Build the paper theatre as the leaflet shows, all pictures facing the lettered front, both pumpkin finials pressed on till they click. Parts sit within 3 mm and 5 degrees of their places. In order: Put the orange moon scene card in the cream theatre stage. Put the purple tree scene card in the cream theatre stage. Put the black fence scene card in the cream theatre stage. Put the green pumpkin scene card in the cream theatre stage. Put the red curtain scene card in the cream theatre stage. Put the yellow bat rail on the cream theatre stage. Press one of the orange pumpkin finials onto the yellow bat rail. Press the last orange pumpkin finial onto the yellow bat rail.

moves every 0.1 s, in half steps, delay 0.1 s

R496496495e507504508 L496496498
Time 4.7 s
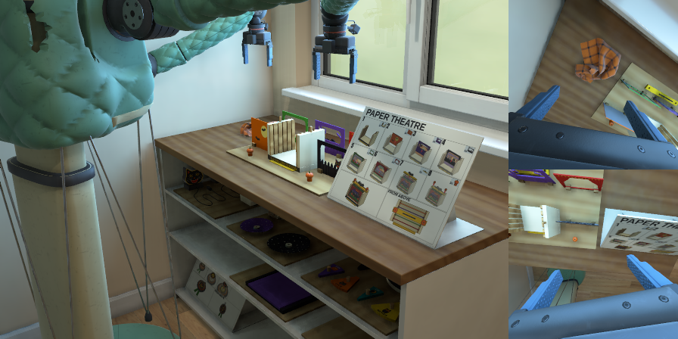C520 R557583680500600499578500438110e542499557 L500598845499600500578501438110e387590814

L498498495500506500500e507488504
L498500487500512500493e497476514
L497504480500522500500e490468522
L497506471500530500496e488468523
L497500501500500500500
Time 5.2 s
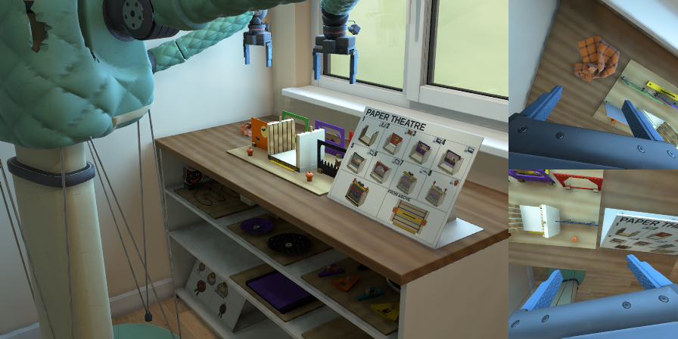C520 R557583680499600500578500438110e542498557 L501598842499600501575501434099e385588816

L498504499
hold
hold
hold
L498500492498506499479e508490502
L497502485498514499475e502484508
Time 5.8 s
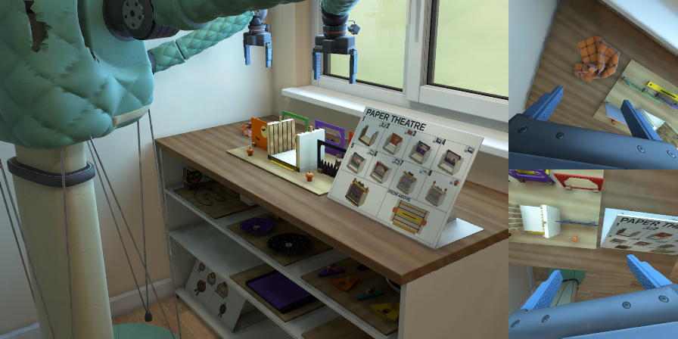C520 R557583680499600500578500438110e542498557 L501599842499600501575501434099e385588816

L496502482500522500500e496474516
L497502501498500499500
hold
hold
hold
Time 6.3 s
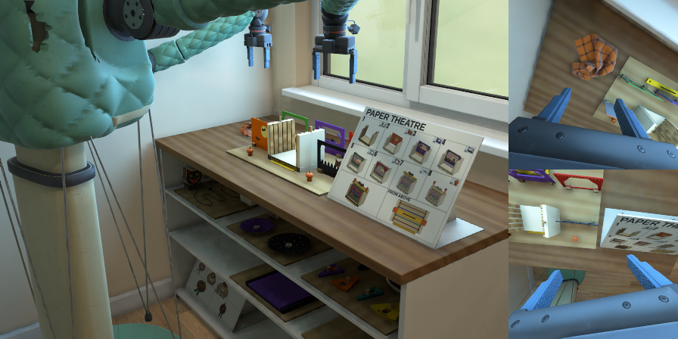C520 R557583680500600499578500438110e542498558 L502599840500600500573500432074e384588816

L495500502
L495502497500502500477
L495508488500508500500e503486506
L496518477500514500470e496476516
L496496503500500500500
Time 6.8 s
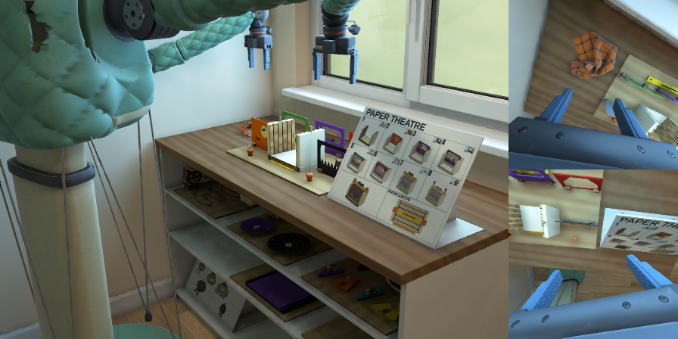C520 R557583679499600500578500438110e542498557 L502600839500600500572500431059e384588816

hold
R494496499
hold
L496498503
L496496498
Le521506486
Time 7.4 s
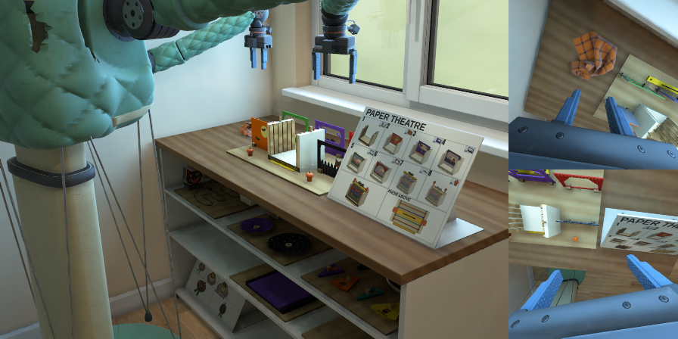C520 R557583680499600500578500438110e542498558 L502601839499600499572500430044e384588816

L497498501e525514479
Le526516478
hold
hold
hold
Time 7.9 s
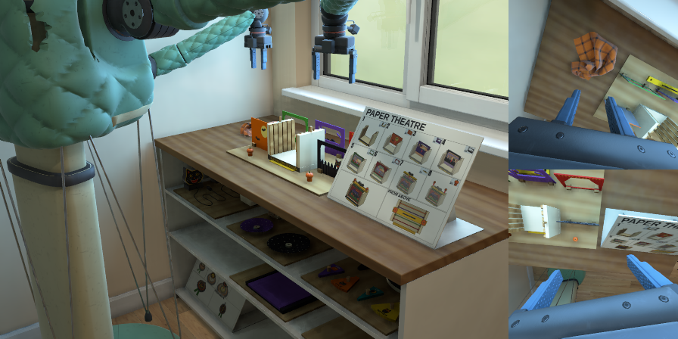C520 R557583680499600499578500438110e542498557 L502601839499600499572500431044e387592813

hold
E499499
E486494
E459482
E424468
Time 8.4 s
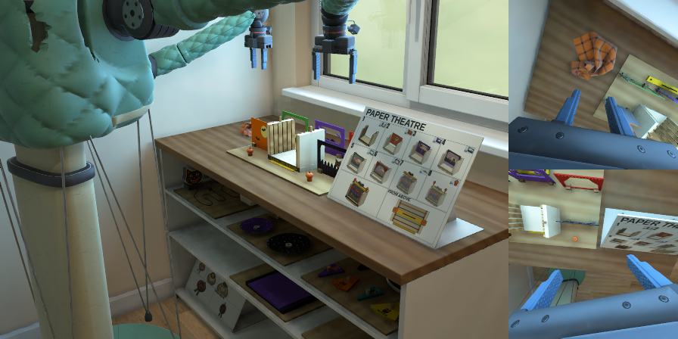C520 R557583680499600500578500438110e542498557 L502601839499600499572500431044e387592813

E392453
E369443
E358439
E362441
E382449
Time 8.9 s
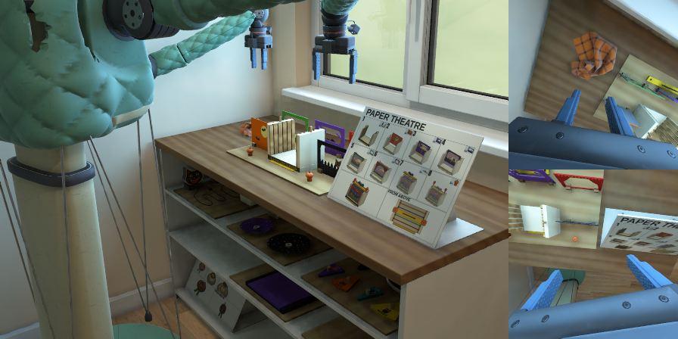C520 R557583680499600500578500438110e542498557 L502600839499600500572500431044e387592813

E412462
E448477
hold
hold
hold
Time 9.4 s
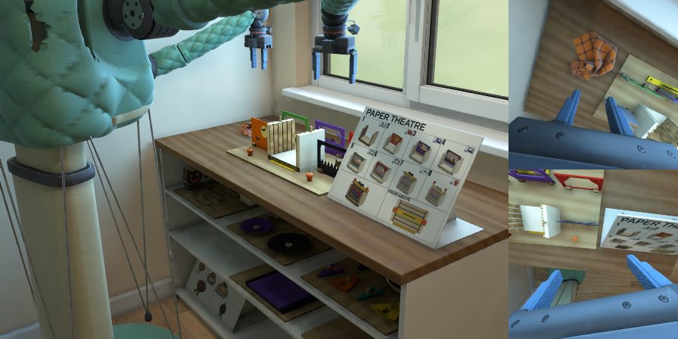C520 R557583680499600500578500438110e542498557 L502601839499600500572500431044e387592813

hold
hold
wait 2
B499495497
B498488492
B497481487
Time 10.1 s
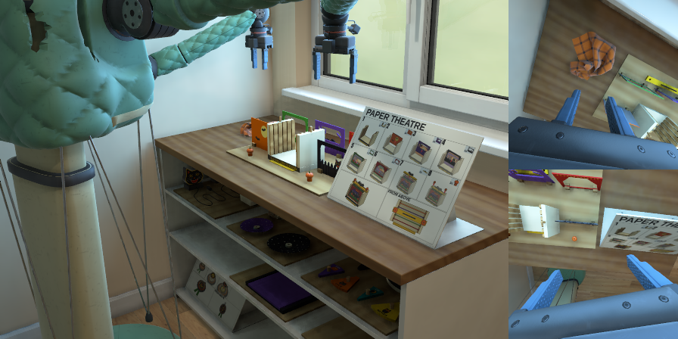C520 R557583678500600499578500437110e542498556 L503601838499600499572500430044e388592813

B496475481
B495468477
R497496490 L498496497 B494462473
B493457470
B493455467
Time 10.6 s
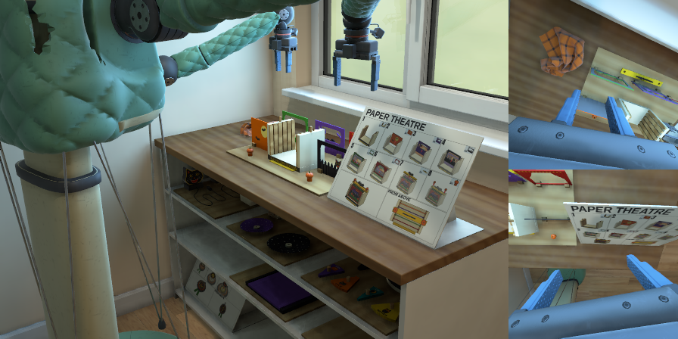C520 R570583651499600500573500431110e544498533 L529600814499600500566500425044e409592800

B492452465
B492451465
B492452465
B492452465
B492455467
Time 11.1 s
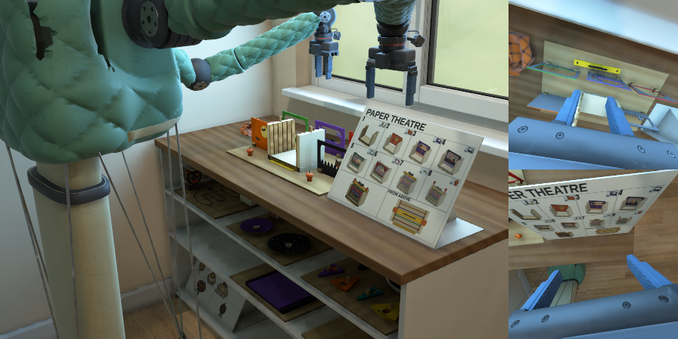C520 R584583607499600500564500423110e544498495 L563601774499600500556500417044e442592776

B493459471
B494463474
B495470478
R496496501 B496477483
B498484488
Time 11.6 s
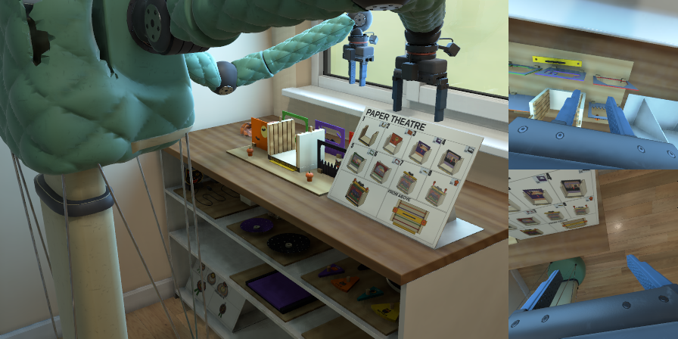C520 R591583573499600500556500417110e540498463 L586600741499600500548500412044e467592754

B499492494
hold
R496496502e507518501
Re509520502
hold
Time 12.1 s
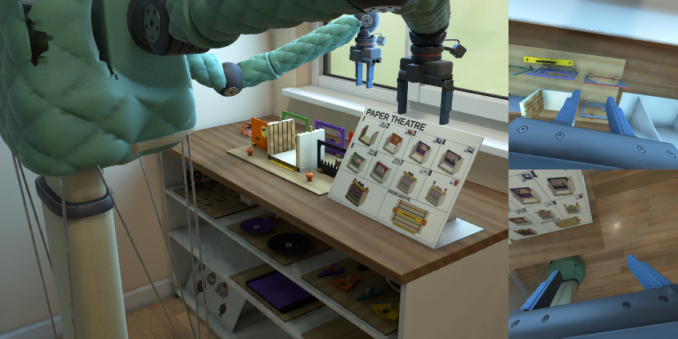C520 R591583568499600500555500416110e539498456 L589601736499600500546500411044e472592748

hold
hold
hold
hold
hold
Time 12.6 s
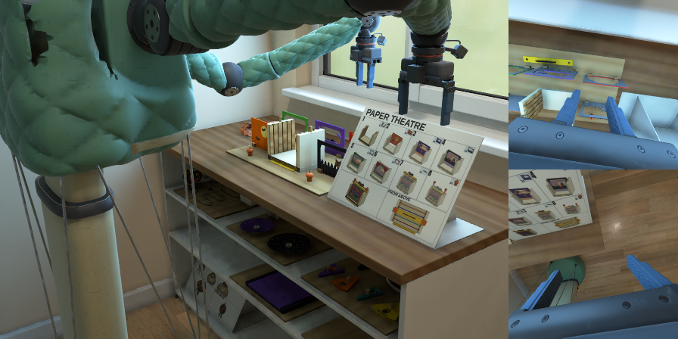C520 R592583568499600500555500416110e539500456 L590600736499600500546500411044e472592748

hold
E502501
E515504
E539510
E569517
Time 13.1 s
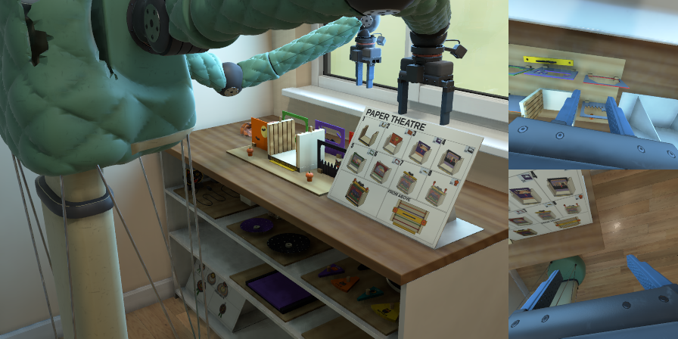C520 R592583568499600500555500416110e539500456 L590600736499600500546500411044e472592748

E599524
E627530
E648535
E662539
E669540
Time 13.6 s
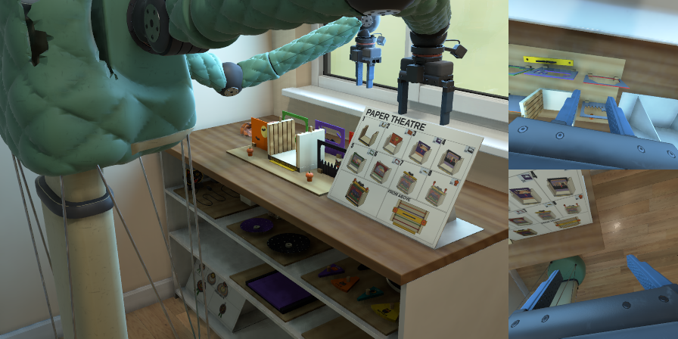C520 R592583568499600500555500416110e539500456 L590600736499600500546500411044e472592748

E667540
E658538
E639533
E615527
E585520
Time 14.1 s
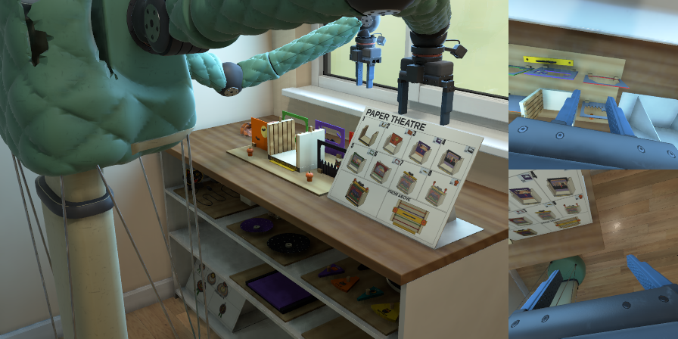C520 R592583568499600500555500416110e539500456 L590600736499600500546500411044e472592748

E552513
hold
hold
hold
hold
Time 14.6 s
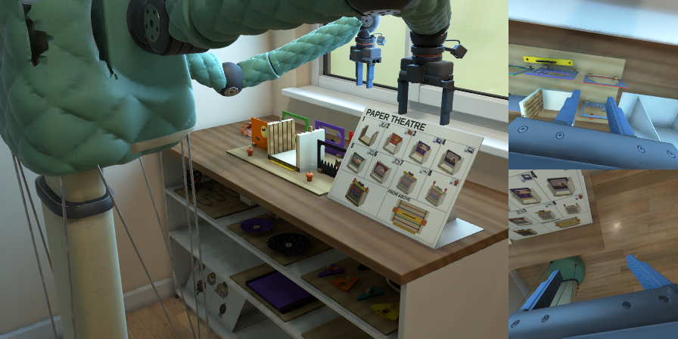C520 R592583568499600500555500416110e539500456 L590600736499600500546500411044e472592748

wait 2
L480500502500506500500e492490515
L461504505500510500500e472482538
L440508507500516500500e452476558
L427510508499520498500e440470568
L420512509499522498500e434462574
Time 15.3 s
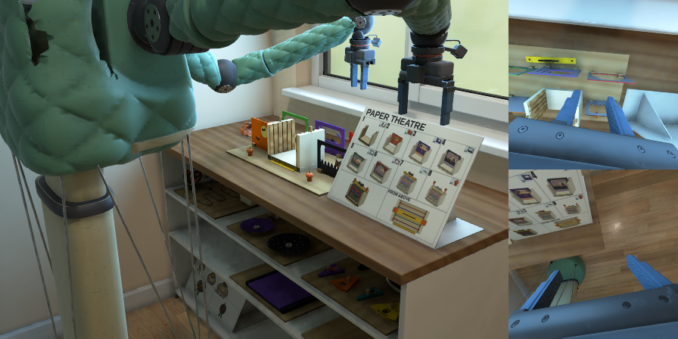C520 R592583568499600500555500416110e539499456 L583602736499600500540501409044e465589756

L420512506500524500500e434454571
L420514506500524500500e436450567
L422514505500522500500e436444564
L422512508497522500500e437452555
L422510508497522500500e441474539
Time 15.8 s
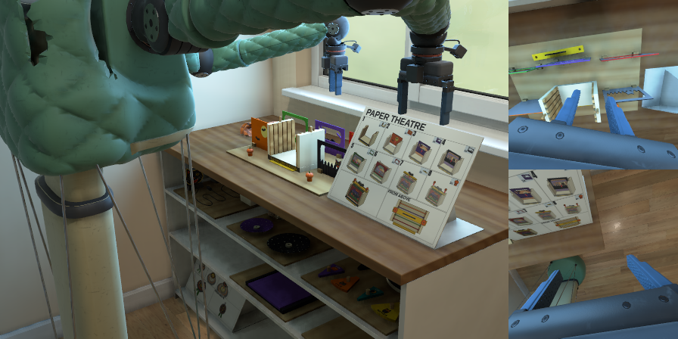C520 R592583568499600500555500416110e539500456 L564606738500600502521501402044e445578775

L434510507498518501500
L454506503498514501500
L477502501
L490500501500502500500
hold
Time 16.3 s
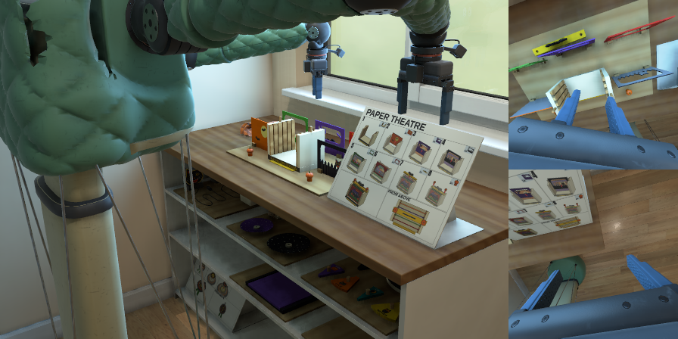C520 R592583568499600500555500416110e539500456 L550609739500600500507500400044e433574782

hold
L497496500
hold
L496494501
L496494501
L496494501
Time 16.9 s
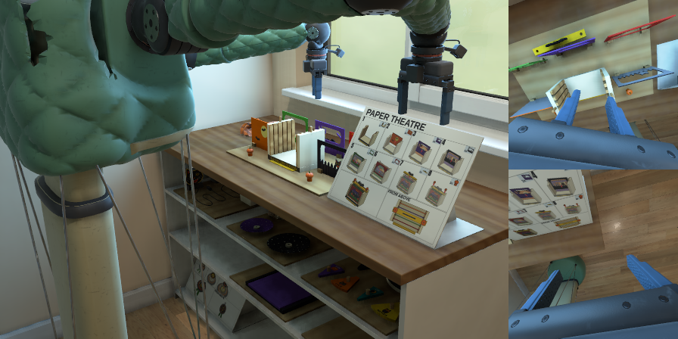C520 R592583568499600500555500416110e539500456 L550609739500600501507501400044e432574782

hold
hold
hold
L487500509500508500500
L473504518500516500497
L460508530500522500500
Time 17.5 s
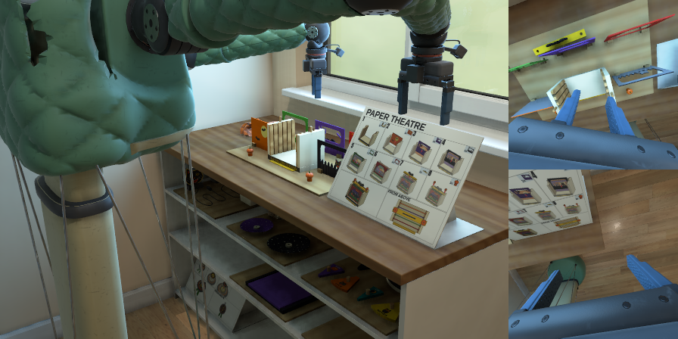C520 R592583568499600500555500416110e539500456 L549608739500600501505501400044e432574782

L451510535500528500500
L446512539499532498500
L446512539499530498496
L448512540500530500500
L448512540500532500500
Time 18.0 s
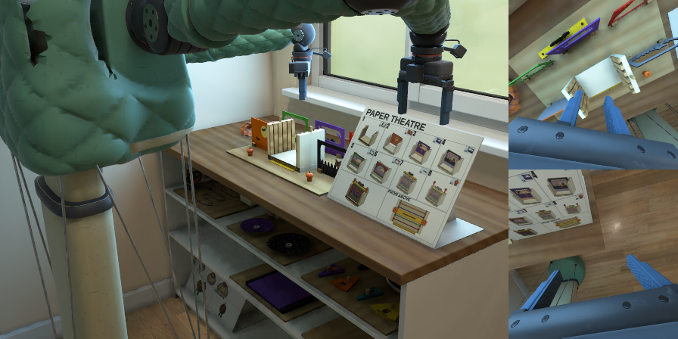C520 R592583568499600500555500416110e539500456 L537612748501600500481501402037e417572787

L448514540500532500500
L448512538500530500497
L457508530500524500500
L470504521500516500500
L484502512500510500500
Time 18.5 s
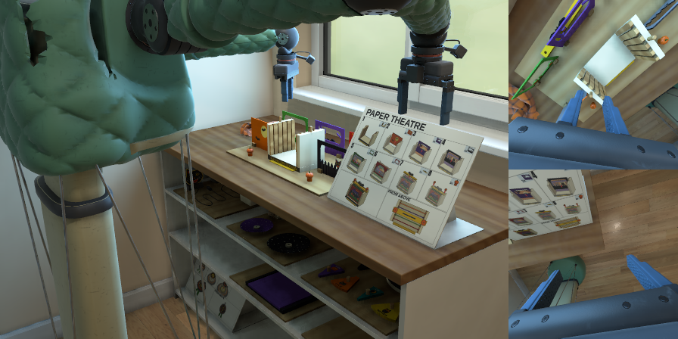C520 R592583568499600500555500416110e539500456 L525615758501600500455501410034e403569790

Le507492502
L497498500
hold
L496498501500500500500
L488504513500506500500
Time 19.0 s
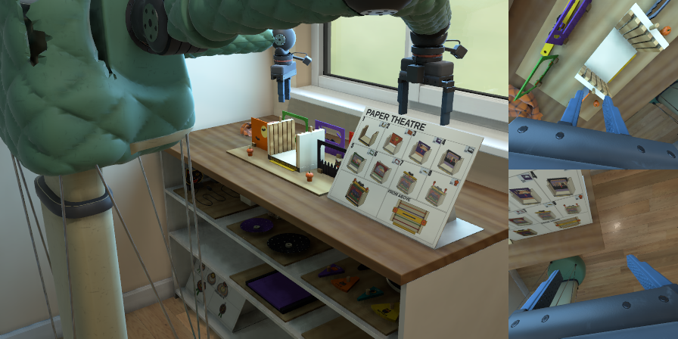C520 R592583568499600500555500416110e539500456 L523616759501600500452501413034e401567791

L478510527500516500500
L467516542500524500500
L460520551500530500500
L455522555500534500500
L454522556500534500500
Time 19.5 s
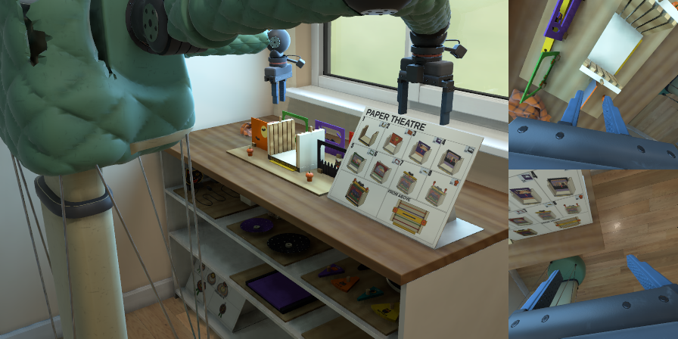C520 R592583568499600500555500416110e539500456 L518619767500600500438501421034e393565792

L455522555500534500500
L457522554500534500500
L466516543500526500500
L477510528500518500500
L486504515
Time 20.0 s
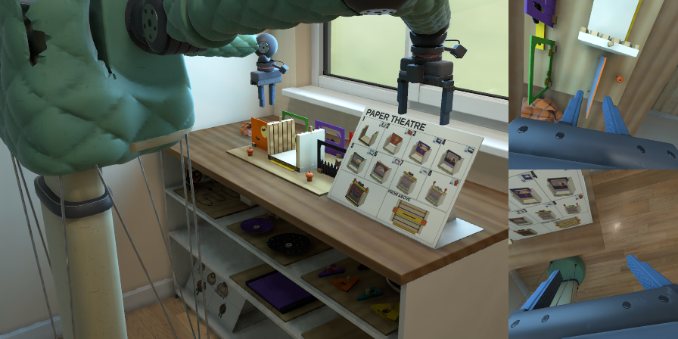C520 R592583568499600500555500416110e539500456 L507625780500600500418500442034e382562793

L494500505
hold
hold
L496506498500500500497
L493516498500500500495
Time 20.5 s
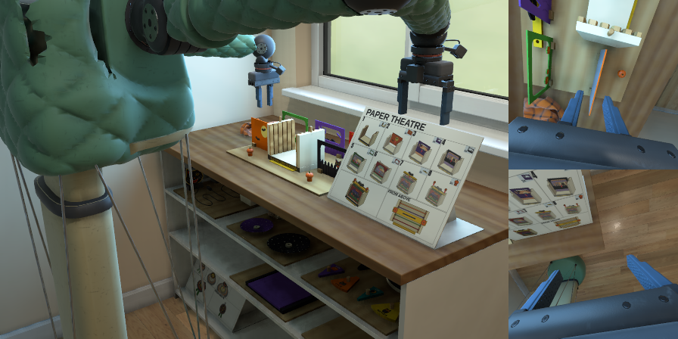C520 R592583568499600500555500416110e539500456 L506626782500600500416500446034e380561793

L489528496
L489534496500500497496
L490538498
L492540499500500500497
L494540500
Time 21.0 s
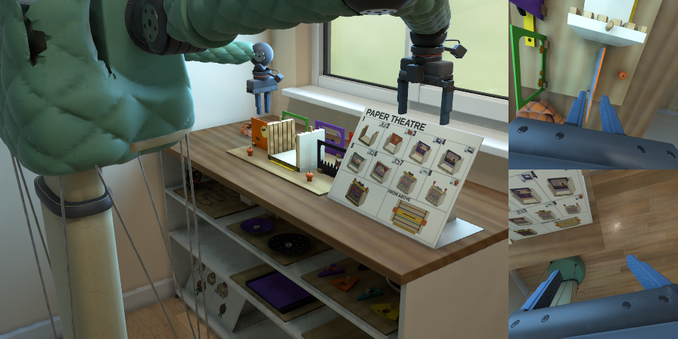C520 R592583568499600500555500416110e539500456 L504634781501600500416501446024e378564792

L497540500
L497532500
L497522500
hold
L497500500
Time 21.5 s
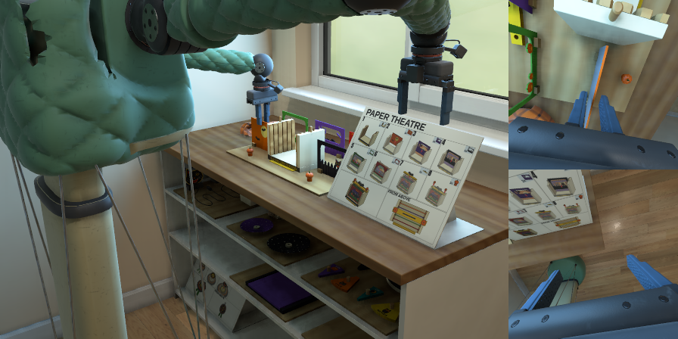C520 R592583568499600500555500416110e539500456 L504643781500600500416500446021e379567791

hold
L497498500500498500500
hold
hold
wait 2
L498498501
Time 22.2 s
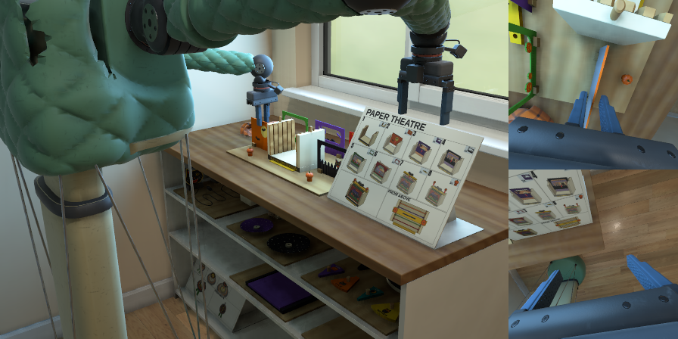C520 R592583568499600500555500416110e539500456 L504643781500600500417500445021e379567791

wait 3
L499498498500500500493
Le511500501
L497498500
L497498503500500500494
hold
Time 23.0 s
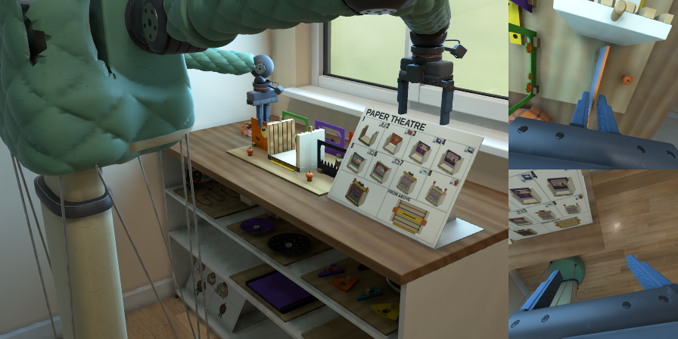C520 R592583568499600500555500416110e539500456 L504643781500600500417500445007e379567791

L497498500502500499497
hold
L497498500500500500497
hold
hold
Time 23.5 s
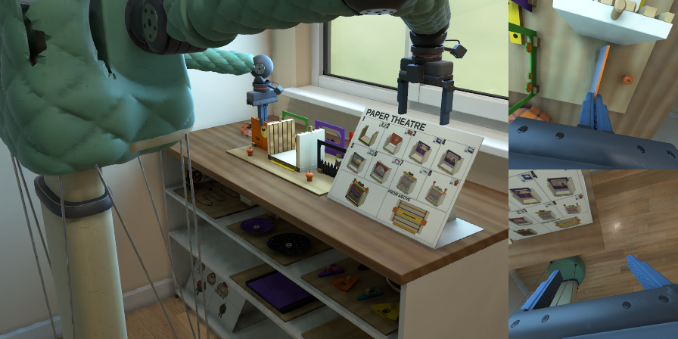C520 R592583568499600500555500416110e539500456 L504644781500600500417500445002e379567791

L497498500500500500504
hold
hold
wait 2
L498478501
L498456501
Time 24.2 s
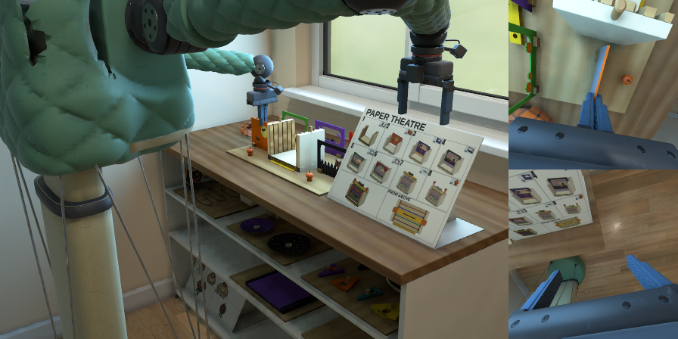C520 R592583568499600500555500416110e539500456 L504644781500600500417500445002e379567791

L500434500
L501422502
L507412505
L514412507
L519418507e526478509
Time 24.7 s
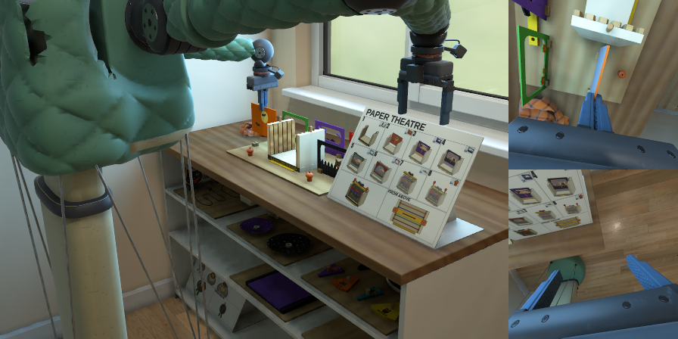C520 R592583568499600500555500416110e539500456 L505627782500600500417501445002e379562792

L524420509
L528420505
L533428492
L539448469
L547468448
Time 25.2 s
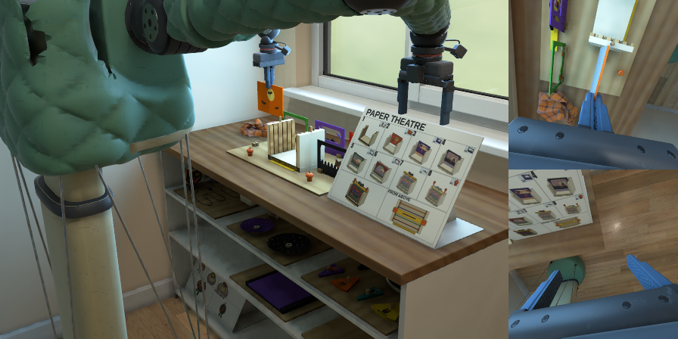C520 R592583568499600500555500416110e539500456 L512607783500600500417500445002e386557794

L550488432
L550494430
L547498432e571516491
L546498431
L543498433499500498500
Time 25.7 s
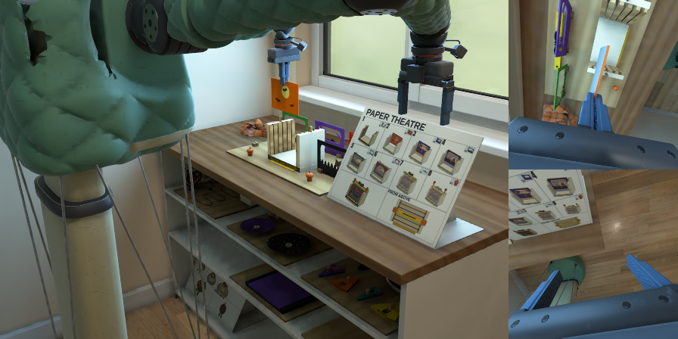C520 R592583568499600500555500416110e539500456 L525603767500600500416500445002e402560793

L546498431
L546502434
R496496498 L544510438
L528522459
L510528484
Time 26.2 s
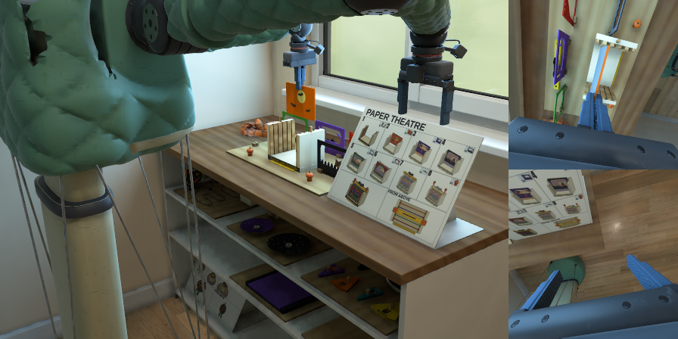C520 R592583568499600500555500416110e539500456 L538605749500600500417500445002e419565789

L499518498
hold
L496498501
hold
hold
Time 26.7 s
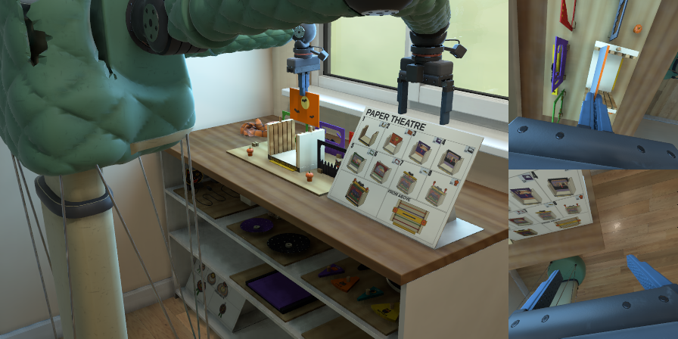C520 R592583568499600500555500416110e539500456 L540609747501600500417500445002e420567788

L498500501
L497502503
L496504501
L496504501
L496506501
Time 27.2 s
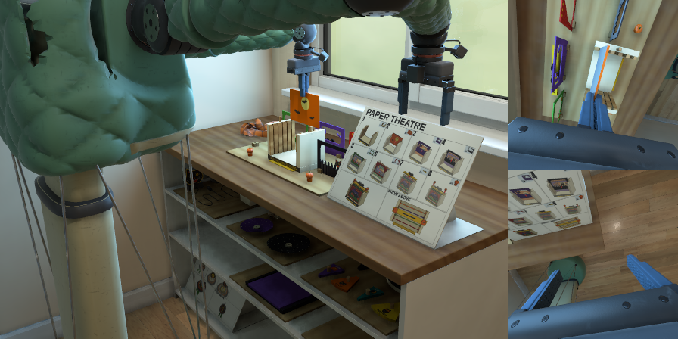C520 R592583568499600500555500416110e539500456 L540610747500600500416500445002e420567788

L496510501
L497512500
L498512501
L498510501
L496506501
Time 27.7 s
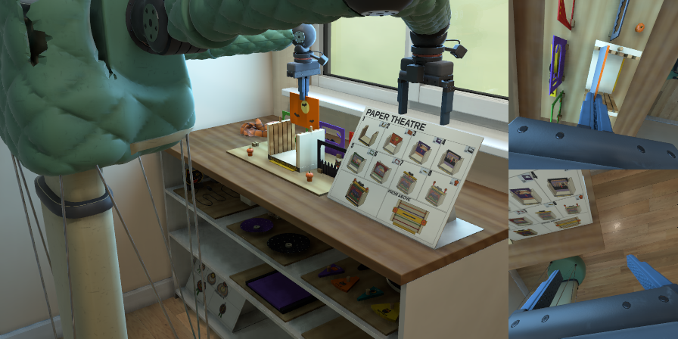C520 R592583568499600500555500416110e539500456 L540613747501600500416500445002e420569788

L496502501
hold
L497498500
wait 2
L497504500
L497510500
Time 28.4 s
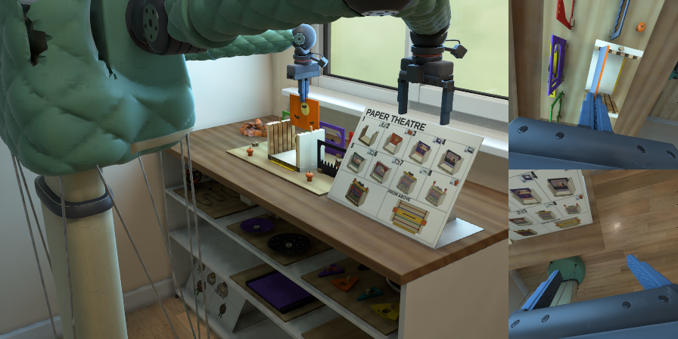C520 R592583568499600500555500416110e539500456 L540614747501600500416500445002e419569787

L497514500
L498516501
L497524500e509506495
L497530500
L496532501
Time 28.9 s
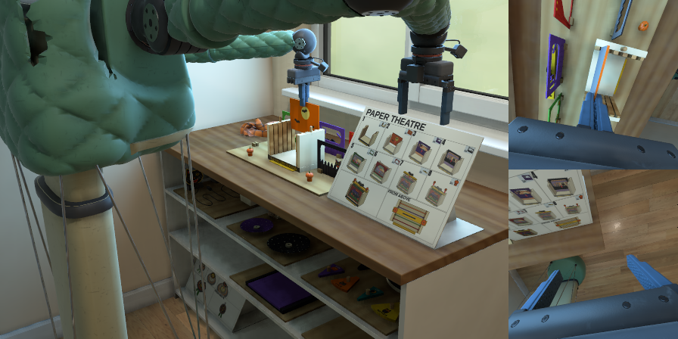C520 R592583568499600500555500416110e539500456 L540619747500600500416500445002e419571787

L497534500
L497534500
L497534500
L497534500
L497536500
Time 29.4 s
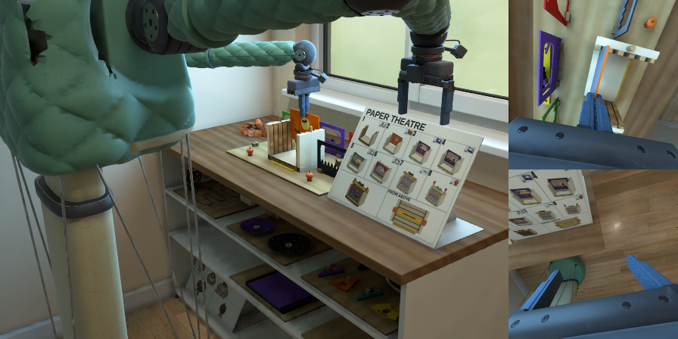C520 R592583568499600500555500416110e539500456 L540628747500600500416500445002e419574786

L497534500
L497534500
L497526500
L497518500
hold
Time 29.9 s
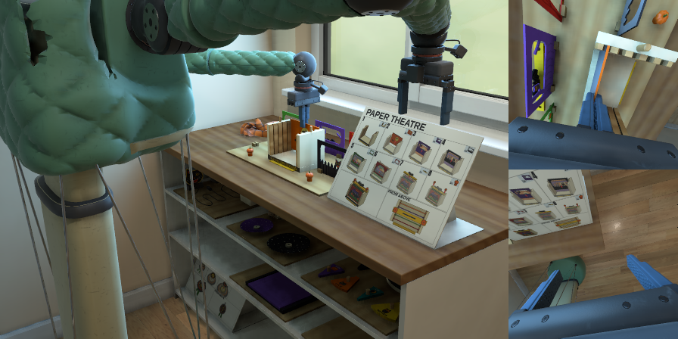C520 R592583568499600500555500416110e539500456 L540638747501600500416500445002e418578784

L498500501
hold
hold
L496498501500500500515
L496498501500500500510
hold
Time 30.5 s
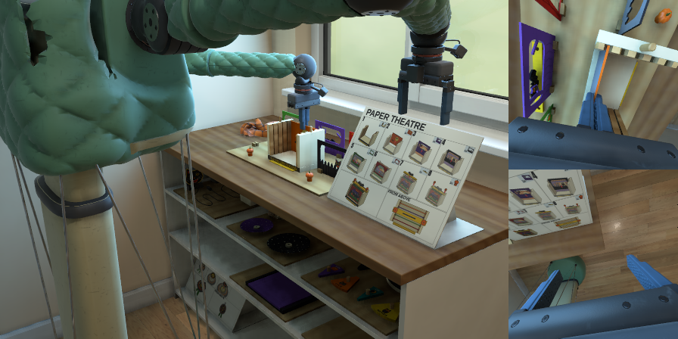C520 R592583568499600500555500416110e539500456 L540639747500600500417500445010e418578784

hold
hold
hold
L497484500
L500470500
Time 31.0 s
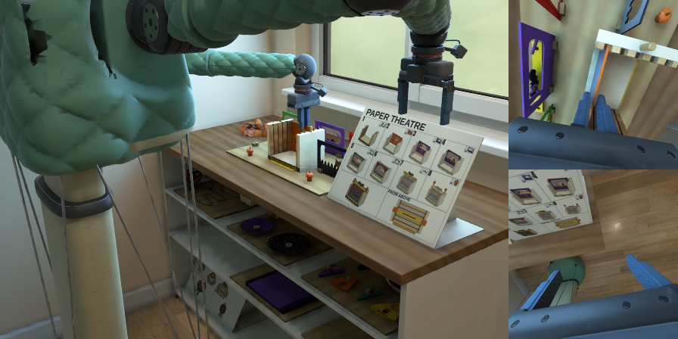C520 R592583568499600500555500416110e539500456 L539639747500600500417500445012e418578784

L504454505500500500503
L509452508500500500505
L524462516
L537480524500500500504
L548490530
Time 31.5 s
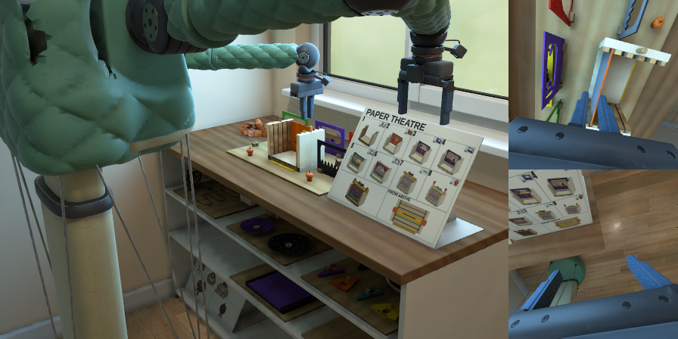C520 R592583568499600500555500416110e539500456 L544630749500600500416500445021e421575785

L547496533e549492489
L548500530
L546498531
L545500530
L543504528
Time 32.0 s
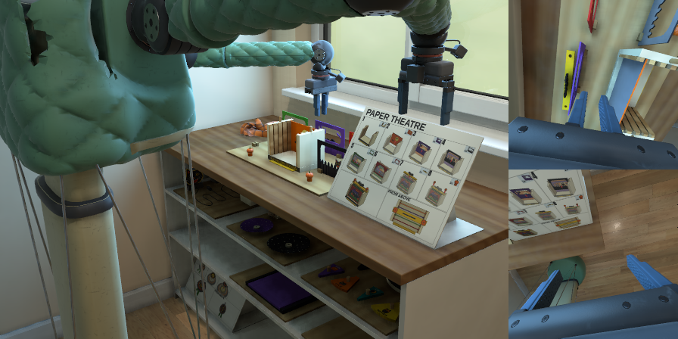C520 R592583568499600500555500416110e539500456 L557629758500600500417500445021e431573783

L537518524
L526534517
L512548511
L503552503
L496542501
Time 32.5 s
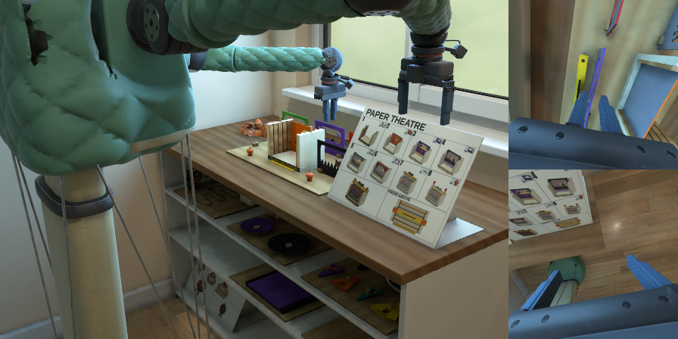C520 R592583568499600500555500416110e539500456 L564638762500600500416500445021e438575779

L496528501
L497512500
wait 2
L498498501
L498498501502500499493
hold
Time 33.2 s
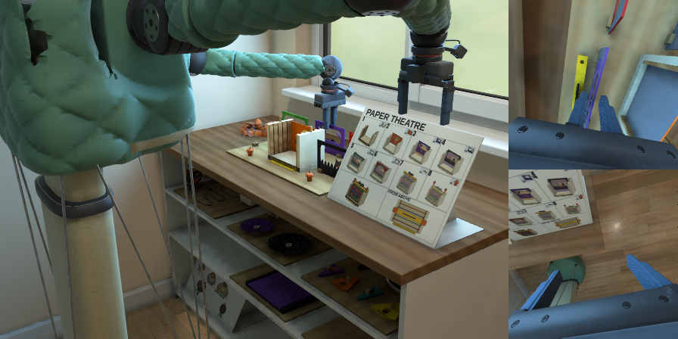C520 R592583568499600500555500416110e539500456 L564644762500600500416500445021e438579778

hold
L496496501500500500495
hold
L497496500500500500497
L497498500
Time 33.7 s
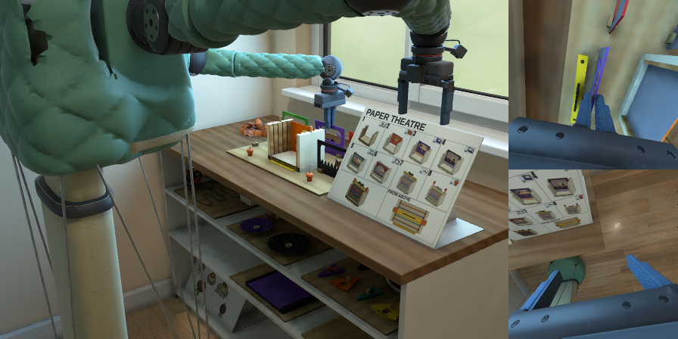C520 R592583568499600500555500416110e539500456 L564644762501600501416501445008e438578778

L497498500500500500497
hold
hold
L497498500500500500504
hold
hold
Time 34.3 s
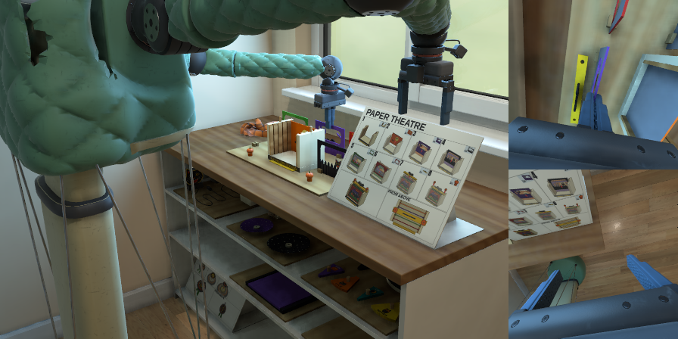C520 R592583568499600500555500416110e539500456 L564644762500600501417501445002e438578778

hold
hold
L498480501
L498462501
L498438501e514474507
L496426501e514468509
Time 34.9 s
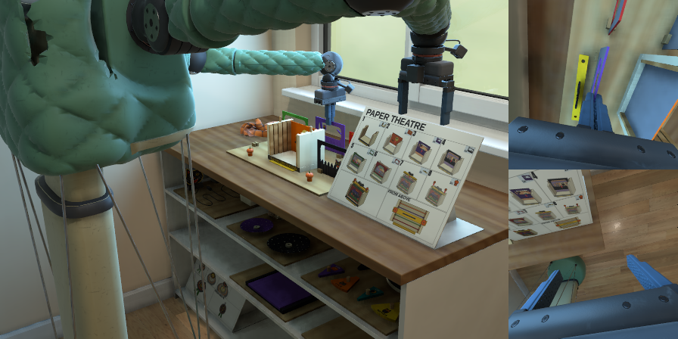C520 R592583568499600500555500416110e539500456 L564639762500600501416501445002e438577778

L496418501
L496420498
L496422498
L496422498
L490422495
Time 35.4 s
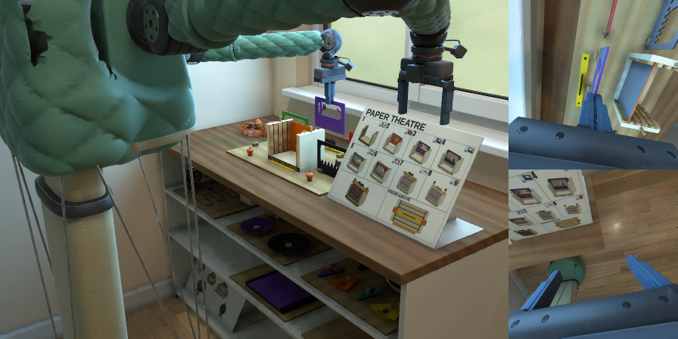C520 R592583568499600500555500416110e539500456 L564619762500600501416501445002e438569782

L481426490
L462438480
L445458471e476488513
L436480463e471494512
L433490460e468504509
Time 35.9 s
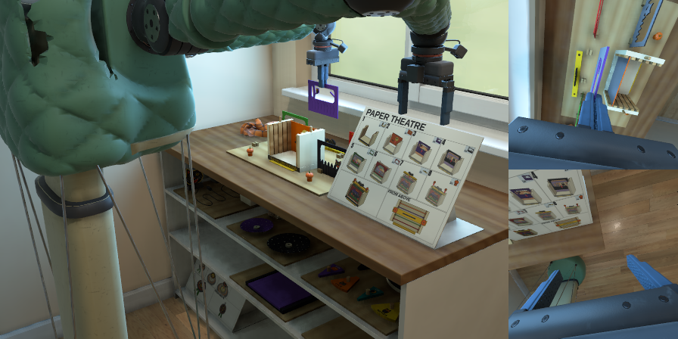C520 R592583568499600500555500416110e539500456 L556604757501600501417501445002e434563785

L432498459e467510508
R496496495 L432500459
L433504460
L439510463
L459522477
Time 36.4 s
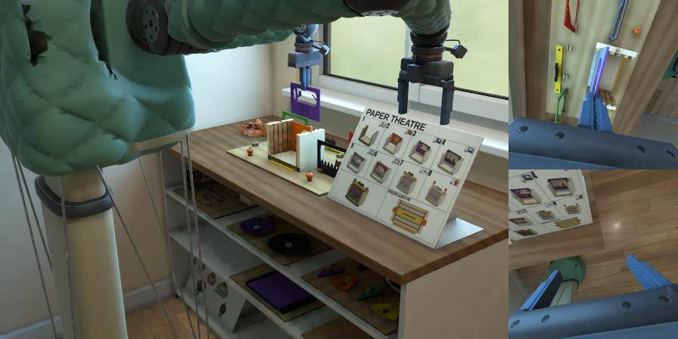C520 R592583568499600500555500416110e539500456 L539604746501600501417501445002e422564789

L482526489
L496518498
hold
hold
hold
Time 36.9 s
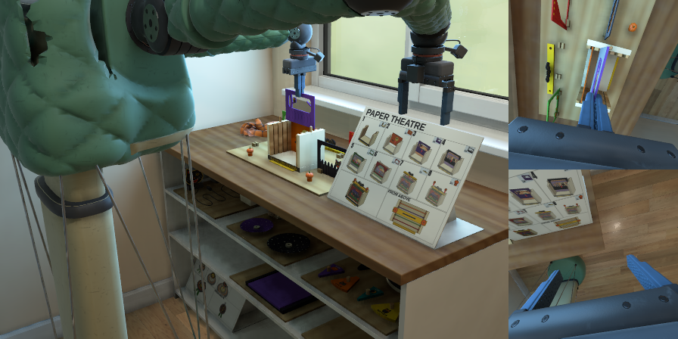C520 R592583568499600500555500416110e539500456 L536609744500600501416501445002e418567789

hold
hold
L497500503
L497504503
L496506501
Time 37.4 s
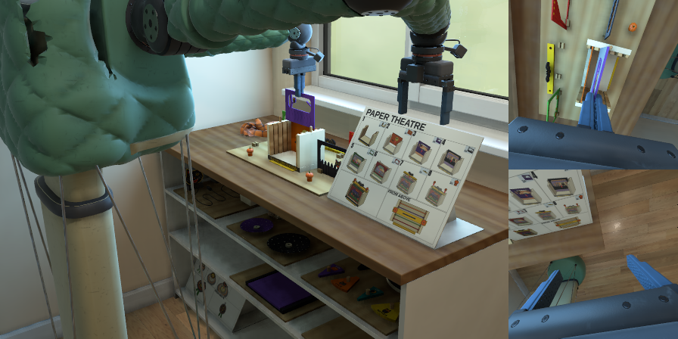C520 R592583568499600500555500416110e539500456 L536609744500600501416501445002e418567789

L496504501
L496506501
L496510501
L496512501
L498508501
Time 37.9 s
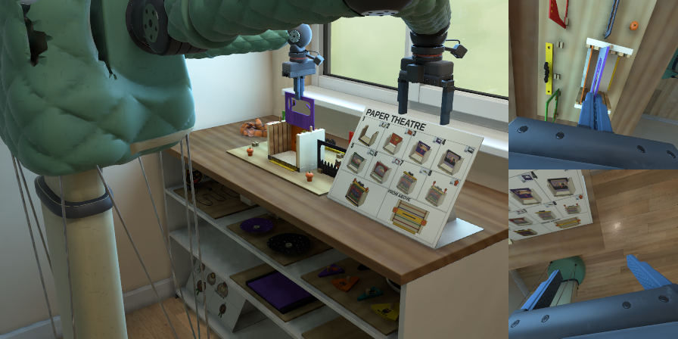C520 R592583568499600500555500416110e539500456 L535612744500600501417501445002e417568788

L498508501
L497506500
hold
hold
hold
L496504501
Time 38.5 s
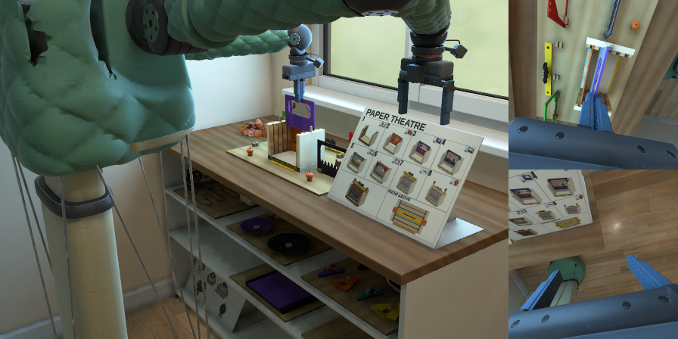C520 R592583568499600500555500416110e539500456 L535614744500600501416501445002e417569788

L496510501
L497516500
L497518500
L497524500
L497530500500500500500
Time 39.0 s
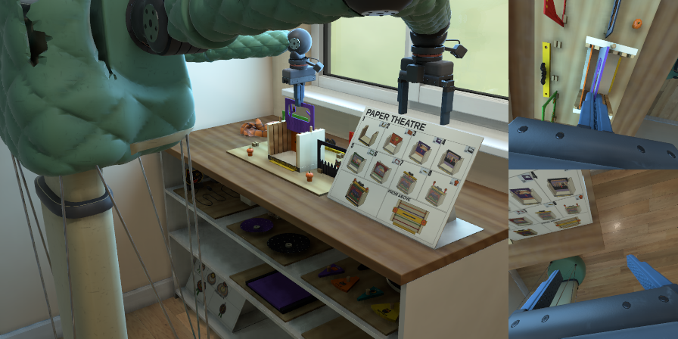C520 R592583568499600500555500416110e539500456 L535618744500600501417501445002e417570788

L497536500
L498534501
L498536501
L498536501
L497534500
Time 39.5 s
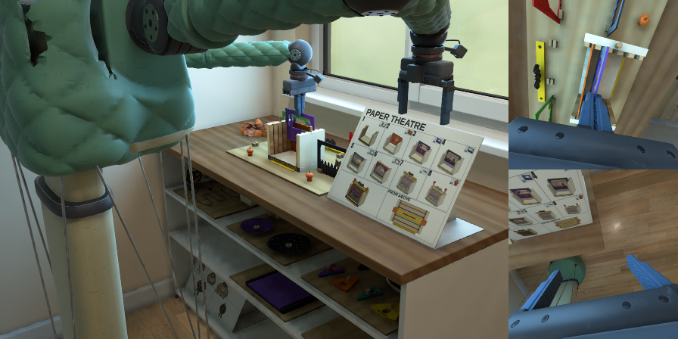C520 R592583568499600500555500416110e539500456 L536628744500600501417500445002e416574786

L497534500
L496536501
L496534501e508510493
L497528500
L497520500
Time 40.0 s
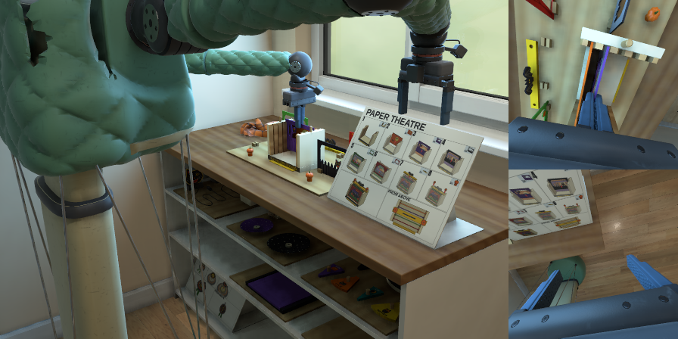C520 R592583568499600500555500416110e539500456 L535637744500600501417500445002e416577785

L497510500
hold
hold
L497500500500500500515
L497500500500500500508
hold
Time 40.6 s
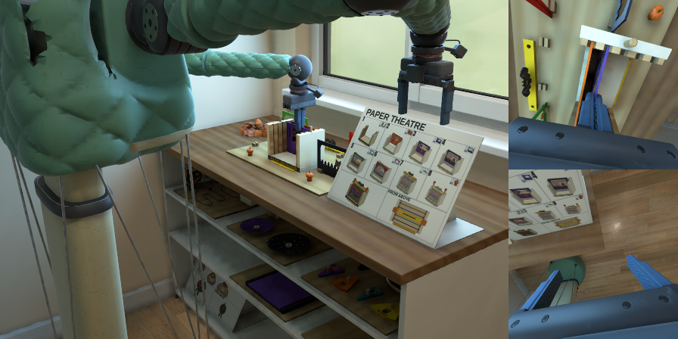C520 R592583568499600500555500416110e539500456 L535639744500600501416501445007e416578785

hold
hold
hold
L496478501
L497458500
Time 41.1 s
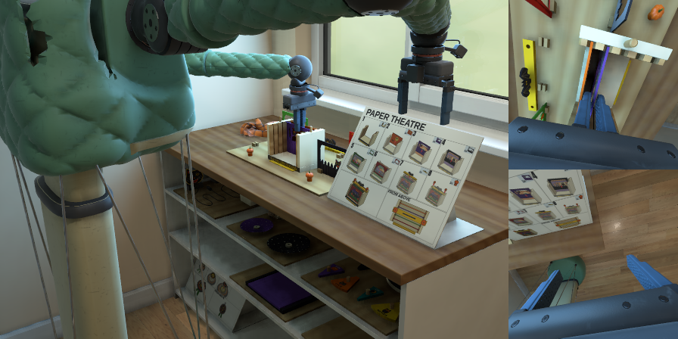C520 R592583568499600500555500416110e539500456 L535639744500600501416500445010e416578785

L500438497
L504430489500500500504
L515440468
L525462446500500500507
L534482436
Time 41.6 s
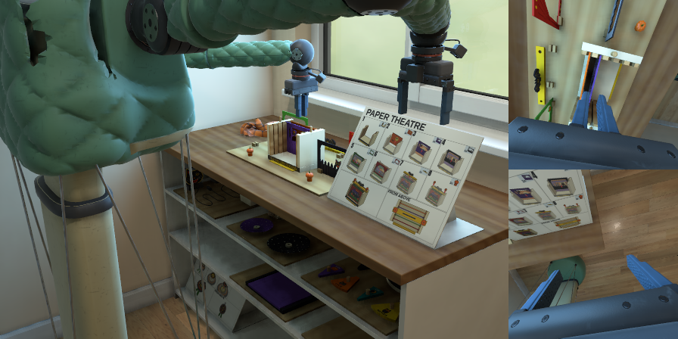C520 R592583568499600500555500416110e539500456 L538625740500600501416501445017e419574786

L536492432500500500504
L536498429
L536498429e570510471
L534498430
L536498429499500498500
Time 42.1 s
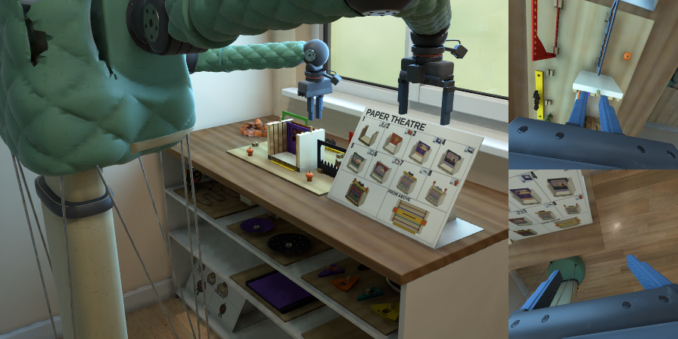C520 R592583568499600500555500416110e539500456 L548624722500600501417501445021e434577780

L534498430
L537498430
L533508437
L526522445
L515532466
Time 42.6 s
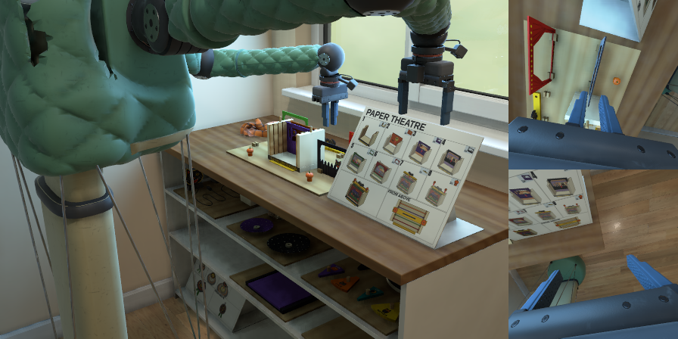C520 R592583568499600500555500416110e539500456 L558625704500600501417501445021e449581771

L504530489
L496520501
hold
L497498500
hold
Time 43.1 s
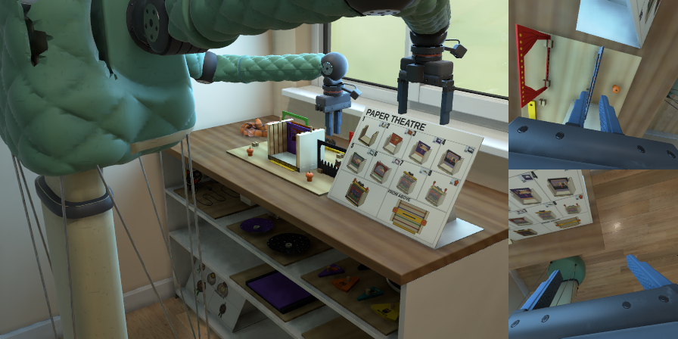C520 R592583568499600500555500416110e539500456 L559631701500600501417501445021e452584768

hold
hold
L497506503
L497516503
L497528500
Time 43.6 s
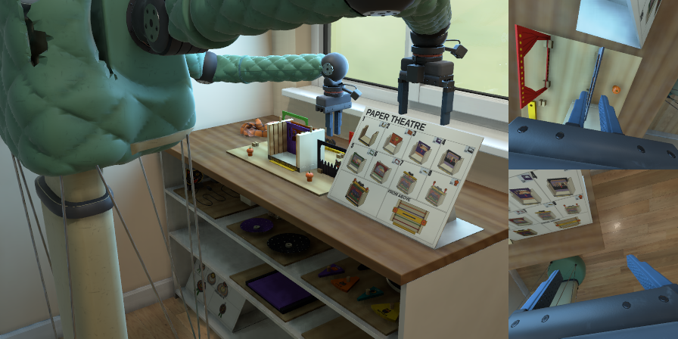C520 R592583568499600500555500416110e539500456 L559632701500600501417501445021e452584768

L497534500
L497538500499502498500
L498534501
L498528501
L499518498500500500500
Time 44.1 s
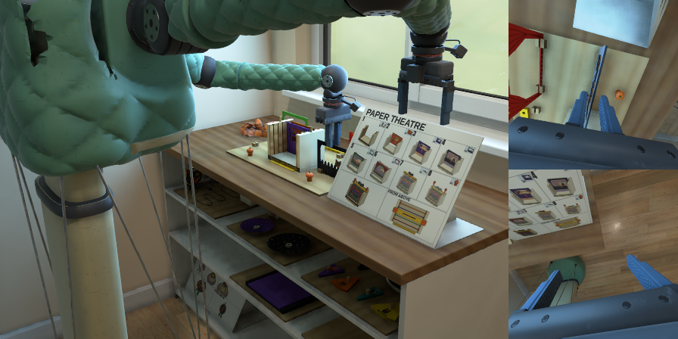C520 R592583568499600500555500416110e539500456 L560642701501600500416501446021e450588766

L497508500
hold
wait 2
L497496500500500500493
hold
hold
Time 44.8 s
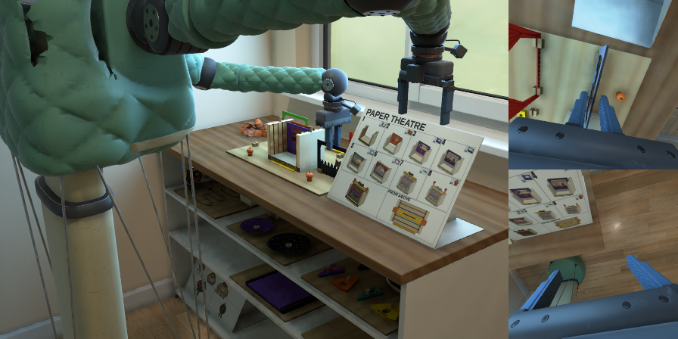C520 R592583568499600500555500416110e539500456 L560644701500600500416500446021e450589766

L498498501500500500493
L498498501500500500495
L497498500500500500497
L497496500500500500497
hold
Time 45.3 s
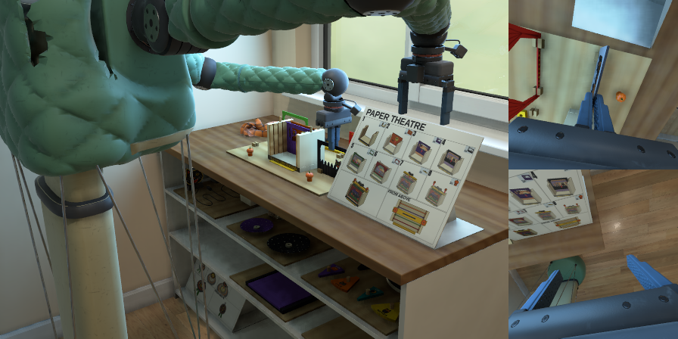C520 R592583568499600500555500416110e539500456 L560644701500600500416500446002e451589766

L497498500500500500497
L497498500
hold
L497496500500500500504
hold
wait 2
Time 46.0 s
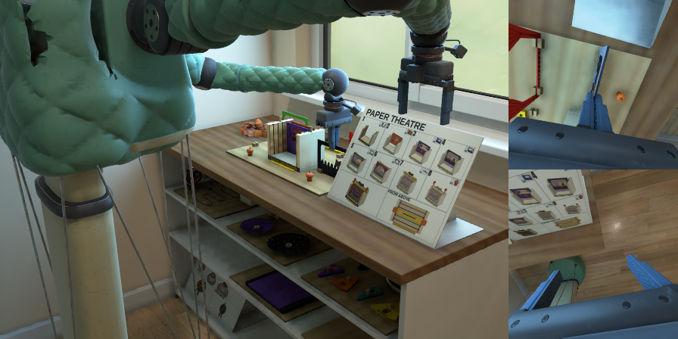C520 R592583568499600500555500416110e539500456 L560644701500600500416500445002e451589766

hold
hold
L496478501
L496458501
R495496497 L496434501
L497424500e518468508
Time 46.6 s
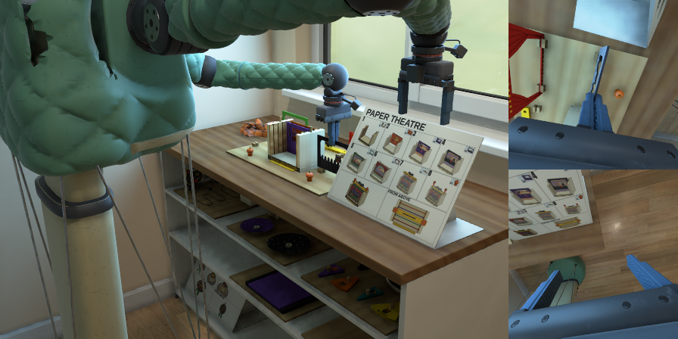C520 R592583568499600500555500416110e539500456 L559638701500600500416500446002e451588767

L497412500e521464508
L497414500e521466506
L496412501e521466506
L497414500
L497414500
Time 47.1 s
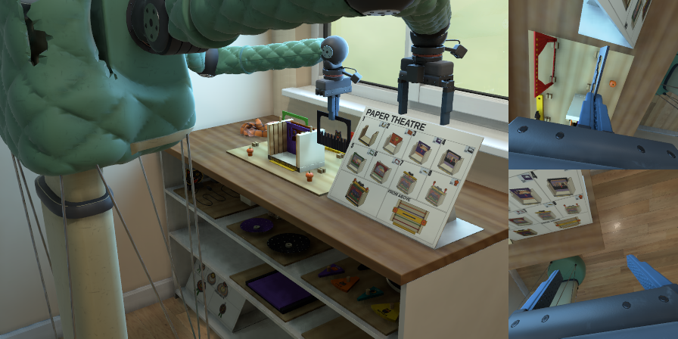C520 R592583568499600500555500416110e539500456 L559616701500600500416500446002e454579770

L495416504e522444513
L485424519e505430527
L472440538e484442533
L458464555
L452484566
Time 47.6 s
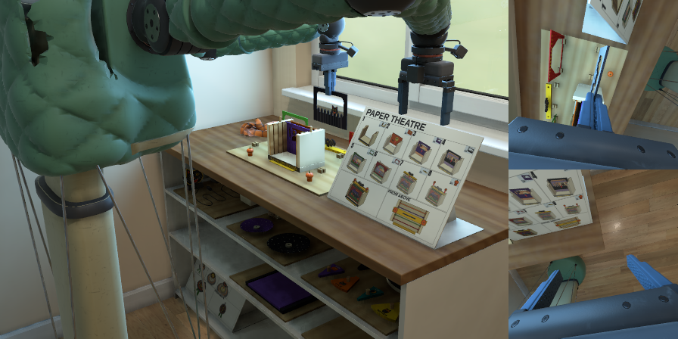C520 R592583568499600500555500416110e539500456 L556598706500600500416501446002e454565776

L448496572
L451500569
L453500571
L451498569
L450498570
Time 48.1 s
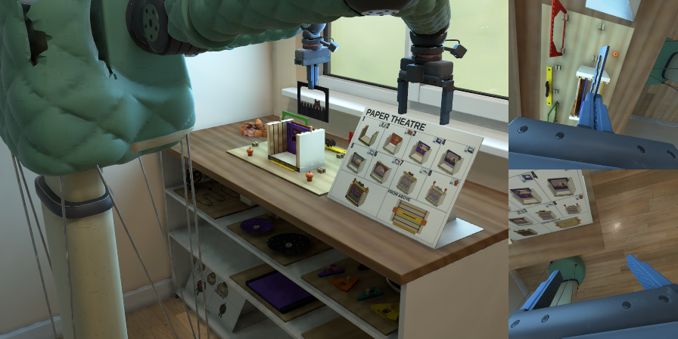C520 R592583568499600500555500416110e539500456 L544598724500600500416500446002e437563785

L449500569
L450506568
L455516561500498500500e445492516
L470526539
L489528515
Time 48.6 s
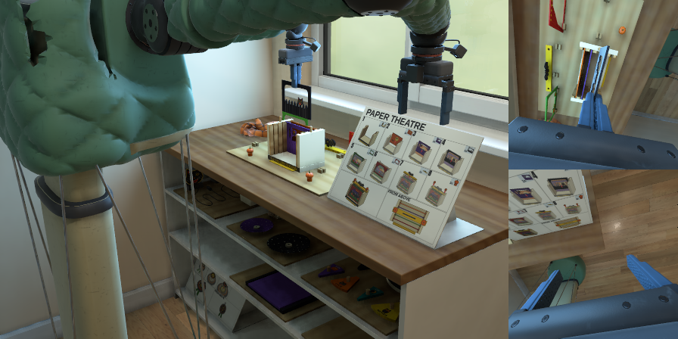C520 R592583568499600500555500416110e539500456 L532601741500600500417500445002e418560791

L497520503
hold
L497498500
hold
hold
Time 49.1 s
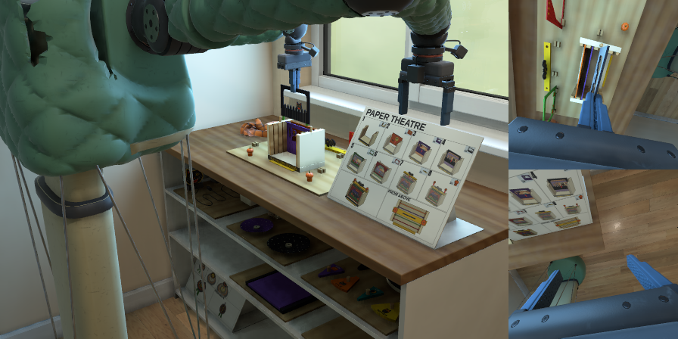C520 R592583568499600500555500416110e539500456 L531604742500600500417500445002e415561791

hold
L497500500
L498504501
L498506501
L498506501
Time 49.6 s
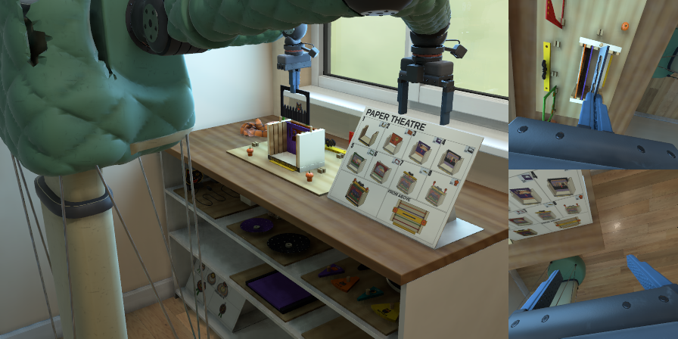C520 R592583568499600500555500416110e539500456 L531605742500600500417500445002e415561791

L497508500
L497512500
L497516500
L496516501
L496514501
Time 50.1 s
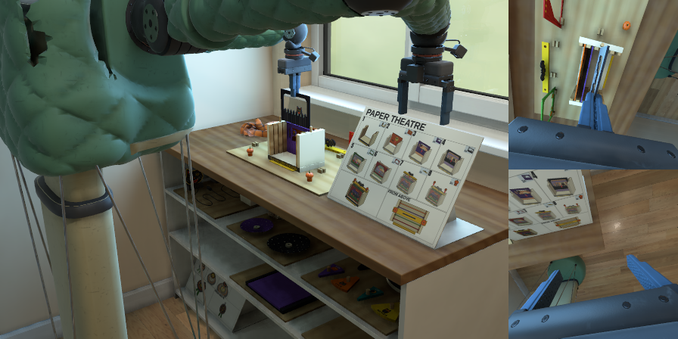C520 R592583568499600500555500416110e539500456 L531609742500600500417500445002e415563790

L497514500
L497514500
L498512501
L498510501
L497508500
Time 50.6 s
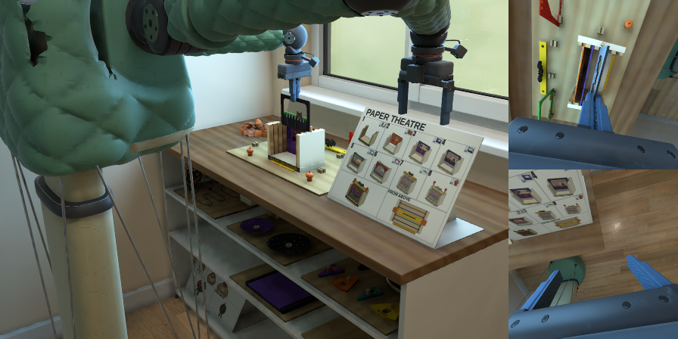C520 R592583568499600500555500416110e539500456 L531613742500600500417500445002e415565790

hold
hold
hold
L497504503
L497510503
L496514501
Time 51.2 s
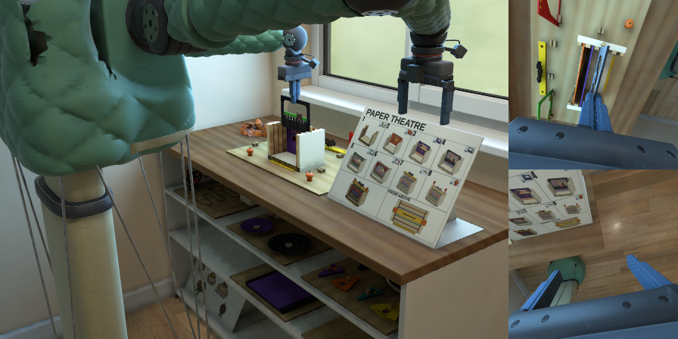C520 R592583568499600500555500416110e539500456 L531614742500600500417500445002e414565790

L497514500
L497520500
L497526500
L497530500
L497530500
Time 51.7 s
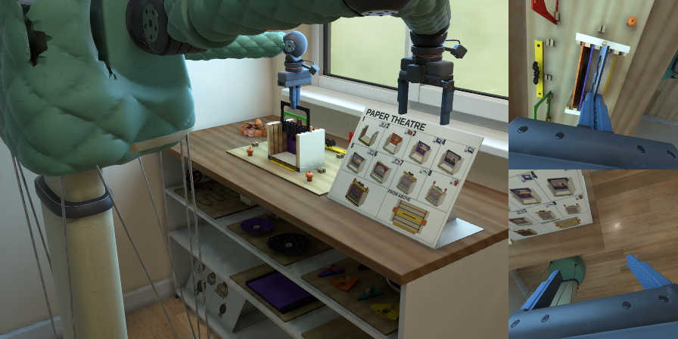C520 R592583568499600500555500416110e539500456 L531620742500600500417500445002e414568789

L497530500
L497532500
L497530500
L497530500
L497528500
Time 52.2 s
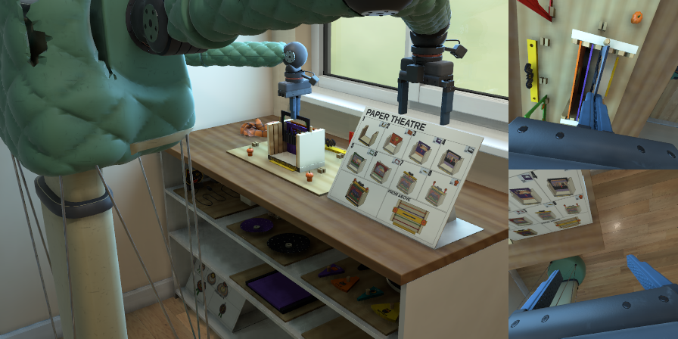C520 R592583568499600500555500416110e539500456 L531629742500600500417500445002e414571788

L496530501
L497530503
L498528501
L497522500
L497516500
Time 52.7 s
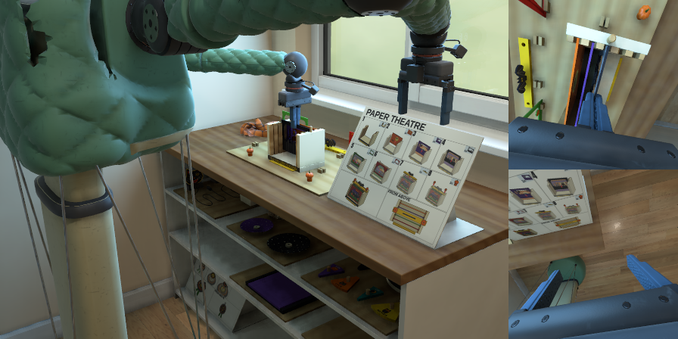C520 R592583568499600500555500416110e539500456 L531637742500600500417500445002e413575787

L498508501
hold
hold
L497500500500500500515
L497500500500500500508
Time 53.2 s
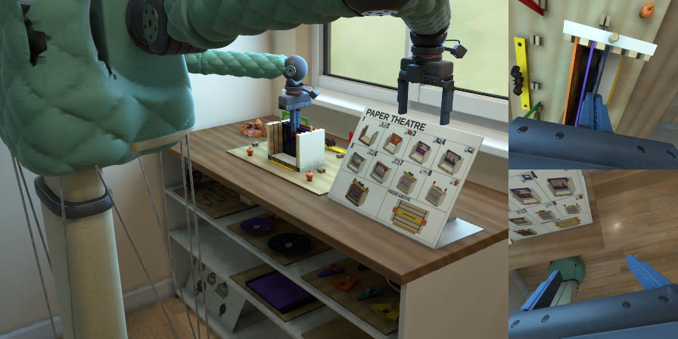C520 R592583568499600500555500416110e539500456 L531639742500600500417500445002e413576786

hold
hold
hold
hold
hold
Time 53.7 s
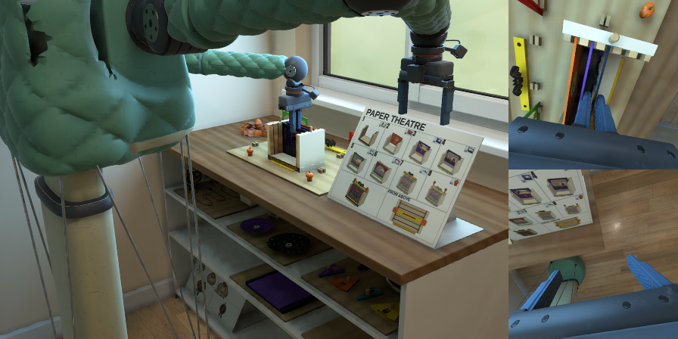C520 R592583568499600500555500416110e539500456 L531640742500600500417500445010e413576786

hold
L497482503e510490502
L497464503
L498446504
L498440510
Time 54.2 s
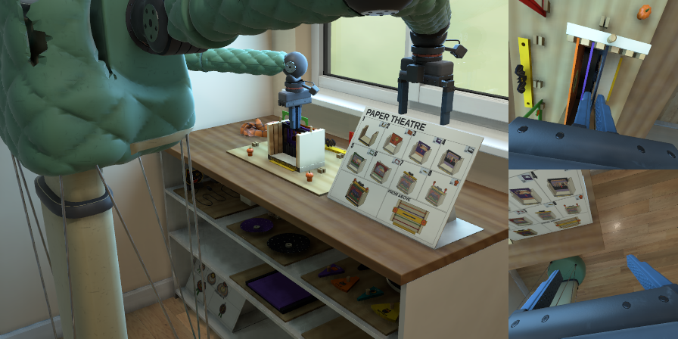C520 R592583568499600500555500416110e539500456 L531635742500600500417500445010e413574787

L498444528
L498460547500500500503
L501480562
L501492568500500500504
L503500567
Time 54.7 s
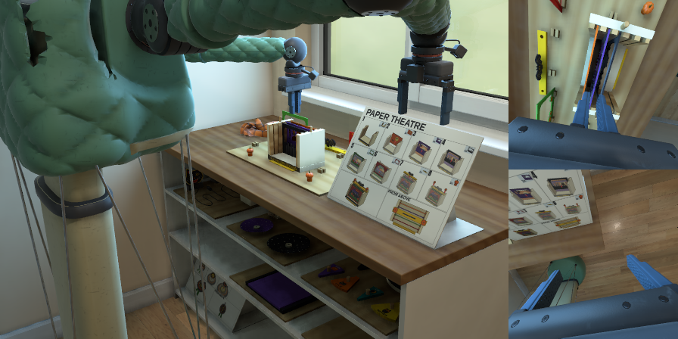C520 R592583568499600500555500416110e539500456 L532625753500600500417500445015e411568789

L503500567502500499503
L503500567
L503498567
L502498570e503488503
L502498570499502498504
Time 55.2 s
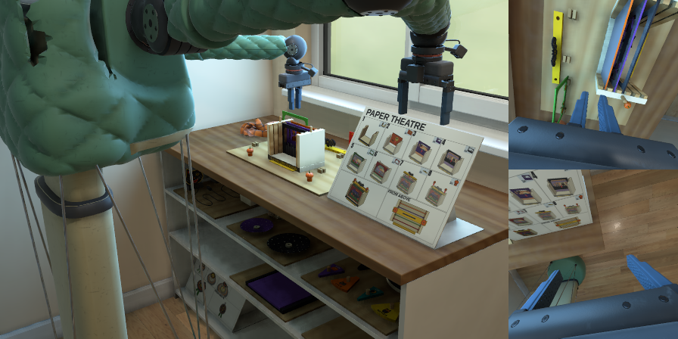C520 R592583568499600500555500416110e539500456 L533626770500600501416500445018e408566791

L502500570
L502500570
L502498570
L502498570
L503502567
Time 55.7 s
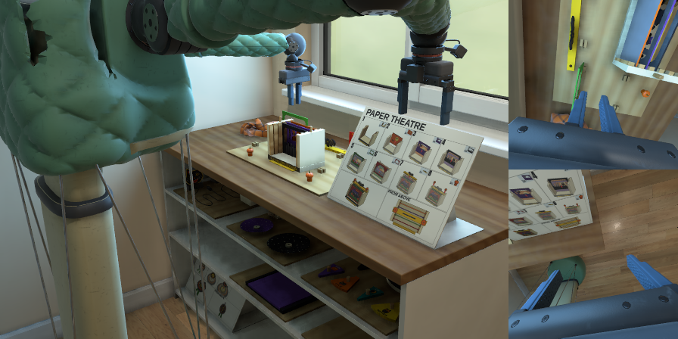C520 R592583568499600500555500416110e539500456 L534626788500600500416500446022e407563791

L503510564
L502528554
L500546540
L499558520
L497560508e518522490
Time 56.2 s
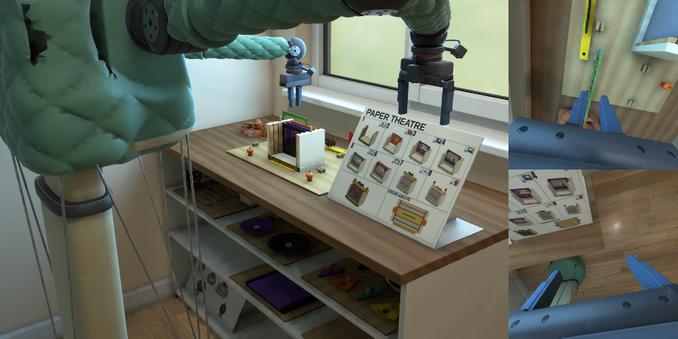C520 R592583568499600500555500416110e539500456 L535634802500600500416500446022e409565791

L497550500
L497532500
L496518498
L497504500
hold
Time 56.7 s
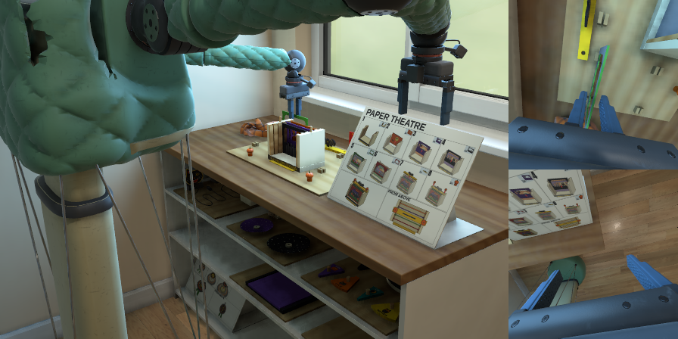C520 R592583568499600500555500416110e539500456 L535644802501600500416500446022e410568789

hold
L497498500500500500493
hold
hold
L498496501502500499494
hold
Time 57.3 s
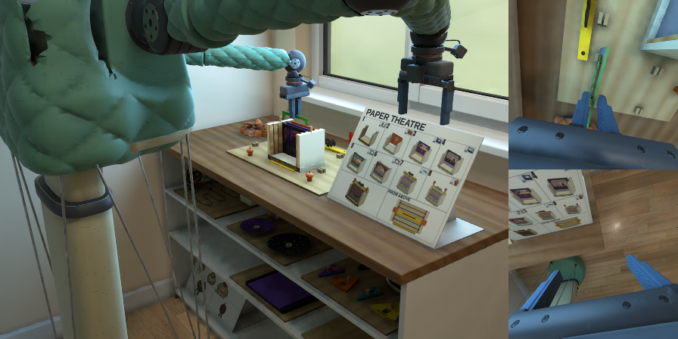C520 R592583568499600500555500416110e539500456 L535644802500600500416500446008e410569789

L497498500500500500497
hold
L497498500500500500497
hold
hold
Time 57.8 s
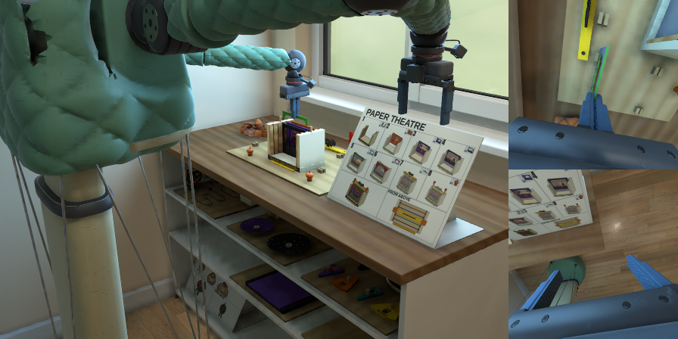C520 R592583568499600500555500416110e539500456 L535643802500600500416501446002e410568789

L498498501500500500504
hold
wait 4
L496480501
L496458501
L498434501
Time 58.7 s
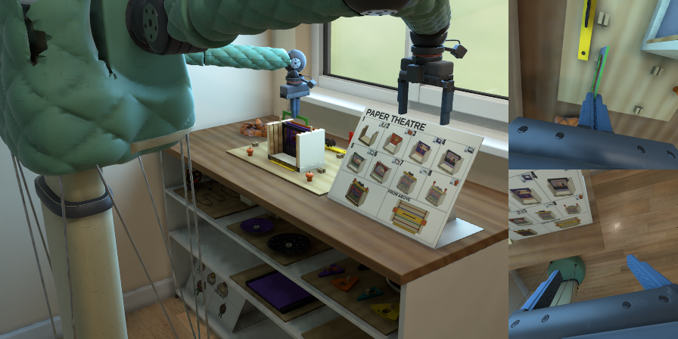C520 R592583568499600500555500416110e539500456 L535642802500600500416500446002e410568790

L499420498
L497412500
L497410500e508464509
L497414500
L497414500
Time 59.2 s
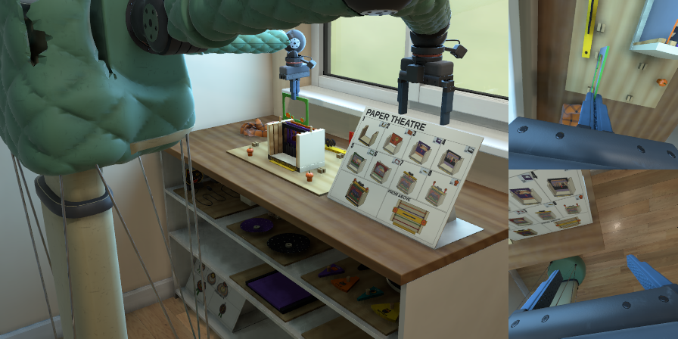C520 R592583568499600500555500416110e539500456 L535623802501600501416501446002e408561792

L497414500
L496418495
L492430475
L489442454
L487466434
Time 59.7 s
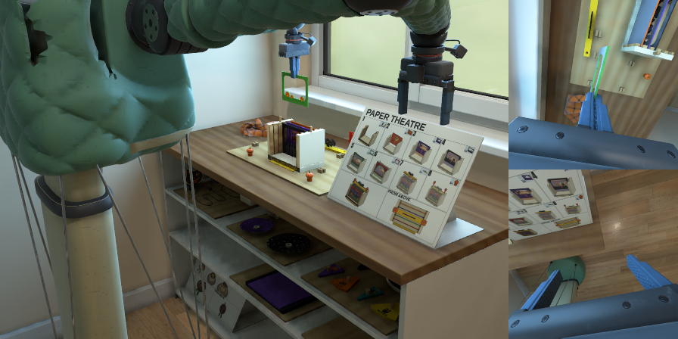C520 R592583568499600500555500416110e539500456 L535602800501600501416501446002e408553794

L487486424
L486496417
L486498417e509506498
L487498416497500500500
L486496417
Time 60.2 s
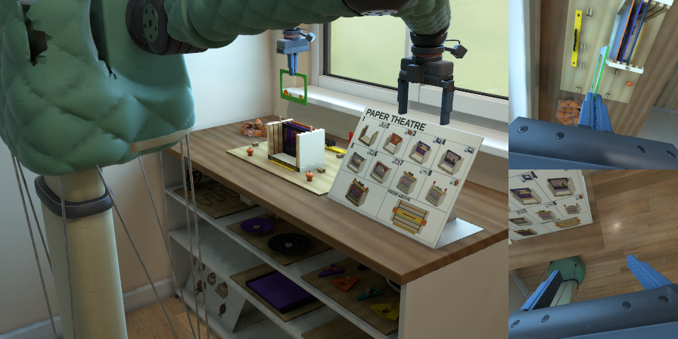C520 R592583568499600500555500416110e539500456 L532598780501600501416501445002e407553794

L484498415
L484498418
L486498417
L487496418
L487498418
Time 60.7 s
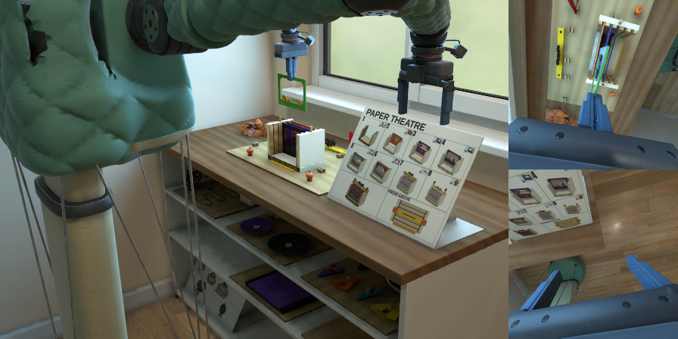C520 R592583568499600500555500416110e539500456 L530598758501600500416501445002e408556793

L486504420
L486524432e526516490
L488546452
L492548475
L495540491
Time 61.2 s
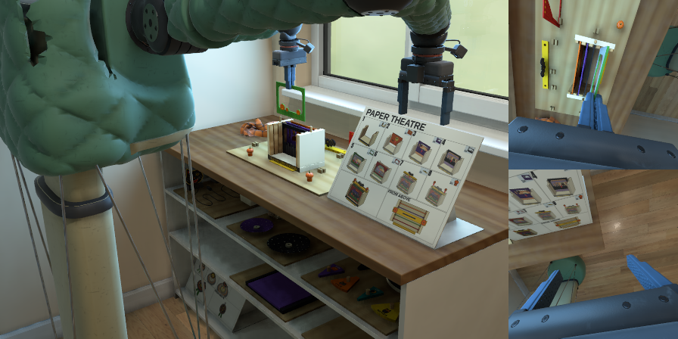C520 R592583568499600500555500416110e539500456 L527603740500600500416500445002e412560792

L497520500
hold
L498498501500500500500
hold
hold
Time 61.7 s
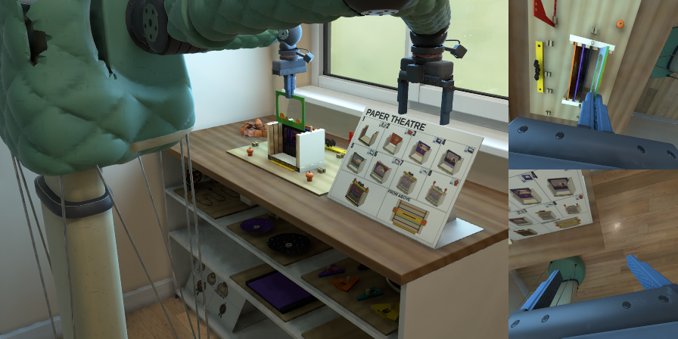C520 R592583568499600500555500416110e539500456 L527608739500600500416500445002e412563791

L498500501
L500504503502498499500
L498506501
L498506501
L497508500
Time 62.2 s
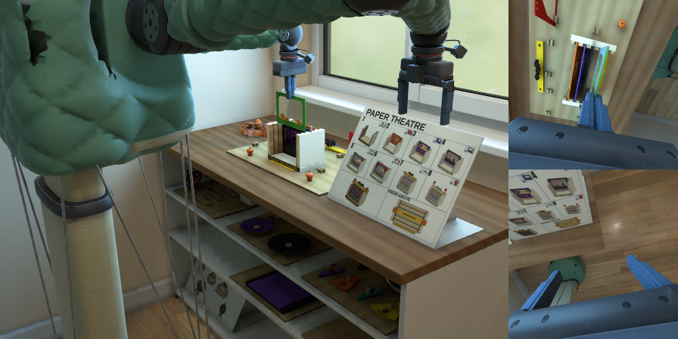C520 R592583568499600500555500416110e539500456 L527610739501600500417501445002e412563791

L496510501
L496512501
L497512503
L497510500
L497506500
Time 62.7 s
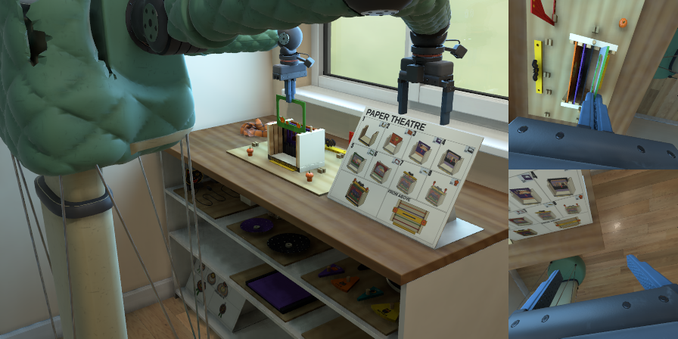C520 R592583568499600500555500416110e539500456 L527613739501600500417501445002e412564791

L497502500
hold
hold
L497504500
L497510500
L497514500
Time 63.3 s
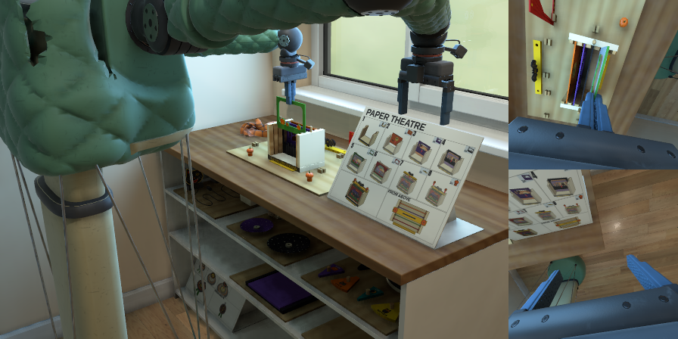C520 R592583568499600500555500416110e539500456 L527614739501600500417501445002e412565790

L497516500
L497524503
L497530503
L496534501
L497536500
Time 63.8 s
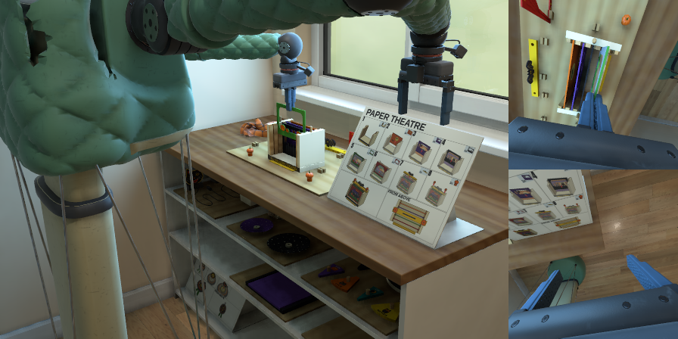C520 R592583568499600500555500416110e539500456 L527620739500600500417501445002e411567790

L497536500
L498534501
L496536501
L496538501
L497538500
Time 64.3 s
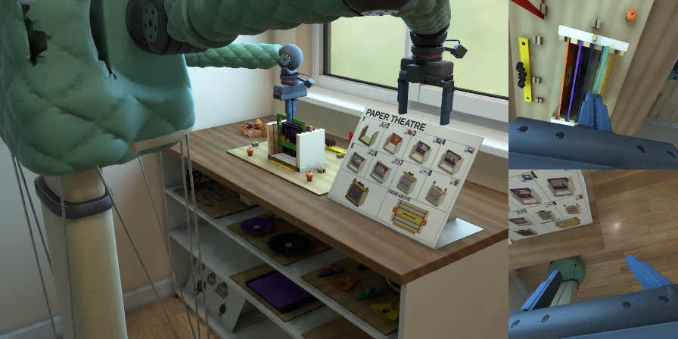C520 R592583568499600500555500416110e539500456 L527630739500600500417500445002e411572788

L498532501
L497526500
L497520500e510506496
hold
hold
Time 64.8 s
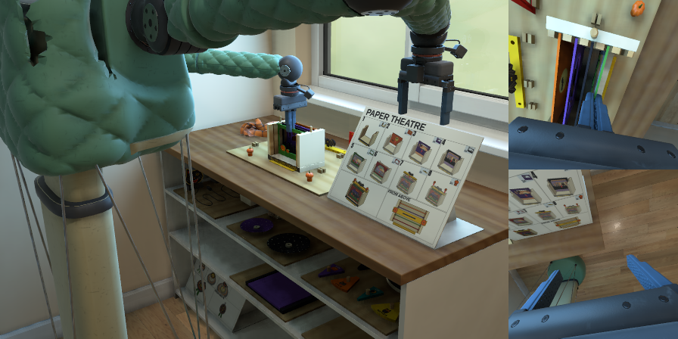C520 R592583568499600500555500416110e539500456 L527639739501600500417501445002e410575787

hold
L497502500500500500515
L497502500500500500508
hold
hold
hold
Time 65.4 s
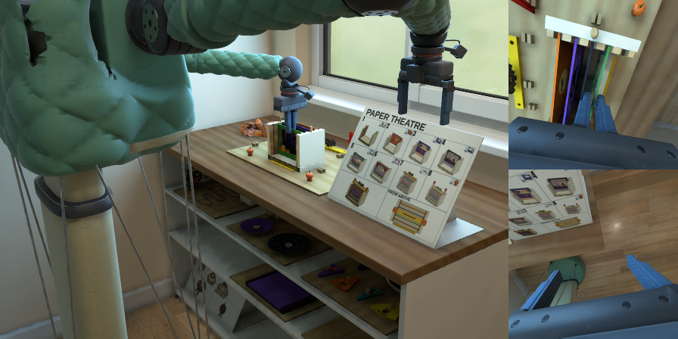C520 R592583568499600500555500416110e539500456 L527639739500600500417501445010e411575787

L496496501
hold
hold
hold
L498482501
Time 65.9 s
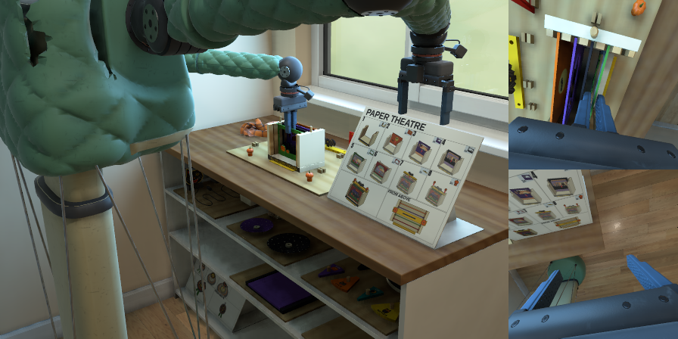C520 R592583568499600500555500416110e539500456 L527639739500600500417501445010e410574787

L498466501
L499448498
L503438497498500501500
L519440494
L536456490500500500503
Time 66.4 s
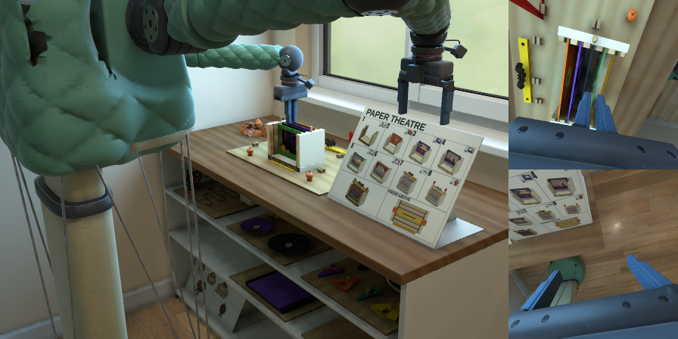C520 R592583568499600500555500416110e539500456 L528629739500600500417500445010e411571788

L552474484500500500500
L561490481498500501505
L562498480
L561498481
L562496480
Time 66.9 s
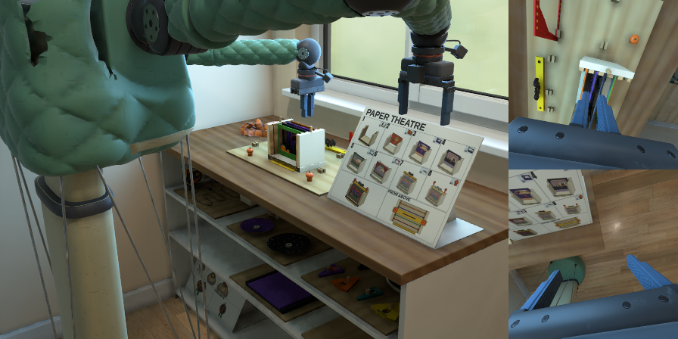C520 R592583568499600500555500416110e539500456 L543625734499600499417499445015e426571785

L561496481502500499504e573498474
L562498480
L562500483
L564500482499502498500
L564498482499500498503
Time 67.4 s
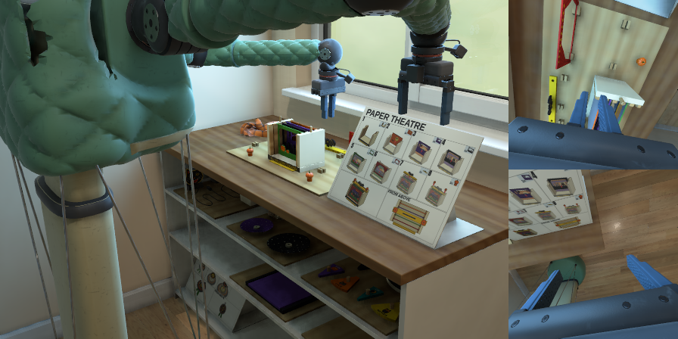C520 R592583568499600500555500416110e539500456 L560625730499600500417499445019e442572779

L562498483500500500500
L564498482
L561498481
L561500481
L559504483500500500500
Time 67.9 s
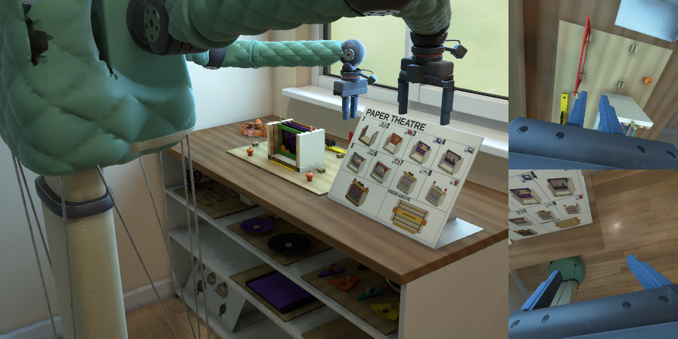C520 R592583568499600500555500416110e539500456 L578625725498600499416498445022e458572771

L556512483
L545530485
L527548492
L509560498499500498500
L500562500e511526477
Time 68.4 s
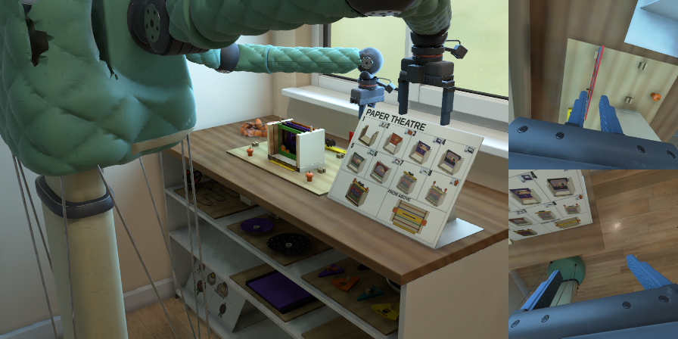C520 R592583568499600500555500416110e539500456 L590633721498600499416498445022e469574762

L496548501e511516482
L496532498
L496516498
hold
hold
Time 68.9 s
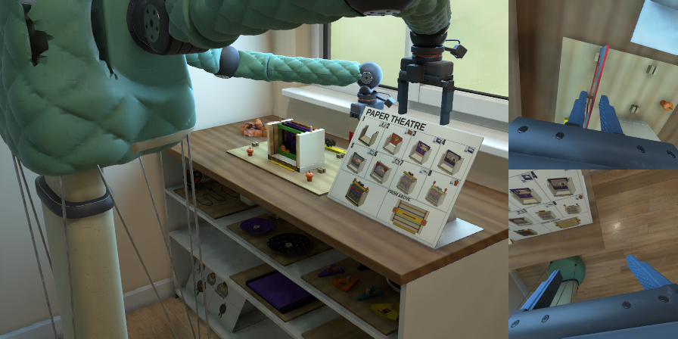C520 R592583568499600500555500416110e539500456 L589644721498600499416498445022e469578760

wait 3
L497496500500500500493
hold
hold
L498498501500500500494
hold
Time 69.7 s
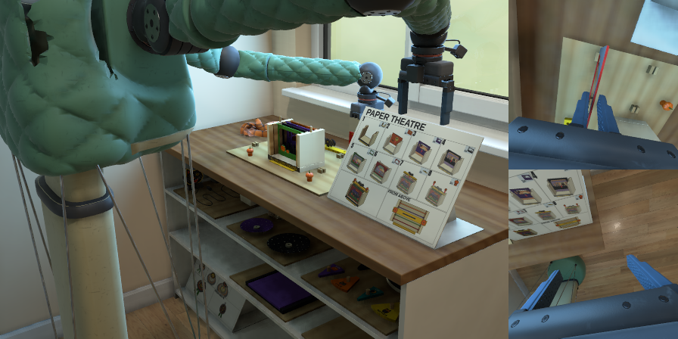C520 R592583568499600500555500416110e539500456 L589643721498600499416498445015e469578760

L497496500500500500497
hold
L496496501500500500497
hold
hold
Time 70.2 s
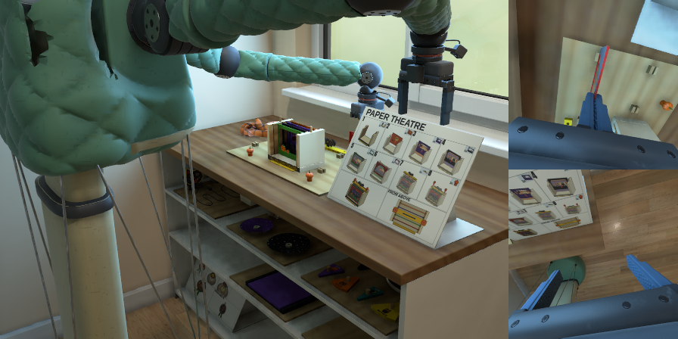C520 R592583568499600500555500416110e539500456 L590643721498600499416498445002e469578759

L497498500500500500504
hold
hold
hold
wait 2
L498478501
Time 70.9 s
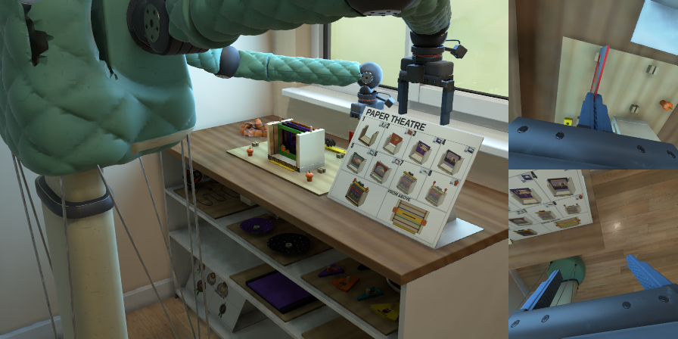C520 R592583568499600500555500416110e539500456 L589644721498600499416497445002e469578759

L498456501
L497434500
L493422498
L486414493
L477414489
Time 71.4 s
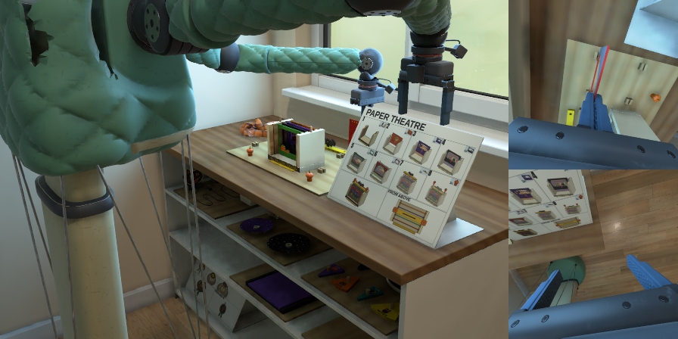C520 R592583568499600500555500416110e539500456 L589630721498600499416498445002e470574762

L466420482502500499500e498472515
L463424479e495474515
L460426479e498474513
L460426479
L457428482
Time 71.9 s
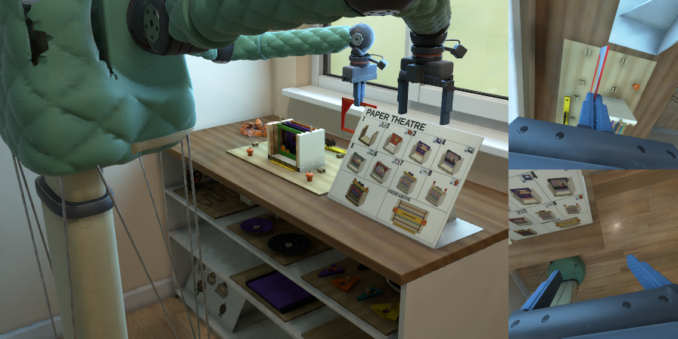C520 R592583568499600500555500416110e539500456 L581610716499600500416499445002e466566767

L451434487
L439452503
L428470521
L421488532
L420496536500500500500
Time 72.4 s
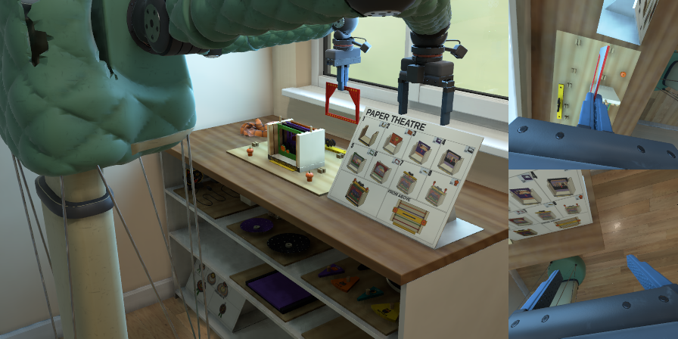C520 R592583568499600500555500416110e539500456 L566598716499600500416499445002e458562774

L419498539
L421496537
L422498536500500500500
L422498536
L421498537e429492528
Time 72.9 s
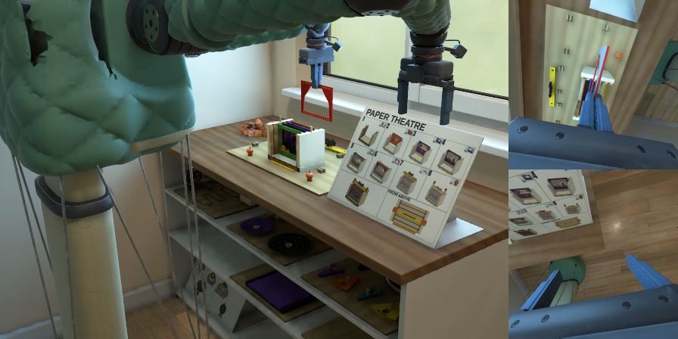C520 R592583568499600500555500416110e539500456 L546598725500600500416500445002e438563784

L421498537
L422498539
L427504535500500500500
L440524529
L455544521
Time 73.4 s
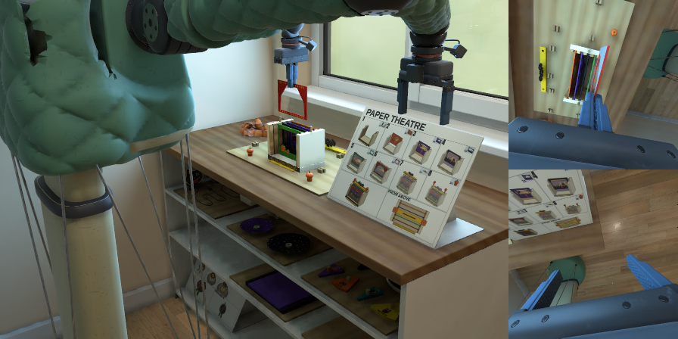C520 R592583568499600500555500416110e539500456 L527599734500600500416500445002e417561791

L475548511
L490538504
L497520500
hold
L497498500
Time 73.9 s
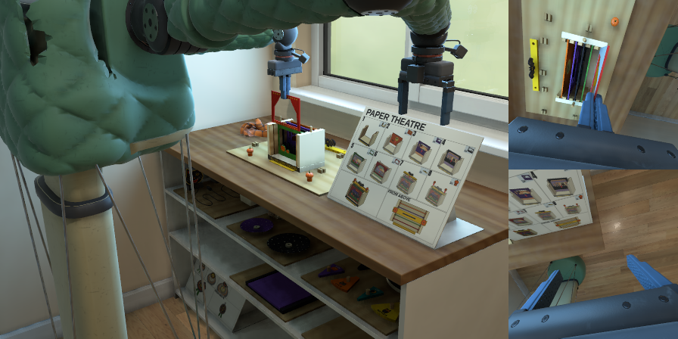C520 R592583568499600500555500416110e539500456 L523608736500600500416500445002e410564791

hold
hold
L497500500500498497500
L497504500
L497506500
L498506501
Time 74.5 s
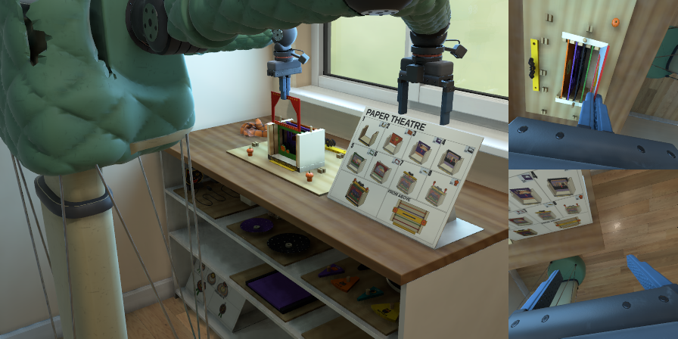C520 R592583568499600500555500416110e539500456 L523609736501600500417501445002e409565791

L498508501
L497510500
L497512500
L497512500
L497510500
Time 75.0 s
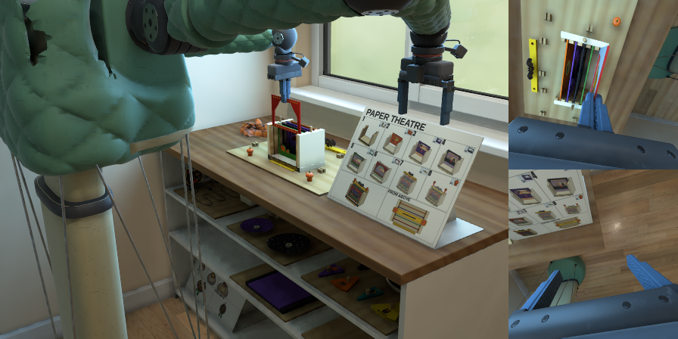C520 R592583568499600500555500416110e539500456 L523612736501600500417501445002e409566791

L496506501
hold
hold
hold
L497504500
L496508501
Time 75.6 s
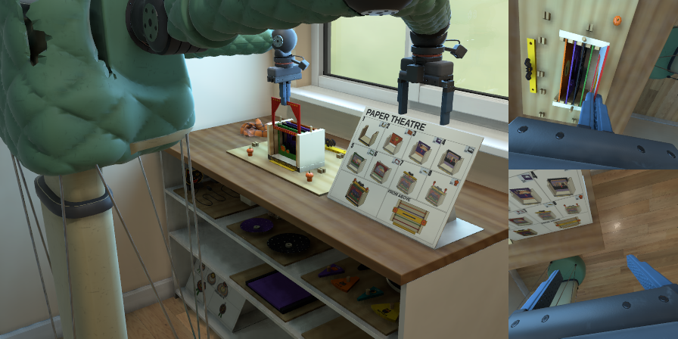C520 R592583568499600500555500416110e539500456 L523614736501600500417501445002e408566790

L496514501
L498516501
L498524501
L498530501
L497534500
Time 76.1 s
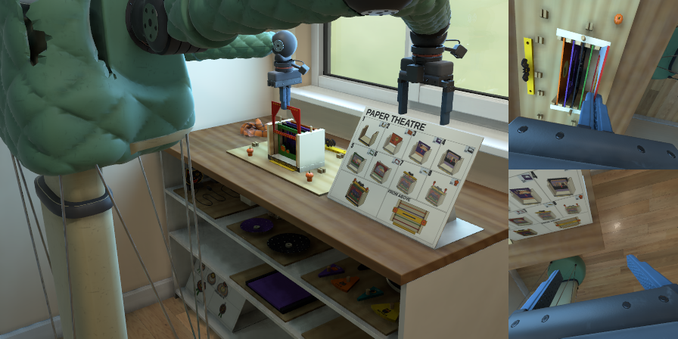C520 R592583568499600500555500416110e539500456 L523618736501600500417501445002e408568790

L497536500e509510495
L497536500
L497536500
L497536500
L496534501
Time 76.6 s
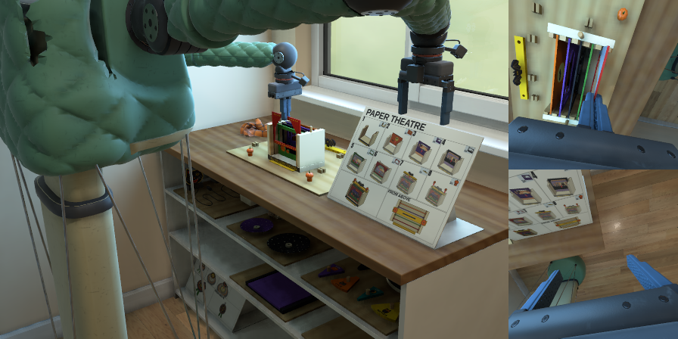C520 R592583568499600500555500416110e539500456 L523628736501600500417501445002e408571789

L496536501
L497534500
L497528500
L497518500
L497510500
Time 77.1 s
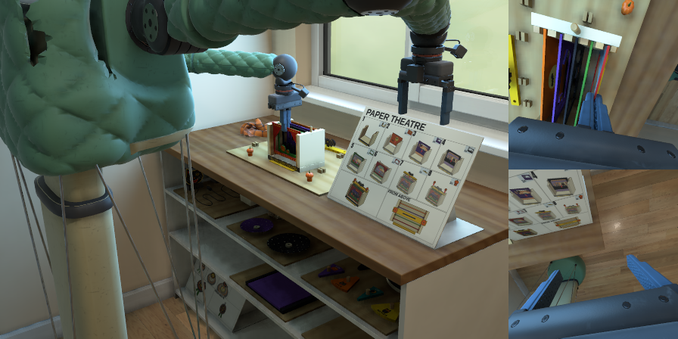C520 R592583568499600500555500416110e539500456 L523637736501600500417501445002e407575787

hold
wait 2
L496496501500500500514
L496496501500500500508
hold
L497498500
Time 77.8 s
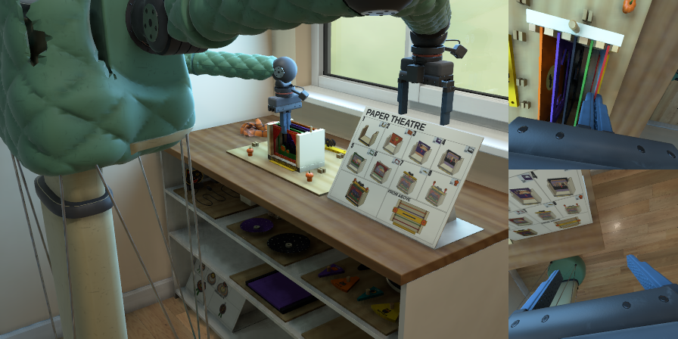C520 R592583568499600500555500416110e539500456 L523639736501600500417501445009e407575787

hold
hold
L498482501
L500464503
L505446506
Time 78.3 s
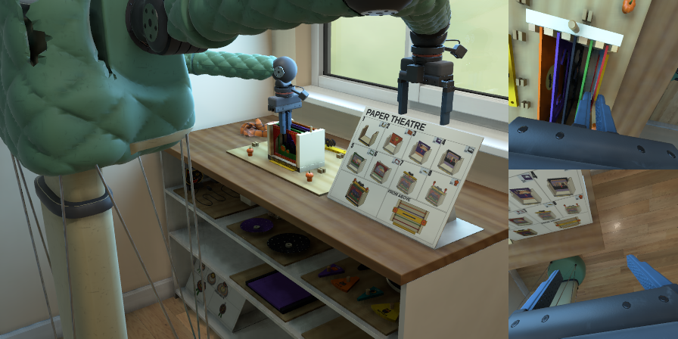C520 R592583568499600500555500416110e539500456 L523638736501600500417501445010e407575787

L512440514
L525454529500498500500
L538472541500498500503
L545488548
L548494551500500500506
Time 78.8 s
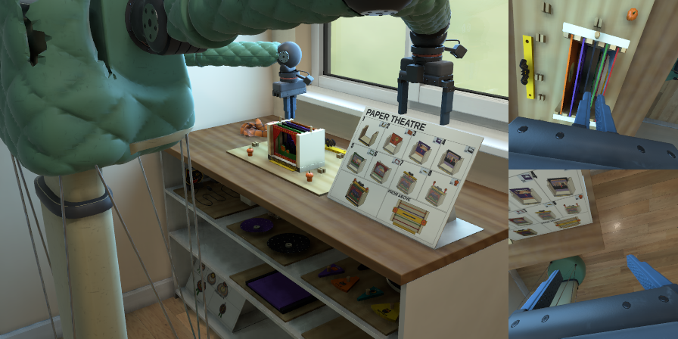C520 R592583568499600500555500416110e539500456 L528627742501600500417501444010e410571789

L548498551e540494494
L546498550502498499503e543492494
L548496551
L548498551500498500503
L550496552
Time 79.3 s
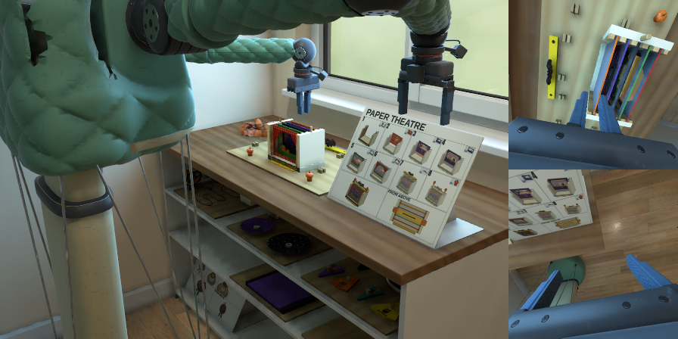C520 R592583568499600500555500416110e539500456 L541627755501600500418501443019e418569788

L549498550
L549498550
L548498551
L546500550502498499500
L548506549502498499503
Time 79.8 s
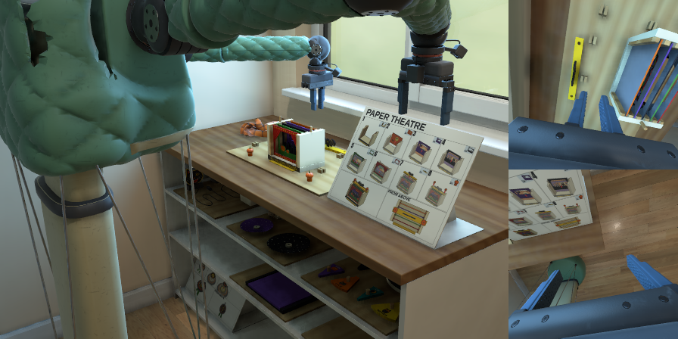C520 R592583568499600500555500416110e539500456 L555627768500600500418500443022e429568785

L537524539
L525544529
L512560516e528520481
L502566506e521524482
L498568501502498499500e518526481
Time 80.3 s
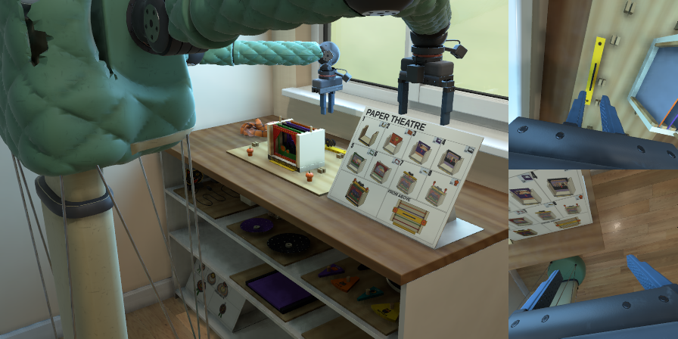C520 R592583568499600500555500416110e539500456 L564635777500600500418500442025e437571782

L497566500
L497554497
L497536497
L497516500
hold
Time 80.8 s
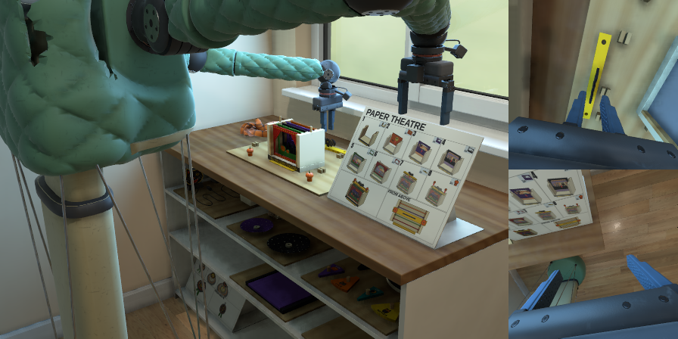C520 R592583568499600500555500416110e539500456 L564651777500600501419501442025e438576779

hold
hold
L497506500
L497518500
L497528503
L498532504499498498500
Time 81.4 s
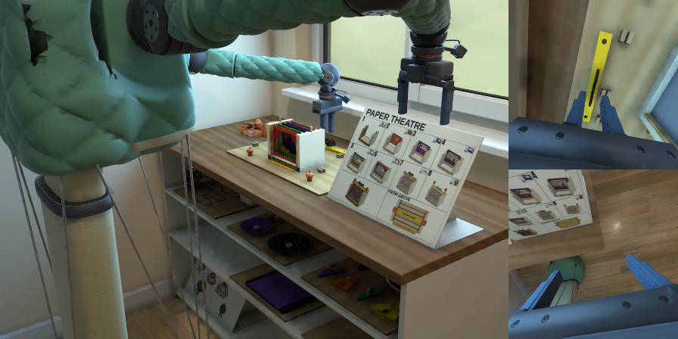C520 R592583568499600500555500416110e539500456 L564654777500600501419501442025e438578778

L497536503
L497536500
L496530501
L496520501
L497508500
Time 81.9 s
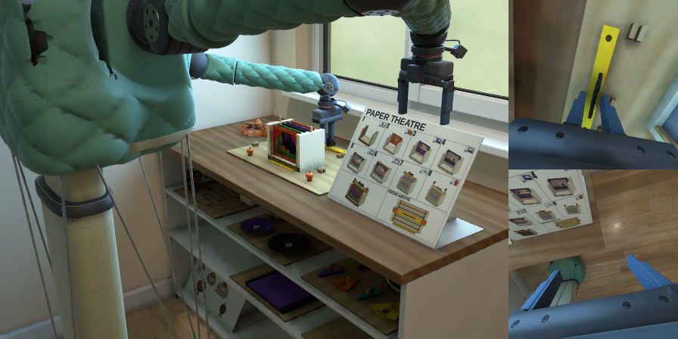C520 R592583568499600500555500416110e539500456 L564663778501600500419501441025e439582776

hold
hold
hold
L497498500500500500492
hold
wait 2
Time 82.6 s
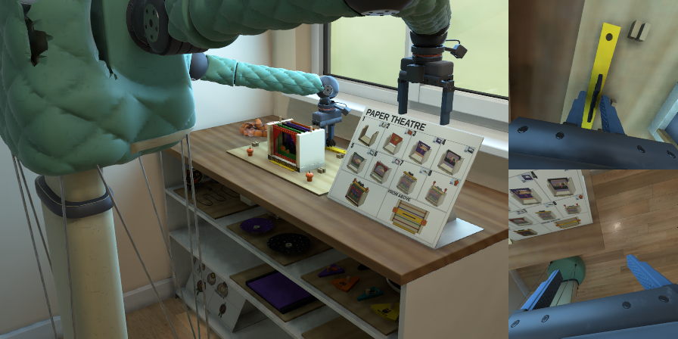C520 R592583568499600500555500416110e539500456 L564664778501600500419501441024e439582776

L498496501500500500493
hold
L497496500500500500496
hold
L496498501500500500497
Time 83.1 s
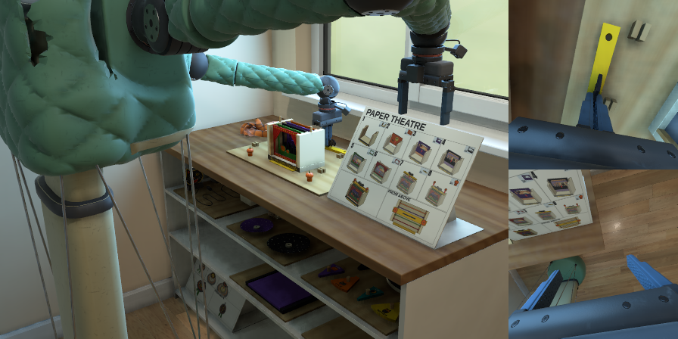C520 R592583568499600500555500416110e539500456 L564664778501600500419501441003e439582776

hold
hold
hold
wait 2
L497480500
L497460500
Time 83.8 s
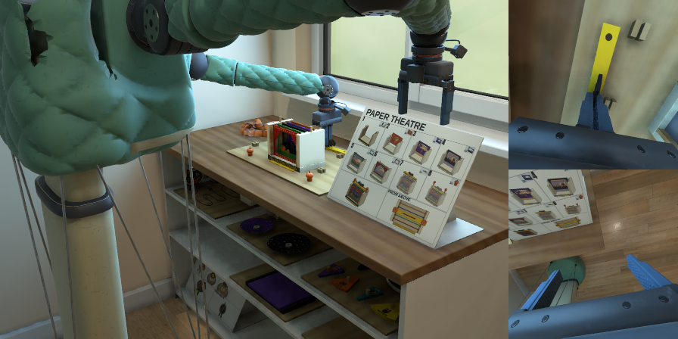C520 R592583568499600500555500416110e539500456 L564664778501600500419500441003e439582776

L500440500
L499428498500502500500e511472509
L497422500e509468511
L497422503e511470509
L497424500
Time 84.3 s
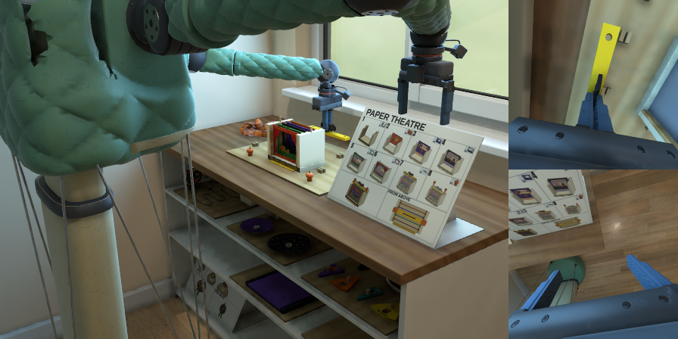C520 R592583568499600500555500416110e539500456 L564648778501600501419501442003e437576779

L499424498498502501500
L499422498
L496422498
L488424492
L480428483
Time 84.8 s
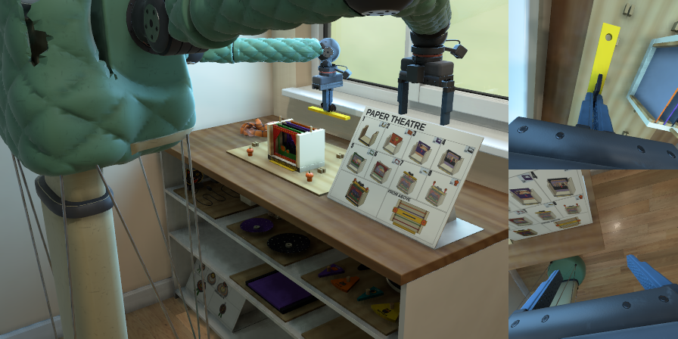C520 R592583568499600500555500416110e539500456 L564628777500600500418500442003e437569782

L468446470499502498500e488482511
L457462460
L448480453498502501500
L445492447
L447498445
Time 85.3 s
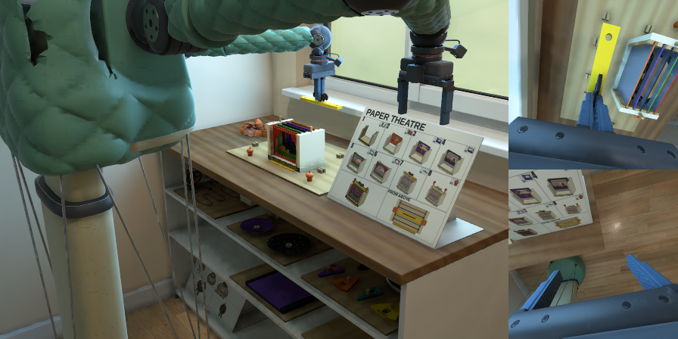C520 R592583568499600500555500416110e539500456 L554618768500600500418500443003e429565786

L446498444
L445500447
L444498448498502501500
L444498448e477504504
L445502450e479506503
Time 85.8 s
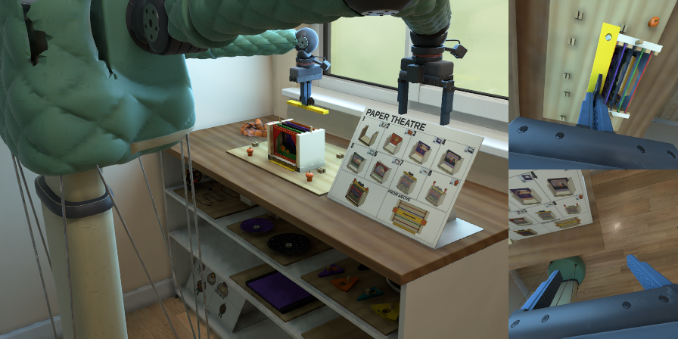C520 R592583568499600500555500416110e539500456 L540618753500600500417500444003e420567788

L449512451e482510500
L455522457498502501500
L472528474
L488530489
L497518500
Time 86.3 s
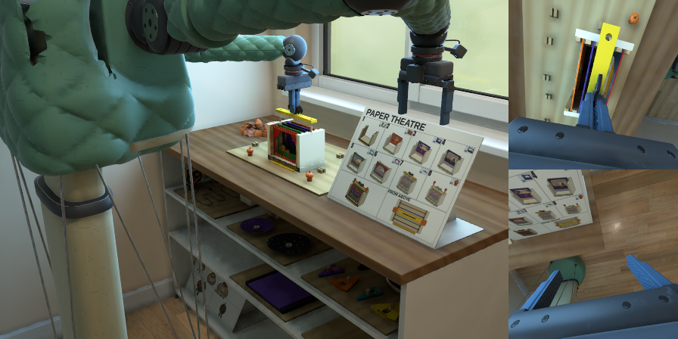C520 R592583568499600500555500416110e539500456 L531623743499600499417499445003e413569789

L497506500
hold
hold
L496498501500500497500
L494500500502500496500
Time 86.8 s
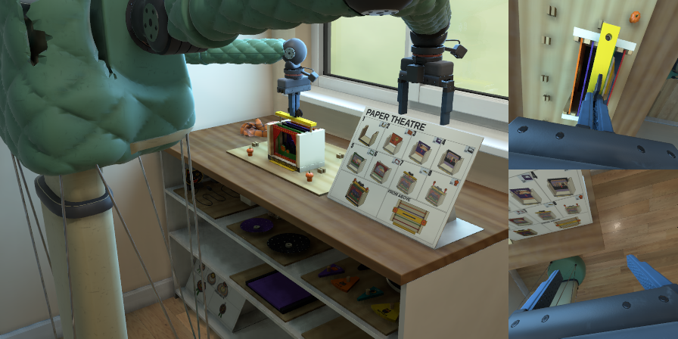C520 R592583568499600500555500416110e539500456 L531625743499600499417499445003e413570788

L496502498
L497504500
L498506501
L496506501
L496506501
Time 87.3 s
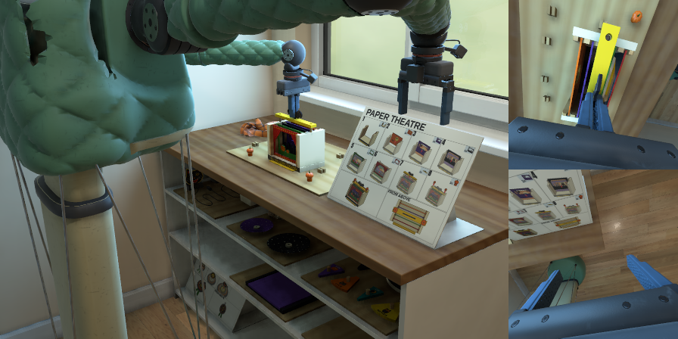C520 R592583568499600500555500416110e539500456 L531627743501600500417501445003e412570788

L497506500
L497506500
L497504500
hold
hold
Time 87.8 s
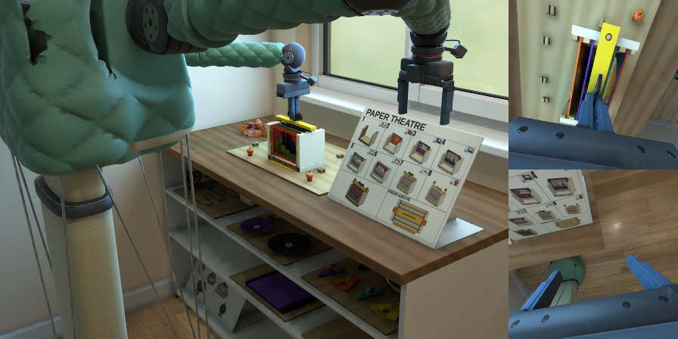C520 R592583568499600500555500416110e539500456 L530629743501600500417501445003e412571788

hold
L497500500
L498502501
L498502501
L497502500
L496504501
L496506501
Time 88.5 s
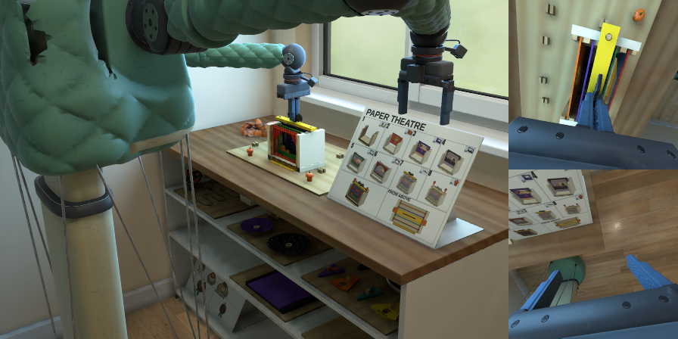C520 R592583568499600500555500416110e539500456 L531630743501600500417501445003e412572788

L497506500
L497506500
hold
hold
L497500500500500500518
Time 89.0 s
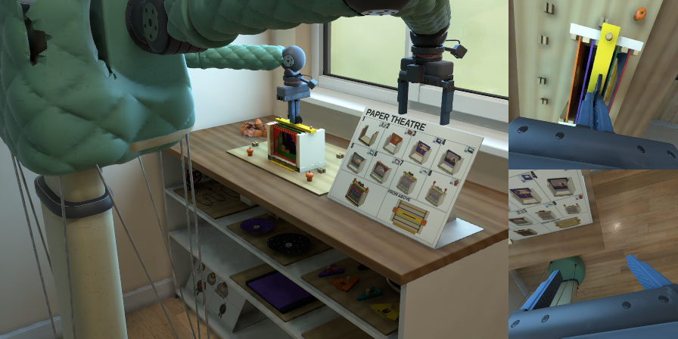C520 R592583568499600500555500416110e539500456 L530631743501600500417501445003e412572788

hold
hold
hold
hold
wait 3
L497482503
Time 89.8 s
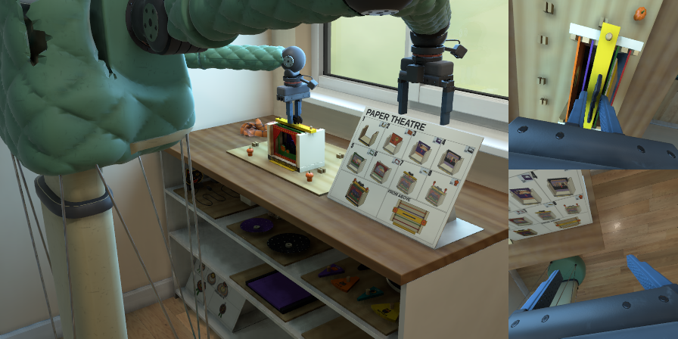C520 R592583568499600500555500416110e539500456 L530631743501600500417501445021e412572788

L497464503
L493444504
L484436506500500500504
L465450517
L448472529500500500509
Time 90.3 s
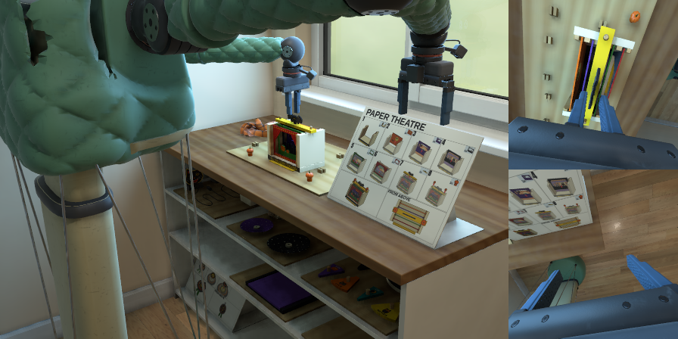C520 R592583568499600500555500416110e539500456 L529622743501600500417501445021e411569789

L438492536
L434502537500500500504
L434506537e440482510
L434508537500500500505e438480509
L435506535
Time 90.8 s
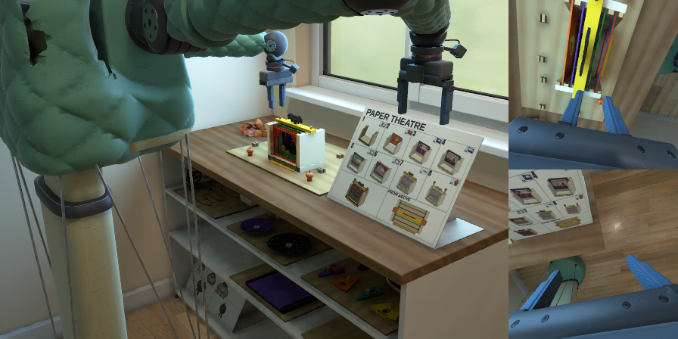C520 R592583568499600500555500416110e539500456 L515619752501600500417501445034e394564792

L435506535500500500504
L435506535
L434510537
L438520533
L446532529
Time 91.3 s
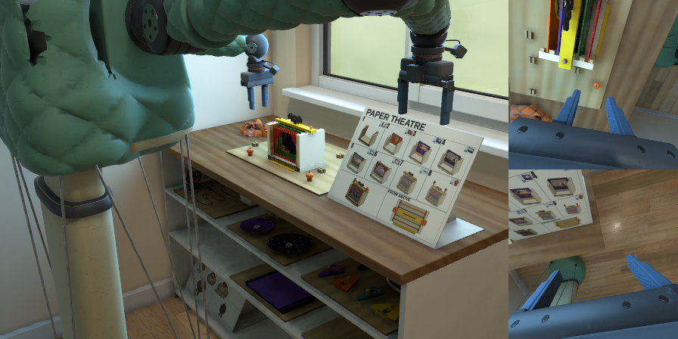C520 R592583568499600500555500416110e539500456 L498622761501600500417501445043e376558793

L465550517
L484564509
L497570503
L498570501
L497570500e517524495
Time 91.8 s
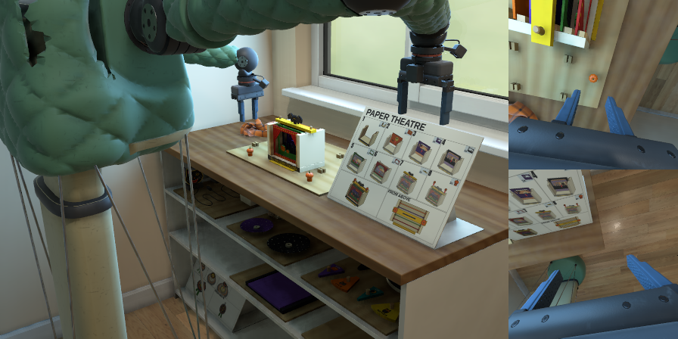C520 R592583568499600500555500416110e540500456 L491636765501600500417501445043e369560792

L496568498500500500500
L497550500
L497536500
L498518501
hold
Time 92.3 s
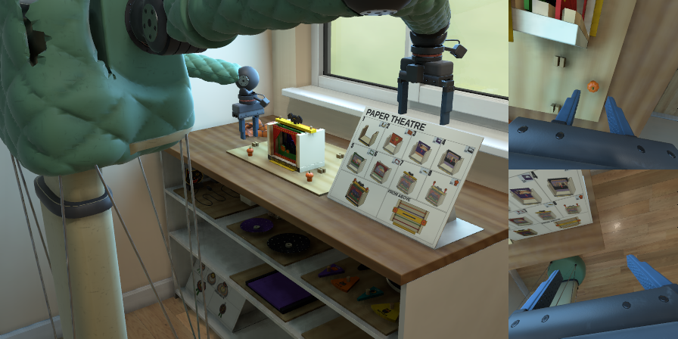C520 R592583568499600500555500416110e539500456 L491651765501600500416501445043e370565790

hold
hold
L497504500
L497512500
L497522500
L497528500
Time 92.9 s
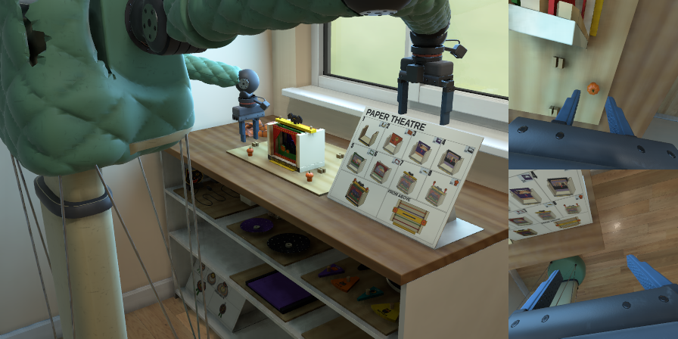C520 R592583568499600500555500416110e539500456 L491654765501600500416501445043e371566790

L497532500
L497530500
L499530498
L499530498
L497524500
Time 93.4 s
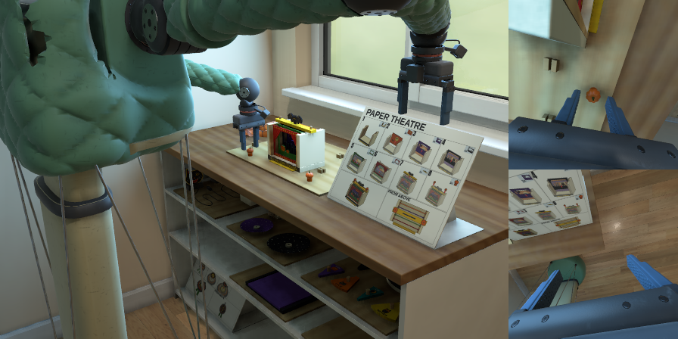C520 R592583568499600500555500416110e539500456 L491662765501600500416501445043e372569789

L497516500
L497508500
hold
hold
hold
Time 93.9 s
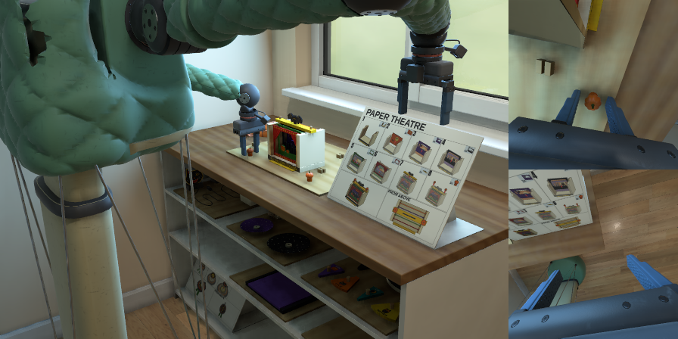C520 R592583568499600500555500416110e539500456 L491666765501600500416501445043e373571789

L498496501500500500460
L498496501500500500460
L498498501500500500460
L497500500500500500475
L497498500
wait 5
L497482500
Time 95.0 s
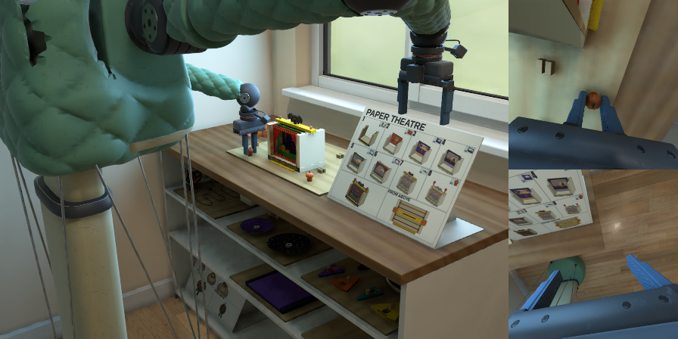C520 R592583568499600500555500416110e539500456 L491666765501600500416501445024e373571789

L497464500
L498444501
L499432498
L500424500
L500424500e502474509
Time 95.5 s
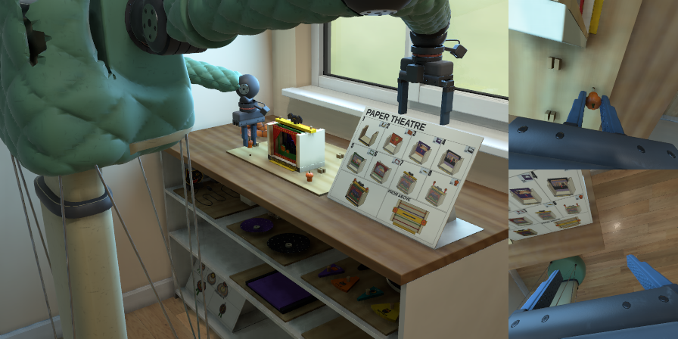C520 R592583568499600500555500416110e539500456 L491656765501600500416501445024e371567790

L497424500e501470510
L497424500
L497424500
L498426501
L503424500
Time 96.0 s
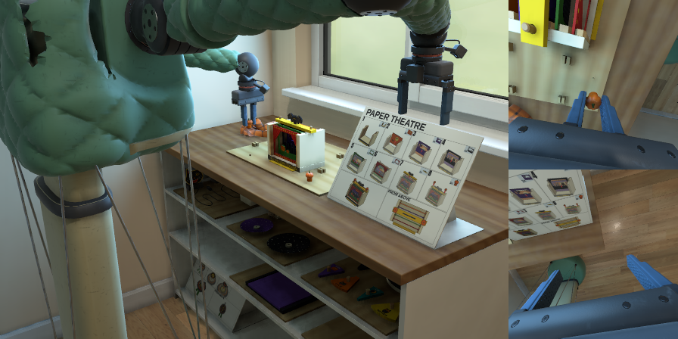C520 R592583568499600500555500416110e539500456 L491637765501600500416501445024e369560792

L509430498
L527442495
L547456490
L562478489
L567490489
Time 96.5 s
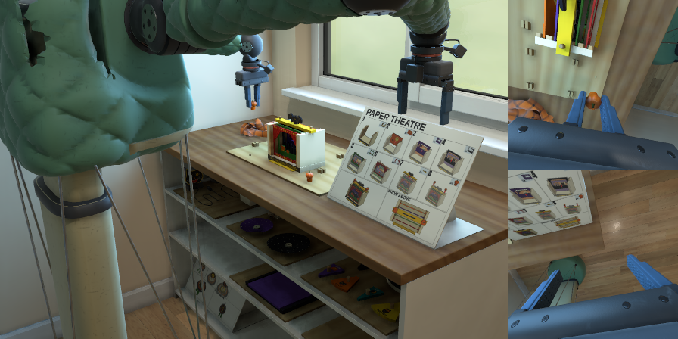C520 R592583568499600500555500416110e539500456 L497620764501600500416501445024e374557793

L569496488
L569500488e580520497
L563508487
L555518489
L532526494
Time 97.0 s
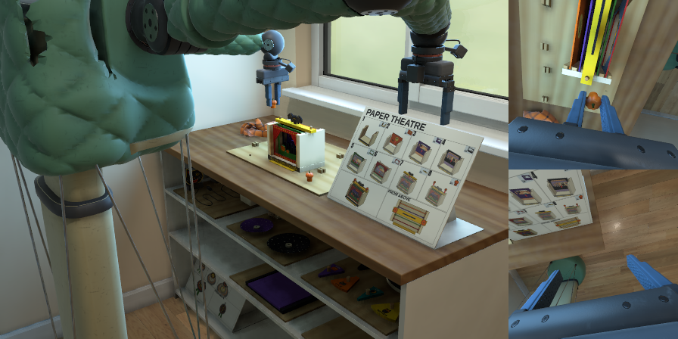C520 R592583568499600500555500416110e539500456 L515620761500600500417500445024e392562793

L510528496
L497516500
L496506501
hold
hold
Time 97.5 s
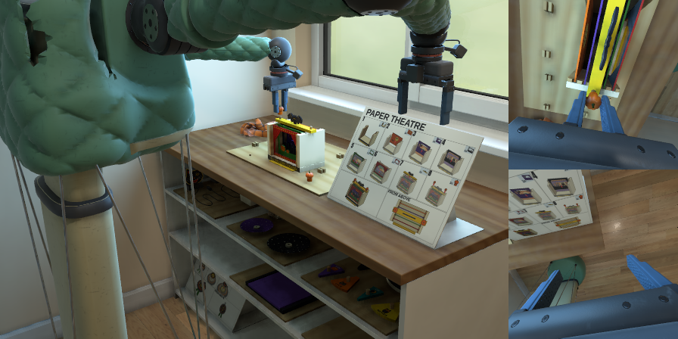C520 R592583568499600500555500416110e539500456 L519626760501600500416501445024e397565792

L499500498
L499504498
L497506500
L498506501
L498506501
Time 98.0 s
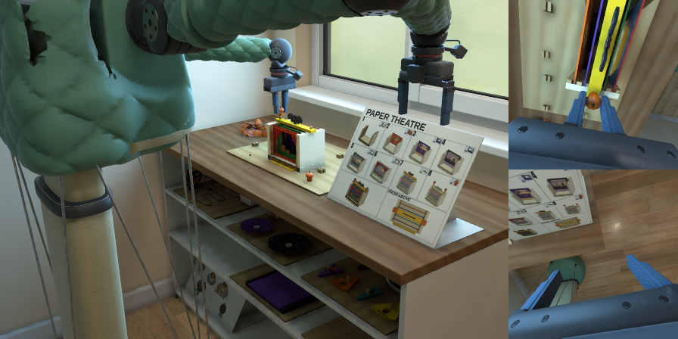C520 R592583568499600500555500416110e539500456 L520627759500600500416501445024e397566792

L497506500
L497506500
L497508500
L499508498
L499506498
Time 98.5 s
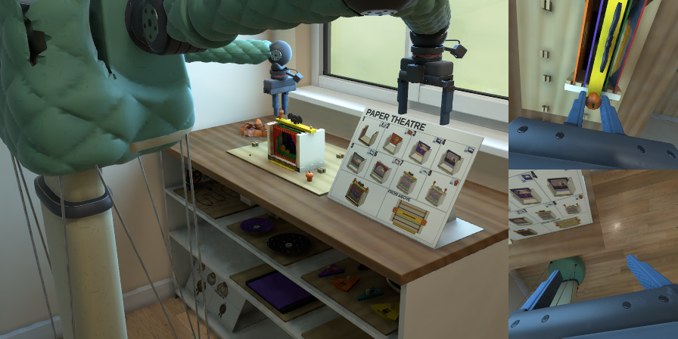C520 R592583568499600500555500416110e539500456 L519629760500600500417500445024e397567791

L499504498
L500504500
hold
hold
L499502498
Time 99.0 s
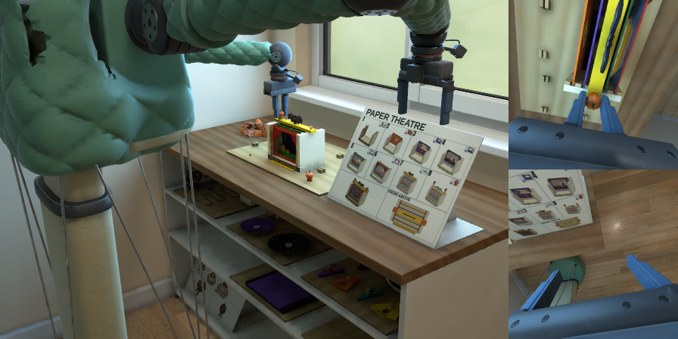C520 R592583568499600500555500416110e539500456 L519630760500600500417500445024e397567791

hold
hold
L499504498
L499506498
hold
L499508498
L499510498
L499512498
L499514498
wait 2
L499512498
L499508498
L499504498
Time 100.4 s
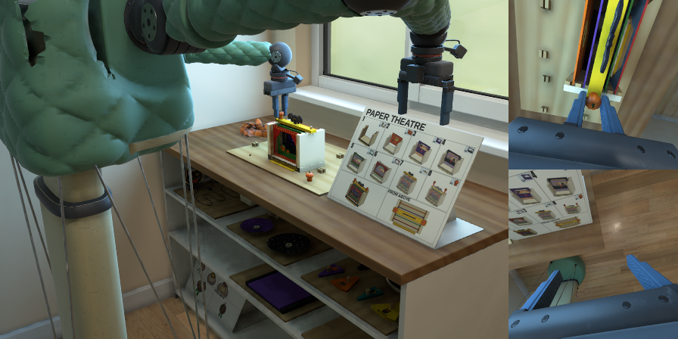C520 R592583568499600500555500416110e540500456 L519630760500600500417500445024e397567791

L499500498
L499498498
L499496498
L499494498
hold
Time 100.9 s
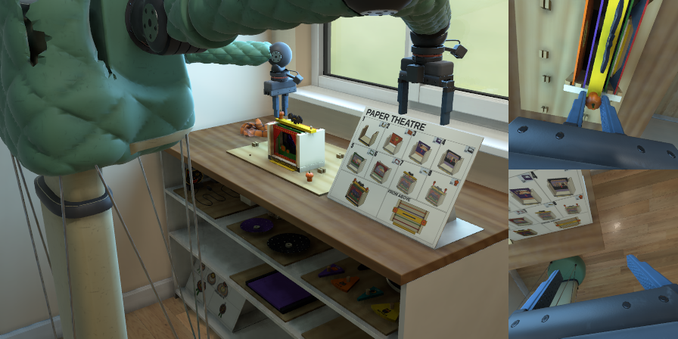C520 R592583568499600500555500416110e539500456 L520630760500600500416500445024e397567791

hold
hold
L497494500
hold
L497494500
L497492500
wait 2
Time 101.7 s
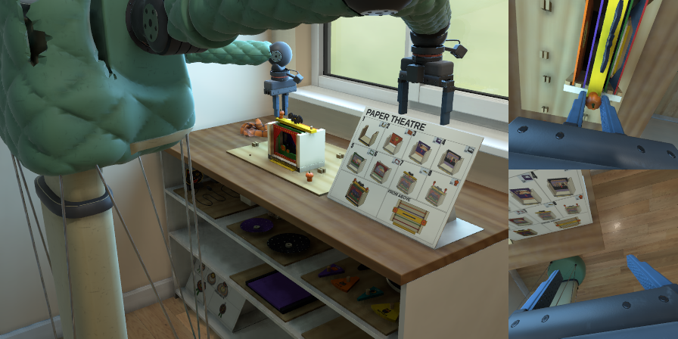C520 R592583568499600500555500416110e539500456 L520629759500600500416501445024e397567791

hold
L496496501
L496500501
hold
L497502500
L497500500
hold
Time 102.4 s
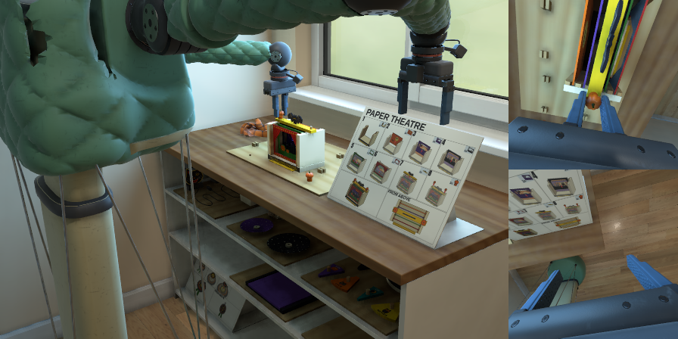C520 R592583568499600500555500416110e539500456 L519630760501600500417501445024e397567791

hold
L499498498500502500518
hold
hold
hold
hold
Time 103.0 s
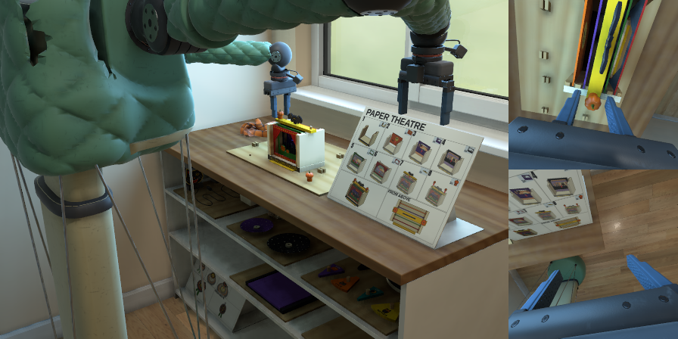C520 R592583568499600500555500416110e539500456 L520630760501600500416501446042e397567791

hold
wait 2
L496482501500498500500
L497464500500496500500
L500444497500494500500
L504434489500494500500e521478506
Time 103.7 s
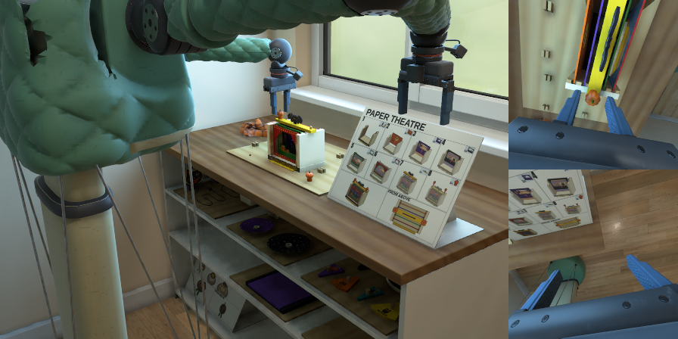C520 R592583568499600500555500416110e539500456 L520626759500600500417500444042e397566792

L508444467500492500500
L514466443500492500500
L519488430500492500500
L520498429500494500500
L519502428500494500500
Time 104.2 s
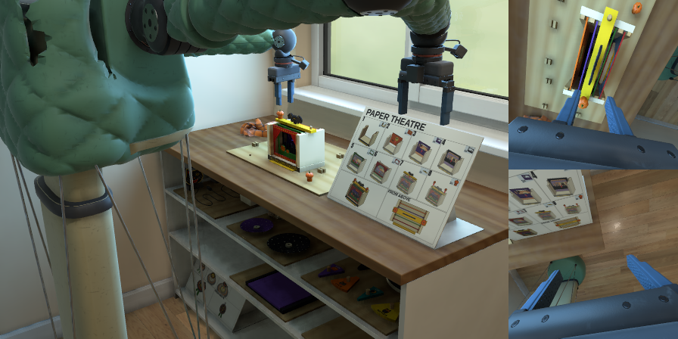C520 R592583568499600500555500416110e539500456 L524616747500600501421501438042e404564792

L517502432500492500500
L516500430499492498500
L518500426499492498500
L518502429500494500500
L519502428500494500500
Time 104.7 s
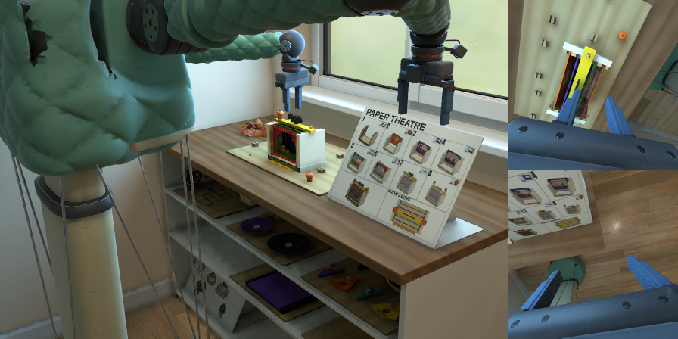C520 R592583568499600500555500416110e539500456 L529617728501600500426501433042e416570788

L518502429500492500500e560518477
L518502429500492500500
L518500429500492500500
L519500428499494498500
L518502429499494498500
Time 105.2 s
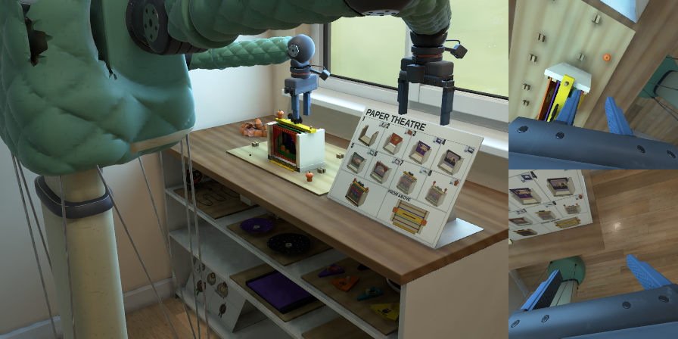C520 R592583568499600500555500416110e539500456 L535618710500600501430501428042e431576782

L519510430500492500500
L514530446500492500500
L510550462500492500500
L501564483499492498500
L499570496499494498500
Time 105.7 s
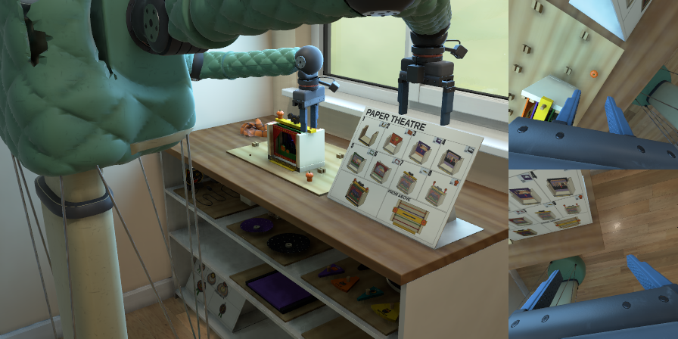C520 R592583568499600500555500416110e539500456 L540626695500600501435501424042e441583774

L496574501499494498500
L496574501500492500500e495528486
L497574500500492500500
L497570500500494500500
L497558500502494499500
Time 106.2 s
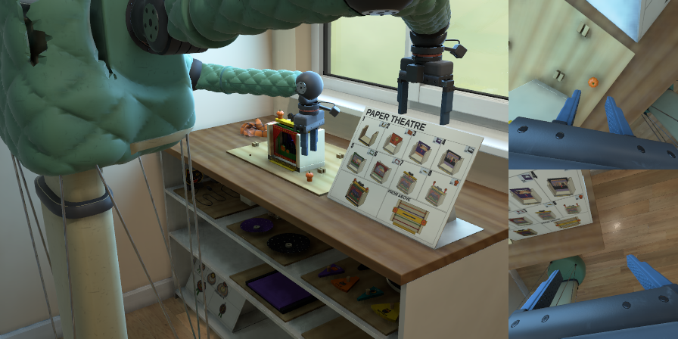C520 R592583568499600500555500416110e539500456 L539646695500600500440500420042e438591771

L497536500
L497518500
hold
hold
hold
L498506501
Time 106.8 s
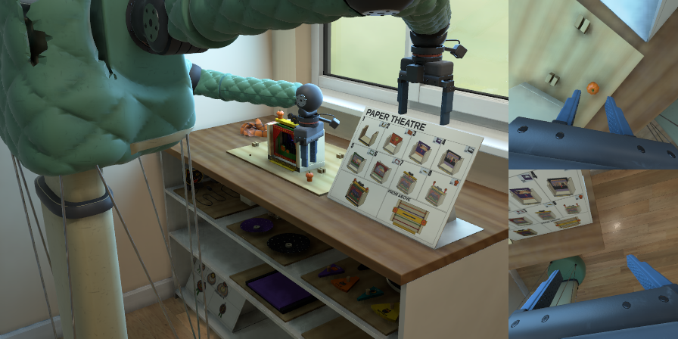C520 R592583568499600500555500416110e539500456 L539654695501600501442501419042e437595769

L498516501
L498526501
L498530501
L497534500
L497534500
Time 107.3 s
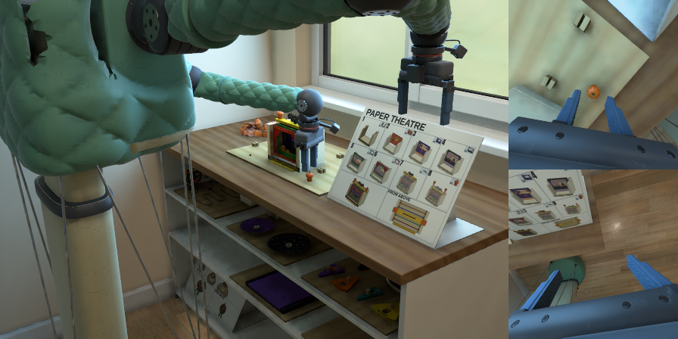C520 R592583568499600500555500416110e539500456 L540659695500600501442501419042e436597768

L498528501
L498520501
hold
L497500500
hold
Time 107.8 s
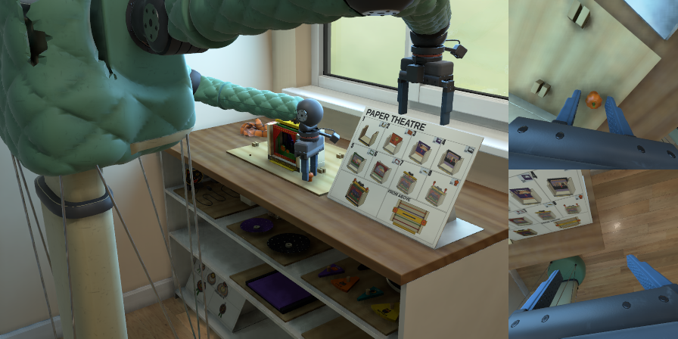C520 R592583568499600500555500416110e539500456 L540666696500600501442501419042e436599766

hold
L497498500499500498460
L497498500499500498460
L498498501500500500463
L498496501
hold
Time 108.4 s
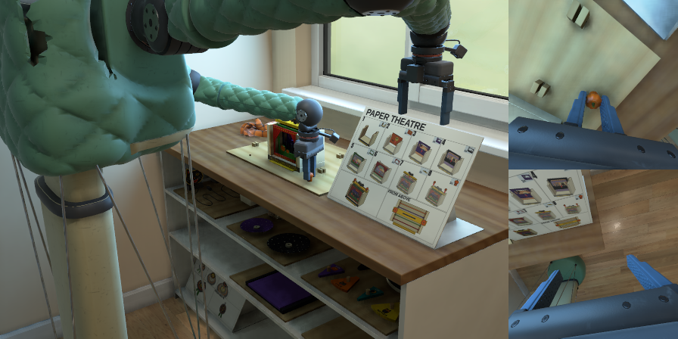C520 R592583568499600500555500416110e539500456 L540666695501600501442501419024e435599766

hold
hold
L497482500
L497464500
L497442500
L497432500e518474511
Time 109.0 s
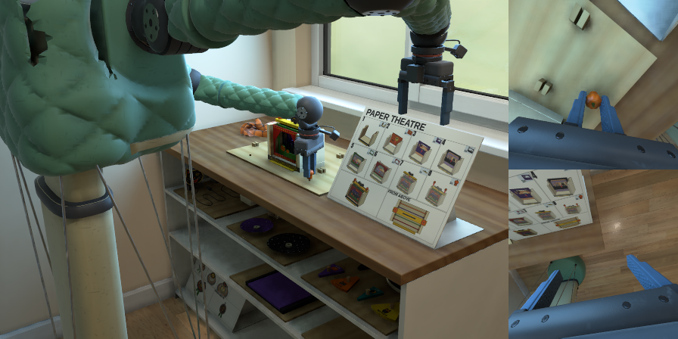C520 R592583568499600500555500416110e539500456 L540662695501600501442501419024e436598767

L497426500e519470513
L497424500
L496424501
L497422500
L497424500
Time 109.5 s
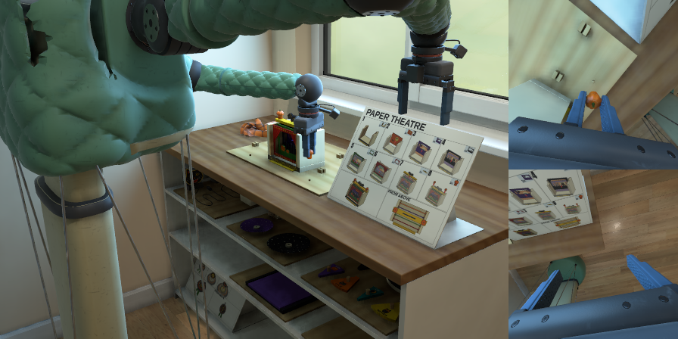C520 R592583568499600500555500416110e539500456 L539644695501600501442501419024e438591771

L500424500
L500424503
L499428508
L500440527
L501454547
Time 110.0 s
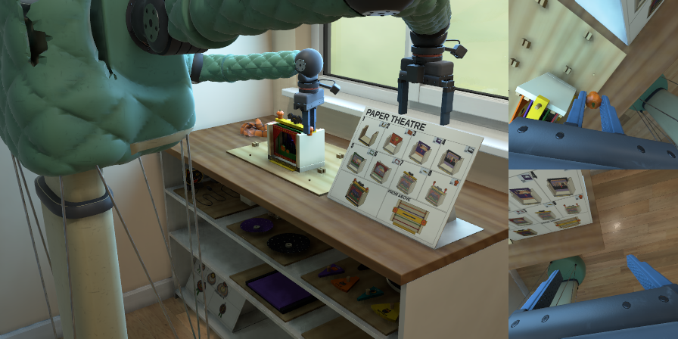C520 R592583568499600500555500416110e539500456 L540625696501600501442501419024e441584774

L504472563
L509486571
L509498571
L508500570500500500500
L507508568e482486513
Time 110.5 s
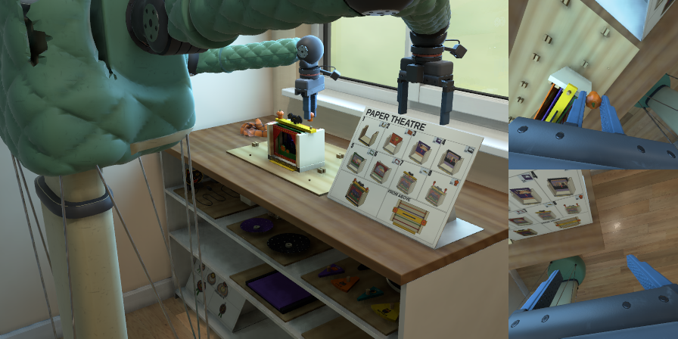C520 R592583568499600500555500416110e539500456 L542619711501600500442501419024e436578779

L505518560e487492509
L502528538e493502501
L499528514
L500516503
L497506500
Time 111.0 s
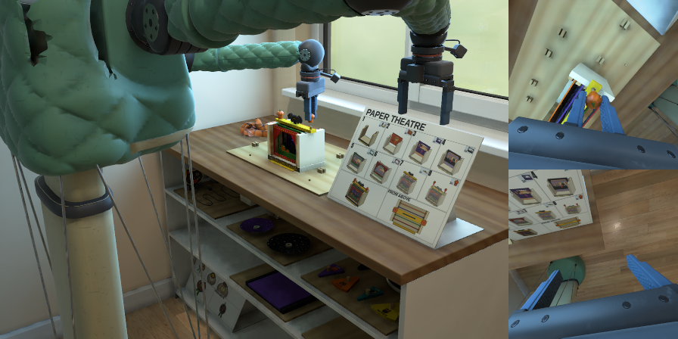C520 R592583568499600500555500416110e539500456 L543624723500600500442500419024e431577781

hold
hold
L497500500
L497502500
L497506500
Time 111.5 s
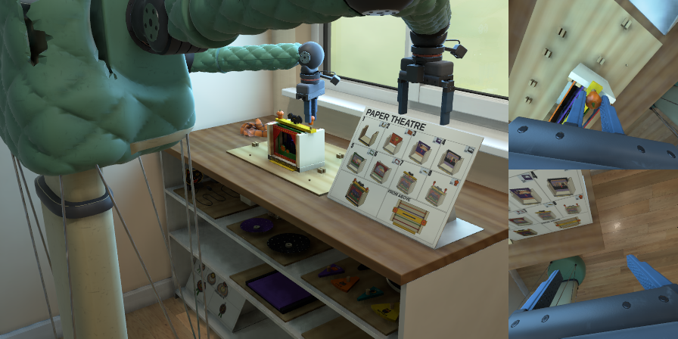C520 R592583568499600500555500416110e539500456 L543626723500600501442501419024e431578781

L497506500
L497506500
L496504501
L496504501
L497504503
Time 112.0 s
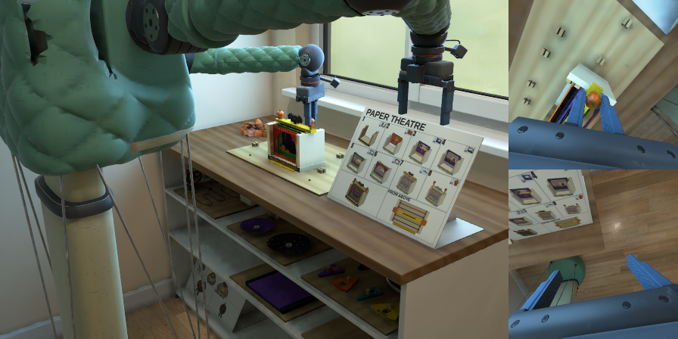C520 R592583568499600500555500416110e539500456 L543628723501600500442501419024e430579781

L498506501
L497506500
L497504500
L496504501
hold
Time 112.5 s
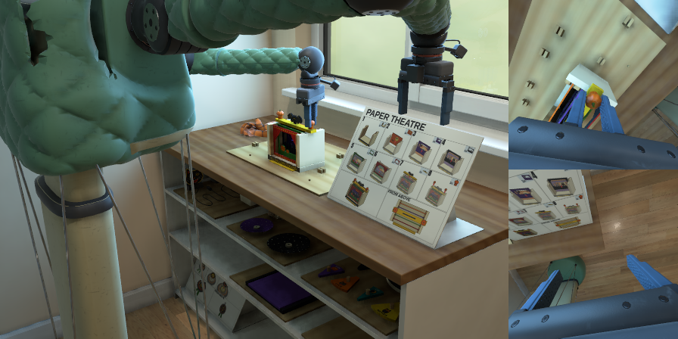C520 R592583568499600500555500416110e539500456 L543630723500600501442501419024e430579780

hold
L496502501
L496504501
L496506501
L496508501
L496510501
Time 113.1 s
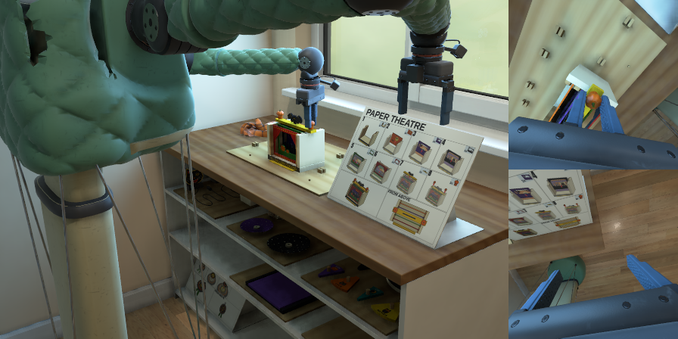C520 R592583568499600500555500416110e539500456 L543630723501600501442501419024e430579780

L496512501
L496514501
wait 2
L497510500
L497506500
L496502501
L496500501
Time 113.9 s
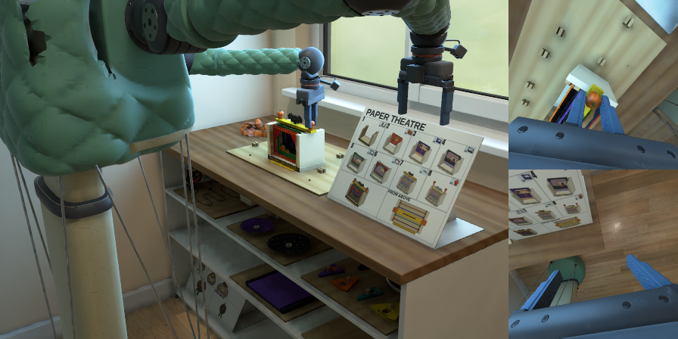C520 R592583568499600500555500416110e540500456 L543630723501600501442501419024e430580780

L496496501
L497494500
L497492500
L497490500
hold
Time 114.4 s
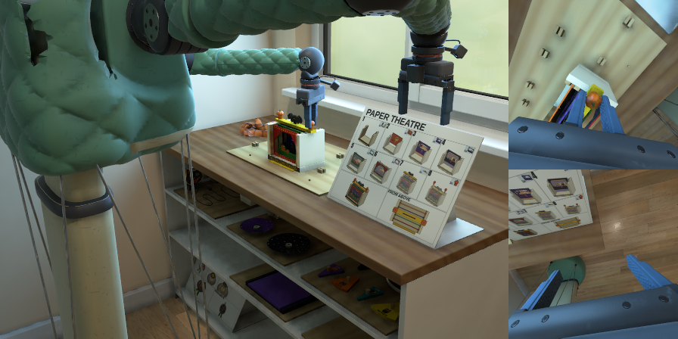C520 R592583568499600500555500416110e539500456 L543630723501600501442501419024e430580780

hold
hold
L497496500
L497498500
hold
L496500501
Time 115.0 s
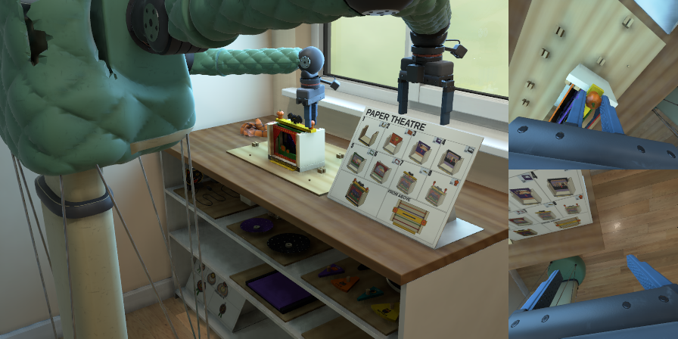C520 R592583568499600500555500416110e539500456 L543630723500600500442501419024e430579780

hold
hold
L496498501500500500518
hold
hold
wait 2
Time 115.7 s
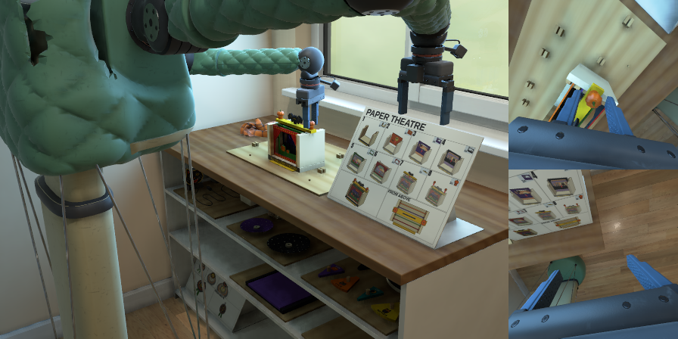C520 R592583568499600500555500416110e539500456 L543630723501600501442501419042e430580780

hold
L497488500500492500500
L497474500500486500500
L498458501500478500500
L498450501500472500500
L496446501499470498500
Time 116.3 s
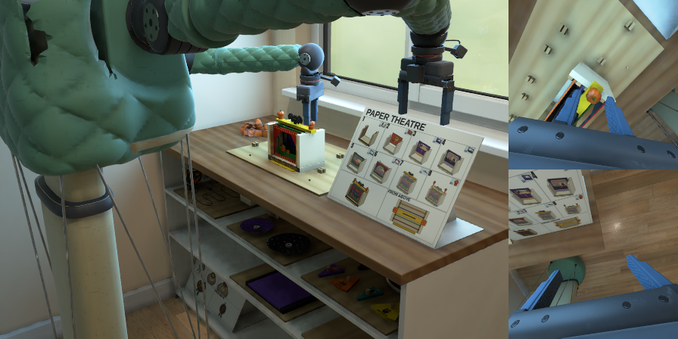C520 R592583568499600500555500416110e539500456 L543626723500600501449501414042e431579780

L492450499500470500511
L481454503500470500500
L469462504500470500521
L456476507500470500500
L448486508500470500511e468498512
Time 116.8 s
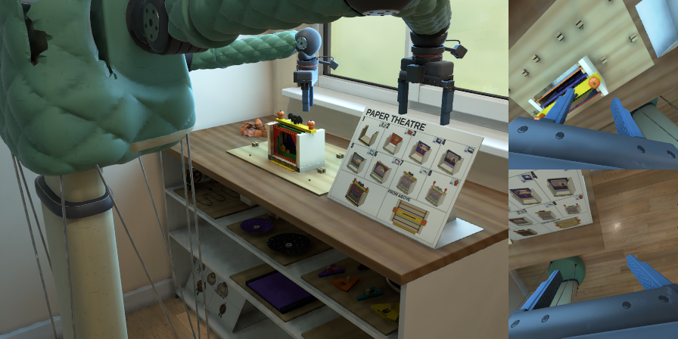C520 R592583568499600500555500416110e539500456 L540614724501600501475501403063e429577782

L447494506500470500500
L448496508500470500510
L448498508498470501500
L448498508498470501511
L447496506500470500500
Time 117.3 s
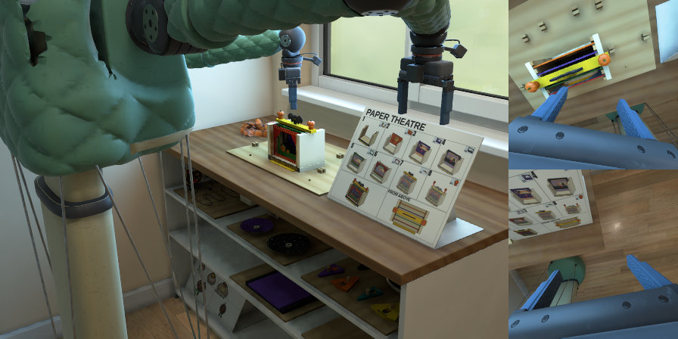C520 R592583568499600500555500416110e539500456 L527612725500600501502501400084e418577785

L447496506500470500510
L447496506500470500500
L446496508500470500505
L446498508500470500500
L450496507500470500500
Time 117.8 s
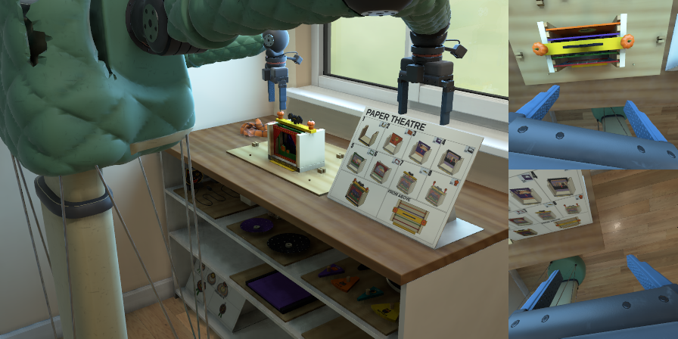C520 R592583568499600500555500416110e539500456 L514612727500600501529501404110e405577787

L460496506500476500500
L469498504500484500500
L483498502500492500500
L493496501
hold
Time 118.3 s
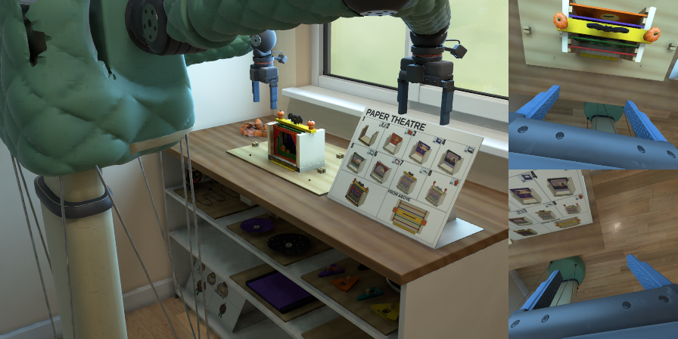C520 R592583568499600500555500416110e539500456 L505611728500600501546501411110e396577788

hold
hold
hold
hold
hold
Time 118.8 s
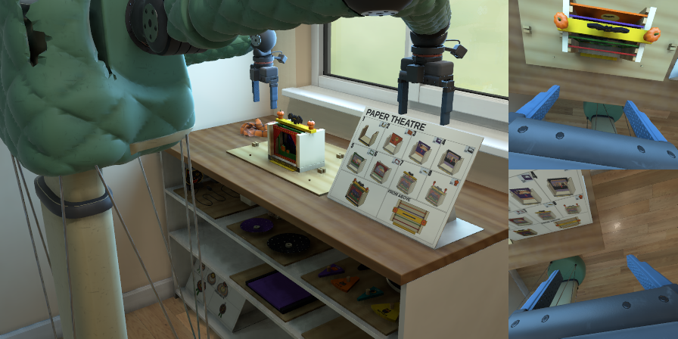C520 R592583568499600500555500416110e539500456 L505611728500600501546501411110e396577788

hold
hold
hold
hold
hold
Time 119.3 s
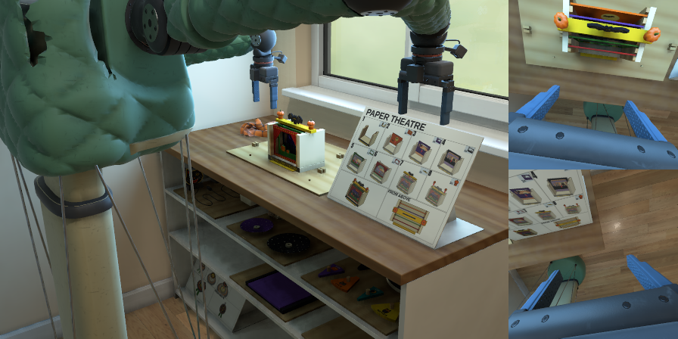C520 R592583568499600500555500416110e539500456 L505611728500600501546501411110e396577788

done
